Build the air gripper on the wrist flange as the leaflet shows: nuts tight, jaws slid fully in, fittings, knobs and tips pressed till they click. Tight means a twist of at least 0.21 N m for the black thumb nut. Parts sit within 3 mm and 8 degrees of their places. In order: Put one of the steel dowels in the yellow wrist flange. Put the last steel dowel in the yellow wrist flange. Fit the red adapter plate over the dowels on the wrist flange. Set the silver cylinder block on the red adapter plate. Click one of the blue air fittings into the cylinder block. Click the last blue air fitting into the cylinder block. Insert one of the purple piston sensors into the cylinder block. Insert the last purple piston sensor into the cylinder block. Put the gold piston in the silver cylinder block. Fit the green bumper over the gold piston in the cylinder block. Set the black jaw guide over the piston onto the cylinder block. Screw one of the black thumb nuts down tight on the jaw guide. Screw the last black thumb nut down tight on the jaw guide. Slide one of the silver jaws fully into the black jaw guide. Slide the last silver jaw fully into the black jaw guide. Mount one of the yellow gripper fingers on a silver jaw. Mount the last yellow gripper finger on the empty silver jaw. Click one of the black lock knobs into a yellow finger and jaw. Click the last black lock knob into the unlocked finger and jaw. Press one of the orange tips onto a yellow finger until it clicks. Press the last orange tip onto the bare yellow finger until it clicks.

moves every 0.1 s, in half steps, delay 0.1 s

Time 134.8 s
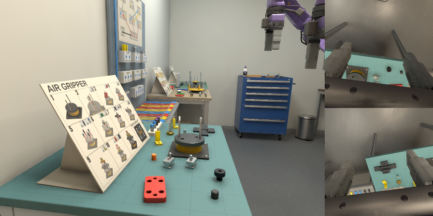C512 R608490489500600500482500402094e676470524 L604507406500600500482500402094e620457323

hold
B503500500
B510500500
B520500500
B530500499
B540500499
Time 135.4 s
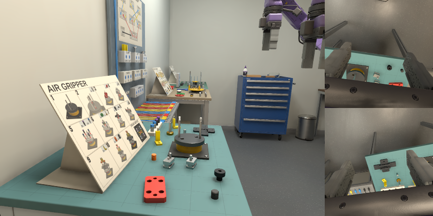C512 R602489490499600500482500402094e669470525 L598507407500600500482500402094e613457325

B549500499
B556500499
B562500499
B567500499
B571500499
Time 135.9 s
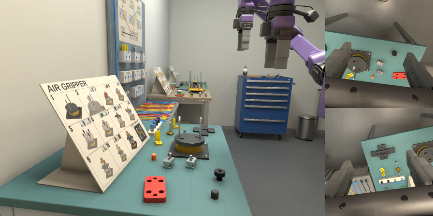C512 R573489496500600500482500402094e641470531 L569507412500600500482500402094e584457330

B572500498
B573500498
B571500499
B568500499
B563500499
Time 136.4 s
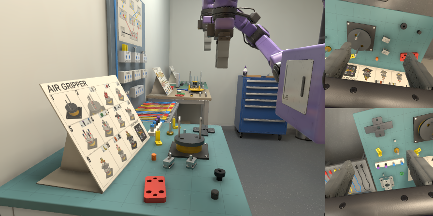C512 R537490503500600500481500402094e605470537 L532507420500600500481500402094e548457337

B558500499
B551500499
B543500499
B533500499
B523500499
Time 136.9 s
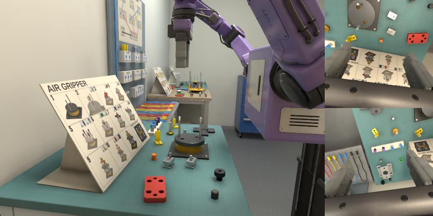C512 R513490508500600500481500402094e581470542 L507507425500600500481500402094e523457342

B512500500
hold
hold
hold
hold
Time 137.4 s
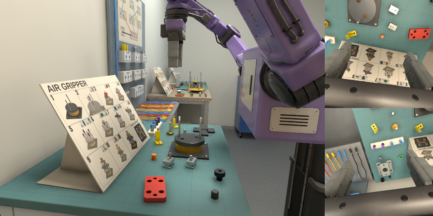C512 R511489508500600500481500402094e579470543 L506507425500600500481500402094e520457343

hold
R499514497 L498504490500498500500
R504530491500496500488 L501510474500494500500
R510562483500482500500 L504520444500480500500
R515590474500466500460 L505528420500464500500
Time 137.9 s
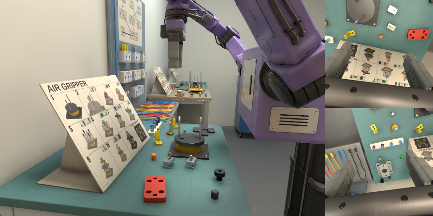C512 R511494507500600500484500401082e579473544 L505508421500600500485500401094e521458339

R515618467500448500466 L504538393500444500500
R518634462500432500475e492580536 L503544377500430500500
R519642460500424500500e491584533 L504548369500422500500
R522644459500420500500 L505548367498420499500
R521646461500420500500 L505544376498426499500
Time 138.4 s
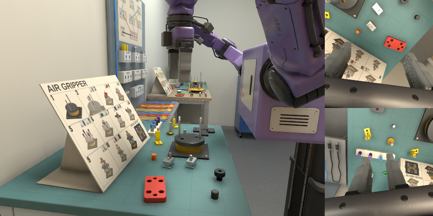C512 R515522500500600501531501405028e577488551 L506518397500600501533501406094e529469315

R521646461498418499500 L506540390498434499500e542588411
R519644460498418499500 L505534410498450499500e533584430
R518642462498420499500 L504528427498464499500e525578448
R516636466499426502500 L501520447498480499500e518558467
R516626470499434502500 L500512467498490499500e512538479
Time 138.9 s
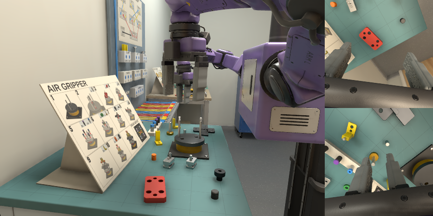C512 R519553491501600500579500438028e575500554 L507525377500600501564501423094e537486300

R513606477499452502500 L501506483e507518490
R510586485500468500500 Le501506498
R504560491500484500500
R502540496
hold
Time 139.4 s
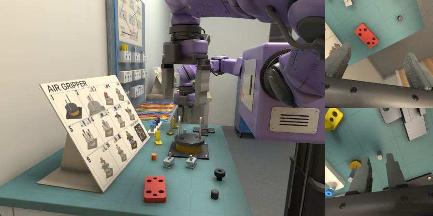C512 R521571488500600500591500459028e571505553 L507526375500600501565500424094e537489299

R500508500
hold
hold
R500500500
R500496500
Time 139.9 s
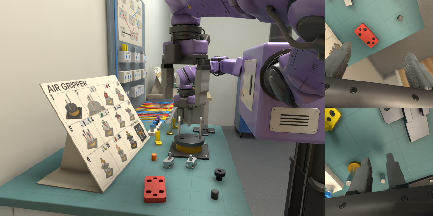C512 R521572488500600500591500459028e571506553 L507525375500600500565500424094e537489299

R500484500497496501500
R498466499496488503500
R497442496491472505500
R493426492487458505500
R486430487485450504500
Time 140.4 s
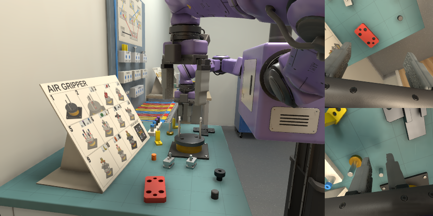C512 R520564487498600496596500472028e575504554 L507525375500600500565500424094e537489299

R476448480483452503500
R467472471484452501500
R459492465482452500500
R467522462483450499500e456510490
R480546464483448499500e460524490
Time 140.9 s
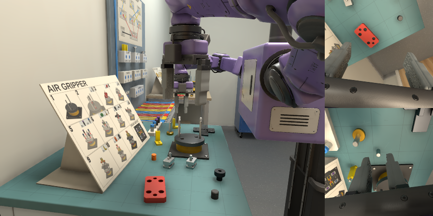C512 R514558481501599483600500508028e569502553 L507525375500600500565500424094e537488299

R493564468483450499500e469534492
R503566475486458498500
R506554483490472498500
R505538489494486499500
R503520495
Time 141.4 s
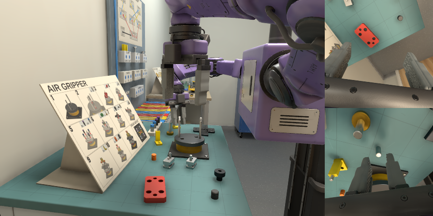C512 R513570476509597476594500535028e564508551 L507525375500600500565500424094e537489299

hold
R500502500
hold
hold
R500510496
R502522492503498499500
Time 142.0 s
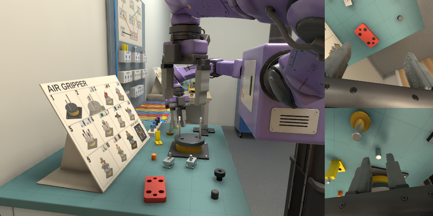C512 R513571476509596475593501536028e564508551 L507525375500600500565500424094e537489299

R502532490
R502536490
R502528492
R503520495
R501510498
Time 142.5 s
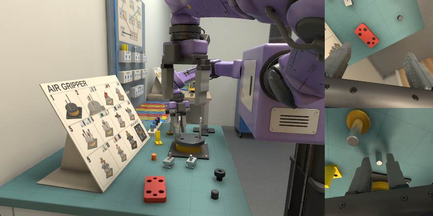C512 R514577474510597476593500536028e561510550 L507525375500600500565500424094e537489299

hold
R500502500
hold
R500500500500500500472
hold
R500500500
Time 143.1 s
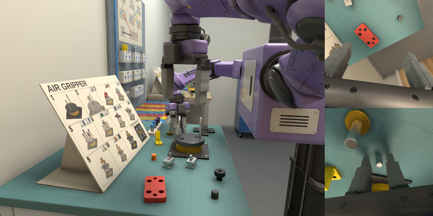C512 R514578474510597476593500536012e561510550 L507525375500600500565500424094e537489299

hold
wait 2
R503484499
R504464497497502501500
R506430487e509482504
R511400477
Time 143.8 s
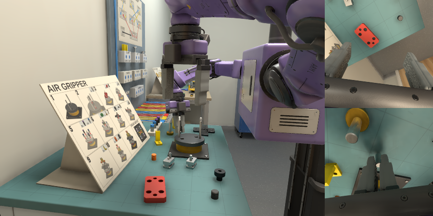C512 R514573473509597475593501536011e563509551 L507525375500600500565500424094e537489299

R520376458
R525366443
R532366429
R535378417e453434464
R542408407
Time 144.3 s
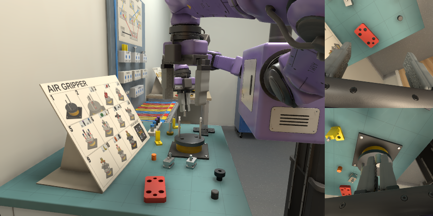C512 R519546461508597476594501535011e558496547 L507526375500600500565500424094e537488299

R544446403
R538492414
R530532432
R517574459
R509600480e469546490
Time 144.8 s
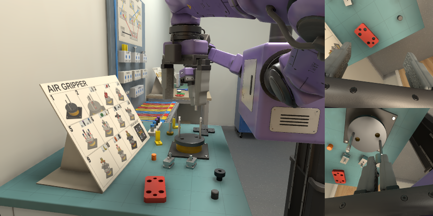C512 R527544445509597476593500536011e546490539 L507526375500600500565500424094e537488299

R503604495e479556499
R503594499e484556501
R500570500
R501546498
R500524500
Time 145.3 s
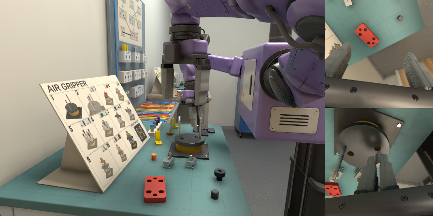C512 R527562444509596475593500536011e543500538 L507525375500600500565500424094e537488299

hold
hold
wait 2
R500502500
R499506502503500499500
R499510502
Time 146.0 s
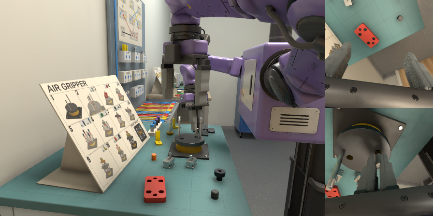C512 R527564444509597476593500536011e543501538 L507525375500600500565500424094e537488299

R497512501
R498514499
R500514500
R502514501
R502514501
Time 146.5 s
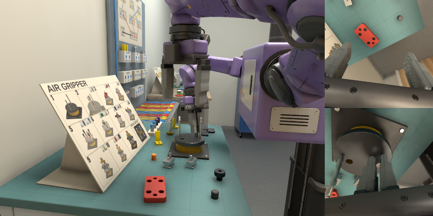C512 R527567444509597476593500536011e542502538 L507525375500600500565500424094e537488299

R500514500
R500514500
R500512500
hold
hold
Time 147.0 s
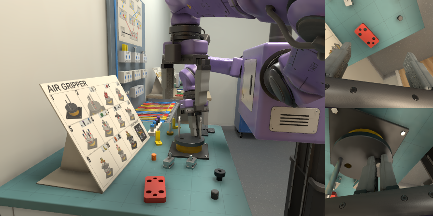C512 R527569444509597476593500536011e542503538 L507525375500600500565500424094e537488299

hold
hold
R500500500
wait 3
R500500500500500500510
R500500500500500500508
hold
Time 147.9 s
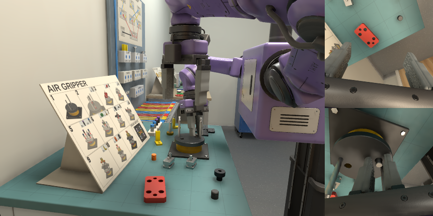C512 R527569444509597476593500536019e542503538 L507525375500600500565500424094e537488299

hold
R500496500
R500484500
R500464500
R499432502
R500410500e515454505
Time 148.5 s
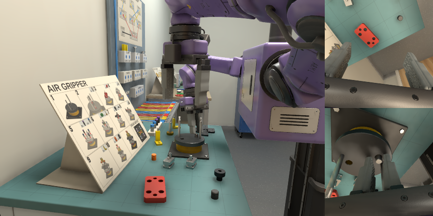C512 R527564444509597476593500535019e542500538 L507525375500600500565500424094e537488299

R499402502e515454501
R494408508
R479422525
R460438552502502501504
R437454581506506501500
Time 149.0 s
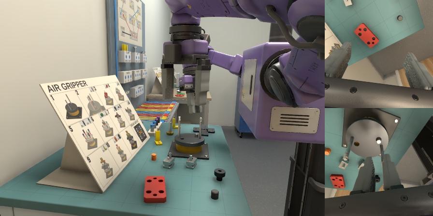C512 R524546448509597477594500535023e548491540 L507526375500600500565500424094e537488299

R421468606508510502506e547504531
R410482619512512503500e542512529
R408494624512512503500e535518525
R405506625514512504500e525516518
R405518625514512502500e514520513
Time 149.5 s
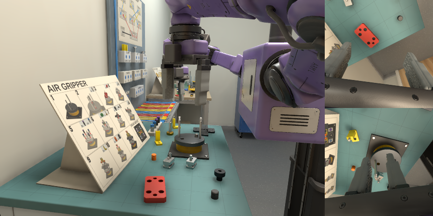C512 R506541472505598482596500528029e556493546 L507525375500600500565500424094e537488299

R408532624514512502500
R409544623514512502500
R412556620514514504500
R414564616514514504500
R417572614515514505500
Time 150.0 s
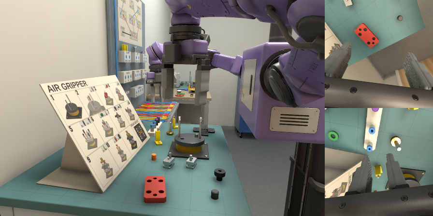C512 R486550498503600491598499519029e556498547 L507525375500600500565500424094e537488299

R420576608514512502500
R429580599514510502500e474534490
R438578584510508502500e470540488
R452572564507506503500
R466562544505504503500
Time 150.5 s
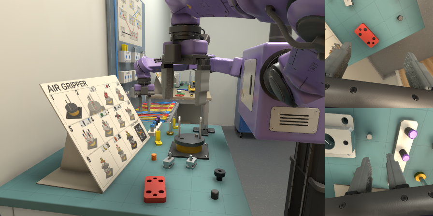C512 R472566517501600498599499512029e550505545 L507525375500600500565500424094e537488299

R481548526
R490534511
hold
hold
hold
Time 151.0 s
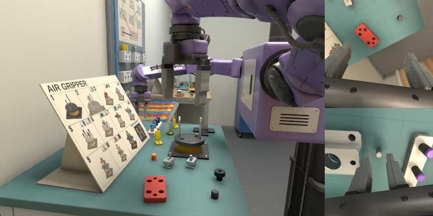C512 R469573521501600500599499511029e549507544 L507525375500600500565500424094e537488299

hold
R502510501
R503518504501500503500
R503528504
R504530502
R502526501
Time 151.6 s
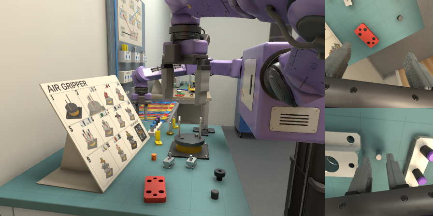C512 R469576521500600500599500511029e549509544 L507525375500600500565500424094e537488299

R500518500
hold
R500504500
hold
R500502500500502500471
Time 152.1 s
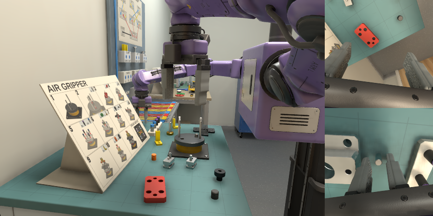C512 R469579521500600500599500511029e549509544 L507525375500600500565500424094e537488299

R500500500
hold
hold
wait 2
R501486498500498500500
R503468495
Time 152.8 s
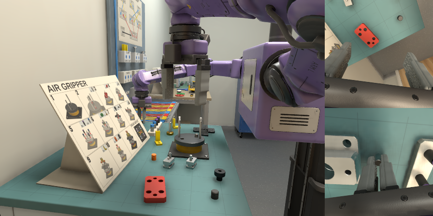C512 R469579521500600500599500510011e549509544 L507525375500600500565500424094e537488299

R512442475
R525420452e513472506
R540408424
R552404405
R559408391
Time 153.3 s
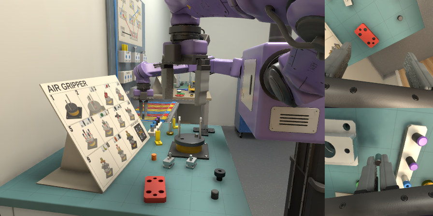C512 R474565512499600500599501511011e552503545 L507526375500600500565500424094e537489299

R562412383499500497500
R564420380e492452485
R565426376e485454480
R567436372e479456474
R571446370
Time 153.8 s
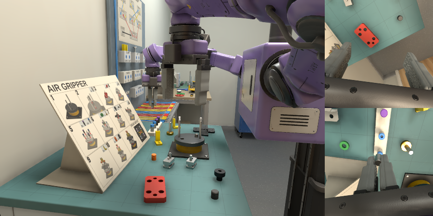C512 R487547488499600500599501511011e550492542 L507525375500600500565500424094e537488299

R572458366
R574468362
R575480361e456454439
R575492361e450460432
R569506369e448470429
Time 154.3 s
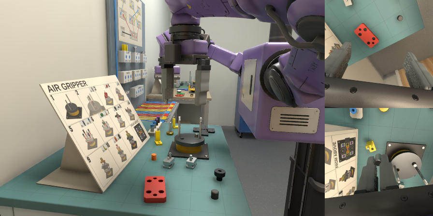C512 R502540459499600501599501511011e542482531 L507526375500600500565500424094e537488299

R563518381e450476428
R550534409
R534548437
R519572465
R510590485e470544488
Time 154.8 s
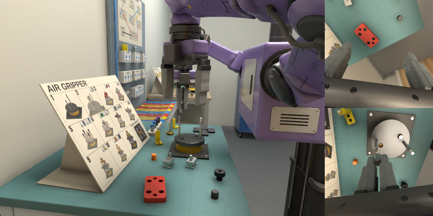C512 R513545439500600501599500511011e533480519 L507526375500600500565500424094e537488299

R503594495e473552496
R500586500e479550499
R500564500e485536499
R502542501
R501520498
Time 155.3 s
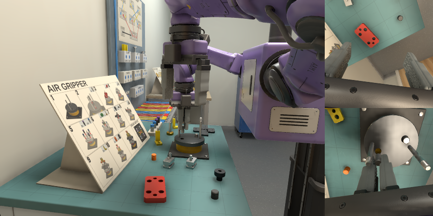C512 R514563438500600500599500511011e529489518 L507525375500600500565500424094e537488299

L500500500
R500502500
hold
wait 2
R499504502
R499508502
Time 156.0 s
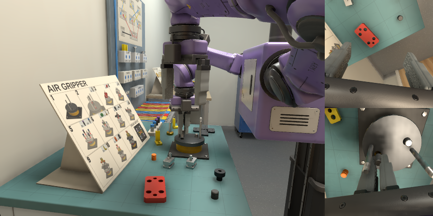C512 R514565438500600500599500511011e529489518 L507525375500600500565500424094e537488299

R499512502
R497514501
R500514500
R500514500
R502514501
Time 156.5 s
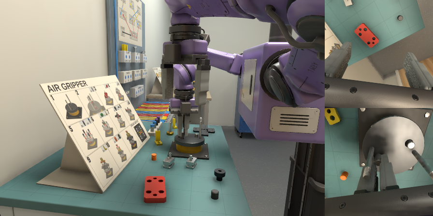C512 R513567438500600500599500511011e528491517 L507525375500600500565500424094e537488299

R500514500
R500514500
R500512500
R500508500
hold
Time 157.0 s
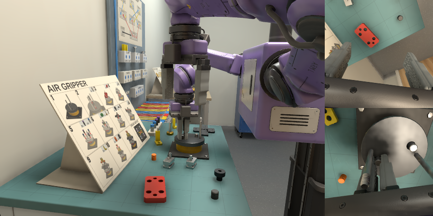C512 R513570438500600500599500511011e527492517 L507525375500600500565500424094e537488299

hold
hold
L497502501500498500500
L493510506498496499500
L485526513498488499500e490484511
L474550523496480498500e484470519
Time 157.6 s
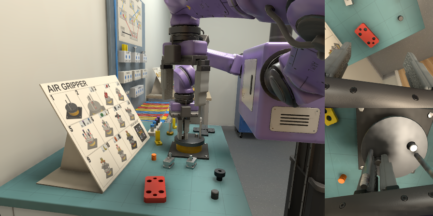C512 R513570438500600500599500511011e527492517 L506527376500600500567500426094e536487300

R500506500498500499500 L464574529498468499500e480458528
L460594532498456499500e477448535
L459610527499446497500e476444542
L460620514501436498500e477442549
L462622500500430500500e480442551
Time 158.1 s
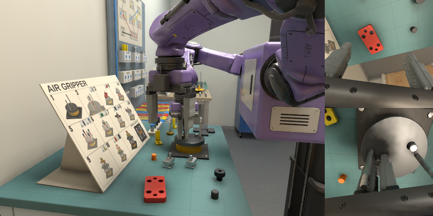C512 R513570438500600500599500511011e528492517 L498547382503600498587496451094e531477308

L466616484501428503500e488444549
L469602472502430505500e491452547
L472582467502438505500e495460538
L478558467502450505500e499468530
L485536475502466505500e501478521
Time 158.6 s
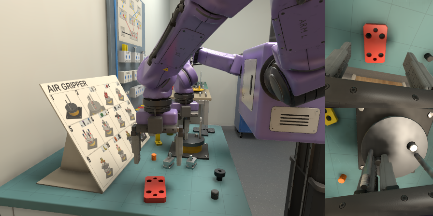C512 R513570438500600500599500511011e528492517 L492568377502600500600498496094e528467317

L493518486
hold
L498502499
hold
hold
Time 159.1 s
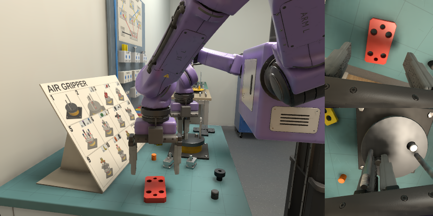C512 R513570438500600500599500511011e528492517 L491570375500600500600500504094e529465319

hold
L500500500
L500504500498500499474
L502514501
L501530503
L501546503
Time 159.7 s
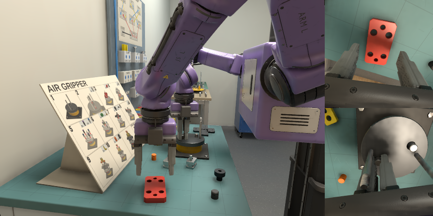C512 R513570438500600500599500511011e528492517 L491572375500600499600500504068e527466320

L499552502
L498548499
L498538499
L500526500
L500514500
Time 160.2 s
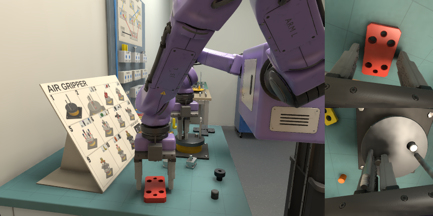C512 R513570438500600500599500511011e528492517 L491581375500600499600500504068e521469322

L500508500
hold
hold
hold
L499500502500500500460
L499500502500500500460
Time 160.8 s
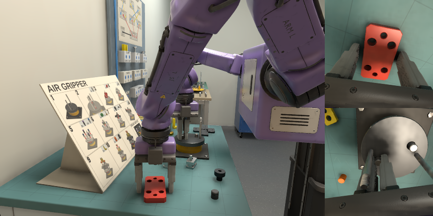C512 R513570438500600500599500511011e528492517 L491582375500600500600500504068e521469322

L499500502500500500460
L500500500500500500490
L500500500500500500490
L500500500500500500490
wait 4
R500500500
hold
hold
hold
R500500500500500500510
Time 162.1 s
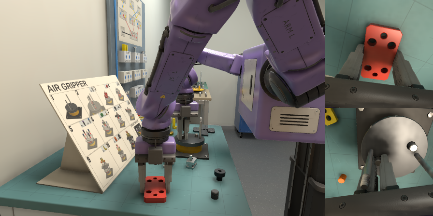C512 R513570438500600500599500511011e528492517 L491582375500600500600500504051e521469322

R500500500500500500508
hold
hold
R500498500 L500496500
R500488500 L499486502
R500470500 L499468506503498499500
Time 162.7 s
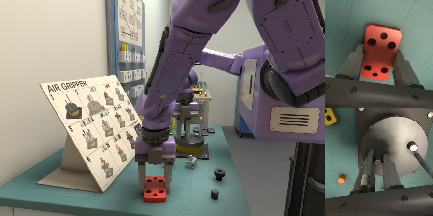C512 R513570438500600500599500511019e528491517 L491582375500600499600500504051e521469322

R502440501 L508440521503492499500
R502414501e522452506 L517416539500480500500
R502402501e524450505 L528400562500460500500
R501406507e526456510 L537398582498442499500
R501422525e532468522 L543400596500430500500
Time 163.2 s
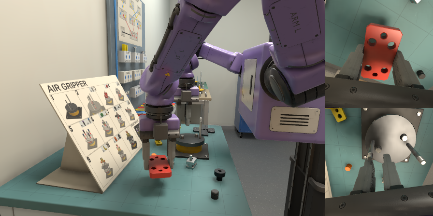C512 R514553438500600500599500511019e532482519 L495565384500600500597500524051e527463323

R503440550e541480544 L544406603501426498500
R505458587e561496573 L548414609501424498500
R509472617e579512595 L550422614501424498500
R509482639e596528605 L554432621500424500500
R509490648e606540603 L555446626500424500500e496468593
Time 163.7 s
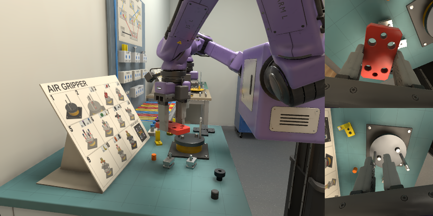C512 R514544456500600499599500511019e546482534 L505547407500600500570500571051e529452338

R509494650e614548592 L558462629501424498500e488478600
R509496648e616552577 L558478629503428499500
R509496648e619556565 L554494621503434499500
R511496645e617558553 L549508607503446499500
R511496636 L539522585503460499500
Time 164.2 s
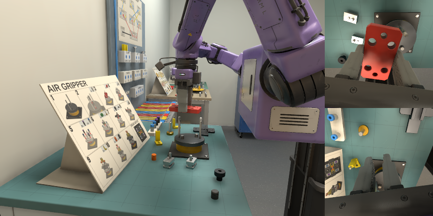C512 R516542488500600499599500511019e571493552 L516542433500600499526501596051e529448360

R509496621 L528530562503476499500
R506496600 L514530535
R503498579 L508524517
R503498555 L502514505500498500500
R502500534
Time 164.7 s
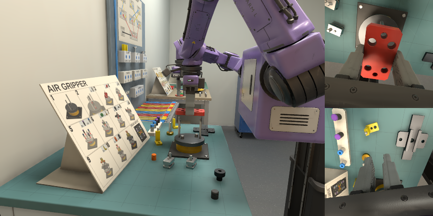C512 R517541508500600499599500511019e586502555 L520548441500600500516500599051e528449370

R502500519
R501500507
hold
hold
L500500500
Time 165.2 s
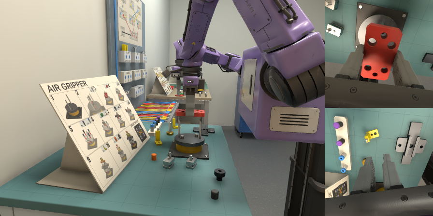C512 R518541511500600500599500511019e587502555 L520548441500600500516500599051e528449371

L500504500
L503508499
L503512499502498501500
L501512498
L500512500
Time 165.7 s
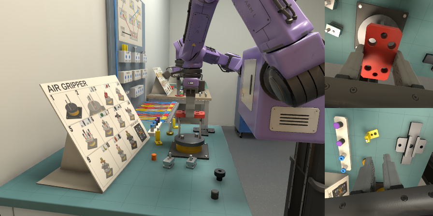C512 R518541511500600500599500511019e587502555 L520550441500600501515499599051e527449371

L500512500
L500512500
L500510500
hold
L501502498
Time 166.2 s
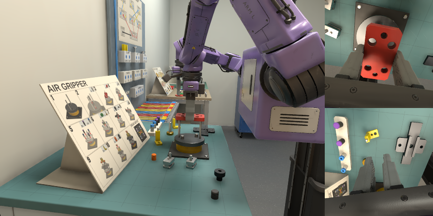C512 R518541511500600500599500511019e587502555 L520552442500600501515499599051e527450372

hold
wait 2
L500506500
L500516500
L500532500
L500542500
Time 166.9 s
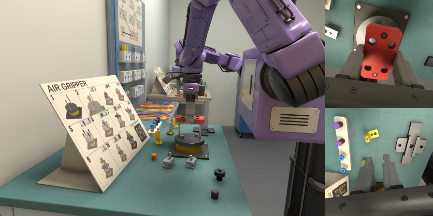C512 R518541511500600500599500511019e587502555 L520555441500600501515499599051e526450374

L500548500
L502550501
L500546500
L501544498500500500500e493512528
L501534498e496510522
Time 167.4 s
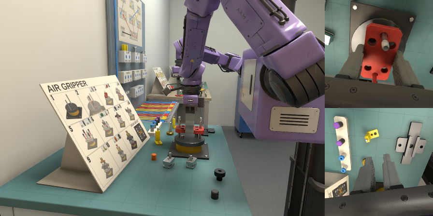C512 R518541511500600500599500511019e587502555 L520565441500600500515500599051e523454379

L501528498e498508519
L500518500e497508512
L500512500e498506508
L500506500e500502504
hold
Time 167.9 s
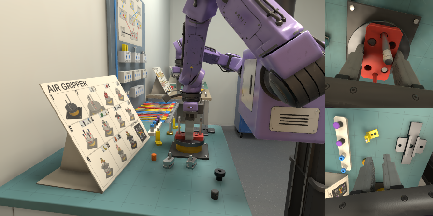C512 R518541511500600500599500511019e587502555 L520570441500600500515500599051e522455382

hold
hold
L500498500500500500500
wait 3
R488496501500502500500 L500500500500500500510
R471494504500506500508 L500498500500500500507
R443490508500518500500 L500488500
R419486512500536500522 L500470500
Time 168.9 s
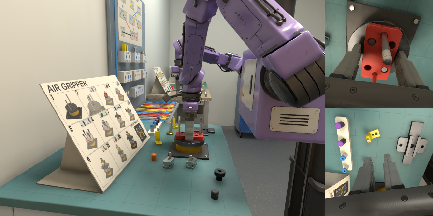C512 R515541511500600500600500509027e584500555 L520569441500600500515500599058e523455382

R399486516500558500500 L501438498
R387488519502574501519 L501410498
R382496519502586501500 L500398496
R378504520501592503500e412470465 L498400490500502500500e527472442
R378520520501594503500e412480461 L493412463500512500500e524476425
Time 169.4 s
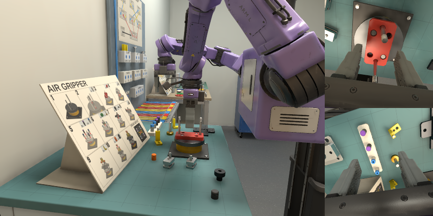C512 R493539515501600500593499463068e566491549 L520554441500600500515500599058e526450372

R380534520501596503500e411488458 L486422431500524500500e522480402
R384548520501596503500e414494453 L479436395500540500500e515494370
R388558518501596503500e414502448 L474446368498554499500e504518342
R393566516501594503500e416512445 L472456354498562499500e494550322
R397572516501592503500e416520440 L471458351498564499500e492580312
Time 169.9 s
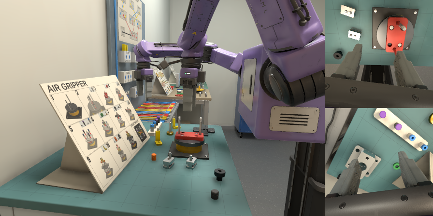C512 R468547519501600500547499412068e547490539 L516539423500600501539499592058e529450343

R408576516501586503500e422530441 L469460350497564501500e501602317
R418576514501576503500e430536442 L471462351497564501500e514620330
R437570512501558503500e444538451 L473464357497560501500e529624354
R454562509501538503500e459538461 L476466369497554501500e538620383
R473548505501520503500 L478472388496542500500e534604414
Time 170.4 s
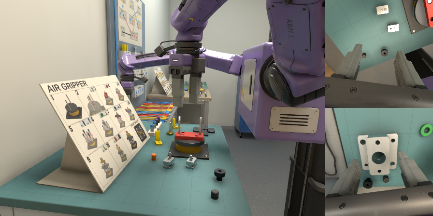C512 R450563522501600500493500400068e532497527 L510530392500600502576499565058e533475308

R487536505 L483478410496530500500e527584442
L488484437e519558465
R499510502 L493490459e514534480
L497494479
L498498490
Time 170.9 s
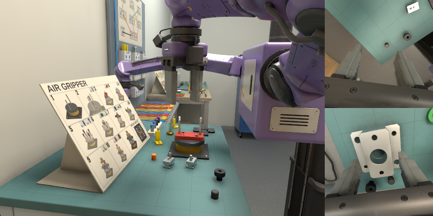C512 R448568522500600500487500401068e531500525 L507526376500600501586499552058e538488299

hold
hold
hold
R502512501500502500500
R502526501
R504542502
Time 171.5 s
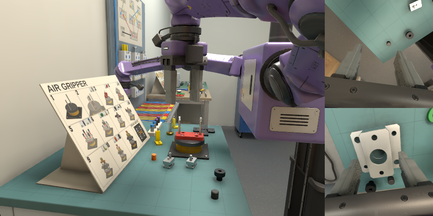C512 R448569522500600500487500401068e531500525 L507526375500600500586500552058e538488299

R502546501
R500538500
R500526500
R500512500
hold
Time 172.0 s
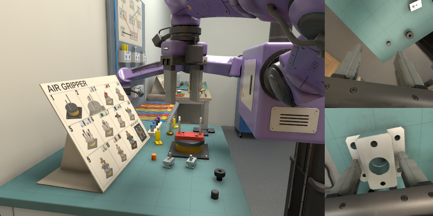C512 R448577522500600500486500401068e530503525 L507526375500600500586500552058e538488299

R500502500
hold
R500502500500500500460
R500500500500500500460
R500500500500500500460
R502500501500500500490
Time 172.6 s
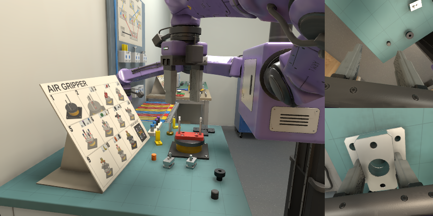C512 R448578522500600500487500401052e530504525 L507526375500600500586500552058e538488299

R500500500500500500490
R500500500500500500490
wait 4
R502486501
R503466499
R504428497
R507392490e514452509
R516362481e521440512
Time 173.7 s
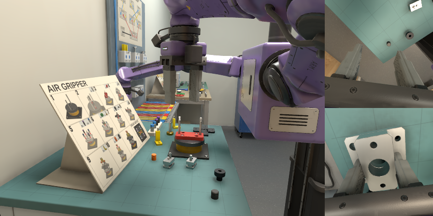C512 R448572522500600500486500401052e531499526 L507526376500600500586500552058e538488299

R525352470e527432513
R539358454500500500500e535428514
R551372440e540430514
R566390421
R579404407500502500500
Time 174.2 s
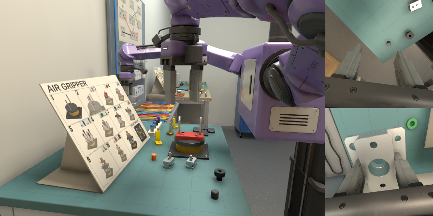C512 R455544514500600500486500401052e539485530 L507526376500600500586500552058e538488299

R592424395
R600438388e549448510
R604454383e543456507
R605464382e536460499
R606476380e529460494
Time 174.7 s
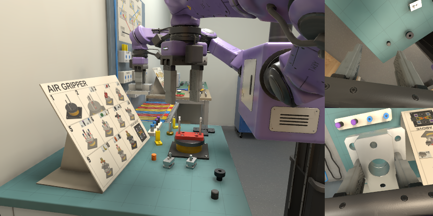C512 R475530492500600501485501401052e550473532 L507526375500600500586500552058e538488299

R607486378e522462486
R607498378e516462481
R607510378499502497500e508464473
R608520381e498466466
R605528382e491468458
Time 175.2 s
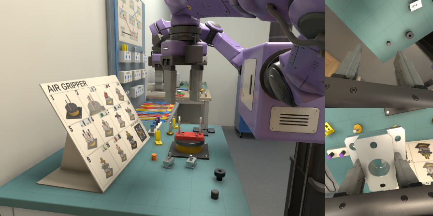C512 R497530466500600501485501401052e553466528 L507526375500600500586500552058e538488299

R599534390500500500500e485470453
R590540399
R573542420
R556542438
R536536462
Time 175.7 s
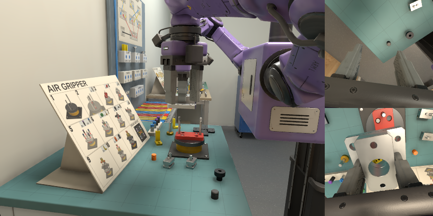C512 R516539445500600501484501401052e549460517 L507526375500600500586500552058e538488299

R521528479
R509516491
hold
hold
hold
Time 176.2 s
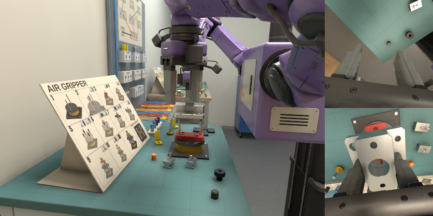C512 R520544441500600501484501401052e547460515 L507526375500600500586500552058e538488299

hold
R502500501e497506507
R504504502497500501500
R504508502
R502506501
R502506501
R501506498
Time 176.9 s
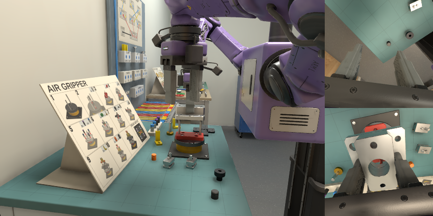C512 R520546442500600499484499401052e546462516 L507526375500600500586500552058e538488299

R501506498
R500506500
hold
R502500501
hold
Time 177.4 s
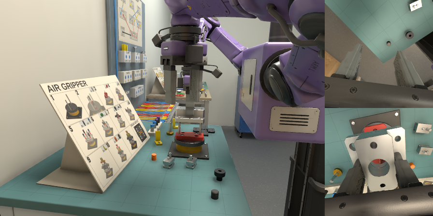C512 R520548442500600499484499401052e545462516 L507526375500600500586500552058e538488299

hold
hold
R500502500
R500510500
R500522500
R502532501
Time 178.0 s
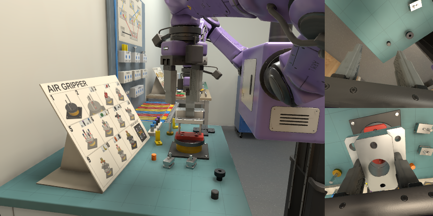C512 R520550442500600499485499401052e545462515 L507526375500600500586500552058e538488299

R502538501
R502540501e479516492
R501536498e479516492
R501532498e481516493
R500524500
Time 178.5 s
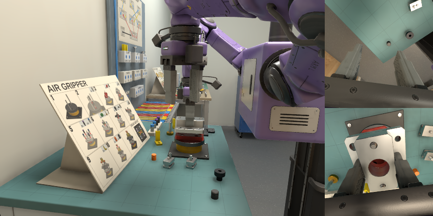C512 R520558441500600500484500401052e540465514 L507526375500600500586500552058e538488299

R502518501
R502512501
hold
R500502500
hold
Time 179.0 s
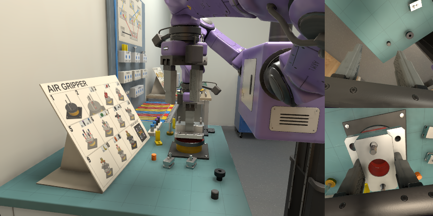C512 R520562442500600500484500401052e539466513 L507526375500600500586500552058e538488299

hold
hold
R500496500
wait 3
R500500500500500500510
R500500500500500500507
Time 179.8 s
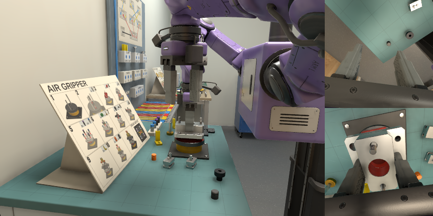C512 R520562442500600499485499401052e539466513 L507526375500600500586500552058e538488299

hold
hold
R502496501
R502482501
R502460501
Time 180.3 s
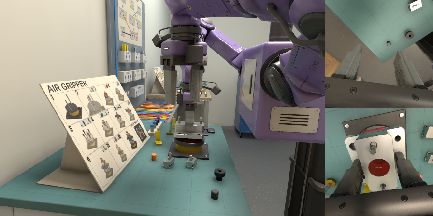C512 R520561442500600499484499401059e540466513 L507526375500600500586500552058e538488299

R500434500e530478512
R494416508e536478522
R479412525500498500500e541486535
R459420554501494498485e540500550
R436440585501488498500e538520565
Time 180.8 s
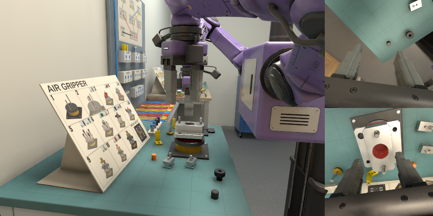C512 R517545445500600499486499401048e547462519 L507526375500600500586500552058e538488299

R419462610501484498485e531538570
R409494623502480501500e520552569
R408524624502480501500e508560562
R410556619502480501500e498566552
R419578610502482501500e491568542
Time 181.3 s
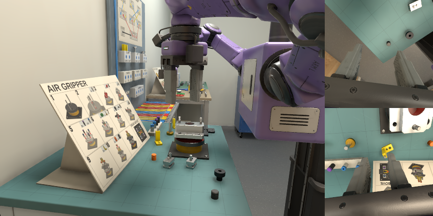C512 R499544469500600499499499400033e551473533 L507526375500600500586500552058e538488299

R429594599502482501500e486570533
R441596583502484501500e484562524
R455590563502488501500e484554515
R469574543502492501500e485542508
R483556523
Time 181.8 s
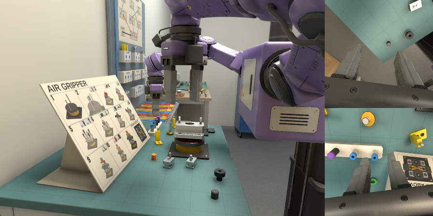C512 R487562485501600499509499400033e548486538 L507526376500600500586500552058e538488299

R493538510
R498520504
hold
hold
hold
R500514500
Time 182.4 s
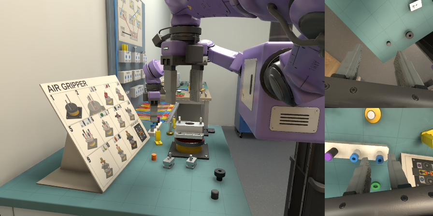C512 R486567487500600500510500401033e547488538 L507526375500600500586500552058e538488299

R500526500502498501500
R500540500
R500542500
R500536500
R500524500
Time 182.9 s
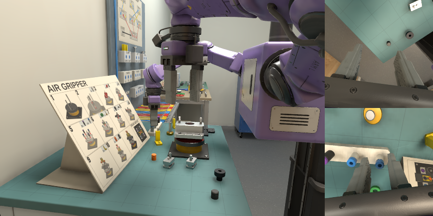C512 R486573487500600501511501401033e545490538 L507526375500600500586500552058e538488299

R500512500
R500506500
hold
hold
hold
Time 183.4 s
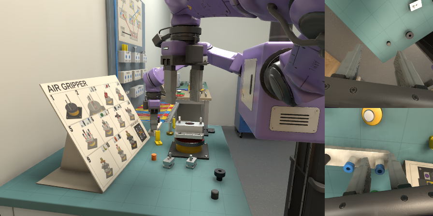C512 R486576487500600501511501401033e545491538 L507526375500600500586500552058e538488299

R501500498499500502468
hold
hold
hold
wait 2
R499486502499500497500
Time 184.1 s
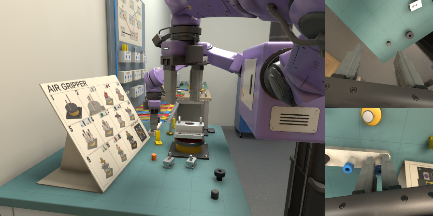C512 R486576487499600500511500401015e545491538 L507526375500600500586500552058e538488299

R500470500e505494503
R504440495499494497500e514482504
R510416487501484498500e517470501
R522396473500458500500e520466500
R533388458500436500500
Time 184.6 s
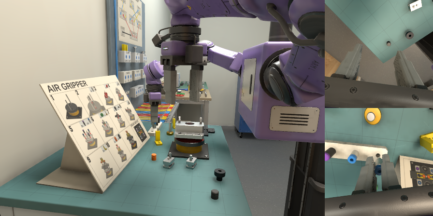C512 R487563485500600500520500402015e548487538 L507526375500600500586500552058e538488299

R545388446500418500500
R552392436501410498500
R561402427501406498500e504468486
R567414419501404498500e495474482
R572440413499406497500e487482481
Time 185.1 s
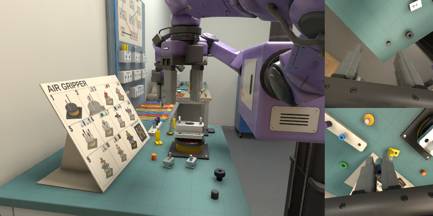C512 R498541471500600500575500434015e551479537 L507526375500600500586500552058e538488299

R576466410499410497500e479486474
R571500416499424497500e470498475
R560528429500438500500
R541554451498460499500
R524572474498478499500
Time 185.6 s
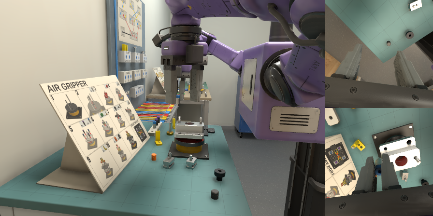C512 R512541455500600501598500481015e545479532 L507526375500600500586500552058e538488299

R510578489498492499500
R504572497e479538501
R503554499
R501536498
R500520500
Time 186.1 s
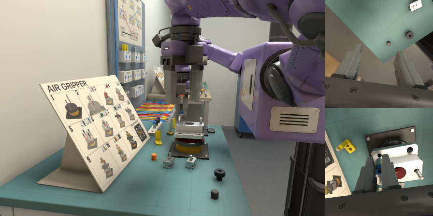C512 R513554454501600500599499484015e541485531 L507526375500600500586500552058e538488299

hold
hold
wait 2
R501502498499500502500
R503508499
R503512499
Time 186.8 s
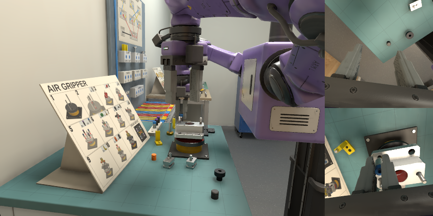C512 R513556454500600500599500484015e541486532 L507526375500600500586500552058e538488299

R502514501
R500514500
R500514500
R500514500
R500514500
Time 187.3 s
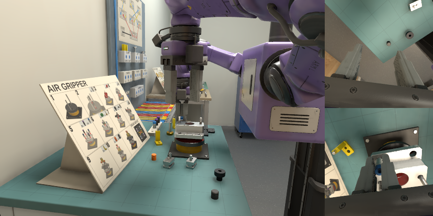C512 R513559453500600500599500484015e540487532 L507526375500600500586500552058e538488299

R500514500
R500514500
R500516500
R500520500
R500526500
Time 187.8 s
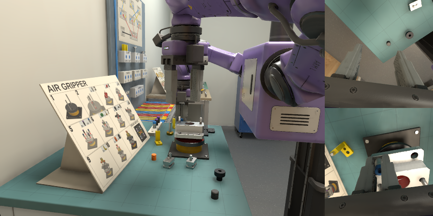C512 R513560453499600499599501484015e540488532 L507526375500600500586500552058e538488299

R500528500
R500500500500500500500
hold
hold
hold
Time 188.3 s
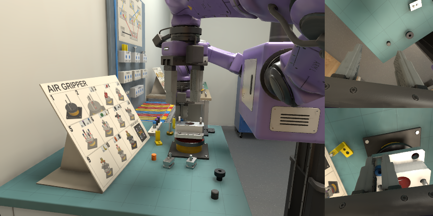C512 R513561453500600500599500484015e540488531 L507526375500600500586500552058e538488299

hold
hold
R500502500
R500508500
R500504500
R500500500500500500510
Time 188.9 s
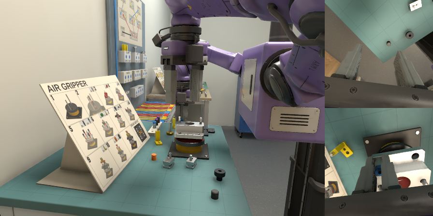C512 R513561453499600499599501484015e540487531 L507526375500600500586500552058e538488299

R500498500500500500508
hold
hold
R502498501
R502486501
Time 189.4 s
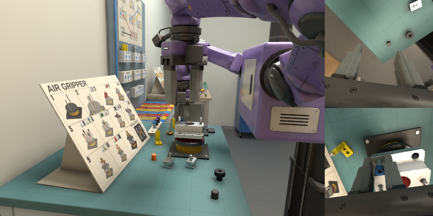C512 R513561453499600500599501484023e540487531 L507526375500600500586500552058e538488299

R500470500499500497500
R500444500e513478502
R499428502e517472501
R494430513
R483446527500500500503
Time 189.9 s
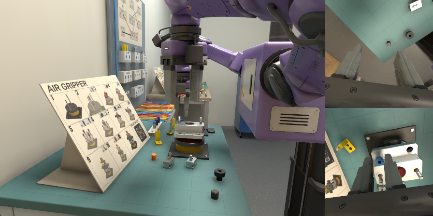C512 R513550454500600499599500484023e543483532 L507526375500600500586500552058e538488299

R465476554
R449502580500500500505
R436526602e535544548
R427538616e532552544
R426544620e531554541
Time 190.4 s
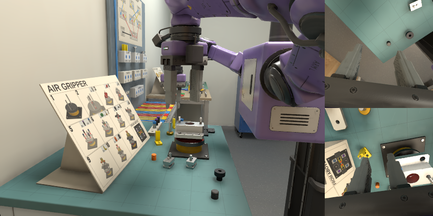C512 R502549470500600498599499484031e550488540 L507526375500600500586500552058e538488299

R426546620503498499500e525548532
R432548611
R439550601
R452550579
R466550557
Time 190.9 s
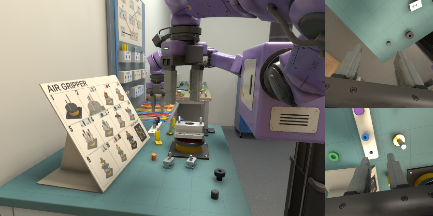C512 R488560493501600499599498485031e554496545 L507526375500600500586500552058e538488299

R480542533
R490534515
R496518505501500503500
hold
hold
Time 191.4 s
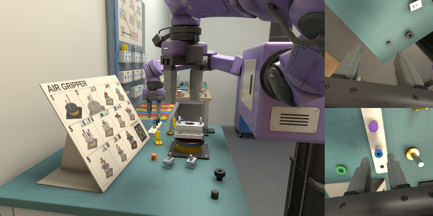C512 R486566498501600500599499485031e553499546 L507526375500600500586500552058e538488299

hold
R501514498
R501528498500502500500
R501544498e494520499
R500546500e494522499
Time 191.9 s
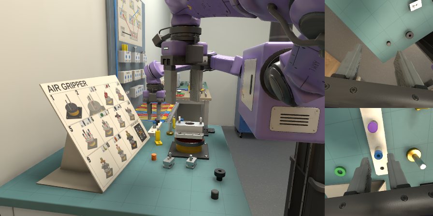C512 R486570497500600500599500485031e553501545 L507526375500600500586500552058e538488299

R502540501e496522500
R502526501
R500514500
hold
hold
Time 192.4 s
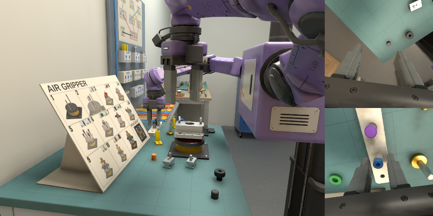C512 R486576497500600500599500484031e552503546 L507526375500600500586500552058e538488299

hold
R500500500502500501469
hold
hold
hold
hold
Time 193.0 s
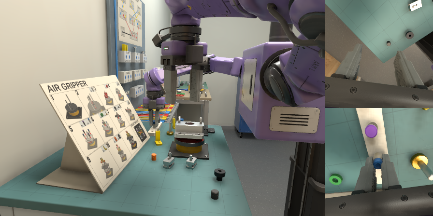C512 R486576497500600501599500484015e552503545 L507526375500600500586500552058e538488299

hold
R502486501498500499500
R504470502
R507446494
R513426482
R525410457
R539402432e500454491
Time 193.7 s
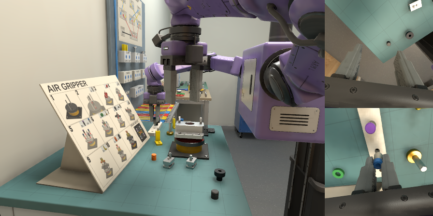C512 R487566496500600500599500484015e554498546 L507526376500600500586500552058e538488299

R553402412e495452487
R561406400e490448480
R564414393e482442472
R566422389
R570432385
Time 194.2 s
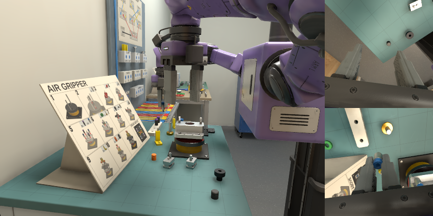C512 R499546477500600500599500484015e551487541 L507526375500600500586500552058e538488299

R573444379498500499500
R574458376e465442439
R576474372e458448429
R576490372e454454420
R574504376e454458414
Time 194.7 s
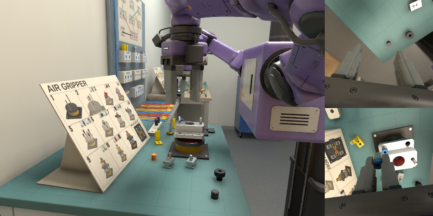C512 R514536451500600500599500484015e544474527 L507526375500600500586500552058e538488299

R567520390e456470415
R557534408e459484423
R539552437e462502444
R522564462e464518463
R510572485e469528481
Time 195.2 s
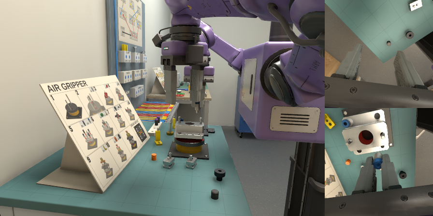C512 R526542431500600500599500484015e535470512 L507526375500600500586500552058e538488299

R504570495e475530488
R503556499e481526493
R500538500
R500520500
R500510500
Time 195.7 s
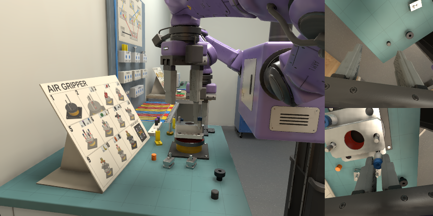C512 R527555430500600499599500484015e531475511 L507526375500600500586500552058e538488299

hold
hold
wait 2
R498504499502500501500
R498508499
R498512499
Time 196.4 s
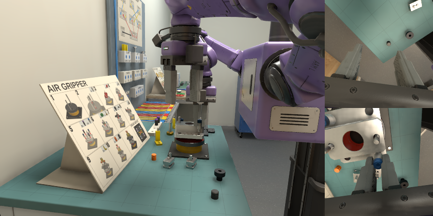C512 R526556430500600500599500484015e531475510 L507526375500600500586500552058e538488299

R500512500
R500514500
R500514500
R500514500
R500514500
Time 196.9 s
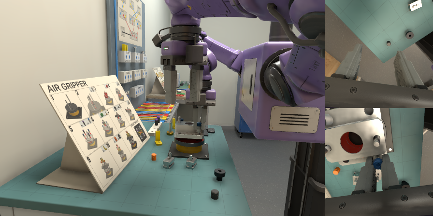C512 R526559430500600500599500484015e530477509 L507526375500600500586500552058e538488299

R500514500
R500514500
R500516500
R500520500
R500524500
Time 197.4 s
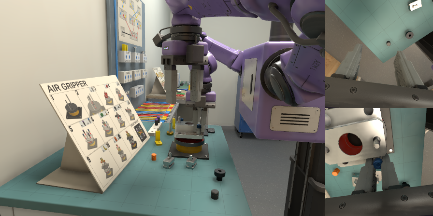C512 R526560430499600500599501484015e529477508 L507526375500600500586500552058e538488299

R500528500
R497500501500500500500
R499498502
hold
hold
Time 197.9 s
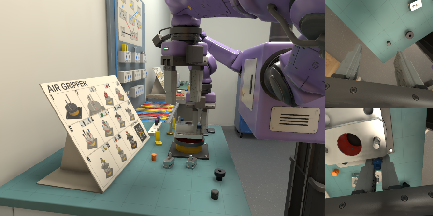C512 R526561430499600500599500484015e530477508 L507526375500600500586500552058e538488299

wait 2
R502504501
R502510501
R502506501
R502502501501498498510
R502500501500498500507
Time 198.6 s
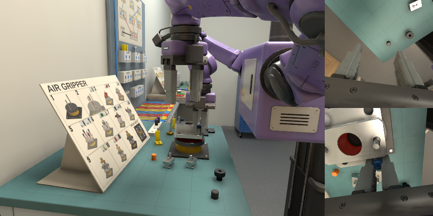C512 R526561430499600500599501484020e529477508 L507526375500600500586500552058e538488299

R500496500500500500500
R500484500500500500500
R500468500
R500446500e516480512
R498430504e522476515
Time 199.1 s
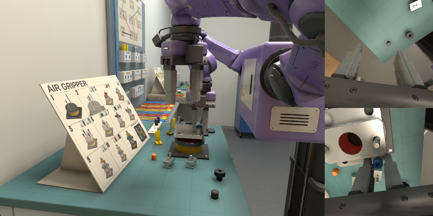C512 R526558430500600500599500485022e531474509 L507526375500600500586500552058e538488299

R491426518e529476527
R482430538503500499504e536480541
R467440570505500498500e544490561
R454450602508500497506e551502575
R443462626510500498500e554510581
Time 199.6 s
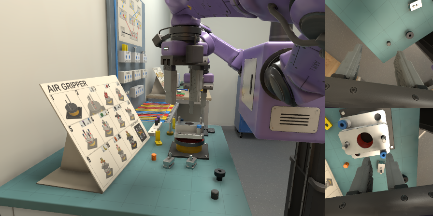C512 R523543437500600501599500485033e539471519 L507526375500600500586500552058e538488299

R440474635512500497500e554518579
R438486639514500498500e549524570
R437498638517500497500e543530563
R436512640516500499500
R437526638516500499500
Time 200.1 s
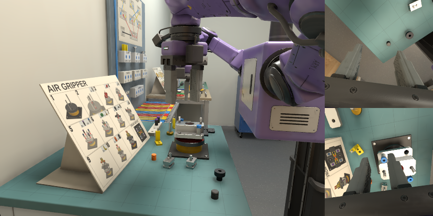C512 R510539465502600510599500485033e550477534 L507526375500600500586500552058e538488299

R439538637514500498500
R441550634514500498500e520548538
R443558630514500498500e513552533
R444566626516500499500e508552526
R450570616514500498500e504548520
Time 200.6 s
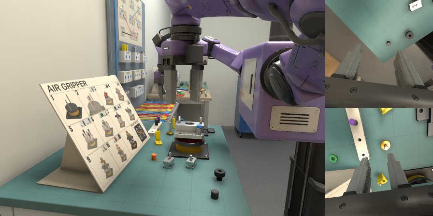C512 R497547493504598519599499485033e554487543 L507526375500600500586500552058e538488299

R456572601512500499500
R465568579509500500500
R475560557
R486548535
R491534518
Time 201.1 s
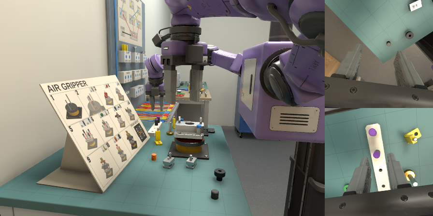C512 R489561512505597525599499485033e554494545 L507526375500600500586500552058e538488299

R497520507
hold
hold
hold
R503514499
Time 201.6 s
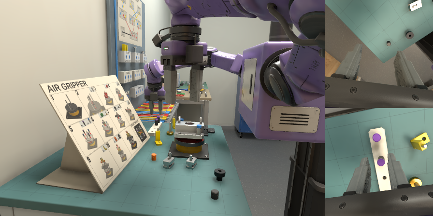C512 R488565513504597526599500485033e554495545 L507526375500600500586500552058e538488299

R503530499
R503546499e496522503
R502550501e495526502
R502540501
R500526500
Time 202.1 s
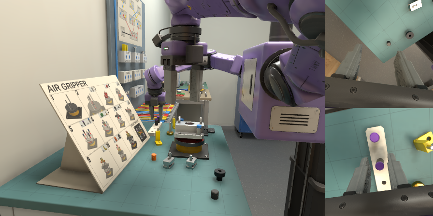C512 R489573513505597526599499485033e553499545 L507526375500600500586500552058e538488299

R500514500
hold
hold
hold
R500500500500500500468
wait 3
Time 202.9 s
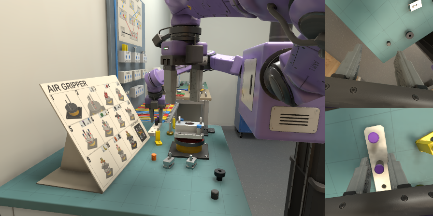C512 R488575513504597526599500485033e553500545 L507526375500600500586500552058e538488299

hold
hold
hold
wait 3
R500486500
R501468498499500502500
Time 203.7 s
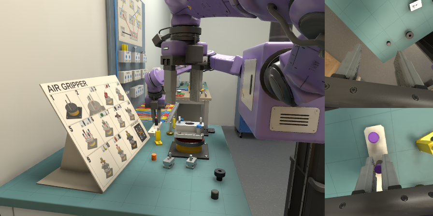C512 R488575513504597526599500485015e553499545 L507526375500600500586500552058e538488299

R507438490
R518416475
R535400450e512452494
R550394426e508444488
R562396407e500438480
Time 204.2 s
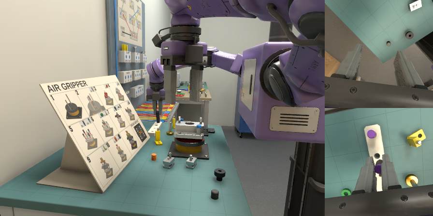C512 R492560508503597525599501485015e556491545 L507526375500600500586500552058e538488299

R569400396e496430471
R575410389e493426463
R579420385e488426455
R582438379
R586454375
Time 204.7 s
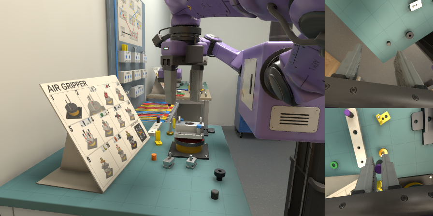C512 R507540486503597526599501485015e555476538 L507526375500600500586500552058e538488299

R589474369
R588490371e463442418
R582510379e456458420
R571528397
R550548426
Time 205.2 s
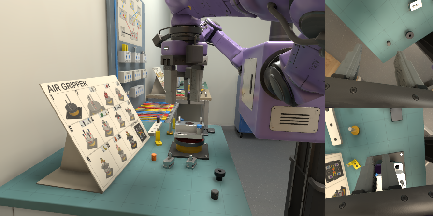C512 R525536459503596526599501485015e547464521 L507526375500600500586500552058e538487299

R532564455
R515576478e457528475
R506578492e460534486
R502564496e467532491
R501544498e478522494
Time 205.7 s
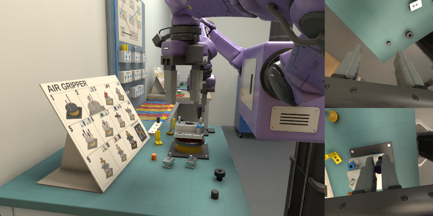C512 R530550452504597526599500485015e539468515 L507526375500600500586500552058e538488299

R501522498e488512497
hold
hold
hold
R499500502
R499504502
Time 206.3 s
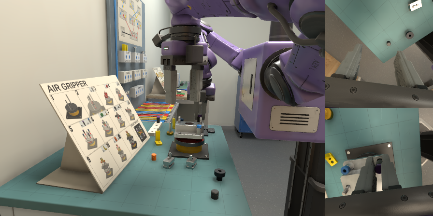C512 R530555451503597525599500485015e537470515 L507526375500600500586500552058e538488299

R499508502501500498500
R499512502
R498512499
R498512499
R500512500
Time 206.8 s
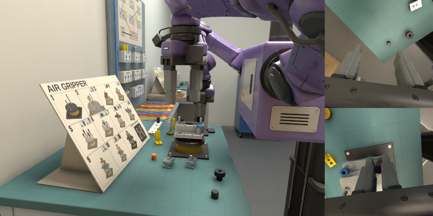C512 R530557451504597526599500485015e536471514 L507526375500600500586500552058e538488299

R502512501
R502512501
R500512500
R500512500
hold
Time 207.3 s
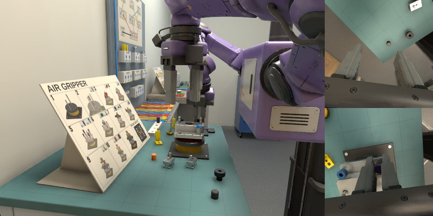C512 R530559451504597526599500485015e535472513 L507526375500600500586500552058e538488299

hold
hold
hold
R500500500
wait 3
R500500500500500500510
R500500500500500500508
hold
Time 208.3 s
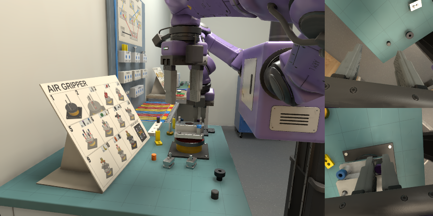C512 R530559451504597526599500485024e535472513 L507526375500600500586500552058e538488299

hold
R500496500
R500484500
R500466500
R499442502
R495428511e536472522
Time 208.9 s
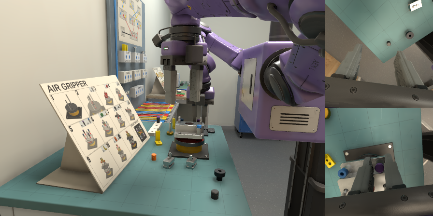C512 R530556451504597526599500485023e538469514 L507526375500600500586500552058e538488299

R484424530497500501500
R468434558496500500504
R451446590493500501500
R437462614490500502505e572542605
R430476628488500501500e573562608
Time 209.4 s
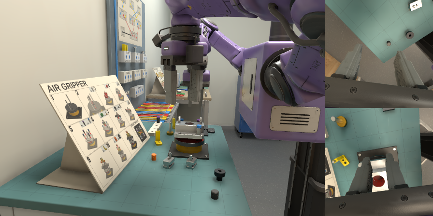C512 R524542462503597522599500485033e550469529 L507526375500600500586500552058e538488299

R428492634488500501500e569574597
R425506635488500501500e563576581
R427524631488500503500e557578567
R428540629488500503500e549576554
R429554626488500503500e542570542
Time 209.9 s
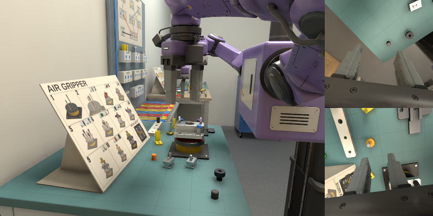C512 R508541489502599512599499485032e563485547 L507526375500600500586500552058e538488299

R433566623488500503500e532566531
R436574616488500503500e523558522
R441578607489500504500e515550516
R450578591492500503500e504544511
R462574571495500502500
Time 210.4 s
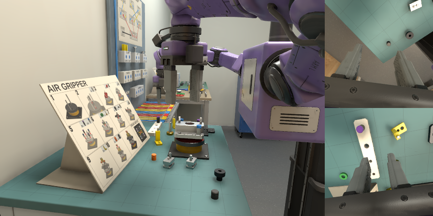C512 R494555514501600502599499485032e568497552 L507526375500600500586500552058e538488299

R474564550
R484550528
R492532512501500503500
R496516503
hold
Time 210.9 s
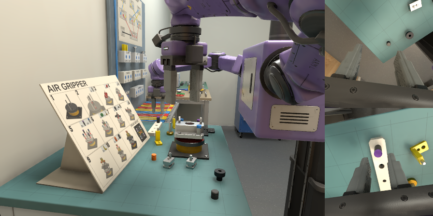C512 R490566522501600500599499485032e567501552 L507526375500600500586500552058e538487299

R500502500
hold
hold
R500514500
R502526501
R502540501
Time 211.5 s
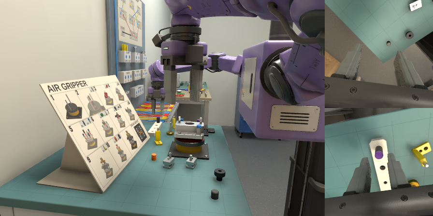C512 R490569522500600500599500485032e567501552 L507526375500600500586500552058e538487299

R502542501
R502536501
R500524500
R500512500
hold
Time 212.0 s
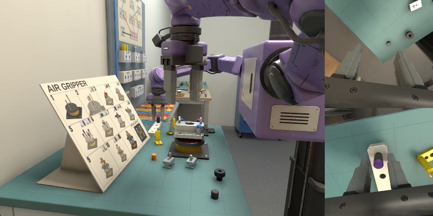C512 R490575522500600500599500485032e566503552 L507526375500600500586500552058e538487299

hold
hold
R501500498500500500468
hold
hold
R500500500
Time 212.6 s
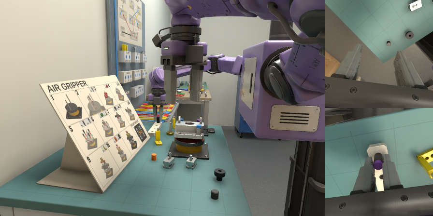C512 R490576522500600500599500485015e566503552 L507526375500600500586500552058e538487299

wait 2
R500486500
R501470498500502500500
R502448490
R504430478
R511416450500500500500
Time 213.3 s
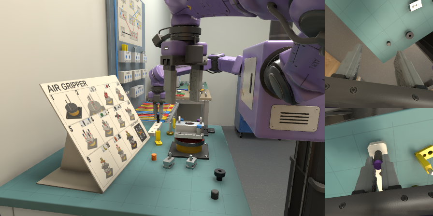C512 R490570521500600500599500484015e567501552 L507526375500600500586500552058e538487299

R517408422e491468491
R523408396e480464486
R526412384
R528420376
R528426371
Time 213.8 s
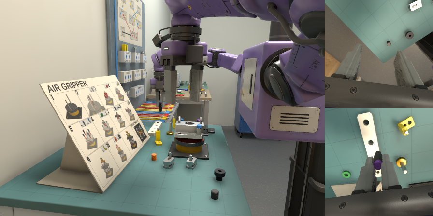C512 R494551503499600500599501484015e563492549 L507526375500600500586500552058e538487299

R529434368
R529440363e448442451
R532452358e443444442
R531462355e439446433
R532476354e437446423
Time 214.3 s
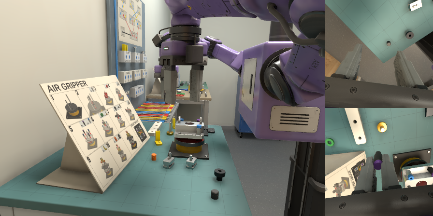C512 R500538475500600501599500484015e552479538 L507526375500600500586500552058e538488299

R533486352e436452416
R532500354e435460409
R532510358e437470404
R529522374e444482409
R523534396
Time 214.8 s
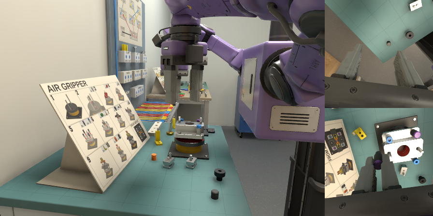C512 R507537444500600501599500484015e539471518 L507526375500600500586500552058e538487299

R516550430
R508564460
R504572482e472530484
R501570494e475534492
R501556498e481528498
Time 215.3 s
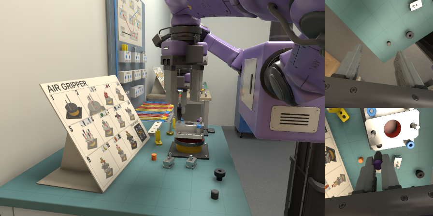C512 R510549432500600500599500484015e532474510 L507526375500600500586500552058e538488299

R500538500e488518497
R501520498e494510499
hold
R500502500
hold
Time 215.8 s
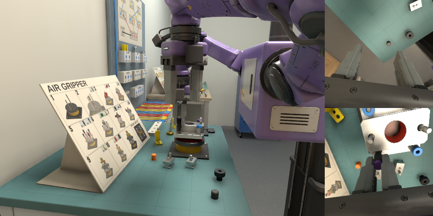C512 R510555432500600500599500484015e530477510 L507526375500600500586500552058e538488299

hold
R502502501
R503506504
R503510504
R503512504
R502514501
R500514500
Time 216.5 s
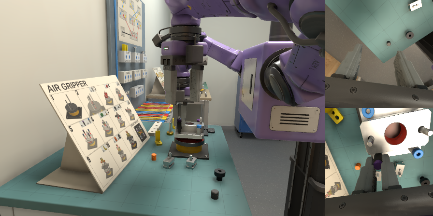C512 R510557433500600500599500484015e530477511 L507526375500600500586500552058e538488299

R500514500
R500514500
R500514500
R500514500
R500510500
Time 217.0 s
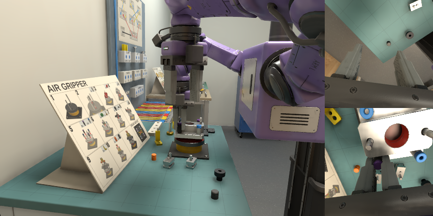C512 R510560433500600500599500484015e529479510 L507526375500600500586500552058e538488299

hold
hold
hold
R500500500
hold
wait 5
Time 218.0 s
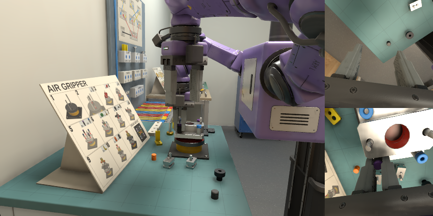C512 R510560433500600500599500484015e529478510 L507526375500600500586500552058e538488299

hold
R500500500500500500510
R500500500500500500508
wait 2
R500498500
R500488500
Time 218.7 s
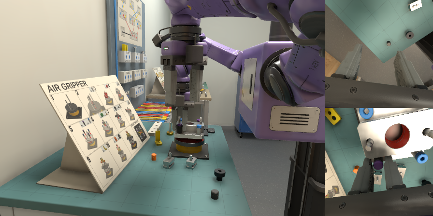C512 R510560433500600500599500484023e529479510 L507526375500600500586500552058e538488299

R500472500
R499444502
R500424509e526470515
R497414534e538470536
R494420564501500498503e549480561
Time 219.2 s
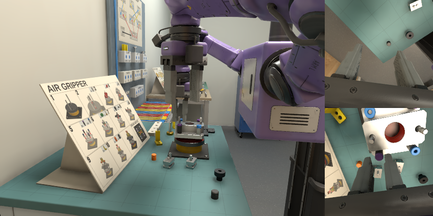C512 R510549434500600500599500484023e533474513 L507526375500600500586500552058e538488299

R489436603e562492585
R487456631e572510600
R486486646e577530609
R484514650e575548604
R487548644
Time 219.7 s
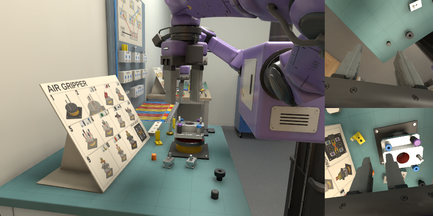C512 R507540460500600499599500484026e548476533 L507526375500600500586500552058e538488299

R487570635501500498503
R488586618
R490590600
R494584574e530556534
R498574552502500501500e520548523
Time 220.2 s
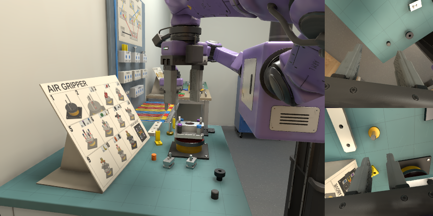C512 R504557484501600499599499484029e559490546 L507526376500600500586500552058e538488299

R499556530
R499538515
R499520506
hold
hold
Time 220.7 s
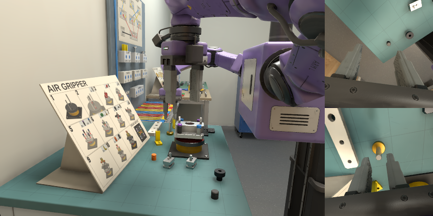C512 R504565488501600499599499484029e561495548 L507526375500600500586500552058e538488299

hold
R500512500
R500524500502498501500
R502534501
R502536501
R502530501
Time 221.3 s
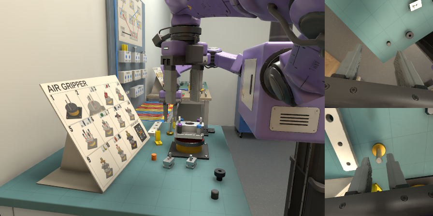C512 R504569488500600500599500485029e560496548 L507526375500600500586500552058e538488299

R500520500
R500510500
R500506500
hold
hold
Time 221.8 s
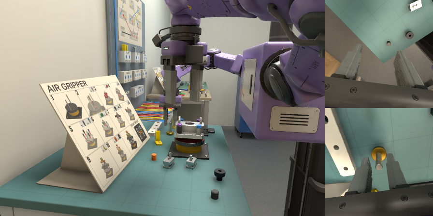C512 R504572488500600500599500485029e559497548 L507526375500600500586500552058e538488299

hold
R500500500500500500471
hold
hold
hold
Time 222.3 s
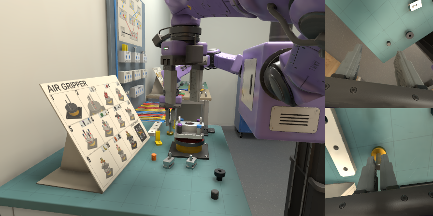C512 R504572488500600500599500485011e559497548 L507526375500600500586500552058e538488299

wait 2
R500486500499502502500
R501470498
R504438486e507480499
R509412471e503466495
R518392449e491450482
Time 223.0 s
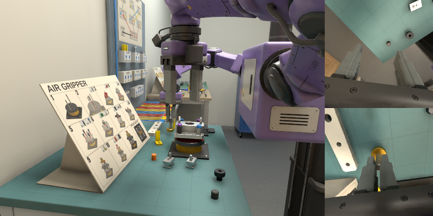C512 R505564486499600500599501484011e560494548 L507526376500600500586500552058e538488299

R523384429e482436472
R528384414
R532388405
R536400395
R541416386e463424434
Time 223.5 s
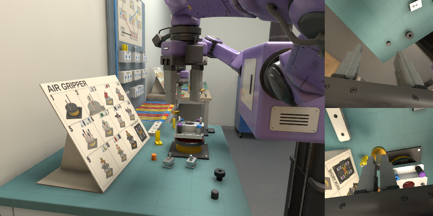C512 R510540469499600500599501484011e556479540 L507526375500600500586500552058e538488299

R542444378e454434425
R541470376e450446419
R536502391e451464426
R530526413
R519548445
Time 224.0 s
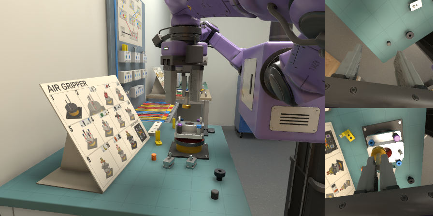C512 R519535445499600501599501484011e546468524 L507526375500600500586500552058e538488299

R511558472
R504552491
R501538498
R500520500
hold
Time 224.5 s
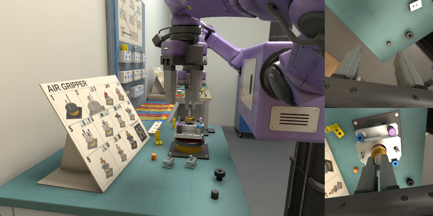C512 R520544442500600500599500484011e541470521 L507526375500600500586500552058e538488299

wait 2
R500500500
R500504500
R502508501499500497500
R502510501
R502510501
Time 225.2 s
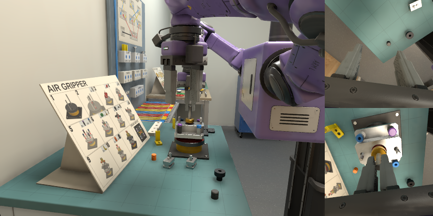C512 R520546442500600500599500484011e541470521 L507526375500600500586500552058e538488299

R500510500
R500510500
R500510500
R500508500
R500506500
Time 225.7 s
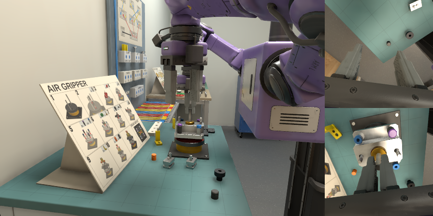C512 R520548442501600500599499484011e540471520 L507526375500600500586500552058e538488299

hold
hold
hold
R502506501e495508502
R502514501e492512503
R500526500
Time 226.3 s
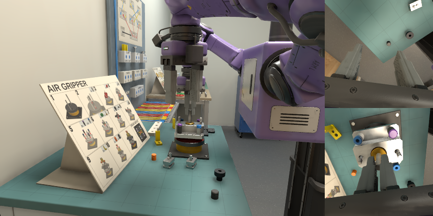C512 R520549442501600500599499484011e539472521 L507526375500600500586500552058e538488299

R500532500
R500532500
R500528500
R500520500
R500512500
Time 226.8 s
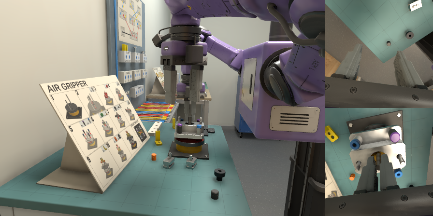C512 R520555442501600500599499484011e537475520 L507526375500600500586500552058e538488299

hold
hold
hold
R500502500500500500510
R500502500500500500508
hold
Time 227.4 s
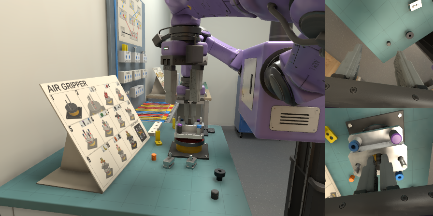C512 R520557442501600500599499484021e537475520 L507526375500600500586500552058e538488299

hold
R502492501
R500478500499500502500
R498460504e516486508
R493444506e521482512
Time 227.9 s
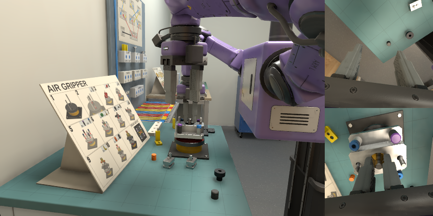C512 R520554442500600499599500484019e538474520 L507526375500600500586500552058e538488299

R478442523499500502504e526490524
R451450548497500501500e530506539
R423466574496500500514e532526555
R403482593493500501500e532542564
R393492604490500502507e529550560
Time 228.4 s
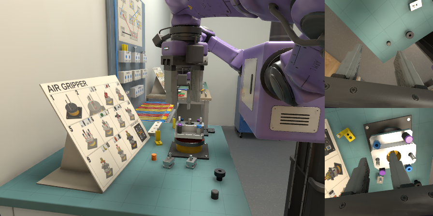C512 R509544452499600497599500484038e544476529 L507526375500600500586500552058e538488299

R390498607489500504500e527550555
R387500608488500501500e520548543
R387502608488500501500e511544532
R387502608488500503500e503540521
R387502608489500504500e495534511
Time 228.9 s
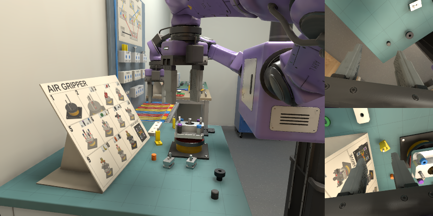C512 R485544475498599487599500485044e548486538 L507526375500600500586500552058e538488299

R392510602489500504500e484534501
R397522591489500504500e473534492
R408542572491502505500e469542490
R423568550492502503500
R441592525492500503500
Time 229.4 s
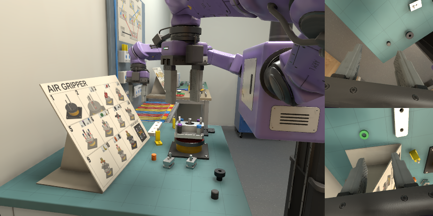C512 R464549493497598479599500484044e543494537 L507526375500600500586500552058e538488299

R456610504492500503500
R469612490494500504500
R481600484
R490578484498500504500
R495554487e493532497
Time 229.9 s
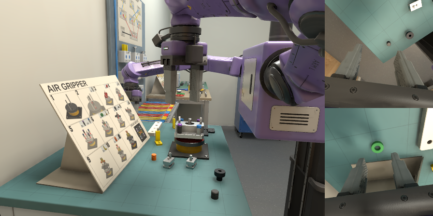C512 R457571493496597475599500485044e537503534 L507526375500600500586500552058e538488299

R498532490e495520497
hold
R499506497
hold
hold
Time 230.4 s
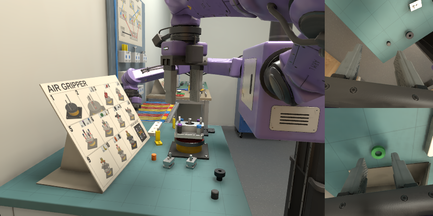C512 R457575491495597475599501485044e537506534 L507526375500600500586500552058e538488299

hold
R502510496498500499500
R501518494
R500528491
R498530490
R499524493
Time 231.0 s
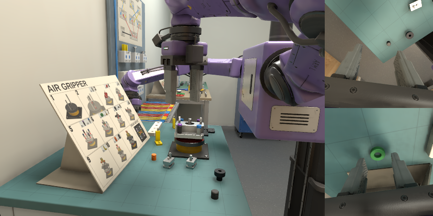C512 R457578490496597474599500485044e536507533 L507526375500600500586500552058e538488299

R498516495
R499508497
hold
R500502500
hold
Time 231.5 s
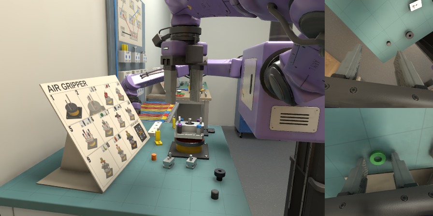C512 R457581489496597474599500485044e535508532 L507526375500600500586500552058e538488299

R500500500500500500460
R500500500500500500460
R500500500500500500464
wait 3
R500486500
R504470502
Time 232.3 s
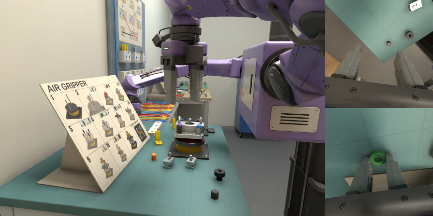C512 R457581489496597474599500485027e535508532 L507526375500600500586500552058e538488299

R523448507
R547432513e540468537
R576416516499500497500e566466556
R599410516499500497500
R610404506
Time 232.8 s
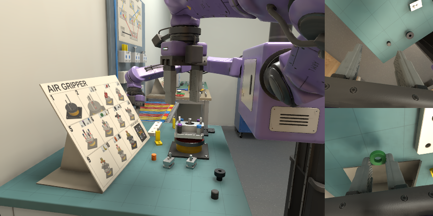C512 R465569491495596474599500484027e545502541 L507526375500600500586500552058e538487299

R611406491
R604402467
R594400447
R583400427e531464506
R574406413
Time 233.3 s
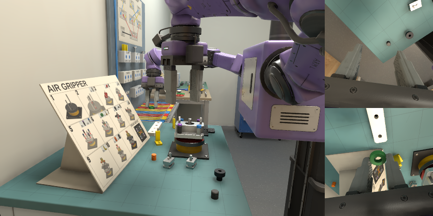C512 R487548487495596474599501484027e560493548 L507526375500600500586500552058e538487299

R569416400
R567426390
R568446384
R572468381e470456466
R574500382e463466465
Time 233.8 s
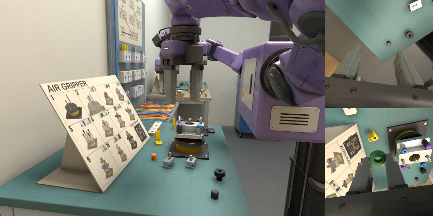C512 R502532465496597475599500484027e557483542 L507526375500600500586500552058e538488299

R575526387e460474463
R569552400e456484462
R562566416e455492463
R547570438e460502472
R535564459e468508478
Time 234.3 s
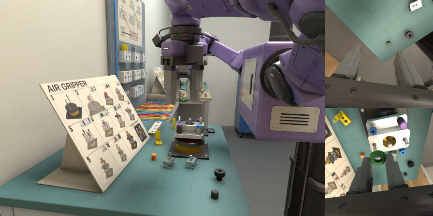C512 R516540443496597475599500484027e548479535 L507526375500600500586500552058e538487299

R520550476e477512487
R510536489
hold
hold
R500502500
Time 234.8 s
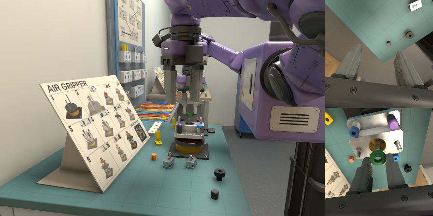C512 R519548439496597474599499484027e545481533 L507526375500600500586500552058e538488299

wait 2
R502502501
R502508501
R502512501502500501500
R501514503
R502512501
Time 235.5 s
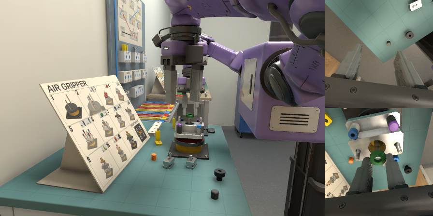C512 R520550439496597474599500484027e544481533 L507526375500600500586500552058e538488299

R500512500
R500514500
R500514500
R500514500
R500514500
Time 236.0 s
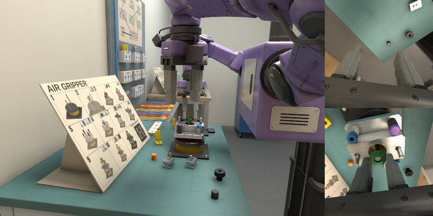C512 R520553439496597475599500484027e543482532 L507526375500600500586500552058e538488299

R500514500
R502514501
R500512500
hold
hold
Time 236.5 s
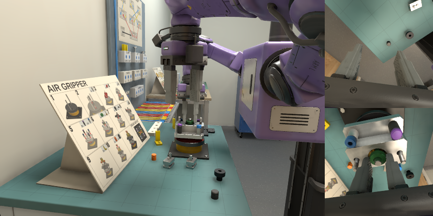C512 R520556439496597475599500484027e543483532 L507526375500600500586500552058e538488299

hold
R502500501500500500510 L505500513
R502496501500500500508 L511502532
R499486502 L519502567502504501500
R498470504 L529504598505508503495
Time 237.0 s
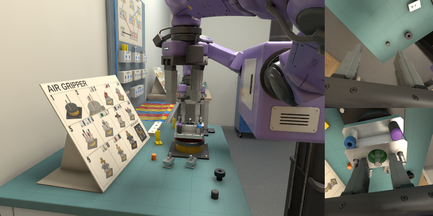C512 R520556439496597475599500484037e543483532 L508526378500600500586500552058e535484301

R499452506e517488510 L537506628509514504500
R501440516e527486517 L542510644514518507500
R500442547503500499500e545494532 L544512654519524507500
R497452581507500499500e565502549 L545516657521526508500
R496468615512500497500e583518564 L545520657522526506500
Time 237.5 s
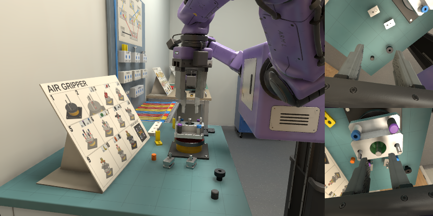C512 R519545444496597476599500484035e550481537 L516528406496600507591501541053e522469321

R498482641515500496500e594530567 L545524657522526506500
R498490654518500495500e598540564 L546530655522526504500
R498494658520500496500e598544555 L546534655522528504500
R495496659521500497500e595548547 L546542650522528504500
R496496658521500497500e587552537 L547548648522526504500
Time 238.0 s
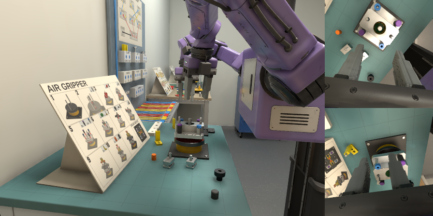C512 R519541474498599486599500484035e571489550 L525534438495598521597500523053e510464349

R495498650520500496500e576548527 L545556648523526502500
R497498638517500497500 L544560645523526502500
R498498616514500498500 L543564642524528500500
R498498592512500499500 L542566640522526500500
R498498565 L543570638522526500500
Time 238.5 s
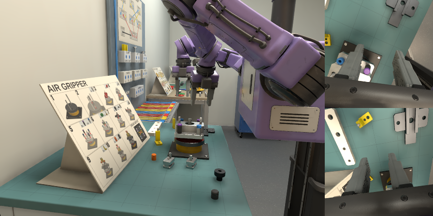C512 R518541503499600497599500484035e585498555 L534546469499593536600500503053e506471377

R499500544505500498500 L543574633522526500500
R500500524 L541576623521522499500
L535576612518518500500
L527568588512512499500
L519560567509508500500
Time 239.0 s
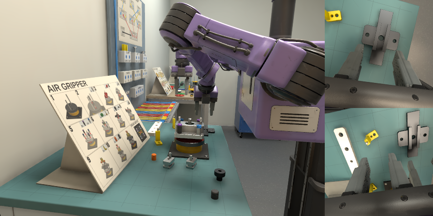C512 R518541511500600500599500484035e587500555 L543562496507588547599499487053e508486399

L512546541
L505534522
L500520509
hold
hold
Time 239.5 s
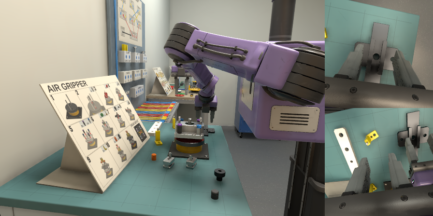C512 R518541511500600500599500484035e587500555 L545571503508587549599500484053e510491405

hold
L500510500
L500522500499500502500
L500532500
L498534499
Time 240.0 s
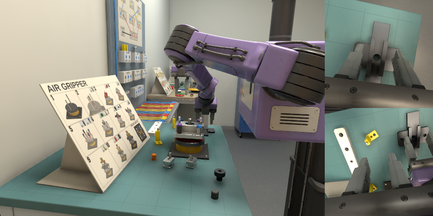C512 R518541511500600500599500484035e587500555 L545574503508587549599500484053e510493406

L498528499e497524505
L500520500e492528498
Le494522499
L500504500
hold
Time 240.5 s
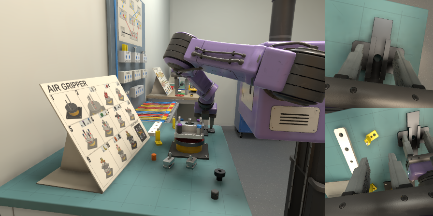C512 R518541511500600500599500484035e587500555 L545578503507587549599500484053e509497406

hold
hold
L498500499500500500460
L498500499500500500460
L500500500500500500461
hold
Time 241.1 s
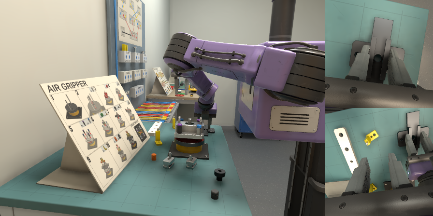C512 R518541511500600500599500484035e587500555 L545578503507587549599500484034e509497406

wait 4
L501488498
L498470495501500498500
L492438480
L483412461
L474394434
L467388416
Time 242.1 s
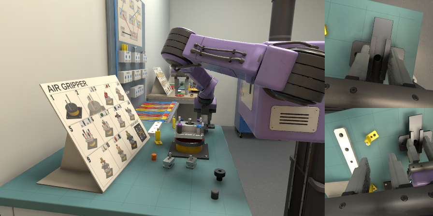C512 R518541511500600500599500484035e587500555 L543568500508587550599500485034e506490398

L460388402e471434384
L458394394e478442374
L454406387e481454363
L451418379
L446436371
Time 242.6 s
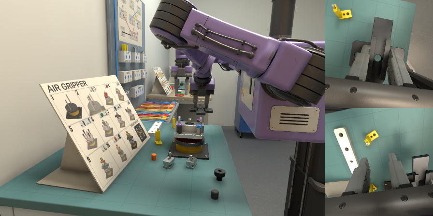C512 R518541511500600500599500484035e587500555 L534546478508586550599500485034e500479371

L444454365
L447476369
L452496378
L460516402
L469530426
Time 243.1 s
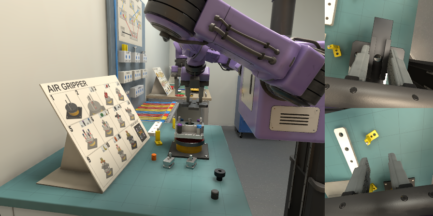C512 R518541511500600500599500484035e587500555 L523539451508586550599500484034e502482340

L482534454
L491528476
L498518490
hold
hold
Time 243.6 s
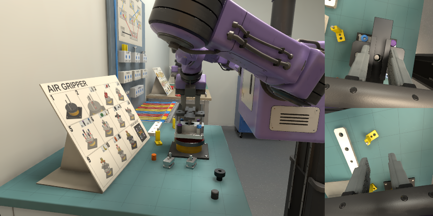C512 R518541511500600500599500484035e587500555 L520544443508587549599500484034e504485334

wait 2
L500502500
L499508502
L499512502499498502500
L500512500
L502512501
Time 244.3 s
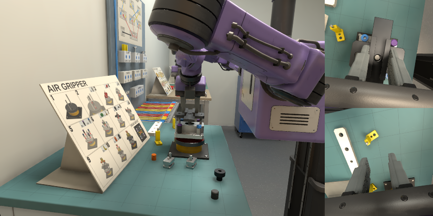C512 R518541511500600500599500484035e587500555 L520546443508587549599500485034e503485334

L500514500500500500500
L500514500
L500512500
L500512500
L500512500
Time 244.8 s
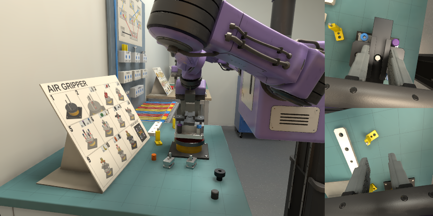C512 R518541511500600500599500484035e587500555 L520549443507587549599500485034e503486335

L500512500
L498512499
L498512499
L498512499
L500508500
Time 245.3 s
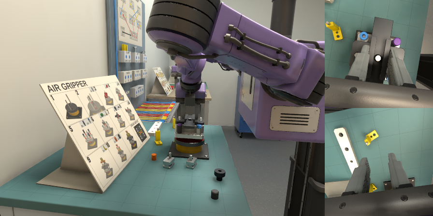C512 R518541511500600500599500484035e587500555 L520552443508587549599500485034e502488335

hold
hold
L498500499
hold
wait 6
R499500497 L500498500500500500510
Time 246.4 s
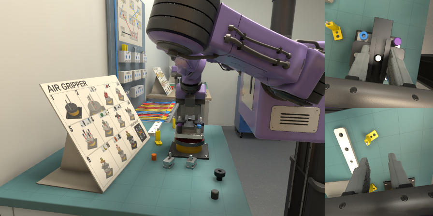C512 R518541511500600500599500484035e587500555 L520552443507587549599500485034e502487335

R501498485 L500500500500500500508
R504494469500498500500 L500498500
R509490438500492500500 L501490498
R514486409500484500508 L500474496
R517482380500470500500 L497454479496500500500
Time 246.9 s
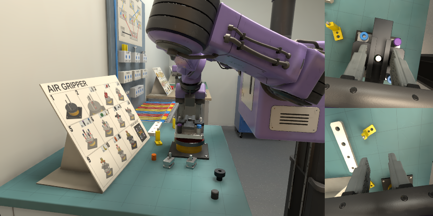C512 R519539502500600500599500488037e583496554 L520550443507587549599500485042e502487335

R519482361500458500510 L492440452491500500500
R522484351500448500500e408430461 L483438410481500502500
R523488349498442499500 L477444376471500504500
R524492347498440499500 L472452349464500505500
R522498347497440501500 L470458340460500505500
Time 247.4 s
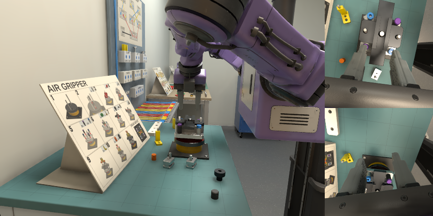C512 R523536472500600501597499524047e564481545 L516538424505593537599501485042e513483320

R522504347497440501500e384456408 L470460335460500505500
R521512348496440498500e385470397 L469460337458500504500
R523520349496440498500e386486386 L473462343460500505500
R522528351498440499500e394494379 L474464355463500504500
R522536351497440501500e401508369 L477470376470500503500
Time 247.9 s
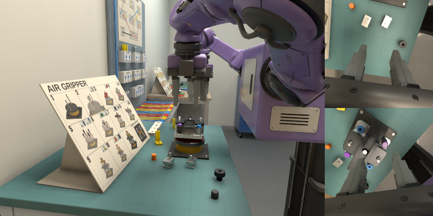C512 R528539440500600501577499563047e539473522 L510530391501599511599501485042e529486304

R521542353497440501500e410522362 L481474400477500502500
R520548355496440500500e422536361 L487482430
R520554359496440500500e435546361 L491488454
R520564364496442500500e448556362 L496494476
R520572370497442501500e460566366
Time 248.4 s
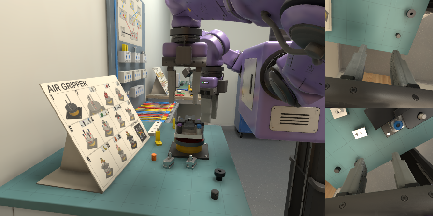C512 R532549410500600501543499590047e523480491 L507526376500600501599500485042e536490299

R516582386497450501500e472570383
R514586405497460501500e482570403
R509582434497474501500e489564430
R506574459497484501500
R501556479497492501500
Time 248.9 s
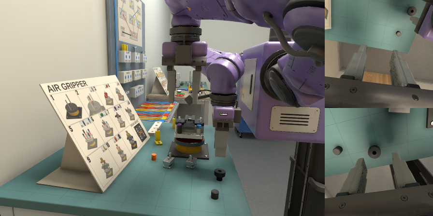C512 R535567391500600501517499599047e519493471 L507526375500600500599500485042e536490299

R500538491
R499520497
L500500500
hold
hold
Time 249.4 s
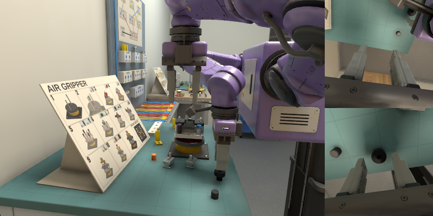C512 R535572390500600500515500599047e519496469 L507526375500600500599500485042e536490299

R497510501
R497522501
R497534501
R498536499
R500528500
R500518500
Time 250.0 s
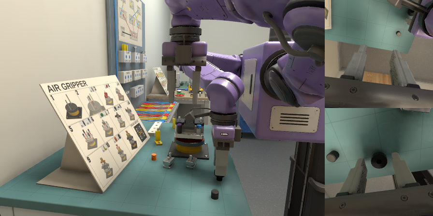C512 R535577390500600500516500599047e519499468 L507526375500600500599500485042e536490299

R502510501
hold
hold
hold
R499500502500500500460
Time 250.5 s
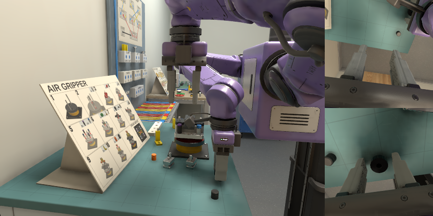C512 R535579390500600500515500599047e519500468 L507526375500600500599500485042e536490299

R499500502500500500460
R500500500500500500471
R500500500e498508504
hold
hold
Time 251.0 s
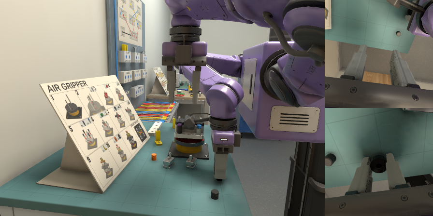C512 R535579390500600500515500599029e518500469 L507526375500600500599500485042e536490299

R500500500
hold
hold
R502486501
R501470503497496501500
R500442513497486501500
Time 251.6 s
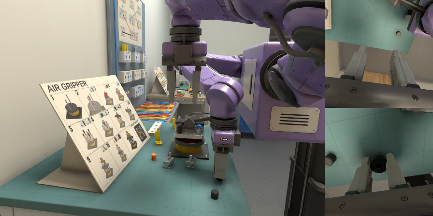C512 R535577390500600500515500599029e518499469 L507526375500600500599500485042e536490299

R498422528500470500500e499468539
R496406547500450500500e498472561
R494402559502430501500e497480572
R492400574502416501500e499486586
R492402582503406499500
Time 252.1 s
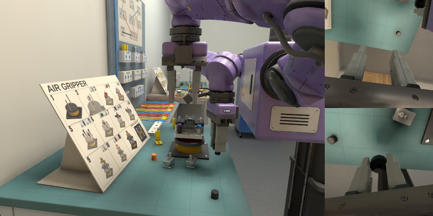C512 R534558399499600499478501597029e518494482 L507526375500600501599500485042e536490299

R489406592503402499500
R489414599503400499500e512502601
R488428609502402501500e517516608
R486446617502402501500e523532610
R487468620502408501500e529546607
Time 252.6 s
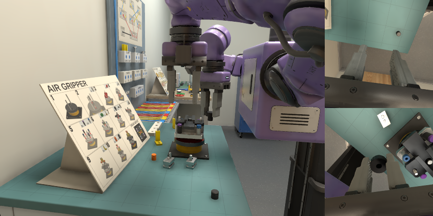C512 R532541420499600498419500558029e521496504 L507526375500600501599500485042e536490299

R488490614503416499500
R491514593503436499500
R493530572503454499500
R495536544503474499500
R498530523
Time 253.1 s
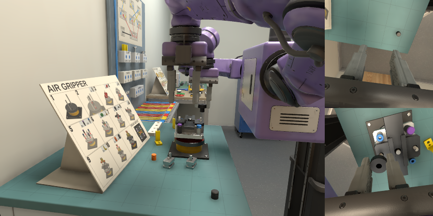C512 R529543439500600499401500517029e527507521 L507526375500600501599500485042e536490299

R498518508502496501500
hold
hold
hold
R502502501
R501506498
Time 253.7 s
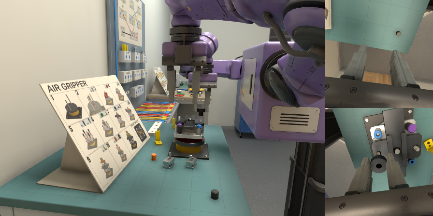C512 R529545440500600500401500515029e528509522 L507526375500600500599500485042e536490299

R501510498
R501512498
R501512498
R500512500
R500512500
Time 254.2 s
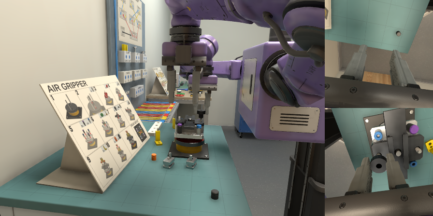C512 R529548440500600500401500515029e528511522 L507526375500600500599500485042e536490299

R500514500
R500514500
R500514500
R500514500
R500500500
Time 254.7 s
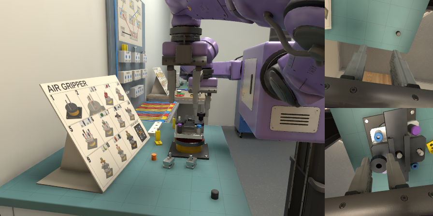C512 R529549440500600500401500515029e528512522 L507526375500600500599500485042e536490299

hold
hold
hold
hold
hold
R500500500501528498500
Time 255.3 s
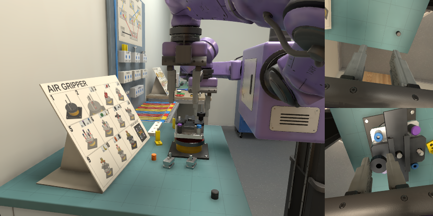C512 R529549440500600500401500515029e528512522 L507526375500600500599500485042e536490299

R500500500501558498500
R500500500501596498500e506454507
R500500500501618498500
R500500500501634498500e510440507
R500500500501638498500
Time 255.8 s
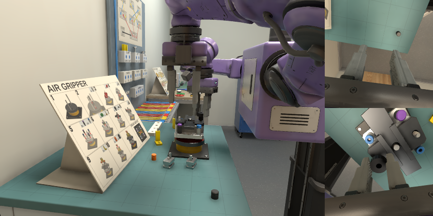C512 R529549440500600500431500573029e529503523 L507526375500600500599500485042e536490299

R500500500501640498500e514436502
R500500500501640498500
R500500500503640499500e515438496
R500500500503638499500
R500500500503638499500
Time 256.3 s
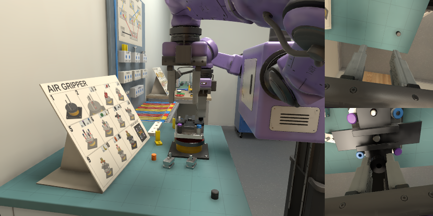C512 R529549440500600500528500596029e532489524 L507526375500600500599500485042e536490299

R500500500503638499500e522434491
R500500500503640499500
R501500498503640499500e524438483
R501500498504640500500
R501500498503640499500e528436478
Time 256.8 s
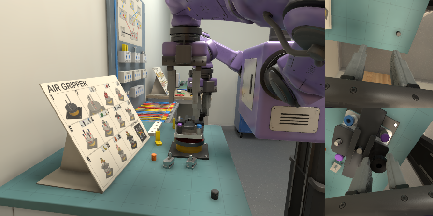C512 R529549440500600500597500525029e538475521 L507526376500600500599500485042e536490299

R501500498503640499500
R501500498503640499500e532440475
R501500498503638499500
R501500498502638501500e539440465
R500500500502640501500
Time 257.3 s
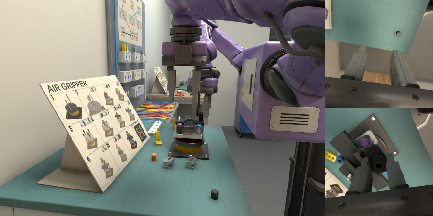C512 R529549440501600501571500430029e545461515 L507526375500600500599500485042e536490299

R498500499502640501500e547440456
R498500499502640501500
R498500499502638501500e553442445
R500500500504640502500
R498500499504640502500e547456447
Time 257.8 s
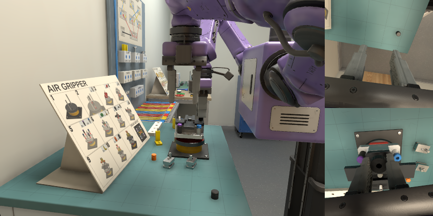C512 R530550440501600500476500403029e556448504 L507526375500600500599500485042e536490299

R500500500504640502500e529476467
R500500500504638502500e526480468
R500500500504638502500
R500500500502636501500e551468438
R500500500504622502500
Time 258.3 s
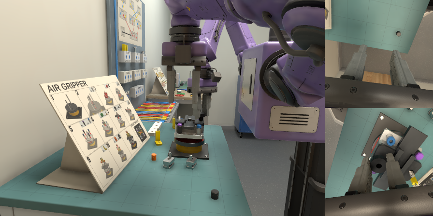C512 R529550440500600500404500471029e565442495 L507526375500600500599500485042e536490299

R500500500502598501500
R500500500502562501500
R500500500502530501500
hold
hold
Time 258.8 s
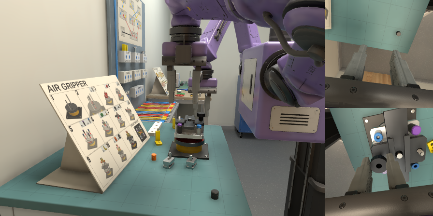C512 R529550440500600501401500517028e571440487 L507526375500600500599500485042e536490299

hold
R500500500500500500510
R500500500500500500509
hold
hold
R499500502500484500500
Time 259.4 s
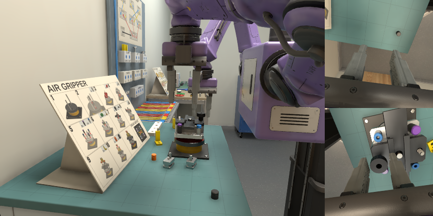C512 R529550440500600501401500517037e571440487 L507526375500600500599500485042e536490299

R500500500500458500500
R500500500500422500500e465514545
R500500500500392500500
R499500502498370499500e441534574
R499500502498360499500
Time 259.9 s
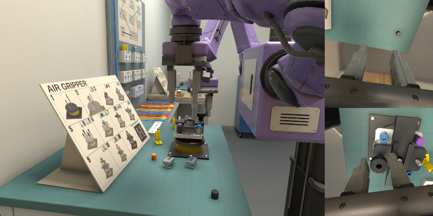C512 R529550440500600501405500470037e564443496 L507526375500600501599500485042e536490299

R500500500497358501500e439548573
R500500500499358502500
R501500498499358502500e441558563
R500500500500358500500
R500500500500358500500e447566552
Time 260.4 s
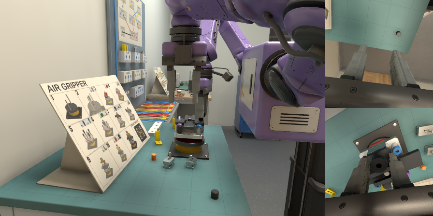C512 R529550440500600500479500402037e551454510 L507526375500600501599500485042e536490299

R500500500500358500500
R500500500500358500500e453568542
R500500500500358500500
R500500500499358502500e460568532
R500500500499358502500
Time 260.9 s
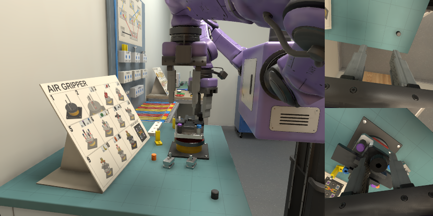C512 R529549440500600499575499434037e542468519 L507526375500600501599500485042e536490299

R500500500499358502500e466568521
R500500500500358500500
R500500500500358500500e469570514
R500500500500358500500
R500500500499358502500e475568510
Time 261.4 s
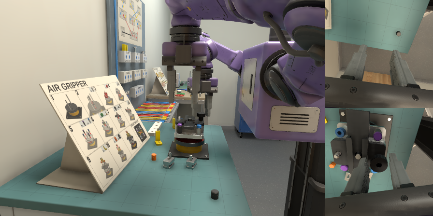C512 R529549440501600499594500533037e535482523 L507526375500600500599500485042e536490299

R500500500499358502500
R500500500499356502500e478568505
R500500500499356502500
R500500500499358502500e481572498
R500502500499358502500
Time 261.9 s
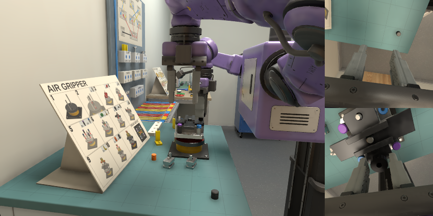C512 R529549440501600499517501599037e531496524 L507526375500600500599500485042e536490299

R502502501500358500500e485572495
R500500500499358502500
R500500500499358502500e489566486
R500500500499356502500
R502500501500356500500e492566483
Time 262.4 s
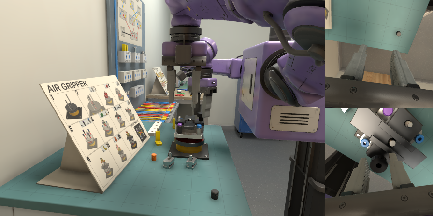C512 R529549440500600499423501563037e528511523 L507526375500600500599500485042e536490299

R500500500499358502500
R500500500499358502500e497566483
R500500500499358502500
R500500500500368500500e499558479
R500500500502386501500
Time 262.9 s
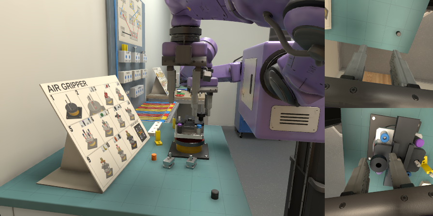C512 R529549440500600499407500463037e527524519 L507526375500600500599500485042e536490299

R500500500500418500500
R500500500500454500500
R500500500500482500500
hold
hold
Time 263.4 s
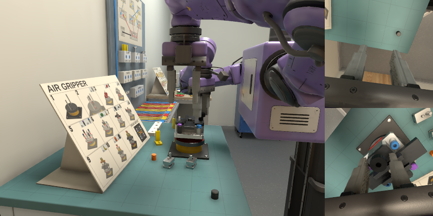C512 R529549440501600499434500425037e527528517 L507526375500600500599500485042e536490299

hold
R500500500500500500463
hold
hold
hold
R500500500500516500500
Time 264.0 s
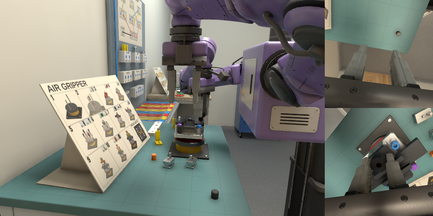C512 R529549440501600500434500425028e527528517 L507526375500600500599500485042e536490299

R500500500500542500500
R500500500500576500500
R500500500500606500500e500460518
R500500500502626501500
R500500500502636501500e500442518
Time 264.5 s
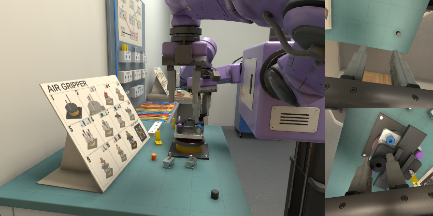C512 R529549440500600499404500472028e527522520 L507526375500600500599500485042e536490299

R500500500502640501500
R500500500500640500500e505434513
R498500499500640500500
R498500499500638500500e507432508
R498500499501640498500e508434506
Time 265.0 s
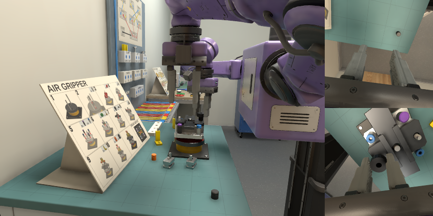C512 R529549440499600499427500568028e528508523 L507526375500600500599500485042e536490299

R500500500501640498500
R500500500501640498500e512434503
R500500500500638500500
R500500500500638500500e515436496
R500500500500640500500
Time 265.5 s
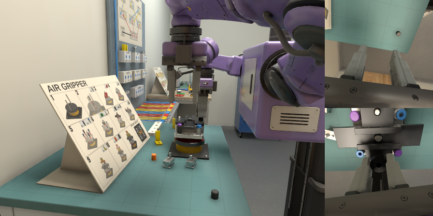C512 R529549440499600500521500598028e531493524 L507526375500600500599500485042e536490299

R500500500500640500500e519438493
R500500500500640500500
R500500500500638500500e520440490
R500500500500640500500
R500500500500640500500e525440485
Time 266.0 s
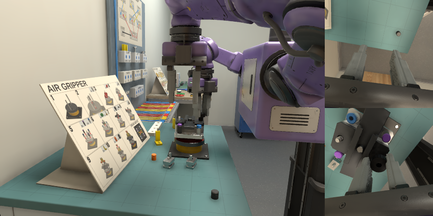C512 R529549440499600500595500532028e536480522 L507526375500600500599500485042e536490299

R500500500498640499500
R500500500500638500500e529440481
R500500500500638500500
R500500500500638500500e534438474
R500500500500640500500
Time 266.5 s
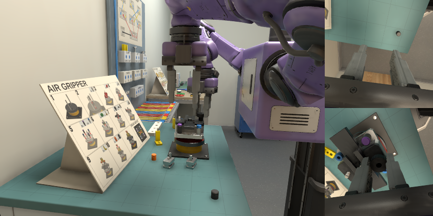C512 R529549440500600500576500435028e542466518 L507526375500600500599500485042e536490299

R500500500500640500500e540440466
R500500500500640500500
R500500500500640500500e547442458
R500500500500638500500
R500500500500638500500e551446449
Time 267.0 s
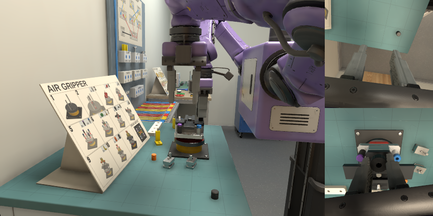C512 R529550440500600500483500402028e552453509 L507526375500600500599500485042e536490299

R500500500500638500500
R500500500499630502500e552456443
R500500500501612503500
R500500500502582501500
hold
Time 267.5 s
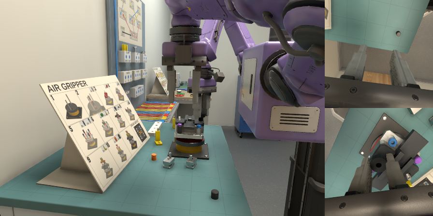C512 R529550440500600500412500452028e562444498 L507526375500600500599500485042e536490299

R500500500502518501500
hold
hold
hold
R500500500500498500510
R500500500500498500509
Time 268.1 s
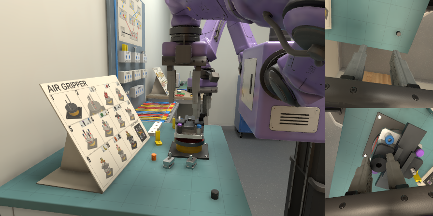C512 R529550440500600500409500459028e564443497 L507526375500600500599500485042e536490299

hold
hold
hold
hold
R500500500500486500500
R500500500500460500500e481514522
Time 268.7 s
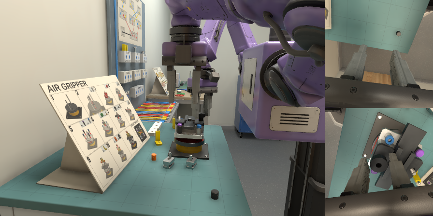C512 R529550440500600500409500458037e563443497 L507526375500600500599500485042e536490299

R500500500500424500500
R500500500500394500500e452538555
R500500500500374500500
R500500500500364500500e443554559
R500500500500362500500
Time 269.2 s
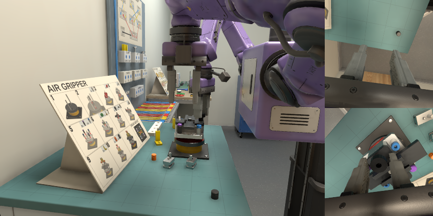C512 R529550440500600500454500411037e554451507 L507526375500600500599500485042e536490299

R500500500500360500500e447562552
R500500500500360500500
R500500500500360500500e452566541
R500502500500362500500
R500502500500362500500e459566531
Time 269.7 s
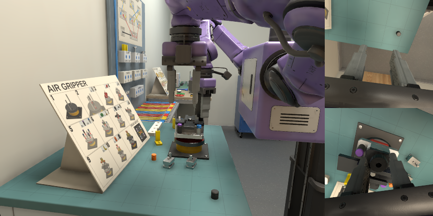C512 R529549440500600500553500415037e544464517 L507526375500600501599500485042e536490299

R500502500500362500500
R500500500500362500500e464568525
R500500500500362500500
R500500500500360500500e470568517
R500500500500360500500
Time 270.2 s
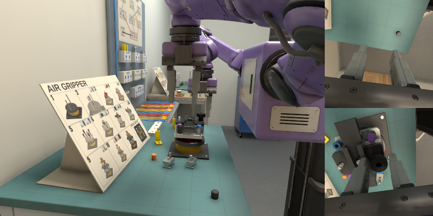C512 R529550440500600500600500501037e537478522 L507526375500600500599500485042e536490299

R500500500500360500500e474566512
R500500500499362502500
R500500500499362502500e479566508
R500502500500362500500
R500500500502360501500e479570501
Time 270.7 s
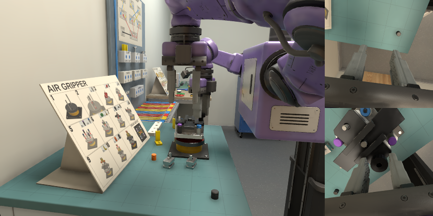C512 R529550440500600500550500587037e532491524 L507526375500600500599500485042e536490299

R500500500502360501500
R500500500500360500500
R500502500500362500500e487564494
R500502500500362500500
R502500501500360500500e490568489
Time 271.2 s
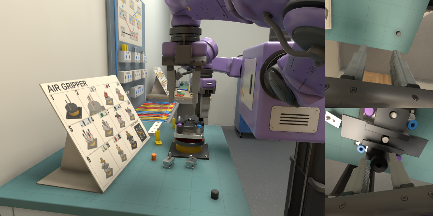C512 R529550440500600500451500587037e529505523 L507526375500600500599500485042e536490299

R500500500500360500500
R500500500500360500500e493570486
R500500500500362500500
R500500500500362500500
R500500500500362500500e499562479
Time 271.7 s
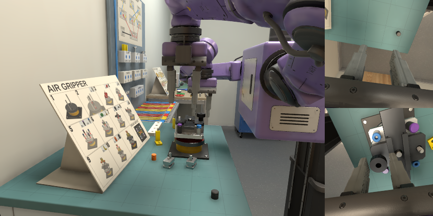C512 R529550440500600500400500502037e527519520 L507526375500600500599500485042e536490299

R500502500500370500500
R501500498500388500500
R500500500500420500500
R502500501500456500500
R500500500
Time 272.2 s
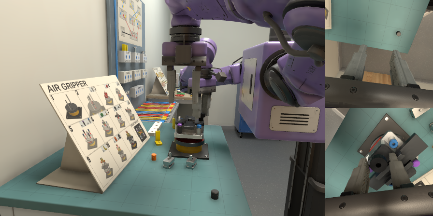C512 R529550440500600500431500428037e527528517 L507526375500600500599500485042e536490299

R502500501500496500500
R500500500
hold
hold
R500500500500500500463
hold
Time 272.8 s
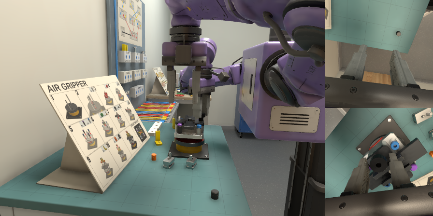C512 R529550440500600500434500425037e527528517 L507526375500600500599500485042e536490299

hold
hold
R500500500502516501500
R500500500502542501500
R500500500502576501500e498472510
R500500500500606500500
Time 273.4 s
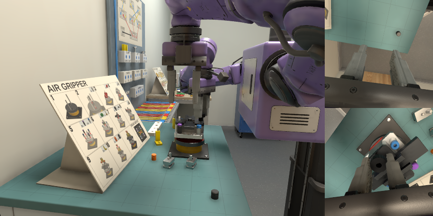C512 R529550440500600500425500434029e527526518 L507526375500600500599500485042e536490299

R500500500500626500500
R500500500500636500500e501438521
R500500500502640501500
R500500500502640501500e503432517
R500500500502640501500
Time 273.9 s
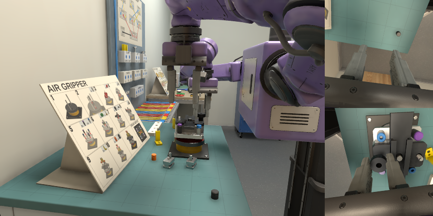C512 R529550440500600500402500522029e528513522 L507526375500600500599500485042e536490299

R500500500500640500500e508436511
R500500500500640500500
R500500500500640500500e511436505
R500500500500638500500
R500500500500638500500e513436500
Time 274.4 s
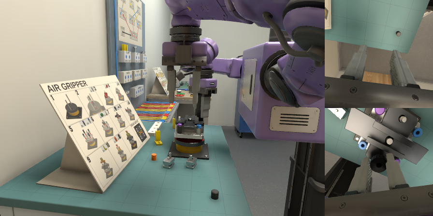C512 R529550440500600500470500595029e530499524 L507526375500600500599500485042e536490299

R500500500500638500500
R500500500500640500500e517438497
R500500500500640500500
R500500500500640500500e520438492
R500500500500640500500
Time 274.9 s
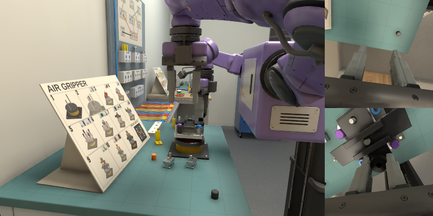C512 R529550440500600500566500575029e534485523 L507526375500600500599500485042e536490299

R500500500500640500500e524438487
R500500500500638500500
R500500500500638500500e526440482
R500500500500638500500
R500500500500640500500e531440473
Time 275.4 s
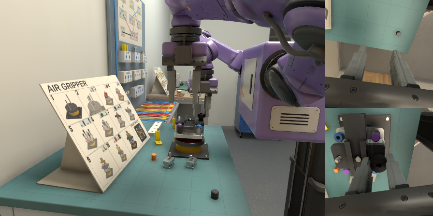C512 R529550440500600500598500482029e539472520 L507526375500600500599500485042e536490299

R500500500500640500500
R500500500500640500500e537440464
R500500500500640500500
R500500500500640500500e542440458
R500500500500640500500
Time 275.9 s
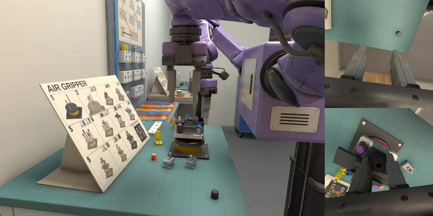C512 R529550440500600500534500406029e548458513 L507526375500600500599500485042e536490299

R500500500500638500500e548442450
R500500500500638500500
R500500500502638501500e552448441
R500500500502630501500
R500500500502612501500
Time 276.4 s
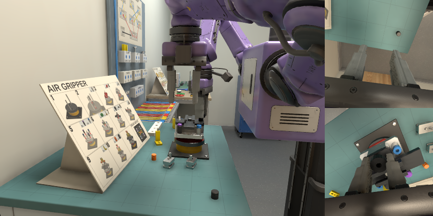C512 R529550440500600500437500422029e559446502 L507526375500600500599500485042e536490299

R500500500502580501500
R500500500500546500500
hold
R500500500500504500500
hold
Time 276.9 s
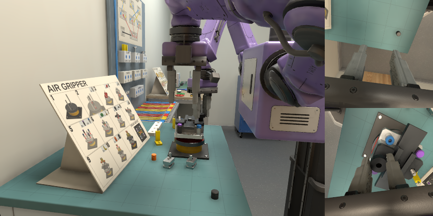C512 R529550440500600500409500459029e564443496 L507526375500600500599500485042e536490299

hold
R500500500500498500510
R500500500500500500509
hold
hold
R500500500500484500500e490508513
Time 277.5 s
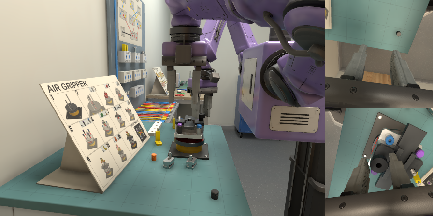C512 R529550440500600500409500459038e564443496 L507526375500600500599500485042e536490299

R500500500500458500500
R500500500500424500500
R500500500500394500500e451536552
R499500502500372500500
R500500500500362500500e440556562
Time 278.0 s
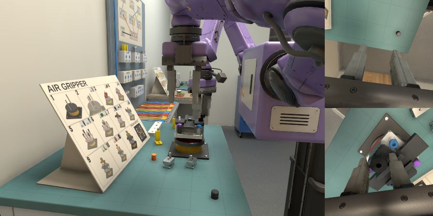C512 R529550440500600500437500422038e556448504 L507526375500600501599500485042e536490299

R499500502500360500500
R500500500500362500500e447564550
R500500500500362500500
R500502500500362500500e453566542
R500500500500360500500
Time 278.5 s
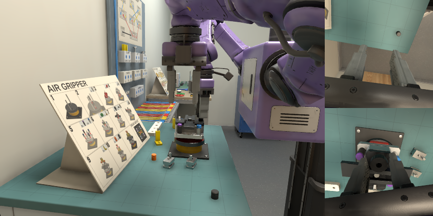C512 R529550440500600500535500406038e546461515 L507526375500600501599500485042e536490299

R500500500500360500500e459568531
R500500500500360500500
R500502500500360500500e465568523
R500502500500360500500e467566518
R500500500500360500500
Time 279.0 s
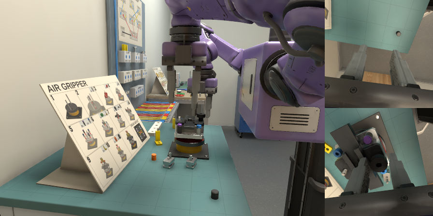C512 R529550440500600500598500483038e538475521 L507526375500600500599500485042e536490299

R500500500500362500500e472566513
R500500500500362500500
R500500500500360500500e475568506
R500500500500360500500
R500500500500360500500e479568501
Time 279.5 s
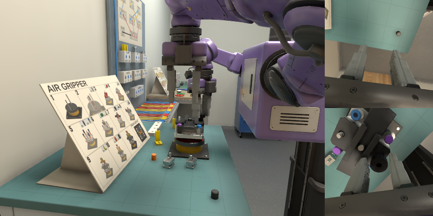C512 R529550440500600500565500576038e532489524 L507526375500600500599500485042e536490299

R500500500500360500500
R500502500500360500500e483566499
R500502500500360500500
R502502501500362500500e486570496
R502500501500360500500
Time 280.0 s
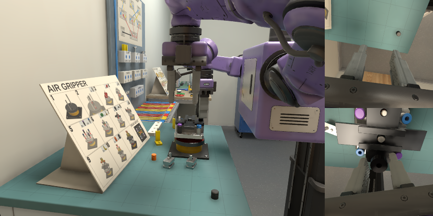C512 R529550440500600501468500595038e529503523 L507526375500600500599500485042e536490299

R500500500500360500500
R500500500498360499500e494566490
R500500500498370499500
R500500500500388500500e495558487
R500500500500420500500
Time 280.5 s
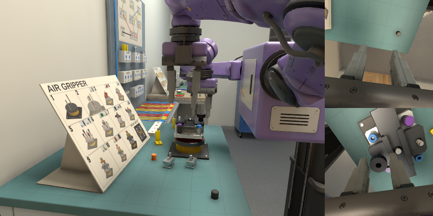C512 R529550440500600500403500523038e527516521 L507526375500600500599500485042e536490299

R500500500500456500500
hold
hold
hold
R500500500500500500463
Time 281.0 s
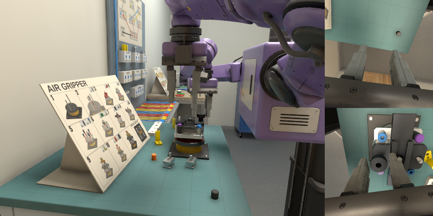C512 R529550440500600500400500495038e527519520 L507526375500600500599500485042e536490299

hold
hold
hold
R500500500499504502500
R500500500499528502500
R498500499501558503500
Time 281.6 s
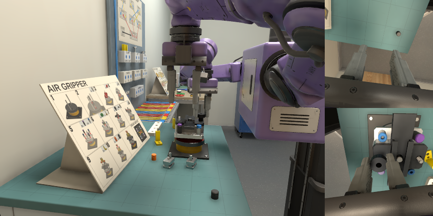C512 R529550440500600500400500499029e527519521 L507526375500600500599500485042e536490299

R500500500501594503500e502454510
R500500500502618501500
R500500500500634500500e506440510
R500500500500638500500
R500500500500640500500e510434507
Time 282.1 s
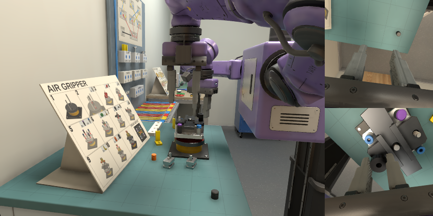C512 R529550440500600500432500574029e528507523 L507526375500600500599500485042e536490299

R500500500500640500500
R500500500500640500500e514436504
R500500500500640500500
R500500500500640500500e515440501
R500500500500640500500
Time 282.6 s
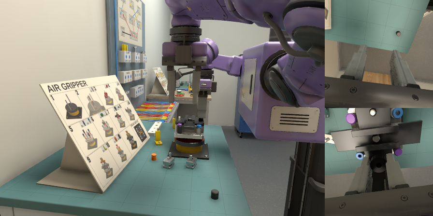C512 R529550440500600500529500596029e531493524 L507526375500600500599500485042e536490299

R500500500500640500500e518440495
R500500500500640500500
R500500500500640500500e522438491
R500500500500640500500
R500500500500638500500e525438485
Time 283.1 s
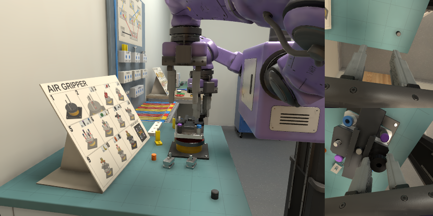C512 R529550440500600500597500524029e536479522 L507526375500600500599500485042e536490299

R500500500500638500500
R500500500500640500500e530440479
R500500500500640500500
R500500500500640500500e535440472
R500500500500640500500
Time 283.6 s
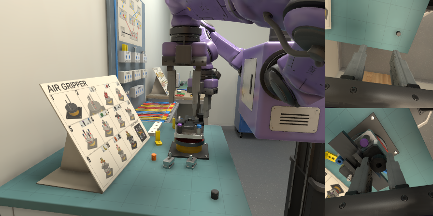C512 R529550440500600500570500429029e543466517 L507526375500600500599500485042e536490299

R500500500500640500500e539438463
R500500500500640500500
R500500500500640500500e546442455
R500500500500640500500
R500500500500640500500e553446445
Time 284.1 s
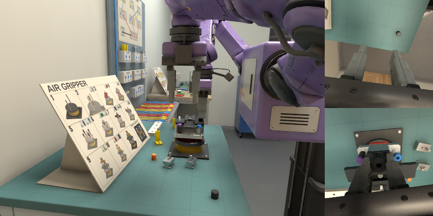C512 R529550440500600500474500404029e552453509 L507526375500600500599500485042e536490299

R500500500500636500500
R500500500500620500500e548458445
R500500500502598501500
R500500500502562501500
R498500499500532500500
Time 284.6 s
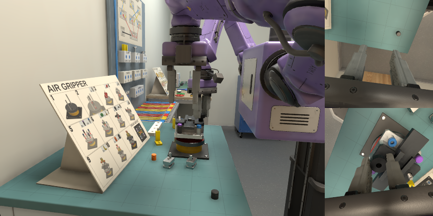C512 R529550440500600500412500453029e562444498 L507526375500600500599500485042e536490299

hold
R498500499499504502500
hold
hold
R500500500499508502500
R500500500500514500500e504498497
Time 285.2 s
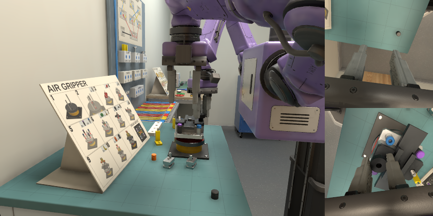C512 R529550440500600500410500457028e563443497 L507526375500600500599500485042e536490299

R500500500500522500500
R500500500500528500500
R500500500500528500500
R500500500500524500500
R500500500500516500500
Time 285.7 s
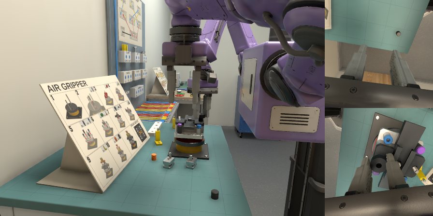C512 R529550440500600500404500471029e564442495 L507526375500600500599500485042e536490299

hold
hold
hold
R500500500500504500510
R500500500500504500508
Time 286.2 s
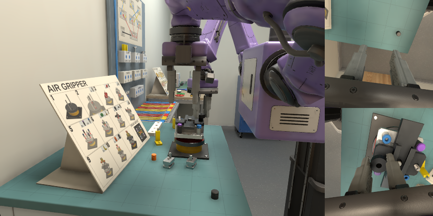C512 R529550440500600500403500475033e565442494 L507526375500600500599500485042e536490299

hold
hold
R499494502
R499480502
R492470507
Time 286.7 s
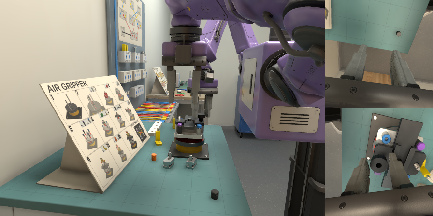C512 R529549440500600500403500477037e566442495 L507526375500600500599500485042e536490299

R482464518500498500500e511502532
R463472540502494501503e501508540
R437484568506488501500e489516546
R412498591510480502506e477522544
R399510605515470505500e467526542
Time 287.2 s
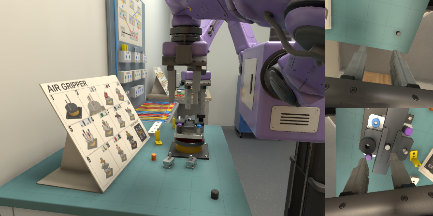C512 R520544450499600502404500471045e565444503 L507526375500600501599500485042e536490299

R394520611516462508500e461530541
R391524612518458509500e459532540
R391526614517458510500e461536539
R391526614519458511500e463540540
R389528613518458513500e467542542
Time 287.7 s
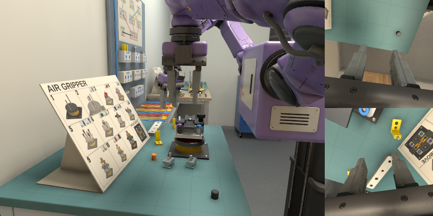C512 R497549473492599512417500445045e557451513 L507526375500600501599500485042e536490299

R389528613518456513500e468546545
R390526611516456514500e471550546
R388526611515456516500e474554550
R388526611514458518500e476558551
R388526611514458518500e479560550
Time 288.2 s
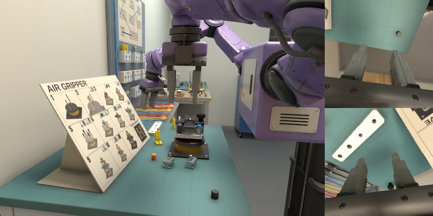C512 R473554497477596518438500422045e551463523 L507526375500600501599500485042e536490299

R389526609511458519500e480566548
R387526608511456519500e481570544
R388526606508456520500e480576542
R386528605508456521500e478580536
R390530601506460520500e474582527
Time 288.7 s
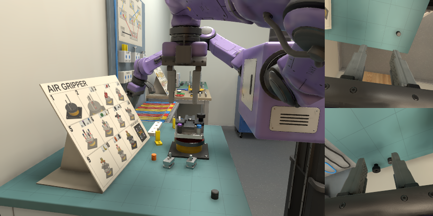C512 R449560519461591514465500406045e546478532 L507526375500600501599500485042e536490299

R398532593505468518500e466582515
R411532580505476513500e463576503
R427532561504484511500e461568493
R445530541
R463524522
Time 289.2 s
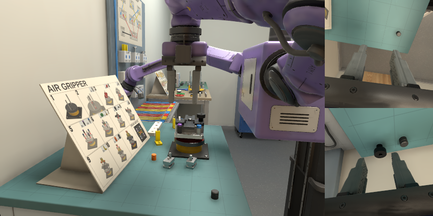C512 R432567535452587509482500402045e538494533 L507526375500600500599500485042e536490299

R477516511
hold
hold
hold
hold
R492510494500498500500
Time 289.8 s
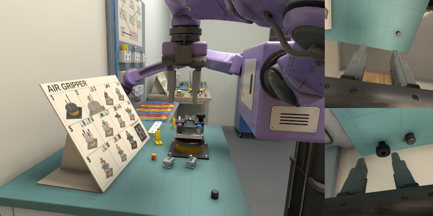C512 R429569537450586509483500402045e536496531 L507526375500600500599500485042e536490299

R483520490498496499500
R475534488
R473538492
R479534497
R486522498
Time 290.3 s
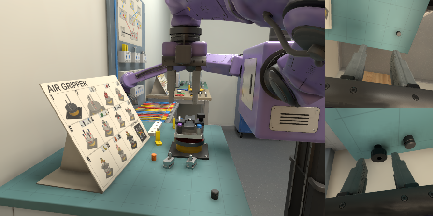C512 R424576535451587507484500401045e531502527 L507526375500600500599500485042e536490299

R493510501
R496504500
hold
hold
hold
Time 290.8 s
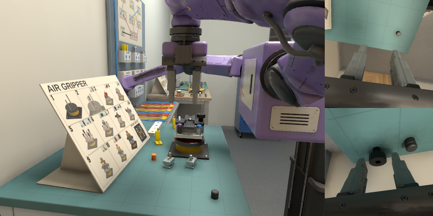C512 R423577535451587507484500401045e530504526 L507526375500600500599500485042e536490299

R502500501500498500460
R502500501500498500460
R500500500500500500460
R500500500
hold
R500500500500500500490
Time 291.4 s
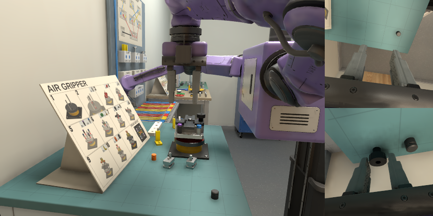C512 R423577535451587507485500401029e530504526 L507526375500600500599500485042e536490299

R500500500500500500490
R500500500500500500490
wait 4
R502486501
R504468495502498501500
R518444480502490501500
R535426459500480500500e542442538
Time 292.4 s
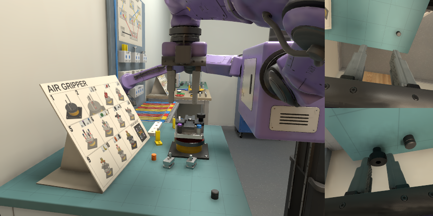C512 R424573534450586507486500401029e532501527 L507526375500600500599500485042e536490299

R554416437500460500500e561442553
R566416421498440499500e569460559
R574420409500420500500e571480560
R579424404499406497500
R582426402501400498500
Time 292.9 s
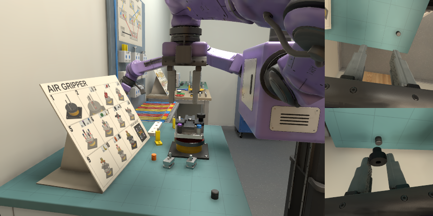C512 R438556518452586486529501404029e545492539 L507526375500600500599500485042e536490299

R585430401498398499500
R587432400498398499500
R590436399498396499500e513506510
R592440400498396499500
R595444401499396497500
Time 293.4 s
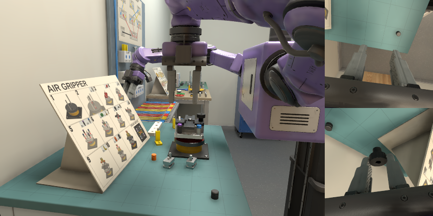C512 R456542497474587457586501449029e551493543 L507526375500600500599500485042e536490299

R597448402499396497500
R600452401501396498500
R600458401500396500500e472488476
R602464402500398500500e464488469
R601470404499398497500e461490466
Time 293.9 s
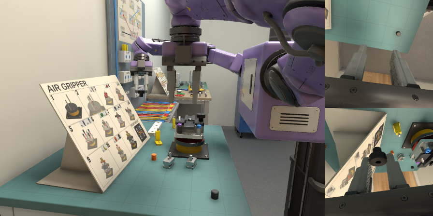C512 R477532477510587452598501522029e547490539 L507526375500600500599500485042e536490299

R601474404499398497500e457488460
R600480406499396497500
R602486407500396500500
R599496408500398500500
R596508409500404500500
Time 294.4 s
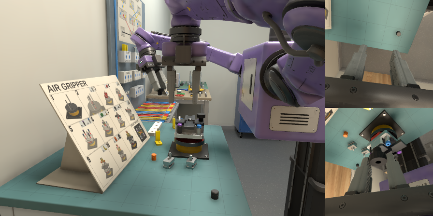C512 R498529457540587472556500583029e538486529 L507526375500600500599500485042e536490299

R585528419499420497500e450508441
R572548432499440497500
R549562452499462497500
R529568472500478500500
R514556489
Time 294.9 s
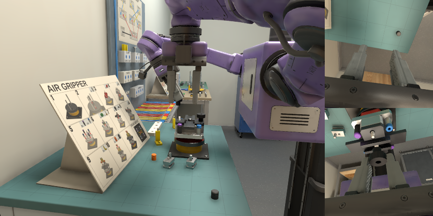C512 R512538443550587492516499599029e529490519 L507526375500600500599500485042e536490299

R506540496
R503522499
hold
hold
hold
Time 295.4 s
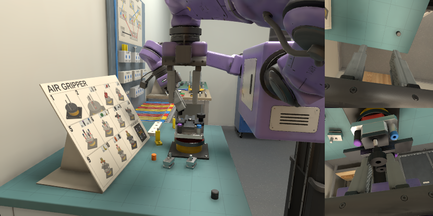C512 R513544443549587493515500599029e528493519 L507526375500600500599500485042e536490299

hold
R497504501498500499500
R496508500
R496512498
R498512499
R500512500
R500512500
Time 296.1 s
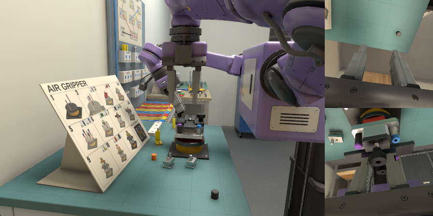C512 R512546443550586492515500599029e528494519 L507526375500600500599500485042e536490299

R500512500
R500512500
R500512500
R500512500
hold
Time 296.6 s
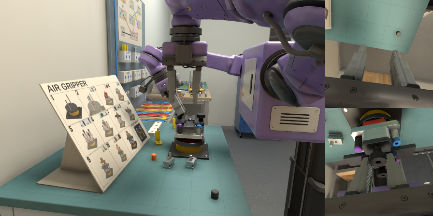C512 R513548443550587492515500599029e528495519 L507526375500600500599500485042e536490299

R498500499
hold
hold
hold
hold
hold
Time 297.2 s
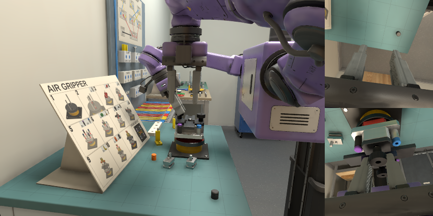C512 R513547443550586492515500599029e528495519 L507526375500600500599500485042e536490299

R499500502500500500510
R499500502500500500508
hold
R500500500
hold
R500502500501500507500
R498502499503500517500
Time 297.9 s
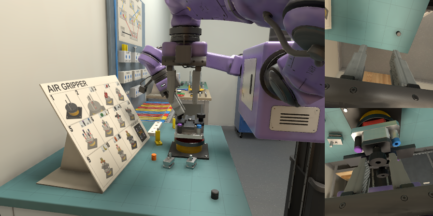C512 R512548443550587492515500599037e528495519 L507526375500600500599500485042e536490299

R496504500505500536500
R493506501507500554500
R492506503509500564500e521482526
R492504503508500562500
R493502501506500547500
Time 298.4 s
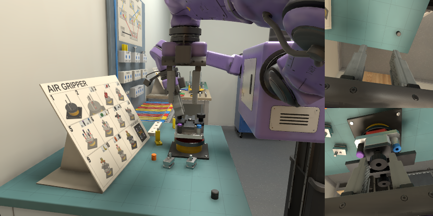C512 R511549443520598497515500599037e531492523 L507526375500600500599500485042e536490299

R494500499504500533500
R496500500502500519500
R497500501
hold
hold
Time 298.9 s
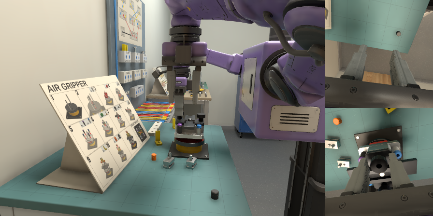C512 R510549443500600499515501599037e532490524 L507526375500600500599500485042e536490299

R500500500500500500463
hold
hold
hold
R500500500500502500500
R499500502502520501500
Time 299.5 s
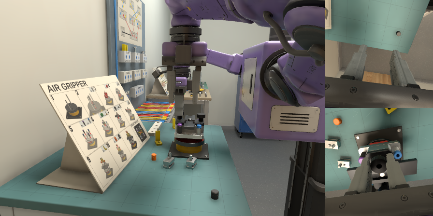C512 R510549443500600499515501599029e532490524 L507526375500600500599500485042e536490299

R501500503502548501500
R501500503502584501500e509466491
R500500500503614499500
R500500500503632499500e515446487
R500500500500638500500
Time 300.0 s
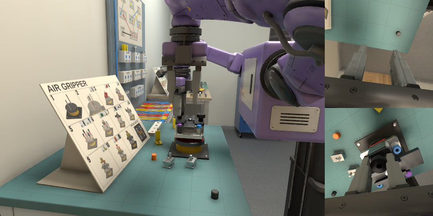C512 R510549443500600500561500579029e535482523 L507526375500600500599500485042e536490299

R500500500500640500500e520442481
R500500500500640500500
R498500499500642500500e524440474
R498500499500642500500
R498500499500642500500e527440466
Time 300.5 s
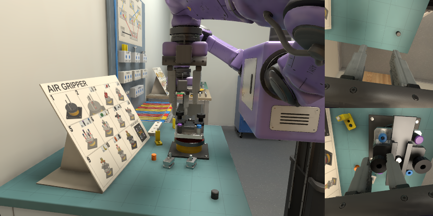C512 R511549443500600500599500487029e540469518 L507526375500600500599500485042e536490299

R496502498500640500500
R496502498500640500500e529442458
R496502500500640500500
R496502500500642500500e536444448
R496502500500642500500
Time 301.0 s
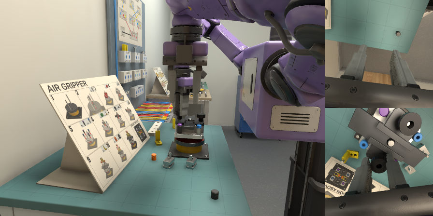C512 R511549443500600500539500408029e546457509 L508526375500600500599500485042e536490299

R495502502502642501500e540448439
R495502502502640501500
R495502502502640501500
R494502504502640501500e544458426
R494502504502642501500
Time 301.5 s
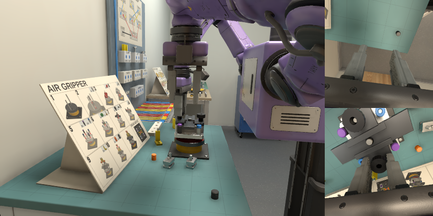C512 R511549443500600500440500420029e555446495 L508526375500600500599500485042e536490299

R496502505502642501500e546470422
R496502505504640502500
R496502505504640502500e545482419
R497502505504626502500
R497502505502608501500
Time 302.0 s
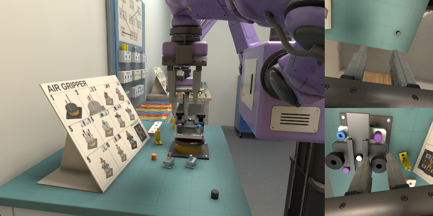C512 R511549443500600500401500512029e564441479 L507526375500600500599500485042e536490299

R497502505502574501500
R497500505502540501500
hold
hold
hold
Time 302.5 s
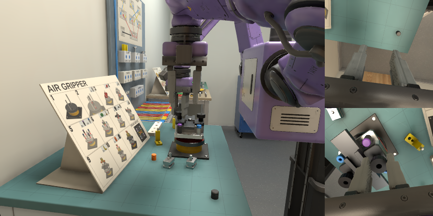C512 R510549443500600500415500552029e567441474 L507526375500600501599500485042e536490299

R499500502500500500500
hold
hold
hold
R499500502500500500500
hold
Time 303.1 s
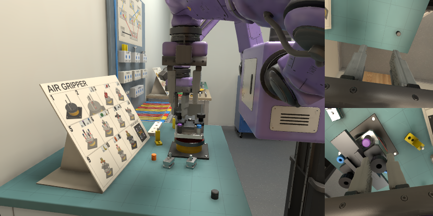C512 R510549443500600500415500553029e568441474 L507526375500600501599500485042e536490299

hold
hold
R499500502500498500510
R499500502500498500508
hold
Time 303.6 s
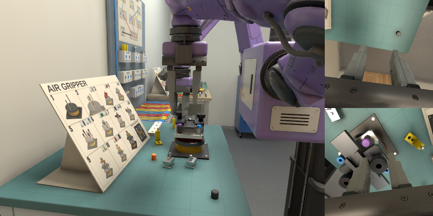C512 R510549443500600500415500553037e568441473 L507526375500600500599500485042e536490299

hold
R503500499500496500500
R502500501502474501500
R501502503502444501500
R501502503502408501500
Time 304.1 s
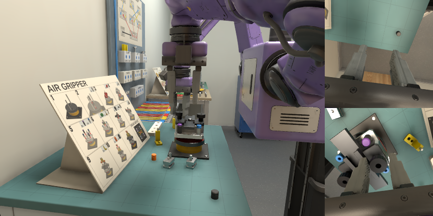C512 R510549443500600500409499542037e567441475 L507526375500600500599500485042e536490299

R499500502501382498500e464510567
R499500502501366498500
R499500502501360498500e452522583
R500500500500358500500
R500500500500356500500
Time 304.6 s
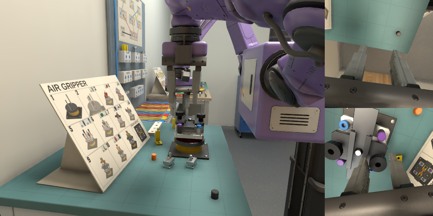C512 R510549443500600501413500450037e558444490 L507526375500600501599500485042e536490299

R500500500501356498500e452540577
R500500500501358498500
R500500500501358498500
R499500502501358498500e456552565
R502500501501358498500
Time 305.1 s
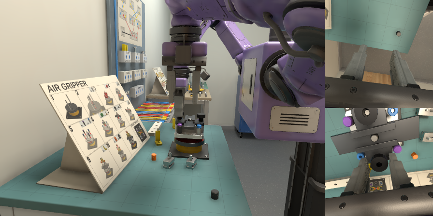C512 R510549443500600501502501400037e549453505 L507526375500600501599500485042e536490299

R500500500501358498500e457562557
R500500500501358498500
R500500500499358497500
R499500502498358499500e470562541
R500500500498358499500
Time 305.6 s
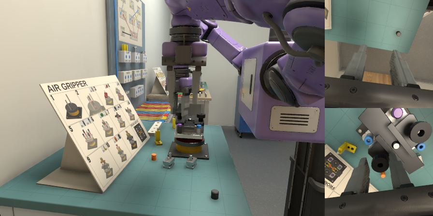C512 R510549443500600501588500453037e541466516 L507526375500600501599500485042e536490299

R499500502500356500500e471566533
R500500500500356500500
R500500500501358498500e475564524
R500502500501358498500
R502502501501358498500e479562517
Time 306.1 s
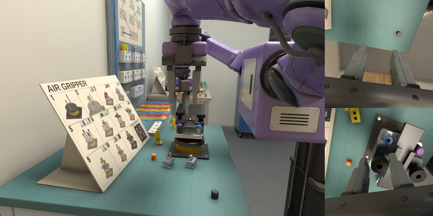C512 R510549444500600501584499554037e535480522 L507526375500600500599500485042e536490299

R500500500500356500500
R500500500500356500500e481566513
R500500500500358500500
R502502501501358498500
R500500500501358498500e487558505
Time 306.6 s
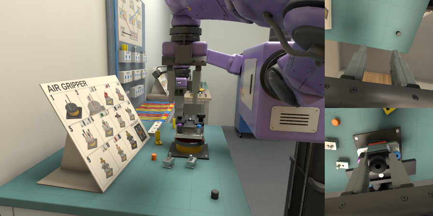C512 R510549444500600501494499600037e532492524 L507526375500600500599500485042e536490299

R500500500501356498500
R500500500498356499500e488568501
R500500500498358499500
R499500502500358500500e491566496
R499500502501358498500
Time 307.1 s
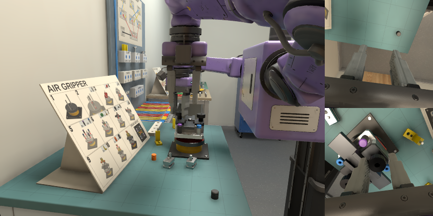C512 R510549444500600500410499543037e529506524 L507526375500600500599500485042e536490299

R500502500501358498500
R500502500501372498500e494554488
R502502501500392500500
R502500501500428500500
hold
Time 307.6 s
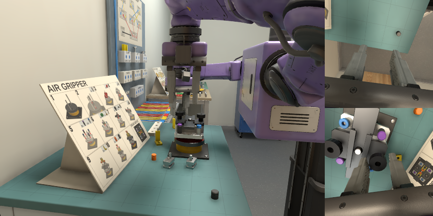C512 R510549444500600501409500457037e528517523 L507526375500600500599500485042e536490299

hold
hold
hold
R500500500500500500463
hold
hold
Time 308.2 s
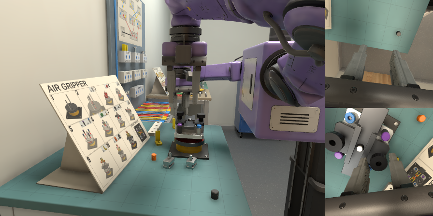C512 R510549444500600501412500453029e528517522 L507526375500600500599500485042e536490299

hold
R500500500500512500500
R500500500500538500500
R500500500500572500500e502472505
R500500500500606500500
R500500500500630500500e506446510
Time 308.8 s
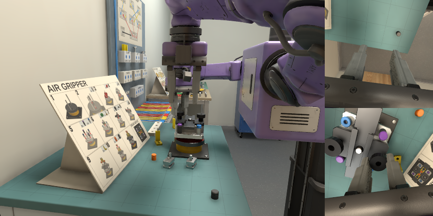C512 R510549444500600501403500477029e529513523 L507526375500600500599500485042e536490299

R498500499502644501500
R498500499502648501500e508436506
R496500500502648501500
R496500500501648503500e511444505
R493500501501648503500
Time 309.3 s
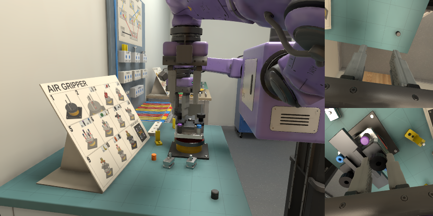C512 R511549444501600500432500573029e530500525 L508526375500600500599500485042e536490299

R492500503501648503500e513440500
R492500503502648501500
R491500505502650501500e517436492
R491500505502650501500e518438491
R490500506502650501500e519440489
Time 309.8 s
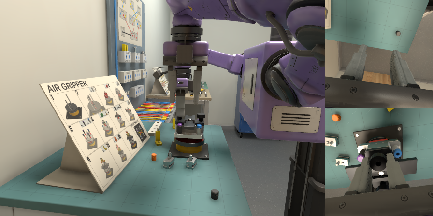C512 R511550443501600499534500594029e533487524 L508526375500600501599500485042e536490299

R491500509504648502500e520438485
R491500509504648502500e522434482
R493500510504648500500e524434478
R495500511503648499500e525432474
R497500512503648499500e529432472
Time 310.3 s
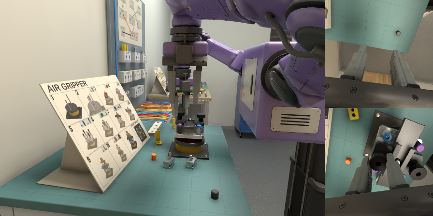C512 R511550442500600499599500513029e538474520 L507526375500600501599500485042e536490299

R497500512503648499500e530432465
R498500513503648499500e532434460
R499500511503648499500e535434455
R501500512503648499500e537436449
R502500510503648499500e538436443
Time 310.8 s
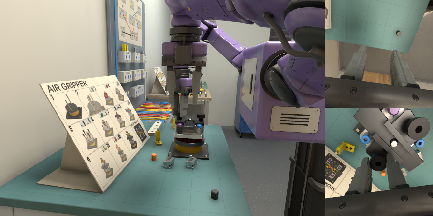C512 R510550443499600499557500418029e545460512 L507526375500600501599500485042e536490299

R503500508503648499500e540438439
R503500508501648498500
R504500506501648498500
R505500504501648498500e547452425
R503500504501648498500
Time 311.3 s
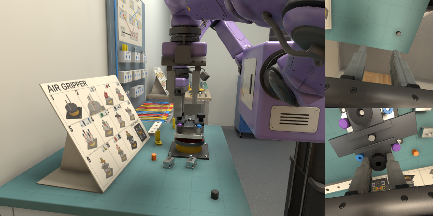C512 R510550443499600499453499412029e554448498 L507526375500600500599500485042e536490299

R503500504501648498500
R502500501503648499500e547470416
R502500501503640499500
R500500500502622501500
R498500499502594501500
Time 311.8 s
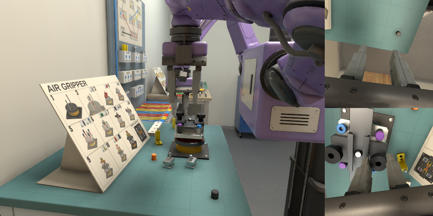C512 R511550444500600500400500500029e563442482 L507526375500600500599500485042e536490299

R497500501502556501500
R496500500
hold
hold
R497500501500500500500
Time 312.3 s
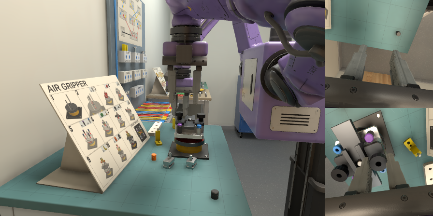C512 R511550444500600500406500533029e566441477 L508526375500600500599500485042e536490299

hold
hold
hold
R499500502500500500500
hold
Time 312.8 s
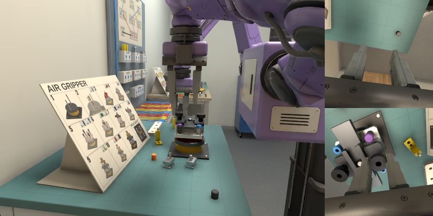C512 R511550444500600500406500534029e566441477 L507526375500600500599500485042e536490299

hold
hold
hold
R499500502500500500500
hold
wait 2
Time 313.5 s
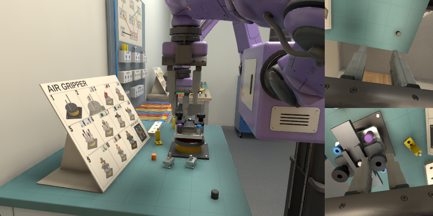C512 R511550444500600500406500535029e566441477 L507526375500600500599500485042e536490299

R499500502500498500510
R499500502500498500508
hold
hold
R501500498500488500500
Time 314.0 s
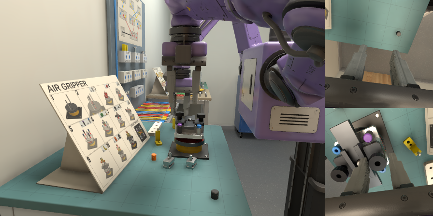C512 R511550444500600500406500535037e566441477 L507526375500600500599500485042e536490299

R498500499500460500500
R496500498499426502500
R496500500499392502500e468512558
R498500499500370500500
R500500500502358501500e453524580
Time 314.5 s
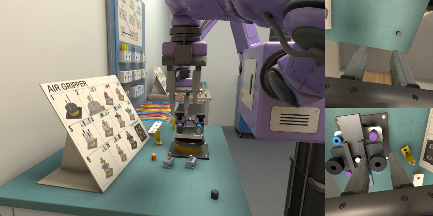C512 R510550444500600500401500490037e561443485 L507526375500600501599500485042e536490299

R498500499500354500500
R500500500500354500500
R500500500500352500500e452544577
R500500500500352500500
R500500500500352500500e453556571
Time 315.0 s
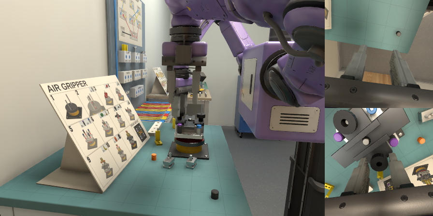C512 R510550444499600500463500407037e551451502 L507526375500600501599500485042e536490299

R497500501502354501500
R498500499502354501500e459562558
R500500500502354501500
R500500500500354500500e463568549
R500500500500354500500
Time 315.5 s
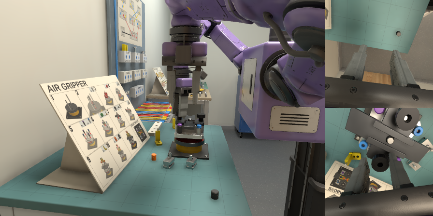C512 R510550443499600500565501424037e543463514 L507526375500600501599500485042e536490299

R500500500500352500500e467566537
R500500500502352501500
R500502500502352501500e470566526
R500502500502354501500
R501500498501354498500e475566519
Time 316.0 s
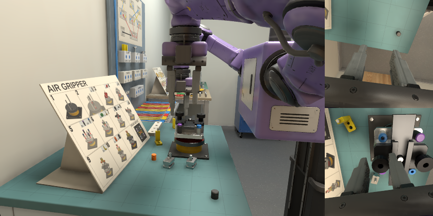C512 R510550443499600500597501524037e536477521 L507526375500600500599500485042e536490299

R498500499500354500500
R500500500500352500500e480566515
R500500500500352500500
R500500500502352501500e482564509
R498500499502352501500
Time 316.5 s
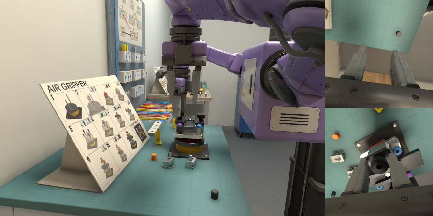C512 R510550443500600500524500597037e532490524 L507526375500600500599500485042e536490299

R500502500500352500500e486562502
R500500500500354500500e487564500
R500500500500354500500
R500500500500354500500
R501502498500352500500e490564493
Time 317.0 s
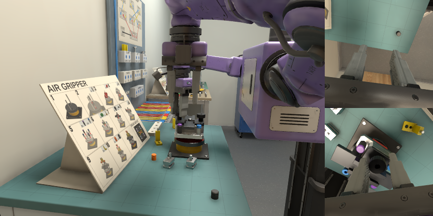C512 R510550443500600500425500566037e530503524 L507526375500600500599500485042e536490299

R501502498500352500500
R500500500500358500500e492566485
R500500500502376501500
R500500500502402501500
R500502500500442500500
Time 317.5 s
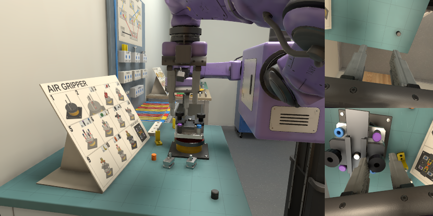C512 R510550443500600500405500470037e528516522 L507526375500600500599500485042e536490299

R500500500500474500500
hold
hold
hold
R500500500500500500463
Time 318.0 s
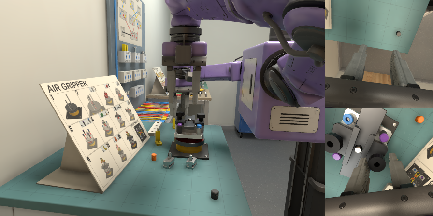C512 R510550443499600500412500453037e528517522 L507526375500600500599500485042e536490299

hold
hold
hold
R494500499500510500500
R494500499500536500500
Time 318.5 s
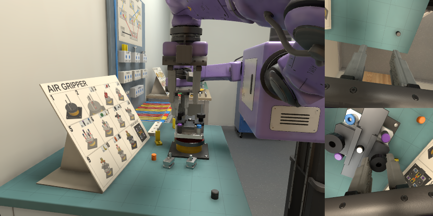C512 R510550443500600500412500453029e528517522 L507526375500600500599500485042e536490299

R494500499500570500500
R495500497500604500500e502454510
R495500497500630500500e505446509
R494500499500644500500
R494500499500650500500e508440506
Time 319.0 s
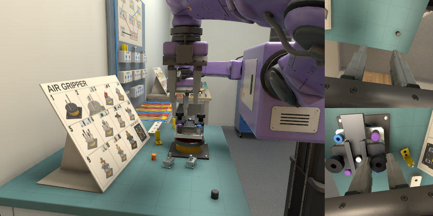C512 R511550443500600500403500524029e529508524 L508526376500600500599500485042e536490299

R494500499500650500500
R492500498500650500500e509442500
R492500498500650500500e512436499
R492500498500650500500e512438494
R491500500502650501500e514436493
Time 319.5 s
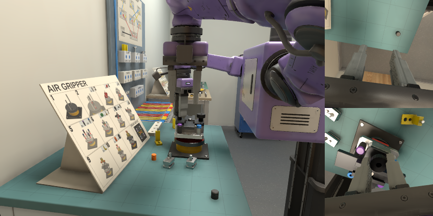C512 R511550443500600500477500597029e531495524 L508526375500600500599500485042e536490299

R491500500502650501500e515438492
R493500501502650501500e517436488
R493500501502652501500
R493500501502650501500e519434483
R493500501502650501500
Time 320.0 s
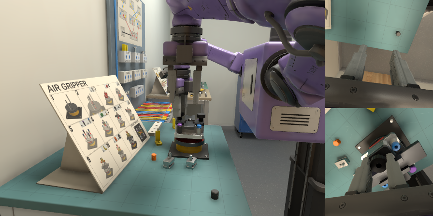C512 R511550443500600500576500565029e535481522 L508526375500600500599500485042e536490299

R493500501502650501500e522438477
R493500501502650501500
R493500501502650501500e526436468
R493500501502650501500
R493500501502652501500e530436459
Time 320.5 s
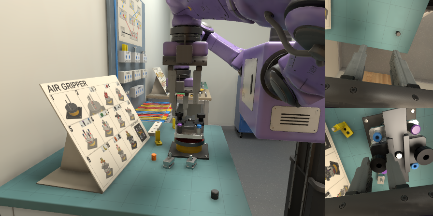C512 R511550443500600500593500463029e540468517 L508526375500600500599500485042e536490299

R493500501500652500500
R493500501500650500500e535438450
R493500501500650500500
R493500501502650501500e540442439
R494500499502650501500
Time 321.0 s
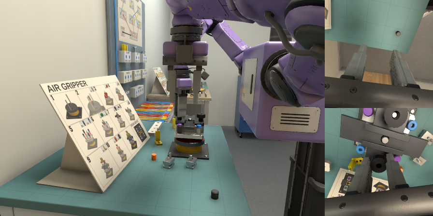C512 R511550443501600500509500400029e548454506 L508526375500600500599500485042e536490299

R494500499502650501500
R494500499502650501500e546452422
R493500501502650501500
R493500501502650501500e545466419
R493500501504650502500
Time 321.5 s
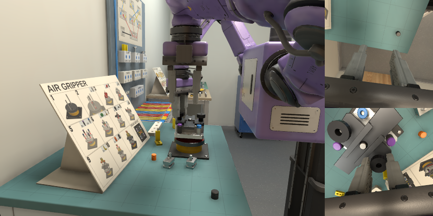C512 R511550443501600499416500446029e557445491 L508526375500600500599500485042e536490299

R493500501504646502500e545478415
R493500501504628502500
R494500499502600501500
R494500499502560501500
hold
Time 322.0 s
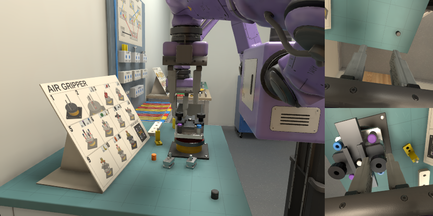C512 R511550443501600500404501528029e565442477 L508526375500600500599500485042e536490299

hold
hold
R498500499500500500500
hold
hold
hold
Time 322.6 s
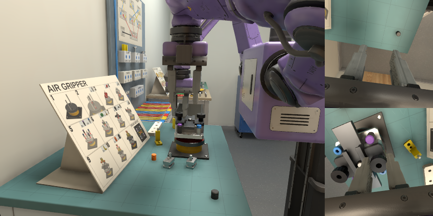C512 R511550443501600500405500531029e566442476 L507526375500600500599500485042e536490299

hold
R500500500
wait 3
R500500500500500500510
R500500500500500500509
hold
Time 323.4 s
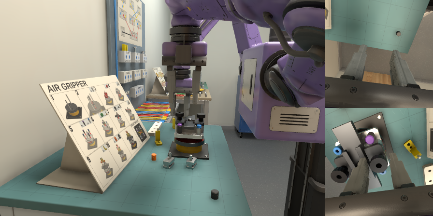C512 R511550443501600500405500531038e566441476 L507526375500600500599500485042e536490299

hold
R500500500500490500500
R496500500499464502500
R493500501501430503500
R495500502499394502500e468510558
R497500501500370500500
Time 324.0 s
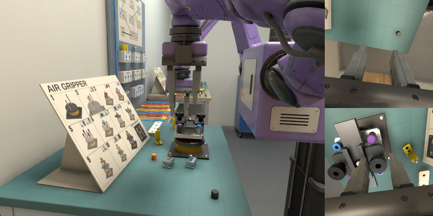C512 R510550443500600500400499506038e563442481 L507526375500600500599500485042e536490299

R500500500500356500500e453524584
R500500500500354500500
R500500500500352500500e453538582
R500500500502352501500
R498500499502352501500e453550575
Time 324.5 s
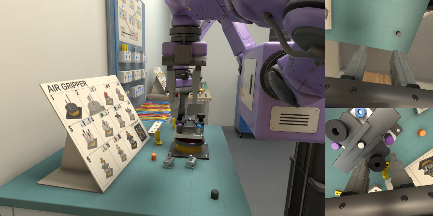C512 R510550443500600500446500416038e553449498 L507526375500600501599500485042e536490299

R499500502502354501500
R499500502500354500500
R499500502500354500500e458560560
R500500500500352500500
R500500500502352501500e462566548
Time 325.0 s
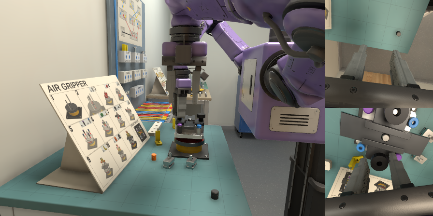C512 R510550443499600500550500413038e544461512 L507526375500600501599500485042e536490299

R500500500502352501500
R500500500502352501500e468566536
R500500500503352499500
R500500500501352498500e471566528
R500500500500352500500
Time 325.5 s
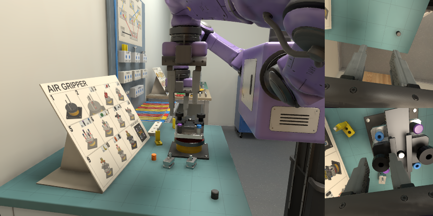C512 R510550443499600500600501505038e537474519 L507526375500600501599500485042e536490299

R500500500500352500500e477566525
R500500500502352501500
R500500500502354501500e480564515
R500500500500354500500
R500500500500352500500e483566512
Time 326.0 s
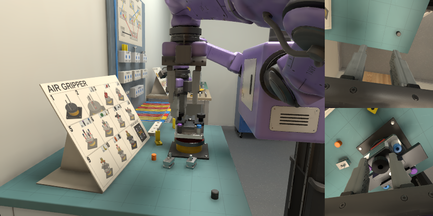C512 R510550443500600500541500591038e533488523 L507526375500600500599500485042e536490299

R499500502500352500500
R500500500500352500500e485564504
R500500500500352500500
R500500500500352500500e488562497
R500500500502352501500
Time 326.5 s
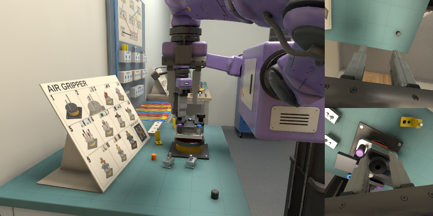C512 R509550443500600500437500578038e530501524 L507526375500600500599500485042e536490299

R500500500502360501500e490564498
R500500500500378500500
R499500502500406500500
R499502502500444500500
hold
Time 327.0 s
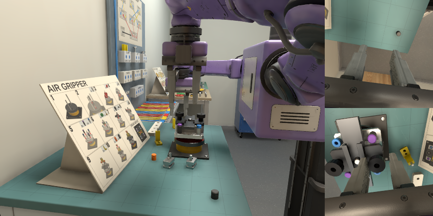C512 R510550443500600500400500498038e529511523 L507526375500600500599500485042e536490299

hold
hold
R500500500500502500463
hold
hold
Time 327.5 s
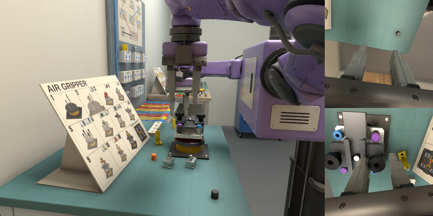C512 R511550443500600500400500492029e529511523 L508526375500600500599500485042e536490299

hold
hold
R492500503501522503500
R492500503500552500500
R492500503500588500500e506460507
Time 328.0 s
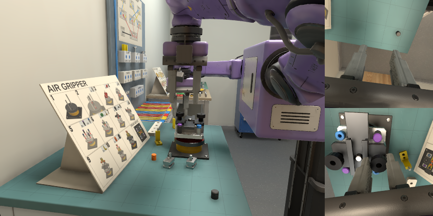C512 R511550443500600500400500498029e529510524 L508526375500600500599500485042e536490299

R492500503502616501500e505454504
R492500503502632501500
R492500503502640501500
R493500501502642501500e510438502
R493500501502642501500
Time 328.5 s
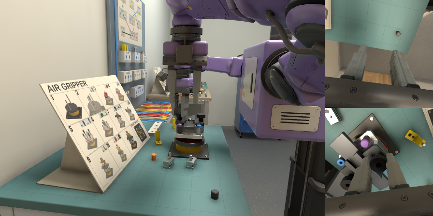C512 R511550443500600500433500575029e530498524 L508526375500600500599500485042e536490299

R493500501502642501500e511444496
R493500501502642501500
R493500501502644501500e514442493
R493500501502644501500
R493500501502642501500e515442487
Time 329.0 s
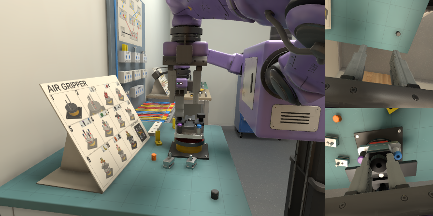C512 R511550443500600499531500595029e533486524 L508526375500600500599500485042e536490299

R493500501502642501500
R493500501502642501500e518440482
R493500501502642501500
R493500501502642501500e521440475
R493500501500642500500
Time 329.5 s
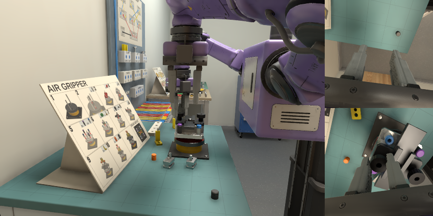C512 R511550443500600500597500522029e537474520 L508526375500600500599500485042e536489299

R491500500500642500500e524440467
R491500500500644500500e528438465
R491500500500644500500e529440458
R491500500500644500500e532440455
R491500500502642501500e535440450
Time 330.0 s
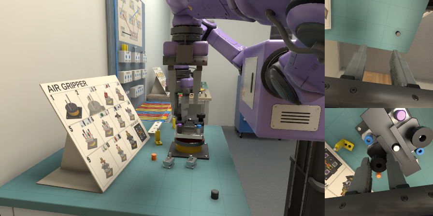C512 R511550443500600500569500427029e543461513 L508526375500600500599500485042e536490299

R491500500502642501500e537442445
R491500500502642501500e539444441
R491500500501642503500e542444436
R491500500501642503500e542448429
R491500500501642503500e544452426
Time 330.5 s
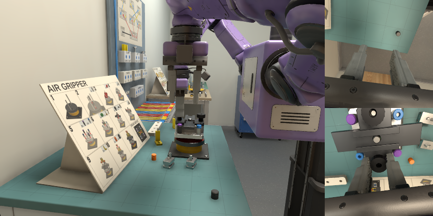C512 R511550443501600499473500404029e551450501 L508526375500600500599500485042e536490299

R491500500502644501500e546458422
R491500500502642501500e545464419
R491500500502628501500e540472426
R490500502502608501500e534480437
R490500502501572503500e523488456
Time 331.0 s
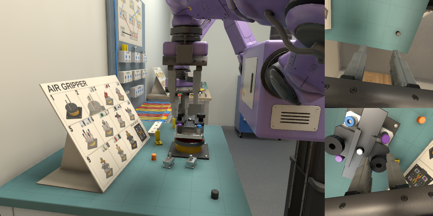C512 R511550443501600499404500471029e559443486 L508526375500600500599500485042e536490299

R492500503501540503500e514494476
hold
hold
hold
R497500501500500500500
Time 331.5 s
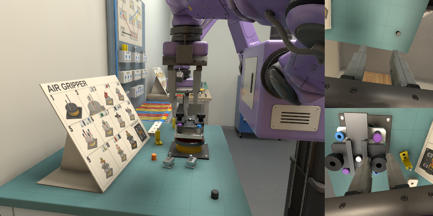C512 R511550443501600499400501494029e561442483 L508526375500600500599500485042e536490299

hold
hold
hold
R500500500
hold
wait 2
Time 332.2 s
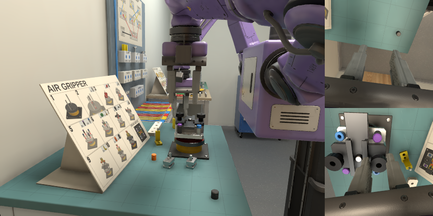C512 R511550443501600499400501494029e561442483 L507526375500600500599500485042e536490299

hold
R500500500500500500510
R500500500500500500508
hold
hold
R497500501501488503500
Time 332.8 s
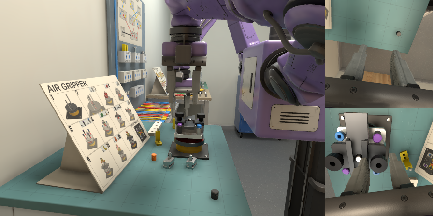C512 R511550443501600499400501494037e561442483 L507526375500600500599500485042e536490299

R495500502501462503500
R493500501501428503500
R495500502502396501500e464520556
R497500501500374500500
R497500501501364498500
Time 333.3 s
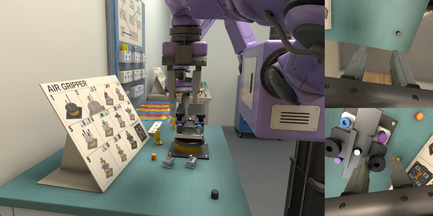C512 R510550443499600500418500443037e556444491 L507526375500600501599500485042e536490299

R499500502501362498500e455540572
R500500500502360501500
R500500500500360500500e457550568
R500500500500360500500
R499500502501360498500e459558558
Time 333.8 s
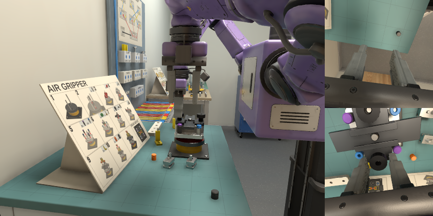C512 R510550443500600500507500400037e547454506 L507526375500600501599500485042e536490298

R499502502502360501500
R500502500500360500500e465562550
R500500500500360500500
R500500500501368498500e470562539
R499500502502386501500
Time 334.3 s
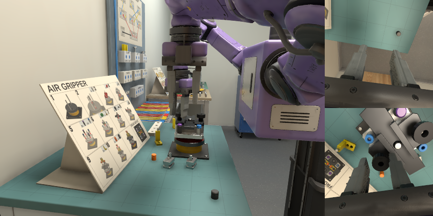C512 R510550443500600500590501455038e540466516 L507526375500600501599500485042e536490298

R499500502502416501500
R497500501500452500500
R497502501500480500500
hold
hold
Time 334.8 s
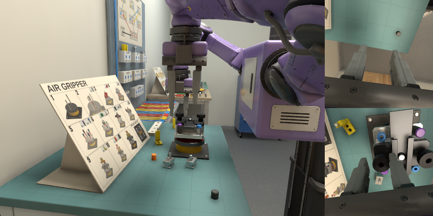C512 R510550443499600500600501493038e538471518 L507526375500600500599500485042e536490299

hold
R497500501500502500463
hold
R493500501
hold
R490500502501508503500
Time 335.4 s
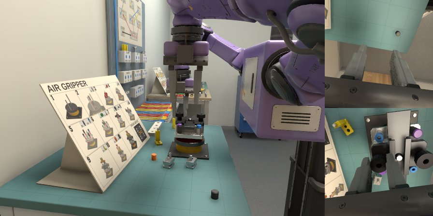C512 R511550443500600500600500493028e538471518 L508526375500600500599500485042e536490299

R490500502502524501500e502492496
R490500502500544500500e504484491
R490500502500564500500e509476486
R490500502500578500500e513468482
R490500502500584500500e517464479
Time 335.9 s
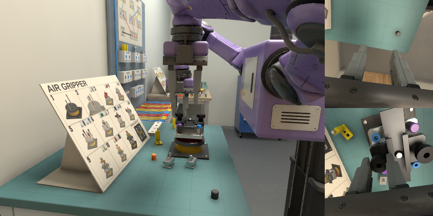C512 R511550443500600500595500468029e539468517 L508526375500600500599500485042e536490299

R490500502500586500500e518462475
R490500502502586501500e519462474
R490500502502586501500e520464472
R490500502502586501500e520464472
R490500502501588503500e521462470
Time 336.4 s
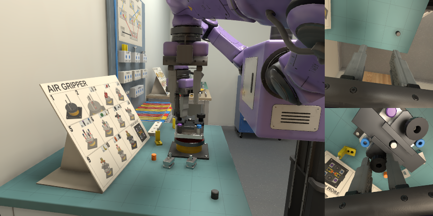C512 R511550443501600500559500420029e543461512 L508526375500600500599500485042e536490299

R490500502501588503500
R490500502501580503500
R490500502501562503500
R497502501500486500500e495506506
hold
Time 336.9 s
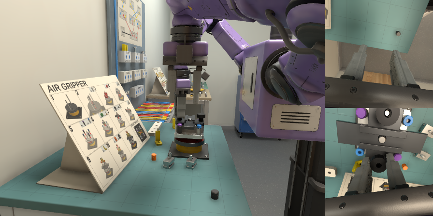C512 R511550443501600500511500401029e546455507 L508526375500600500599500485042e536489299

hold
hold
hold
R497502501500506500500
R497500501500512500500
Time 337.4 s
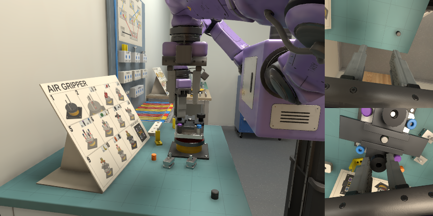C512 R510550443501600500528500404028e545457509 L507526375500600500599500485042e536489298

R497502501500522500500
R497502501499528502500
R497502501499530502500
R497502501499526502500
hold
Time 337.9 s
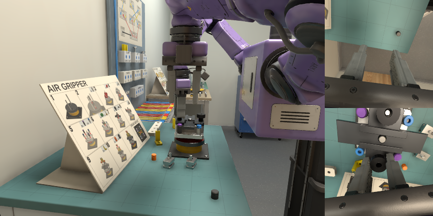C512 R510550443501600500514500401028e546455507 L507526375500600500599500485042e536489298

hold
hold
R499500502500500500500
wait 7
R500500500500500500510 L499502502
R500500500500500500508 L498508510
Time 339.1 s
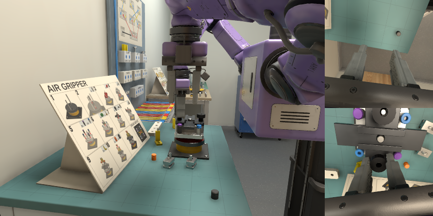C512 R510550443500600500511500401028e547454507 L507526375500600500599500485042e536489298

R500498500 L496520522501502498500
R500486500500506500500 L493540543505506498500
R498470504 L490560564510512498497
R501456521 L487580584517518497500
R505450545 L486592600521522497500
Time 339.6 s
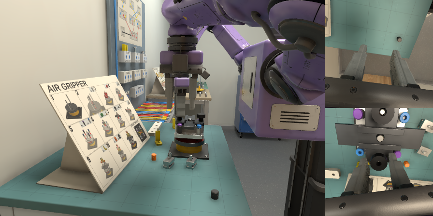C512 R510547443500600500508500400036e549453508 L506534383501600503598499481039e530487303

R512460587e559502577 L484600608525524494500
R517472623e573518603 L486600609525526494500
R520488649e586534618 L488596600523524493500
R522496659502500501500e596548619 L490588586520522494500
R524500660e598578624 L492578563515516496500
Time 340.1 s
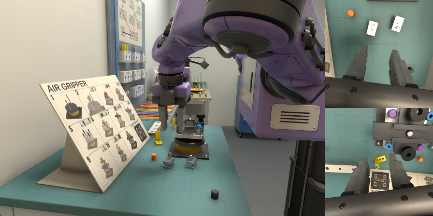C512 R513540465500600499508499400036e565457528 L502554404508598517593499463039e514489315

R525500658e594618629 L496568542512510497500
R523500653e589646620 L498552523507506499500
R522502645e582652594 L499536511
R518502626e569634564 L498518504
R516502603e554608539
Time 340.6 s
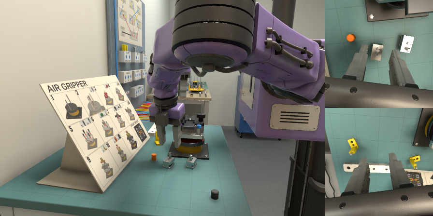C512 R517540497499600499508499400036e585485552 L502567412511597523590500457039e509493319

R510500571e535570519
R507502545e522544510
R502502523e511520505
R501502512e504506502 L500500500
hold
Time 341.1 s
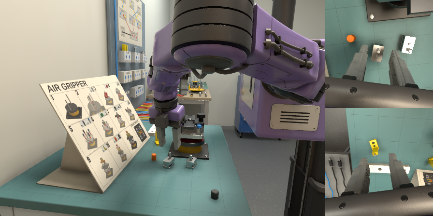C512 R519540510499600500508500400036e590496555 L502567412511597523590500457039e509493319

hold
hold
Re498508499 L502516501e501518498
L502534501e496522503
L504550502
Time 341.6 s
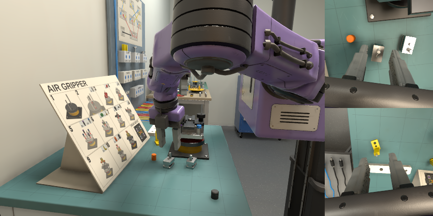C512 R519541510500600500508500400036e590497555 L502569412511597523590500457039e509495319

L502552501
L501544498
L500532500
L500518500502500501500
hold
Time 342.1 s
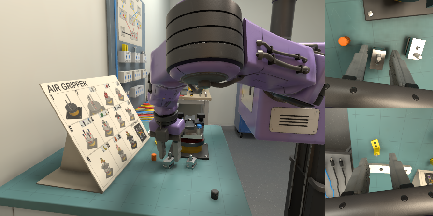C512 R519541510500600500508500400036e590497555 L502578412511597523590500457039e508498321

hold
hold
L500500500500500500460
hold
hold
hold
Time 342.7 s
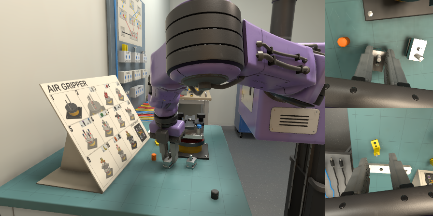C512 R519541510500600500508500400036e590497555 L502578412511597524590500457023e508498320

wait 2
L501486498
L501468498
L500432500498498499500
L501400503498496499500
L504370511500490500500
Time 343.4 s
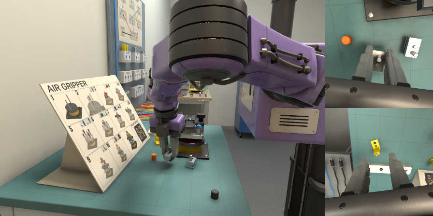C512 R519541510500600500508500400036e590497555 L502569412511597523591500458023e509494319

L508356520501488498500
L513350533501484498500
L522356548500484500500
L532370573500484500500
L541392595500484500500
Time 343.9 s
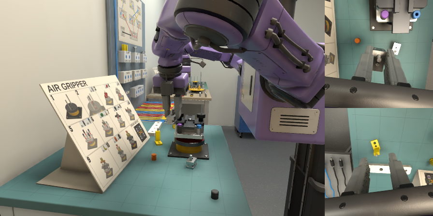C512 R519541510500600500508501400036e590497555 L505539419508597525595500468023e512482323

L552420615501484498500
L557452627501484498500
L561490633501484498500
L559524632502484501500
L553554616502486501500
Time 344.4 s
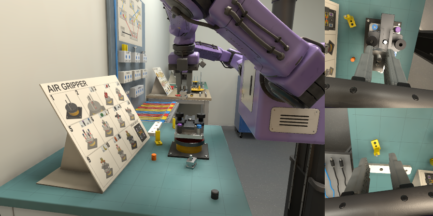C512 R519541510500600501508501400036e590497555 L517530446506597524598499480023e506471349

L542572593502490501500
L527578559503494499500
L512576530
L504560511
L500544500
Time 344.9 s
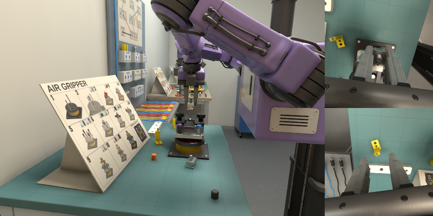C512 R519541510500600500508500400036e590497555 L522545459505597525599499485023e502475364

hold
L501510498
L500502500
hold
hold
hold
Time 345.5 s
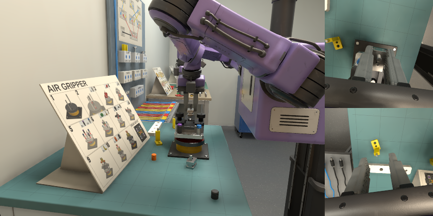C512 R519541510500600500508500400036e590497555 L522548459505597526599499484023e502476365

L500502500499500502500
L500506500
L500510500
L501508498
L500506496
L500502491
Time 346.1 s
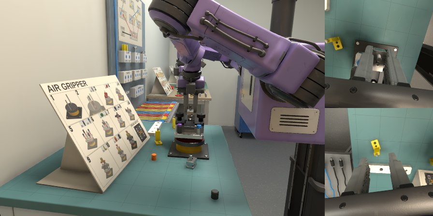C512 R519541510500600500508500400036e590497555 L522550459504597525599500484023e502476365

L499500488
L498500486
L498500486
L498500486
L498500486
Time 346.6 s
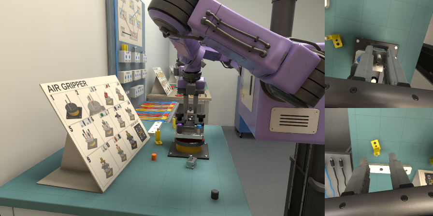C512 R519541510500600500508500400036e590497555 L522550456504597525599500484023e502476362

L498500486500500500500
L499500484
L499500484
L498500486
L498500486
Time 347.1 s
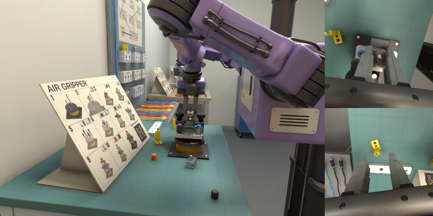C512 R519541510500600500508500400036e590497555 L522550453504597526599500484023e502477359

L498500486
L498500486
L498500486
L497500488
L498500490
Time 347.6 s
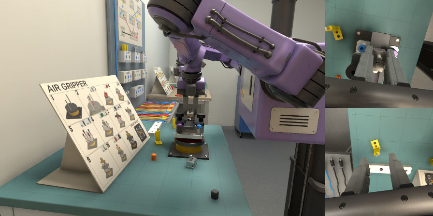C512 R519541510500600500508500400036e590497555 L521550450504597526599500484023e502477356

hold
R499498497
hold
hold
L499500497500500500500
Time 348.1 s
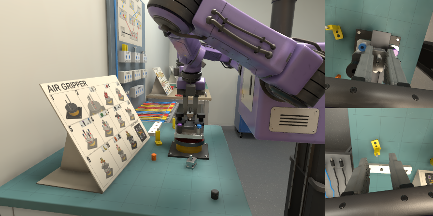C512 R519541511500600500508500400036e590497555 L521550450504596527599500484023e502477356

hold
hold
hold
L500500500500500500500
hold
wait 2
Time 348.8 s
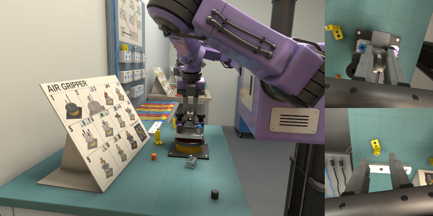C512 R519540510500600500508500400036e590497555 L521550450504596527599500485023e502477356

L501500498500500500510
L499500497500500500507
hold
hold
L500500500
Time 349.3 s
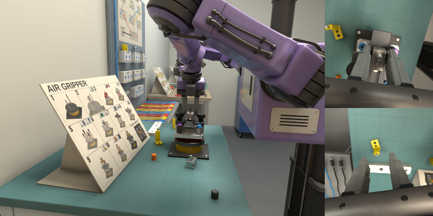C512 R519540510500600500508500400036e590497555 L521550450504596527599500484030e502477355

L501492498497500501500
L500480496
R500500491 L501460494
R500498476 L499444493
R500496445499496497500 L492440474498500499500
R500494411499490497503 L481448447496500500500
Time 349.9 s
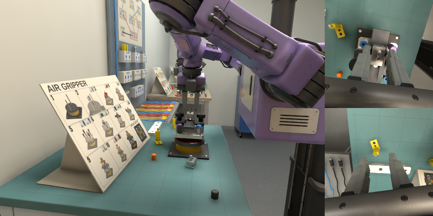C512 R519540508500600500508500400036e588494554 L521543449504597526599500485030e504474353

R499492380500478496500 L468462409493500501500
R499490358501468494500e408400447 L455474379490500502500
R500490345501460489500e389402430 L450486359488500501500
R500490341501456489500e382412413 L449492352486500502500
R499492343501454489500e382424400 L449498352484500501500
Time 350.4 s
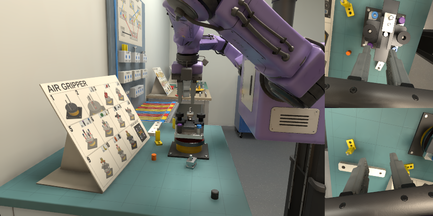C512 R519539482505600502527501404039e568473542 L513536428503598521599500485030e511475330

R501492343502454490500e385438388 L448498353483500503500
R501490343502454490500e390452377 L448498353483500503500
R501490343502454490500e399464368 L447498351483500503500
R501490343504454491500e409476361 L448498349483500503500
R501494343504454491500e418490355 L448498349481500502500
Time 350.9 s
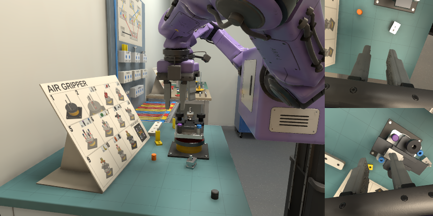C512 R519537449511599509558501418039e545462515 L502535396501599511599501484030e526484308

R500504350504456491500e427504355 L450498357484500501500
R499518362503458493500e438516360 L454498368484500501500
R498542382505460494500e446530375 L461498386
R500568402504462495500e450546390 L467500407490500502500
R499592427506466496500e454558410 L475500431
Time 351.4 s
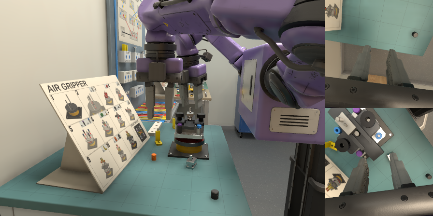C512 R519540419513598518580500440039e532466486 L492535368500600502599500484030e538495297

R498606448504468497500e457564427 L482500454
R497608470503474499500e466562446 L489500473496500500500
R499598484503482499500e472554465
R501576494
R499550497
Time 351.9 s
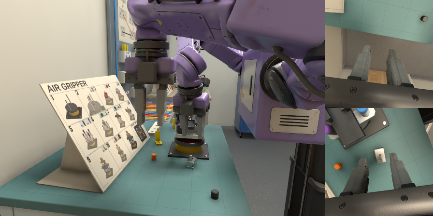C512 R519561410512596524590500457039e525478474 L489535360500600499599500484030e540498295

R498530499
hold
hold
hold
R501500503
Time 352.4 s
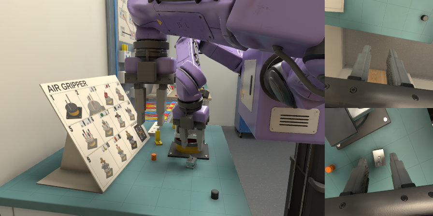C512 R519567410511596524590500457039e524480473 L489535360500600499599500484030e540498295

R501508503
R500520504499498502500
R500536504
R500546504e488526501
R501548503
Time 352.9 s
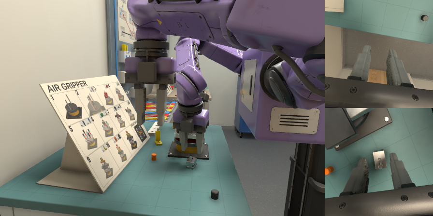C512 R519572411510597524591500458039e523482473 L489535360500600499599500484030e540498295

R501542503
R499528502
R500516500
R500508500
hold
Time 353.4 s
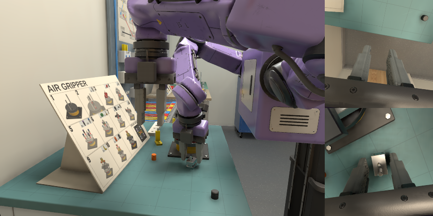C512 R519578411510597524591500458039e522486472 L489535360500600499599500484030e540498295

hold
hold
R500500500498500499461
hold
hold
hold
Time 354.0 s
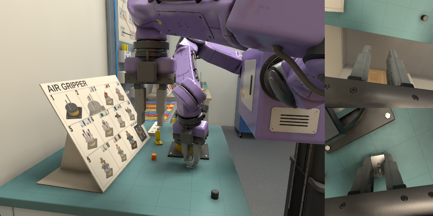C512 R519578411511597523591500458024e522486472 L489535360500600499599500484030e540498295

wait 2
R502488501502500501500
R502472501
R502438501502498501500
R500406504500492500500e517456521
R499376511501486498500e524442533
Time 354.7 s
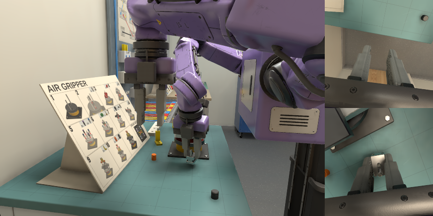C512 R519570411510597524591501459024e523481473 L489535360500600499599500484030e540498295

R500362520501480498500e529438541
R497356530501476498500e536434546
R498360537500476500500e539436549
R499374544502478501500e538446551
R498396550502480501500
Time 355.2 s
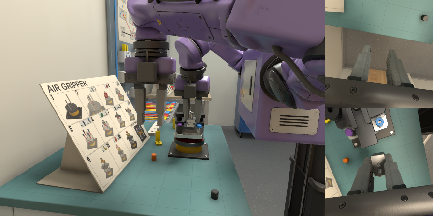C512 R518541417506597524597500474024e531468484 L489535360500600499599500484030e540498295

R498434555503484499500
R498470556501486498500
R497518547501490498500
R499554535e482528529
R500574518e472538513
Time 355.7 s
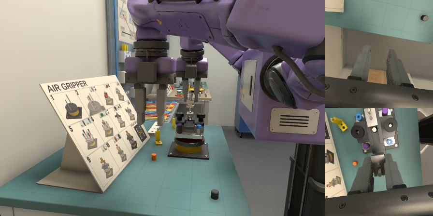C512 R518536428504597525599500484024e533466494 L489535360500600499599500484030e540498295

R501574507500498500500
R500556500
R500538500
R500518500
R502508501
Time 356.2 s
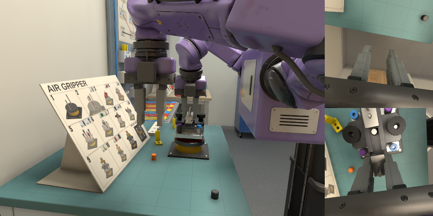C512 R518548428504597526599500485024e529472494 L489535360500600499599500484030e540498295

hold
hold
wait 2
R499502502
R499506502
R499508502
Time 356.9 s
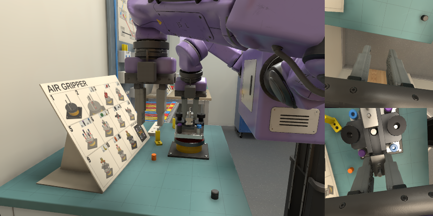C512 R518549428504597525599500484024e528472494 L489535360500600499599500484030e540498295

R500508500
R500504504
R501502507
R503500512
R502500514
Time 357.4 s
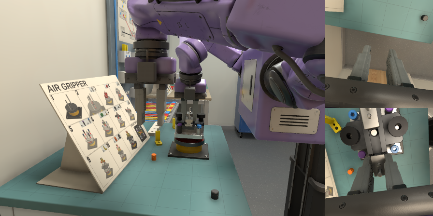C512 R518550429504597525599500485024e528472495 L489535360500600499599500484030e540498295

R501500516
R502500514
R502500514e500506513
R502500514
R502500514
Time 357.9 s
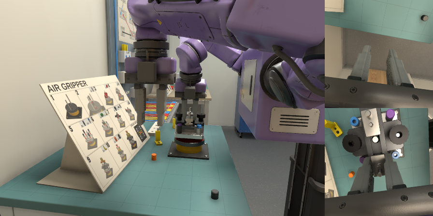C512 R518550432504597525599500485024e529473498 L489535360500600499599500484030e540498295

R504500515
R504500515
R502500514
R502500514
R502500514
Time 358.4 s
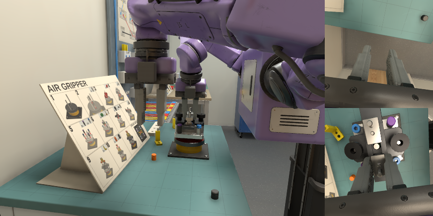C512 R519550435504597525599500484024e530473501 L489535360500600499599500484030e540498295

R502500514
R502500514
R502500510
hold
hold
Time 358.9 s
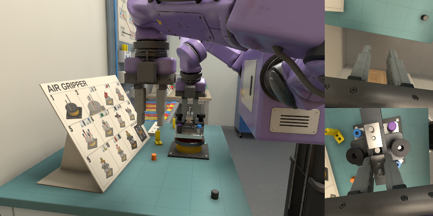C512 R519550437504597525599500484024e530473503 L489535359500600499599500484030e540498295

hold
R501498503500500500500
hold
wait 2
R501500503502500501510
R501500503502500501507
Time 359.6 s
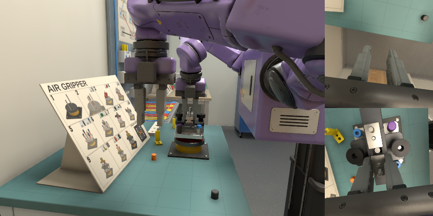C512 R519549437504597524599500484025e530473503 L489535359500600499599500484030e540498295

hold
hold
R498496504
R499482506503498499500
R498462508503500499500
R495432511502504501500
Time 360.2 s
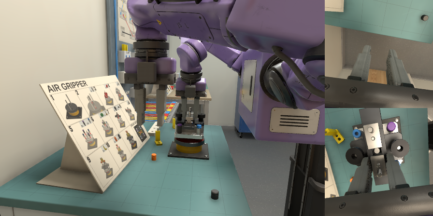C512 R519548437505597525599499484030e531472503 L489535359500600499599500484030e540498295

R483414521502516501500e534458512
R465422537502536501500e537466520
R443446555503558499497e531478528
R424478572502576501500e525490532
R418516580502586501497e511506532
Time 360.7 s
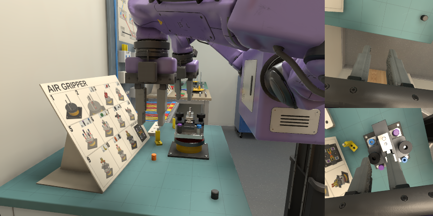C512 R511534446511597523590500457028e538465508 L489535359500600499599500484030e540498295

R420556580502594501500e494524531
R428586572502594501500e484536525
R437602559502592501500e478542523
R449604547502580501500e478544518
R464594534499562502500
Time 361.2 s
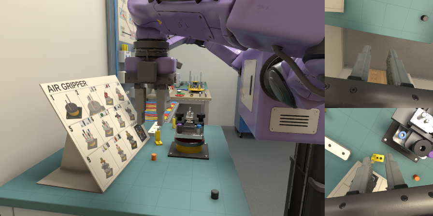C512 R496550460524596512543501410026e536472514 L489535360500600499599500484030e540498295

R476576522499542502500
R488554512499522502500
R496536505
hold
hold
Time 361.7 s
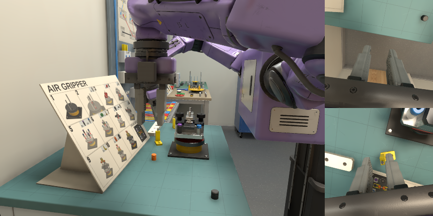C512 R493562463525596507525501403026e533477515 L489535360500600499599500484030e540498295

hold
hold
R501510498
R501524494499502502500
R501542494
R500554496e484530501
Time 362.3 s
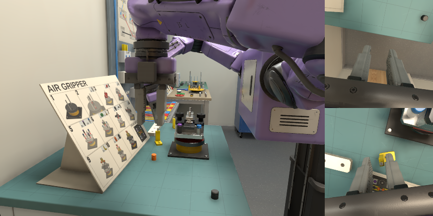C512 R493565462525597507525501403026e532478514 L489535360500600499599500484030e540498295

R501554498
R500548500
R500532500
R500518500
R500510500
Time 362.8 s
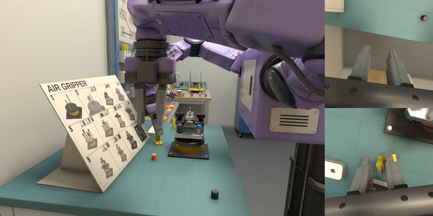C512 R493574462525597507525501403026e529483514 L489535360500600499599500484030e540498295

hold
hold
R500500500
R500500500500500500474
hold
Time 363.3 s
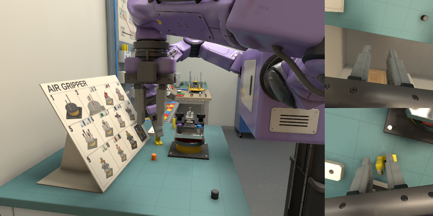C512 R493575462525597507525501403012e529483514 L489535360500600499599500484030e540498295

hold
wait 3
R503486499
R503468499498502499500
R506434496498506499500e519468507
R511404492499512497500e528454507
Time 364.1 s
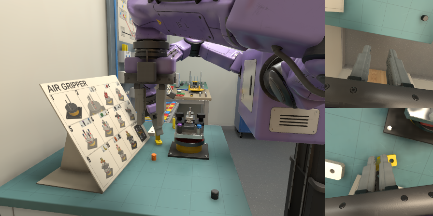C512 R493572462525597506524500403009e531481515 L489535360500600499599500484030e540498295

R519376483501518498500e539438503
R531364473501524498500e548428496
R545360461501528498500e554424493
R558364452501528498500
R569376444501530498500
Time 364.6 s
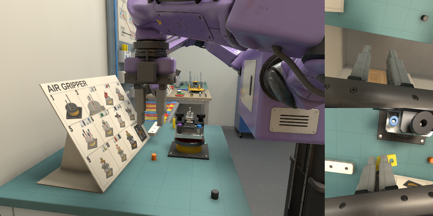C512 R498546457525597502509500400009e541466514 L489535360500600499599500484030e540498295

R579394436499528497500
R586426430499528497500e549448481
R589460429499524497500e537462482
R576500438501520498500e519478483
R557526454500514500500
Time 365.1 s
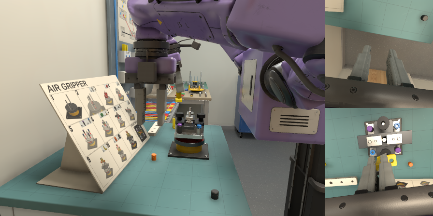C512 R515528443526597497489500401009e551455510 L489535360500600499599500484030e540498295

R533536472
R518532486498504499500
R506520496
hold
hold
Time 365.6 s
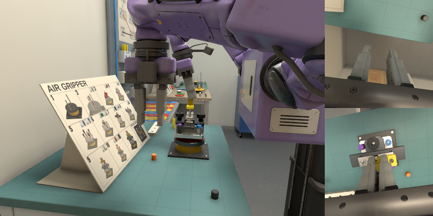C512 R521534439526597496484500401009e550455508 L489535360500600499599500484030e540498295

R500500500
hold
hold
R500504500
R500508500
R500512500
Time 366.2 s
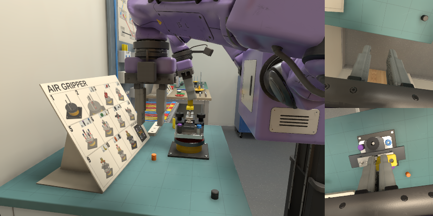C512 R521535439526597496484500401009e550455508 L489535360500600499599500484030e540498295

R500514500
R500514500
R500514500
R500514500
R500514500
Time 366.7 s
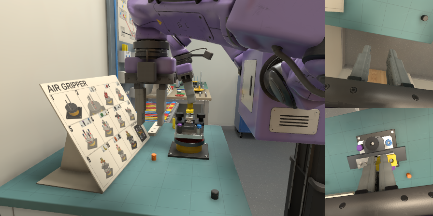C512 R521538439526597496484500401009e549456508 L489535360500600499599500484030e540498295

R500514500
R500514500
R500512500
R502512501
hold
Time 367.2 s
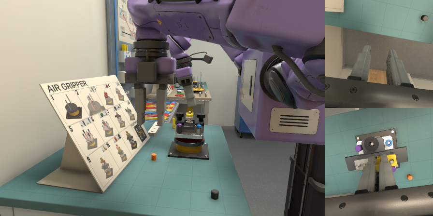C512 R521540438526597496484500401009e548456508 L489535360500600499599500484030e540498295

hold
hold
hold
R500500500500500500500
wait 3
R500500500500500500510
R500500500500500500508
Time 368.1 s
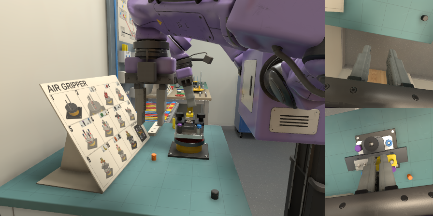C512 R521541438525597496484500401019e548456508 L489535360500600499599500484030e540498295

hold
hold
R500496500
R500486500501500498500
R499470502
R499446502
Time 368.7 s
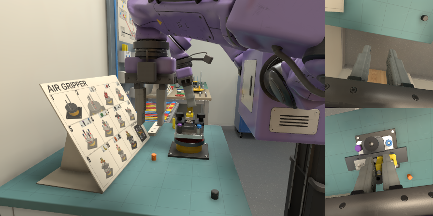C512 R521539438526597496484500401017e548456507 L489535360500600499599500484030e540498295

R499434511
R497434534501498503500
R492448565500494504508e537500548
R485466601501488507500e543514573
R480486630502484510516e548528589
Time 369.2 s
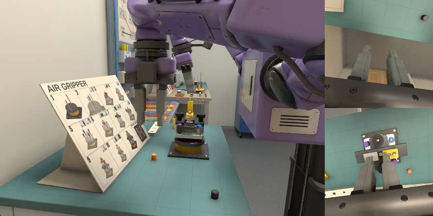C512 R520527445524597496486500401025e556454515 L489535359500600499599500484030e540498295

R477504646503480512500e554538596
R478522649503480512500e553550598
R477538646502478514500e550562595
R480554641502478514500e548574591
R479570634502478514500e547584587
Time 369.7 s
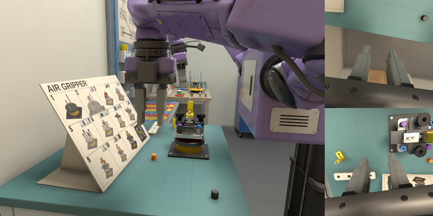C512 R515530475515599499500499400035e567465536 L489535360500600499599500484030e540498295

R480582630502480514500e546592580
R481592624500480513500e548600571
R484594614500480513500e547600560
R485596601500482513500e546596548
R487590584501484512500e538584536
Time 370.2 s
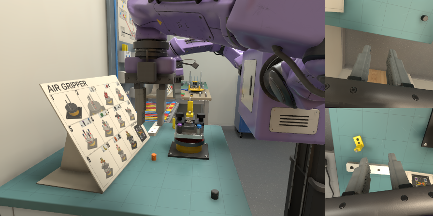C512 R511547501505600500515499401035e577486550 L489535360500600499599500484030e540498295

R492580565
R495566544502492505500
R497548525501496503500
R498532513
R500516504
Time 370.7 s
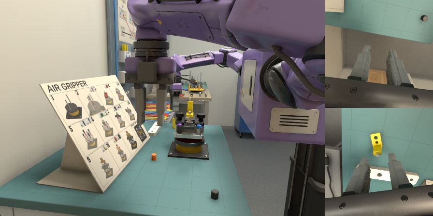C512 R509562513501600500522500402035e581495554 L489535360500600499599500484030e540498295

hold
R500502500
hold
hold
R500510500
R500522500
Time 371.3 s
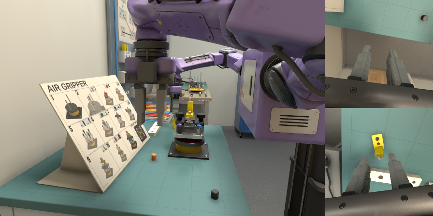C512 R509563513501600500522500402035e581496554 L489535360500600499599500484030e540498295

R500540500
R500550500499500502500
R501552498
R501544498
R500530500
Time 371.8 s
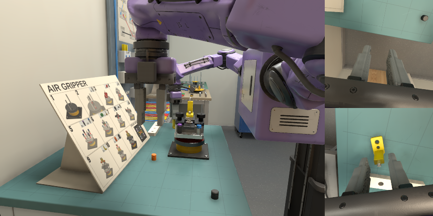C512 R509572513500600500522500402035e580497554 L489535360500600499599500484030e540498295

R500518500
R500510500
hold
hold
hold
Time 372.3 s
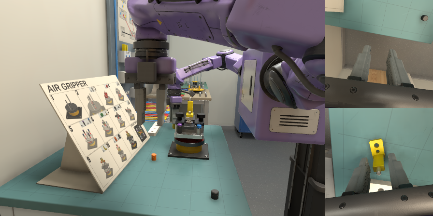C512 R509576513500600500522500402035e579498554 L489535360500600499599500484030e540498295

R500500500500502500466
hold
hold
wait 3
R502486501500498500500
R502466496500496500500
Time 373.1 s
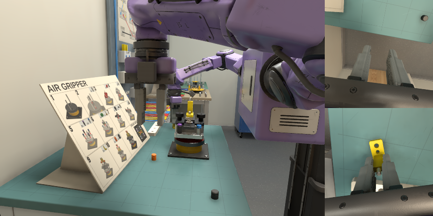C512 R509576513500600500521500402017e579498554 L489535360500600499599500484030e540498295

R505434480500488500500
R506408459500480500500
R511388434500462500500e490458489
R513378416501448498500e476442480
R516378401501436498500e466432473
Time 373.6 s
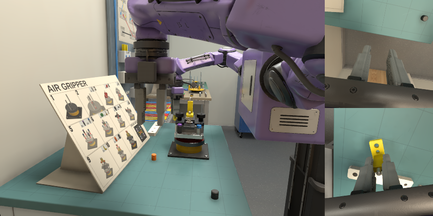C512 R511559506499600500535500406017e579491552 L489535360500600499599500484030e540498295

R517382395501432498500e462422464
R518388387500430500500e458420458
R520394383498430499500e455422450
R520402374498430499500e450422441
R521412368499432497500e444426431
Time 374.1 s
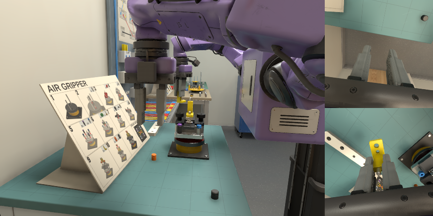C512 R514535483499600501575501434017e570474543 L489535360500600499599500484030e540498296

R522428360498432499500e438432424
R524444356498434499500e434442420
R522466364498444499500e436454421
R521486381498456499500e439468427
R515514412498472499500
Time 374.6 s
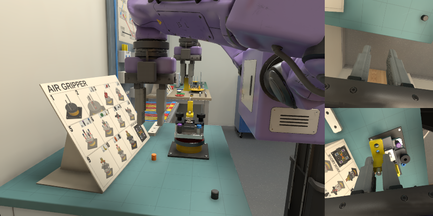C512 R519522455500600502597501475017e557462526 L489535360500600499599500484030e540498296

R510536441496484498500
R504558469
R502568487
R502562496
R501544498
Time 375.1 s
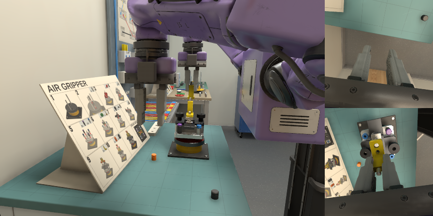C512 R520531445501600500599499485017e550463522 L489535360500600499599500484030e540498295

R501522498
hold
hold
hold
R499502502
R499504502
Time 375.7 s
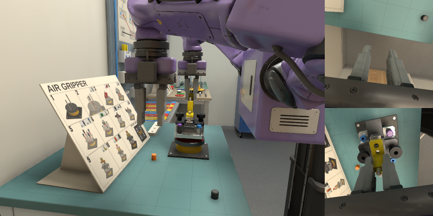C512 R521535444500600500599500485017e549464522 L489535360500600499599500484030e540498295

R499508502499500502500
R499512502
R499514502
R499514502
R500512500e491508500
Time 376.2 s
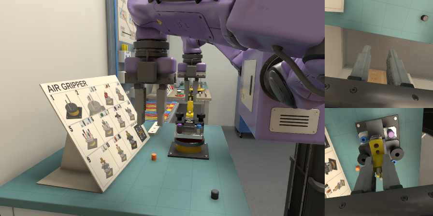C512 R520538445500600500599500485017e548465522 L489535360500600499599500484030e540498295

R500512500e491508500
R500512500e492508498
R500512500e494506499
R500512500
R500512500
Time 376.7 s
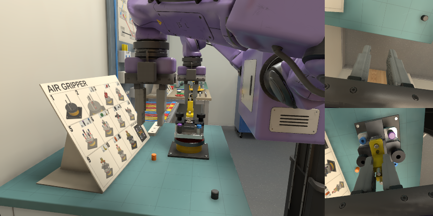C512 R520540445500600500599500485017e547466522 L489535360500600499599500484030e540498295

R500512500
hold
R500506500
hold
hold
R500500500
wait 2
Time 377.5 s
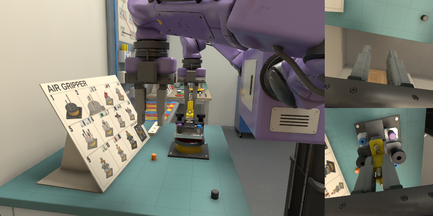C512 R520541445500600500599500485017e546466522 L489535360500600499599500484030e540498295

hold
R500500500500500500510
R500500500500500500508
hold
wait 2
R500490500
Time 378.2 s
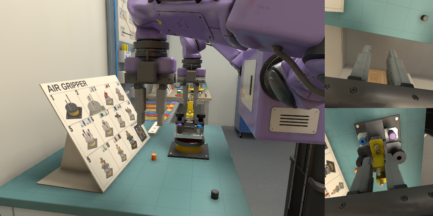C512 R520541445500600500599500485025e546466522 L489535360500600499599500484030e540498295

R502478501
R500458500
R499442502
R484440515498502499500
R464448534498504499504e520504523
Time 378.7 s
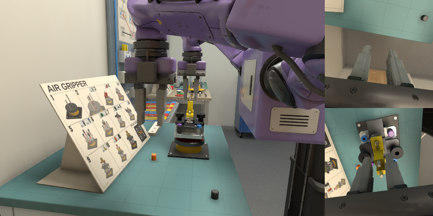C512 R520533445500600500599500485025e550463522 L489535360500600499599500484030e540498295

R436466560496510500500e516524541
R411482584490518502505e515538552
R396498599486524502500e516548559
R389508604482530505500e515552556
R387518603483532508500e512554550
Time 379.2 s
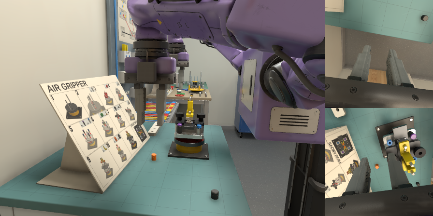C512 R502529462499600492596499472034e553471533 L489535360500600499599500484030e540498295

R388524602482534509500e507552541
R388532602482534509500e503552535
R388538602482536509500e500550529
R388546602484536510500e494550522
R389552598485536513500e490550517
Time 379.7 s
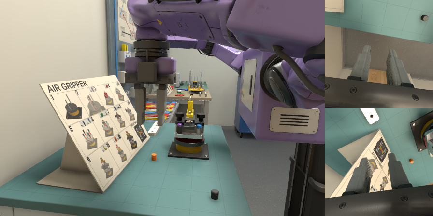C512 R478535483489597480586499449034e554482540 L489535360500600499599500484030e540498295

R392558597484534515500
R393564595484534515500
R394570593486534516500
R394574593486536516500
R395578590487536518500
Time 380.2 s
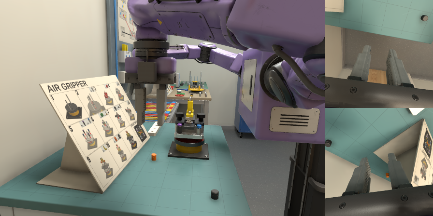C512 R455549504475593473571499429034e549492541 L489535360500600499599500484030e540498295

R396580588487536518500e466556488
R402582582490530517500e457560479
R409580574493526514500e449564472
R422572556495518511500
R437562539498512508500
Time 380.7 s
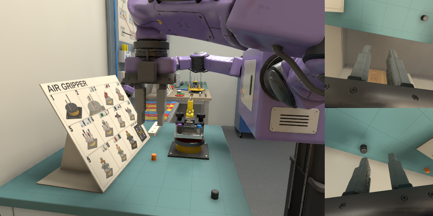C512 R435566521461588473554499416034e540504536 L489535360500600499599500484030e540498295

R455548521499508506500
R472534509
R484520501
hold
hold
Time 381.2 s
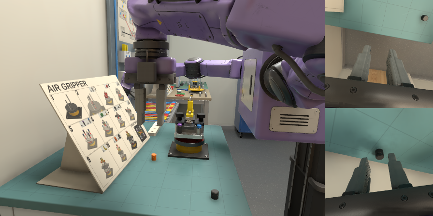C512 R429573524458587474551500414034e534510531 L489535360500600499599500484030e540498295

R499500497
hold
hold
R495506496
R489516490
R484528486499498502500
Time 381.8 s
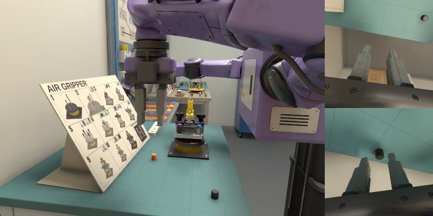C512 R428574523457587474551500414034e534510530 L489535360500600499599500484030e540498295

R482534487
R484530488
R488520492
R494510495
R498506499
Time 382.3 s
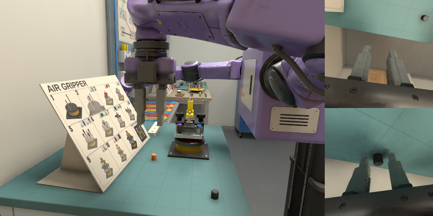C512 R425579521457586474552500415034e530514526 L489535360500600499599500484030e540498295

hold
hold
hold
R500500500500500500466
hold
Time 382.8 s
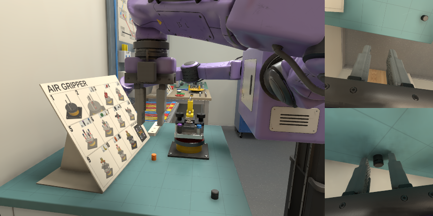C512 R425580521457586474552500415029e530514525 L489535360500600499599500484030e540498295

hold
hold
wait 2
R500486500501502498500
R505468498
R520442485501498498500
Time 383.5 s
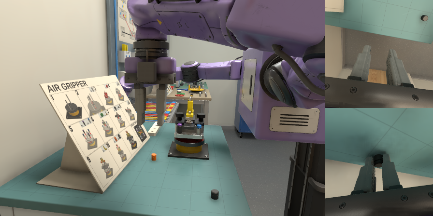C512 R425578520457587474551500414017e530513526 L489535360500600499599500484030e540498295

R543420470500492500500
R569406448500480500500
R589400434500470500500e573440566
R601402422498460499500e572456558
R607406418499456497500
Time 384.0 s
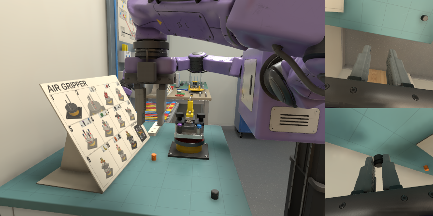C512 R439560510460586469563501422017e543501538 L489535360500600499599500484030e540498295

R608410416499452497500
R611414415499452497500
R614418413499452497500
R617422412499452497500
R620428411499452497500e542484518
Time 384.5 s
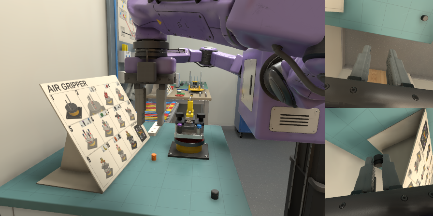C512 R462541492473587458585501448017e555493545 L489535360500600499599500484030e540498295

R622434410499452497500e537490515
R625442409501452498500
R626448407500454500500
R629456406500454500500
R630462404499454497500
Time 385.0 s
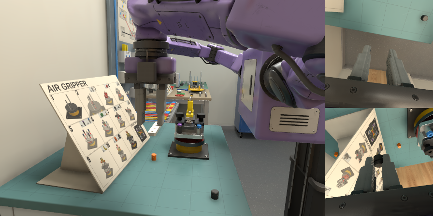C512 R489529473488587452598501478017e563491548 L489535360500600499599500484030e540498295

R631472405499454497500
R628480408499456497500e500488496
R617492416499464497500e497492496
R601504426499474497500e494494495
R575522445498484499500
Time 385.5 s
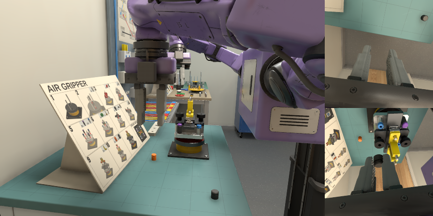C512 R514526454503587451600500506017e564488547 L489535360500600499599500484030e540498295

R550538464
R526554482
R512564493
R503558499
R500542500
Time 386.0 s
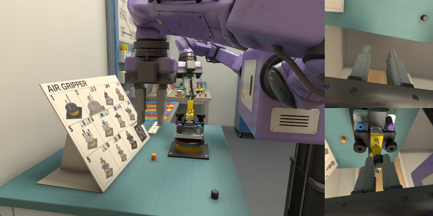C512 R521537449505587450599500510017e563490548 L489535360500600499599500484030e540498295

R500522500
hold
hold
hold
hold
R500502500
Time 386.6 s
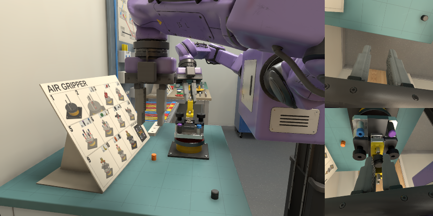C512 R521539450505587450600500510017e563491548 L489535360500600499599500484030e540498295

R501506503
R502510505
R502512505
R501512503
R500512500
R500512500
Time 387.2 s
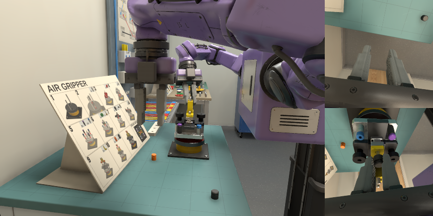C512 R521542450505587450600500510017e563492549 L489535360500600499599500484030e540498295

R500514500
R499514502
R500514500
R500516500
R500520500
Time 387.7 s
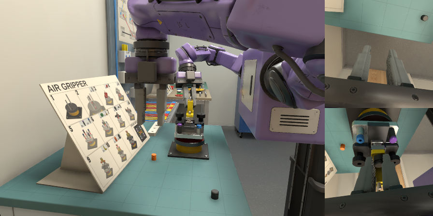C512 R521543450504586450600501510017e563493549 L490535360500600499599500484030e540498295

R500524500
R500526500
R498500499503500499500
hold
hold
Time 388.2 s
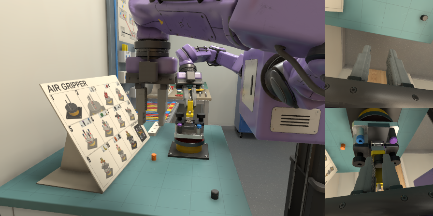C512 R521544450504586449600501510017e563493549 L490535359500600499599500484030e540498295

R500500500
hold
hold
R500498500501500498500
R500496500
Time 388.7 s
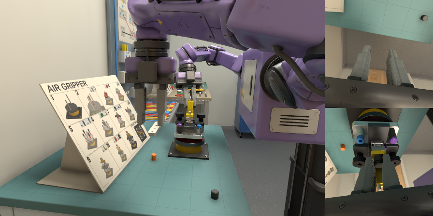C512 R521544450504586450600501510017e563493549 L489535360500600499599500484030e540498295

R500494500
R500492500
R500500500
hold
hold
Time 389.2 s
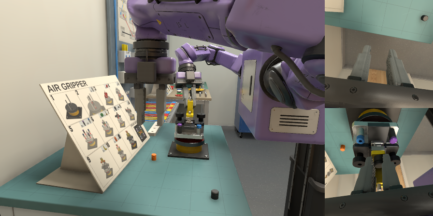C512 R521544450505587450600500510017e563492548 L489535360500600499599500484030e540498295

hold
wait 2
R503506499 L509510504500498500500
R504510500 L518520509497492501500
R505508498 L532538513491476500500
R504502497501498498510 L541550515482456500503
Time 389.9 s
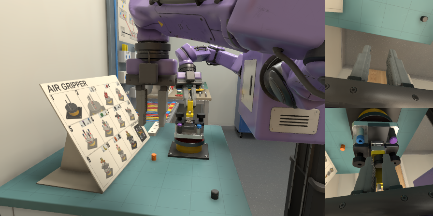C512 R521544450504586450600501509017e563493549 L491537361499600498599500487030e540499295

R503502499503498499508 L551562518474436499500
R500496500 L560566522469422496500
R499484502 L567570523469414492500
R498466504 L570570524468412487500
R497440501 L572572525470412484500
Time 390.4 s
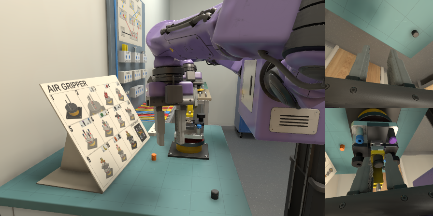C512 R521543450505587451599500510025e563491548 L503550365508598480593500537033e532493300

R497422501 L571570527472412480500
R498420508 L568566525477418478500
R500434524504500500500 L560562522482424478500
R497462558513500502500 L552556516486438482500
R496490593521500501500e539514516 L546552511492454485500
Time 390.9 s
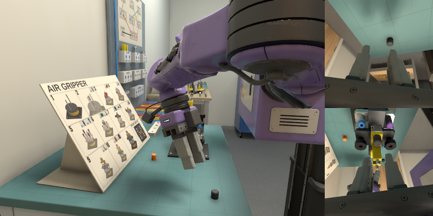C512 R521528453504587452599500510025e567487548 L517565370537589475556500583033e522496306

R494516625532500502500 L533542505495472491500
R492534647539500503500 L521530501500486496500
R492542658545500504500 L510516498
R491544659547500504500
R492540651545500504500 L501500498500500500500
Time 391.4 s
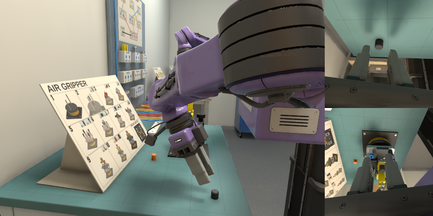C512 R519532480502596474599500510025e578493553 L523572371546587480541500591033e522500305

R491538640541500502500 L500500500
R493532618532500502500
R494526597526500501500
R497518567
R499512544
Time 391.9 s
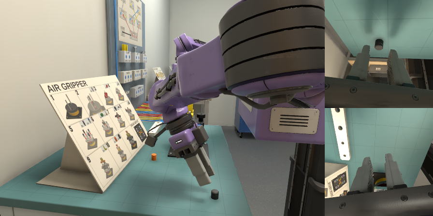C512 R518539506500600498599500510025e586499555 L523572371546587480541500591033e522500305

R500508522
R499504511
hold
hold
hold
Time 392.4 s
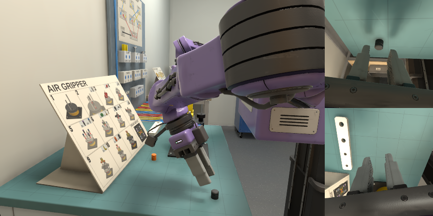C512 R517540511500600500599500510025e587500555 L523572371546587480541500591033e522500305

L506510496
L512522494
L520534492
L520538492
L517532492
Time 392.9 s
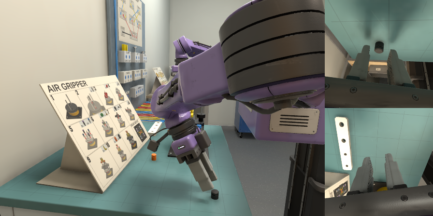C512 R517540511500600500599500510025e587500555 L526577369546586479541500591033e522501305

L511522496
hold
L503506499
hold
hold
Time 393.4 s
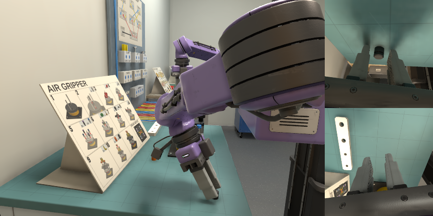C512 R517540511500600500599500510025e587500555 L527580369546587480541500591033e522503304

hold
L500500500500500500467
hold
hold
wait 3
L502486501
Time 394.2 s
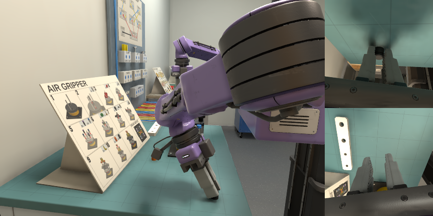C512 R517540511500600500599500510025e587500555 L527580369546587480541500591016e522503304

L501468503500498500500
L500438518502488501500
L499414535500474500500
L499392559500450500500
L496382578500430500500
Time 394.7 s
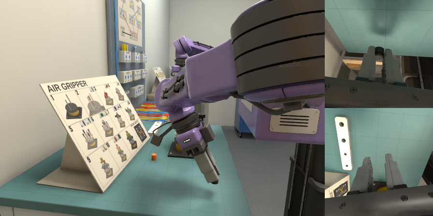C512 R517540511500600500599500510025e587500555 L527567374547587486528500596016e525500303

L494376592501414498500
L491378602501410498500
L489382608502408496500
L485388615504406497500e484476519
L484396623504406497500
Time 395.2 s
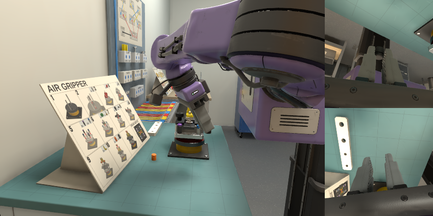C512 R517540511500600500599500510025e587500555 L525542395546587517465500594016e524494305

L483408629503406499500
L480424635503408499500
L480440636503412499500
L480462626505428498500
L484484609505446498500
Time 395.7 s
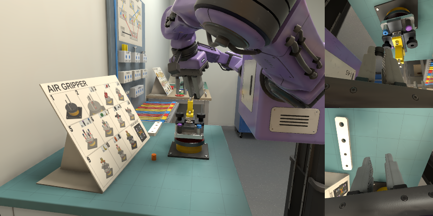C512 R517540511500600500599500510025e587500555 L521526422526587541416500554016e516483317

L487516578504466500500
L492540549503480499500
L496560522
L498566508
L499556502
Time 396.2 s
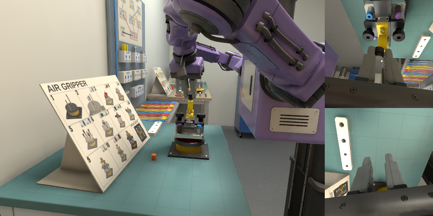C512 R517540511500600500599500510025e587500555 L519534433520586546408500540016e511482324

L500540500
L500522500
hold
hold
hold
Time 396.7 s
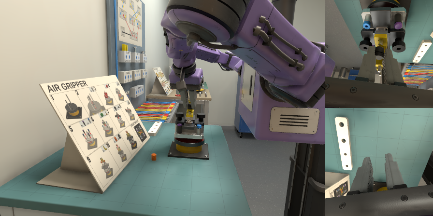C512 R517540511500600500599500510025e587500555 L519539433520586546408500540016e510483324

hold
L498504499499500502500
L498508499
L498512499
L498512499
L500514500
L500514500
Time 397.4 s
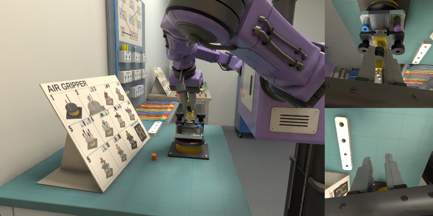C512 R517540511500600500599500510025e587500555 L518541433519587546408499540016e510484325

L500514500
L500514500
L501514498
L500514500
L500518500498500499500
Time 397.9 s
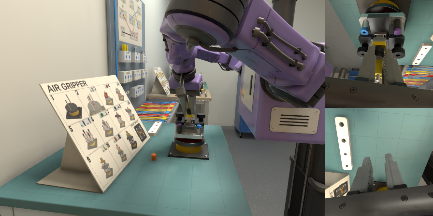C512 R518540511500600500599500510025e587500555 L518543433519586547408499540016e509485324

L500522500
L500526500
L500530500
L497500501498500499500
hold
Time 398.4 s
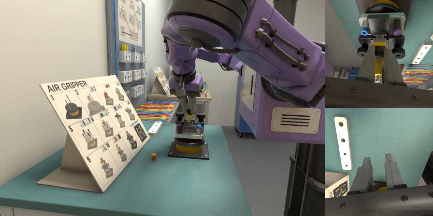C512 R518540511500600500599500510025e587500555 L518544433519586548408498540016e509485324

hold
L500500500
L500502500499500502500
hold
L500500500497500501500
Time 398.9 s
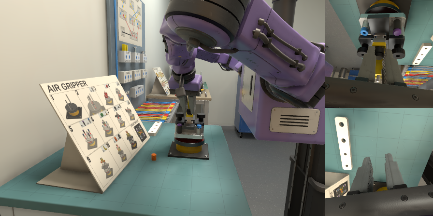C512 R518540511500600500599500510025e587500555 L518544433520586546409499540016e509485324

L500500500500500500500
hold
L500500500500500500500
hold
hold
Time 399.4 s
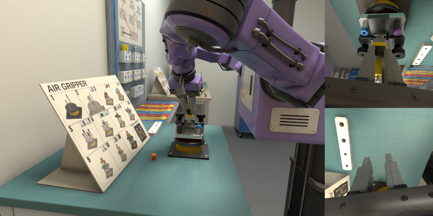C512 R517540511500600500599500510025e587500555 L518544433520587546409499540016e509485325

hold
L503508499498500499500
L503512499
L503508499
L503504499498500499510
L503502499498500499508
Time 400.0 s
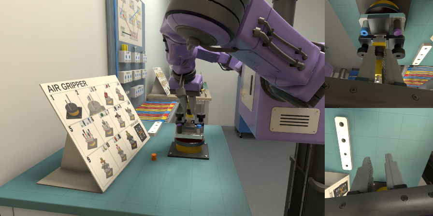C512 R518540511500600500599500510025e587500555 L518544433519587546408499540016e509485325

hold
hold
L500496500
L500484500498500499500
L497466501
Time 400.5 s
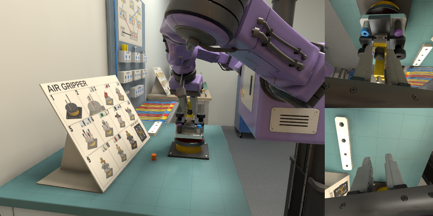C512 R517540511500600500599500510025e587500555 L519544433520587546408499540024e509484325

L497438501499500497500
L497416501
L489414495500500500500
L477432489497500501503
L447472477494500504500
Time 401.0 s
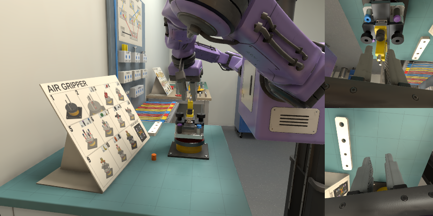C512 R517540511500600500599500510025e587500555 L518530433520587545408500540024e512480324

L422512468489500504503
L408562461484500506500
L406598460481500507500
L416626462480500508500
L428638466480500510500
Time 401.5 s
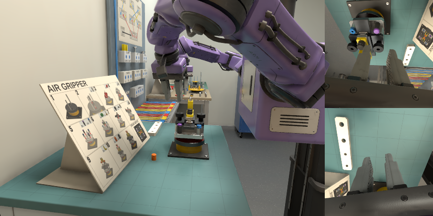C512 R517540511500600500599500510025e587500555 L501538426517591537408501540030e510483324

L439640471481500511500
L449632476482500509500
L463616485485500508500
L477596492
L489568499494500504500
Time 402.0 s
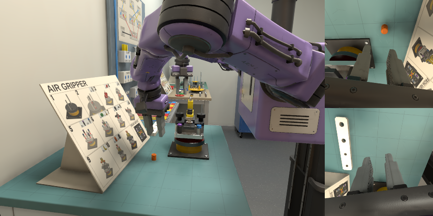C512 R517540511500600500599500510025e587500555 L489565420512596525408501540030e504489330

L497546501
L499522502
hold
hold
hold
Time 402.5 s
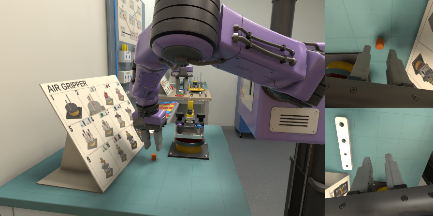C512 R517540511500600500599500510025e587500555 L489573420511597523408501540030e503491332

L501512503501500503500
L501526507
L505538509
L504540511502502501500
L505532509
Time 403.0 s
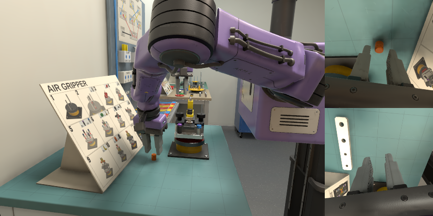C512 R517540511500600500599500510025e587500555 L489578422510597523409500540030e501493333

L502522505
L501512503
hold
hold
hold
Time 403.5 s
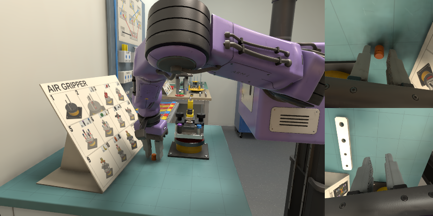C512 R517540511500600500599500510025e587500555 L489581423510597524409499541030e501494334

L500500500500500500469
hold
hold
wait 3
L503488499
L503472499498498499500
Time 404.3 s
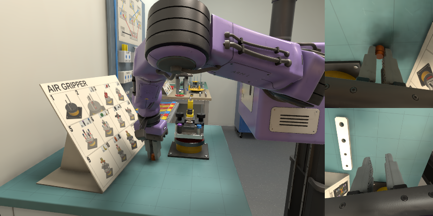C512 R517540511500600500599500510025e587500555 L489581423510597524409499541015e501494334

L505440503
L508412506
L518384513
L526370519
L540366528
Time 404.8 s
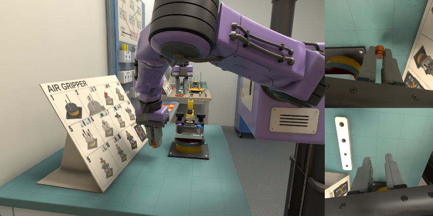C512 R517540511500600500599500510025e587500555 L491565424510597523408500540015e504486333

L547368536
L555372542
L562376547
L573386552
L581400558
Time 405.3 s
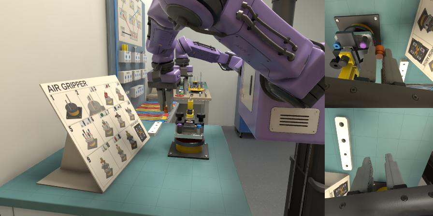C512 R517540511500600500599500510025e587500555 L502537432510597523408500540015e508474337

L585428563
L582456561
L568488552
L553514538
L532526522
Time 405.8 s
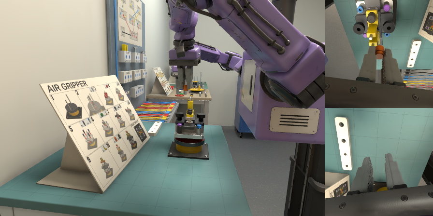C512 R518540511500600500599500510025e587500555 L518525444510597523408500540015e509467349

L515526510
hold
L502508501
hold
hold
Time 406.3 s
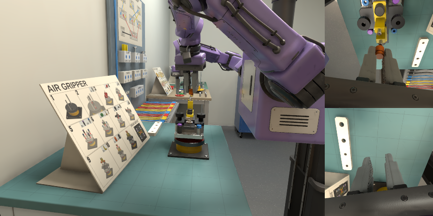C512 R517540511500600500599500510025e587500555 L521529446510597523408500540015e508468350

hold
L498500499
L496504498
L495508496502500501500
L497512496
L499514497
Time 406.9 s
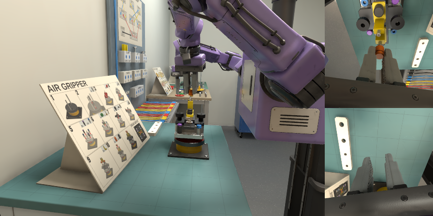C512 R517540511500600500599500510025e587500555 L521530446510597524408500540015e508468350

L498514499
L500514500
L500514500
L500518500
L500518500
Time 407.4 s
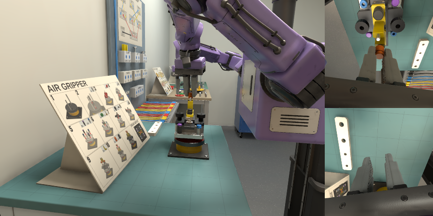C512 R518540511500600500599500510025e587500555 L521533446510597524408499540015e507469350

L500520500
L500524500
L500524500
L500524500
L500530500
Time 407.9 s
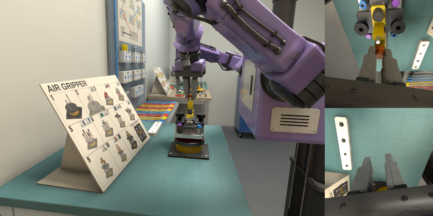C512 R518540510500600500599500510025e587500555 L521534446509596525408499540015e507469350

L497500501500500500500
L497498501498500499500
hold
L500498500
hold
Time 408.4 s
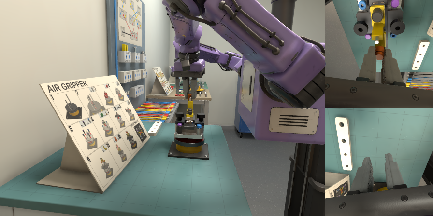C512 R517540511500600500599500510025e587500555 L521534446510597524408500540015e507470350

hold
hold
L500496500
L500494500
L500492500
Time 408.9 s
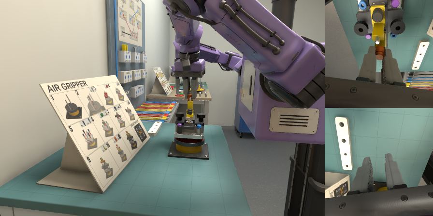C512 R517540511500600500599500510025e587500555 L521534446510597524408499540015e507469350

L500500500
L501500498
hold
hold
hold
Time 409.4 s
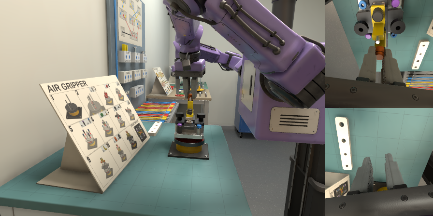C512 R517540511500600500599500510025e587500555 L521534446510597524408499540015e507469350

hold
R499500497
R491498491498502499500 L501506498
R480498482496502500500 L504510497
R462496464487506498500 L504506497
R444496449480510500504 L504502497499500497510
R440496445479512499500 L501500498499500497508
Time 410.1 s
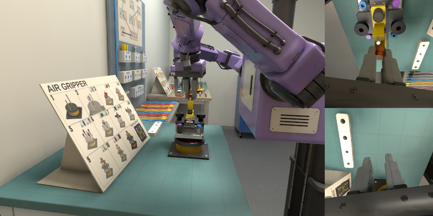C512 R514540507501600496600500508025e581496554 L521534446509596525408499540015e507469350

R443496448480512500507 L501498498
R458496462486508502500 L497482501
R473496474 L498464499498502499500
L496442489498510499500
L496430471496522498500
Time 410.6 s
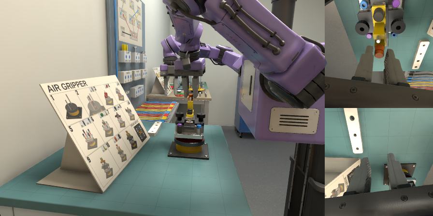C512 R504539498500599485600500502032e574492552 L521531446511597524409500540023e508468349

R498500499 L490430447495544502500
L489436426494566504500
L486448409492584507500
L483456401492594507500
L483464397493600510500
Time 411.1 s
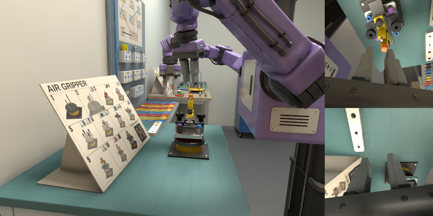C512 R503539498500599485600500502032e574492552 L518517432516598515432500573023e512467339

L482472394493602510500
L478482392495602511500
L477492390497602512500
L476504391498602513500
L478514392500602513500
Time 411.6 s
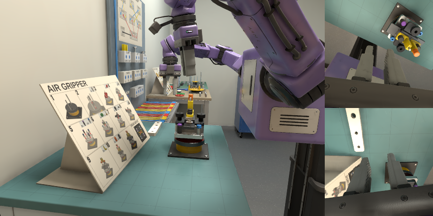C512 R503539498500599484600500502032e574492552 L514513410513599501500499600023e519469325

L476526396501600512500
L477532398504600511500
L478538406504596511500
L482540412506588510500
L485540420506572507500
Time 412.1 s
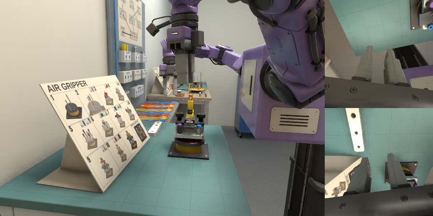C512 R503539498500599485600500502032e574492552 L509518388504600498566499575023e529480308

L485536429503552504500
L488530446501532503500
R500500500 L493522463
L496512480
hold
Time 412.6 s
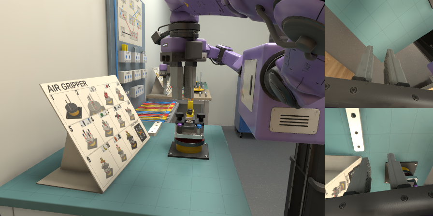C512 R503539498500599485600500502032e574492552 L507525376501600500586499551023e535490299

hold
hold
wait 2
B501500500
B503500500
B504500500
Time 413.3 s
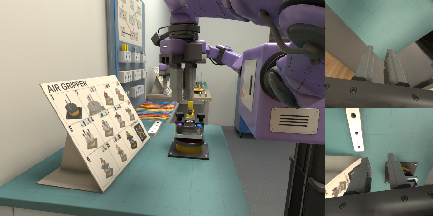C512 R503539498500599485600500502032e573492552 L507525375501600500586499551023e535490299

B504500500
B505500500
B506500500
B507500499
B508500499
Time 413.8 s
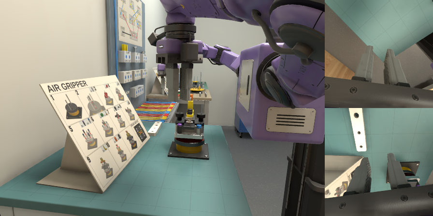C512 R501539498500599485600500502032e570492552 L504525376501600500586500552023e533490300

B509500499
B509500500
B509500500
B510500500
B511500500
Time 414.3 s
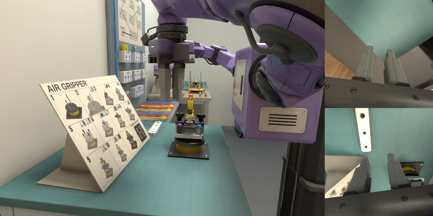C512 R496539499500599485600500502032e566492553 L500525377501600500586499551023e528490301

B511500500
B511500500
B511500500
B512500500
B512500500
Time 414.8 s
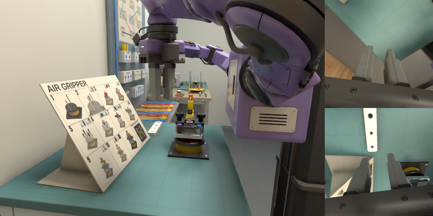C512 R490539500500599485600500502032e560492554 L494525378501600500586499551023e522490302

B512500500
B511500499
B510500499
B510500500
B510500500
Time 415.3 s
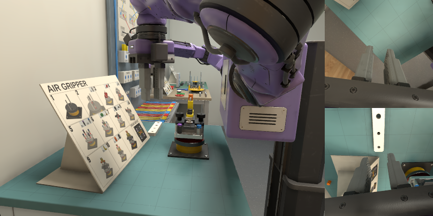C512 R485539501500599485600500501032e555492555 L488525379501600500586499551023e516490303

B510500500
B509500500
B508500500
B507500500
B507500500
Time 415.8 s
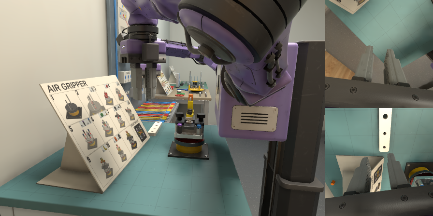C512 R480539502500599485600500501032e550492556 L483525380501600500586499551023e512490304

B506500500
B505500500
B504500500
hold
B502500500
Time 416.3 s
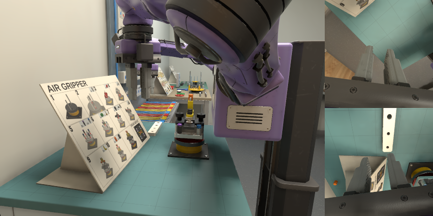C512 R478539503500599485600500501032e548492557 L481525380501600500586499551023e510490304

hold
hold
hold
hold
hold
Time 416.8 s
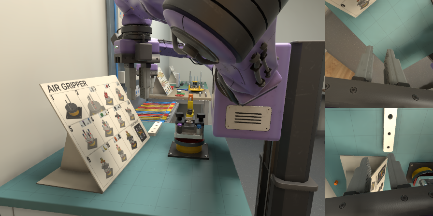C512 R477539503500599485600500501032e548492557 L481525381501600500586499551023e509490305

hold
hold
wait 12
R487496498
R471490495
R439482493
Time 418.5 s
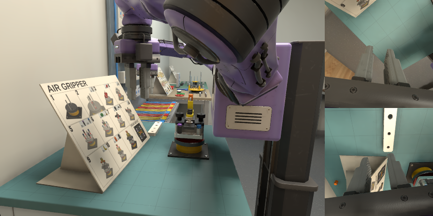C512 R477539503500599485600500501032e546491556 L481525381501600500586500551023e509490305

R411478491496502498500
R387478491489506499500
R374480491480510500500e416486458
R368488484472514502500e416504458
R369500473469518505500e416518458
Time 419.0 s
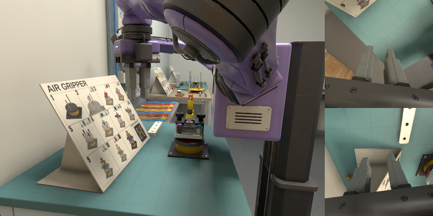C512 R456534501501597478600499498032e530486548 L481525380501600500586500551023e509490305

R379516452466520506500
R391532431466520506500
R411550413466520506500
R426562403468520507500
R440572403467520509500
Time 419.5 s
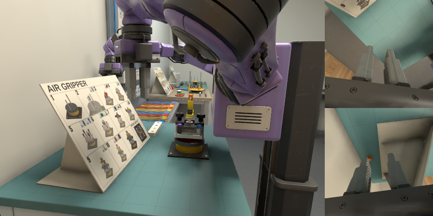C512 R432540488494589456599499485032e514493539 L481525380501600500586500551023e509490305

R448574404469518510500
R455574412469516510500e474558485
R462570418472516509500e477562487
R469566426476514509500
R472560433479512508500
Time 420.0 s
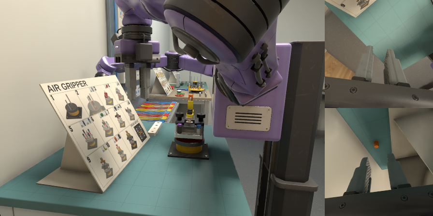C512 R422555469483577439596500473032e508504535 L481525380501600500586499551023e509490305

R476554442484510506500
R480550449
R486544456495504502500
R487538463
R490530471
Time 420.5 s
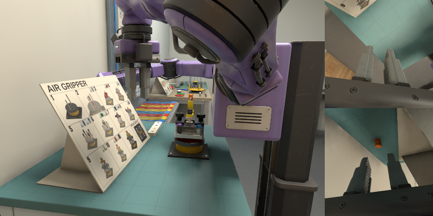C512 R418566457478571433595499468032e503511529 L481525380501600500586499551023e509490305

R492524479
R496518485
R498512490
R499504493
hold
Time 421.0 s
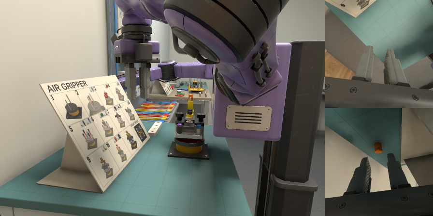C512 R416571453478571433595500468032e502513527 L481525380501600500586499551023e509490305

hold
hold
R498508495
R495516487
R491528476
R488534470
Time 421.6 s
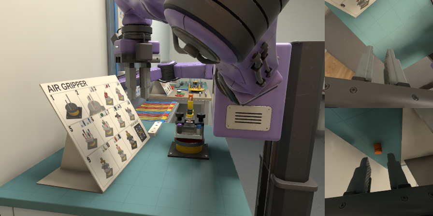C512 R416572452478571433595500468032e500514525 L481525381501600500586499551023e509490305

R489534466
R491530472501502503500
R493520481
R497514488
R498506495500500500500
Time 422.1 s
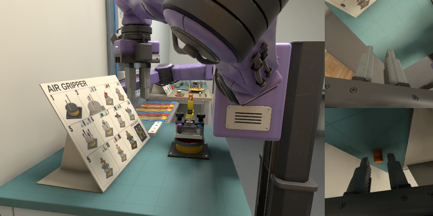C512 R414579446477571433595501467032e498517520 L481525380501600500586499551023e509490305

hold
R498500499
hold
R500500500
R500500500500500500468
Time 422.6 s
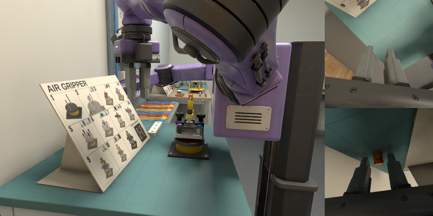C512 R413579445477571433595500468032e498517519 L481525380501600500586499551023e509490305

hold
R500500500
hold
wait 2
R502496501
R502490501
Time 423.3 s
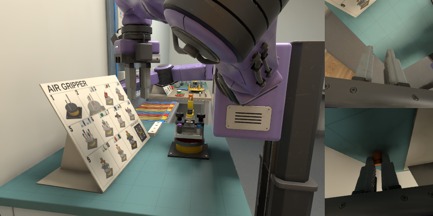C512 R413579445477571433595500468015e498517519 L481525380501600500586499551023e509490305

R502478501
R502466501
R506452505500498500500
R510442511500494500500e510478520
R520432523500488500500
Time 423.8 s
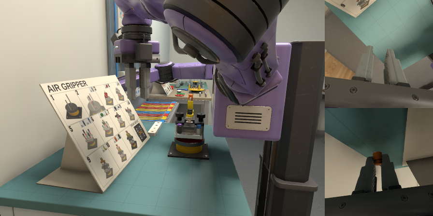C512 R414572446477571433595501468015e499513522 L481525380501600500586499551023e509490305

R533428533498480499500
R547426551498470499500
R562432565499458497500
R577436581501442498500
R591444592501430498500
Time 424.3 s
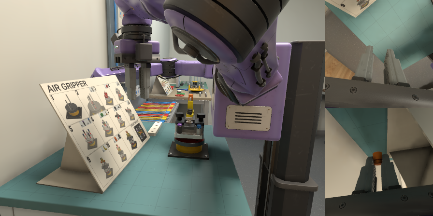C512 R425557457494571430600500491015e504509530 L481525380501600500586499551023e509490305

R601448603500422500500
R609456611498416499500
R612462618498414499500e522490524
R613470620501412498500e519490520
R615474621501412498500e525484523
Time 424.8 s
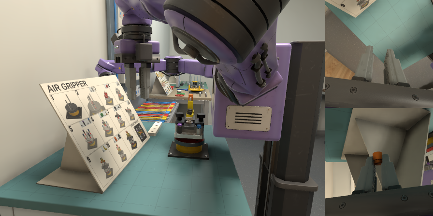C512 R447548480533571438588501547015e510506537 L481525380501600500586499551023e509490305

R617474622501412498500e526476525
R618476620501412498500e534460527
R617474617501412498500e542434524
R615474603501418498500e546416520
R610468585501424498500e553406514
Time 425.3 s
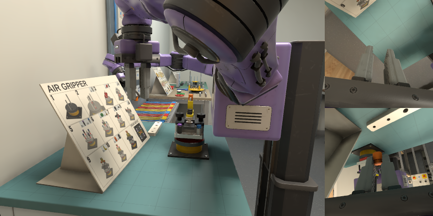C512 R472542505563571469543501590015e518496543 L481525381501600500586499551023e509490305

R602462555501432498500e552408507
R593456524501438498500e546412495
R581450488501438498500e533410478
R572446456501436498500e520406458
R563442428501430498500e505402438
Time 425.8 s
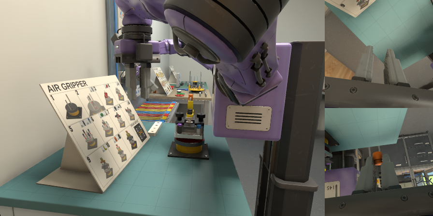C512 R491533509570572502497500600015e527478542 L481525381501600499586499551023e509490305

R559440408501424498500e499398418
R555440393501420498500e496400401
R552442385501418498500e494414395
R550446380499418497500
R548450379499418497500
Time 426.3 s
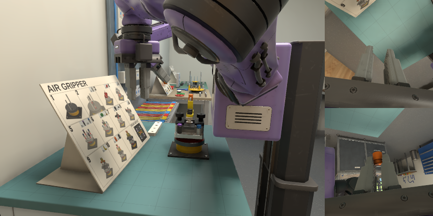C512 R502520487557571541442499582015e527458523 L481525380501600499586499551023e509490305

R548454375499422497500
R549458373499430497500
R551468369501444498500
R551480369498460499500
R548498379498476499500
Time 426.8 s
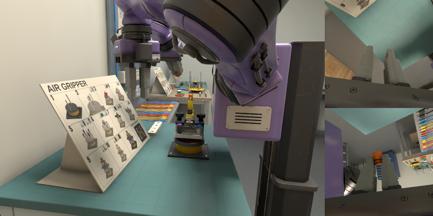C512 R512512460531570564411499545015e525450500 L481525380501600499586500551023e509490305

R544514393
R537534413
R530552432
R520564452
R514568471
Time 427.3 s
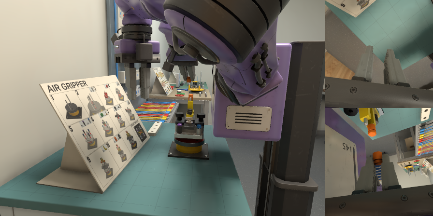C512 R520519442529571565409500541015e519453485 L481525380501600500586500551023e509490305

R507556486
R503540495
R501522498
hold
hold
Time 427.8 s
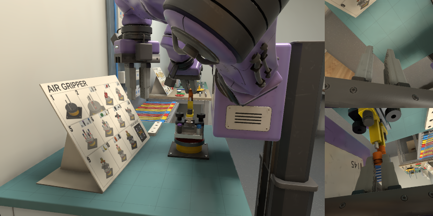C512 R520528441529571564409500541015e513458483 L481525380501600500586499551023e509490305

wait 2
R500502500
R499506502
R499510502
R499514502
R499514502
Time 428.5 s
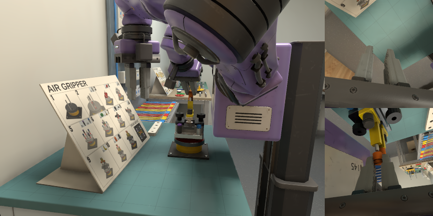C512 R520529441529571564409500541015e512459483 L481525380501600500586499551023e509490305

R499514502
R500514500
R500516500
R502516501
R501518503
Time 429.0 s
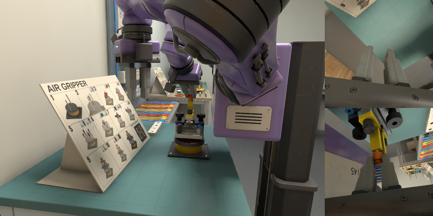C512 R520531441529571565409500541015e511460482 L481525380501600500586500551023e509490305

R501520503500500500500
R499520502
R500522500
R499500502
hold
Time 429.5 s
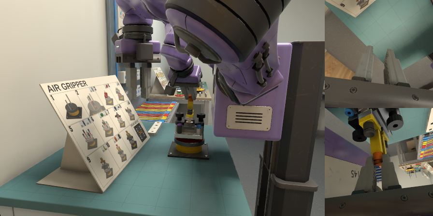C512 R520533441529570566409500541015e510461481 L481525381501600500586500551023e509490305

hold
R502498501
hold
hold
hold
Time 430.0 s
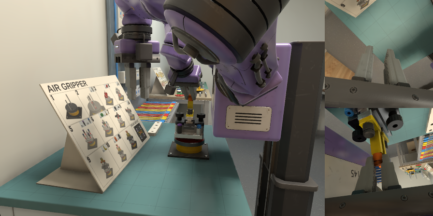C512 R520533441529571565409500541015e510461482 L481525380501600500586500551023e509490305

R500496500
R500494500
R500492500
R502500501
hold
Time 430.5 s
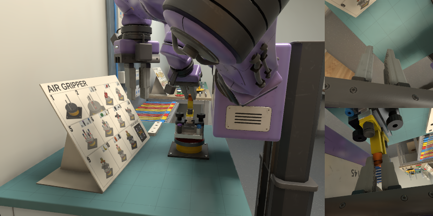C512 R520532441529571564409500541015e511461483 L481525380501600500586499551023e509490305

hold
hold
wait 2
R500508500 L500500500500500500540
R500512500 L500500500500500500540
R500508500 L500500500500500500540
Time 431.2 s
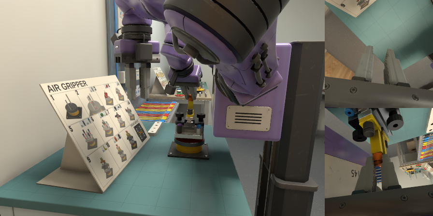C512 R520533441529571565409500541015e510461482 L481525380501600500586499551043e509490305

R499502502500500500510 L500500500500500500535
R499502502497500501508
hold
hold
R502496501500500500500
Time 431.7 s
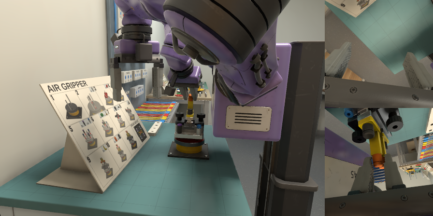C512 R520533441529571565409500541023e510461483 L481525380501600500586499551093e509490305

R501482498
R499466497500500500500
R497452496489500504500
R491444496477500511521
R476440491455500521500
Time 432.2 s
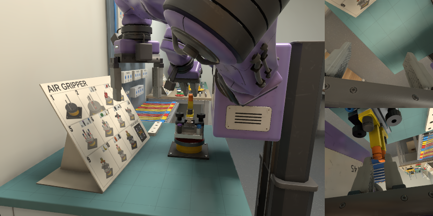C512 R520527440528573563409500541023e514458486 L481525380501600500586499551093e509490305

R459442485438500528540
R443446480427500532540
R437452479426500534526
R441458479435500529500
R451464481447500523500
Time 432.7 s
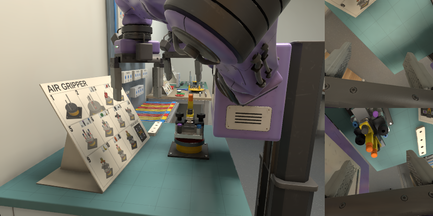C512 R510516437510597522409500540094e513463510 L481525381501600500586499551093e509490304

R463472485464500516500
R473478492478500509500
R485488495
hold
R498500499
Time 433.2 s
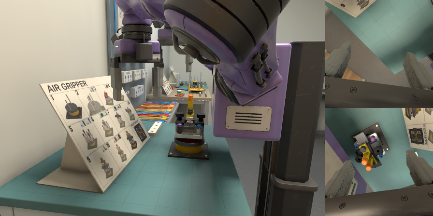C512 R504510434500600500409500541094e512468517 L481525380501600500586499551093e509490305

hold
hold
hold
hold
hold
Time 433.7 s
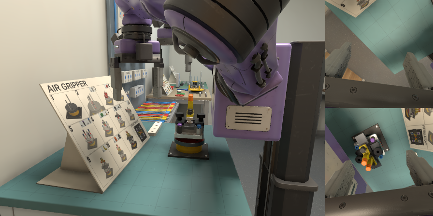C512 R503511434500600500409500541094e512468517 L481525380501600500586499551093e509490305

hold
hold
hold
hold
hold
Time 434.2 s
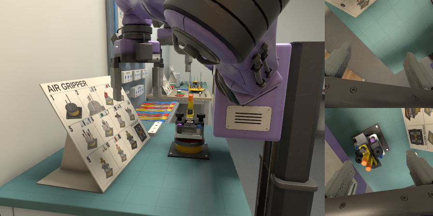C512 R503511434500600500409500541094e512468517 L481525380501600500586499551093e509490305

done
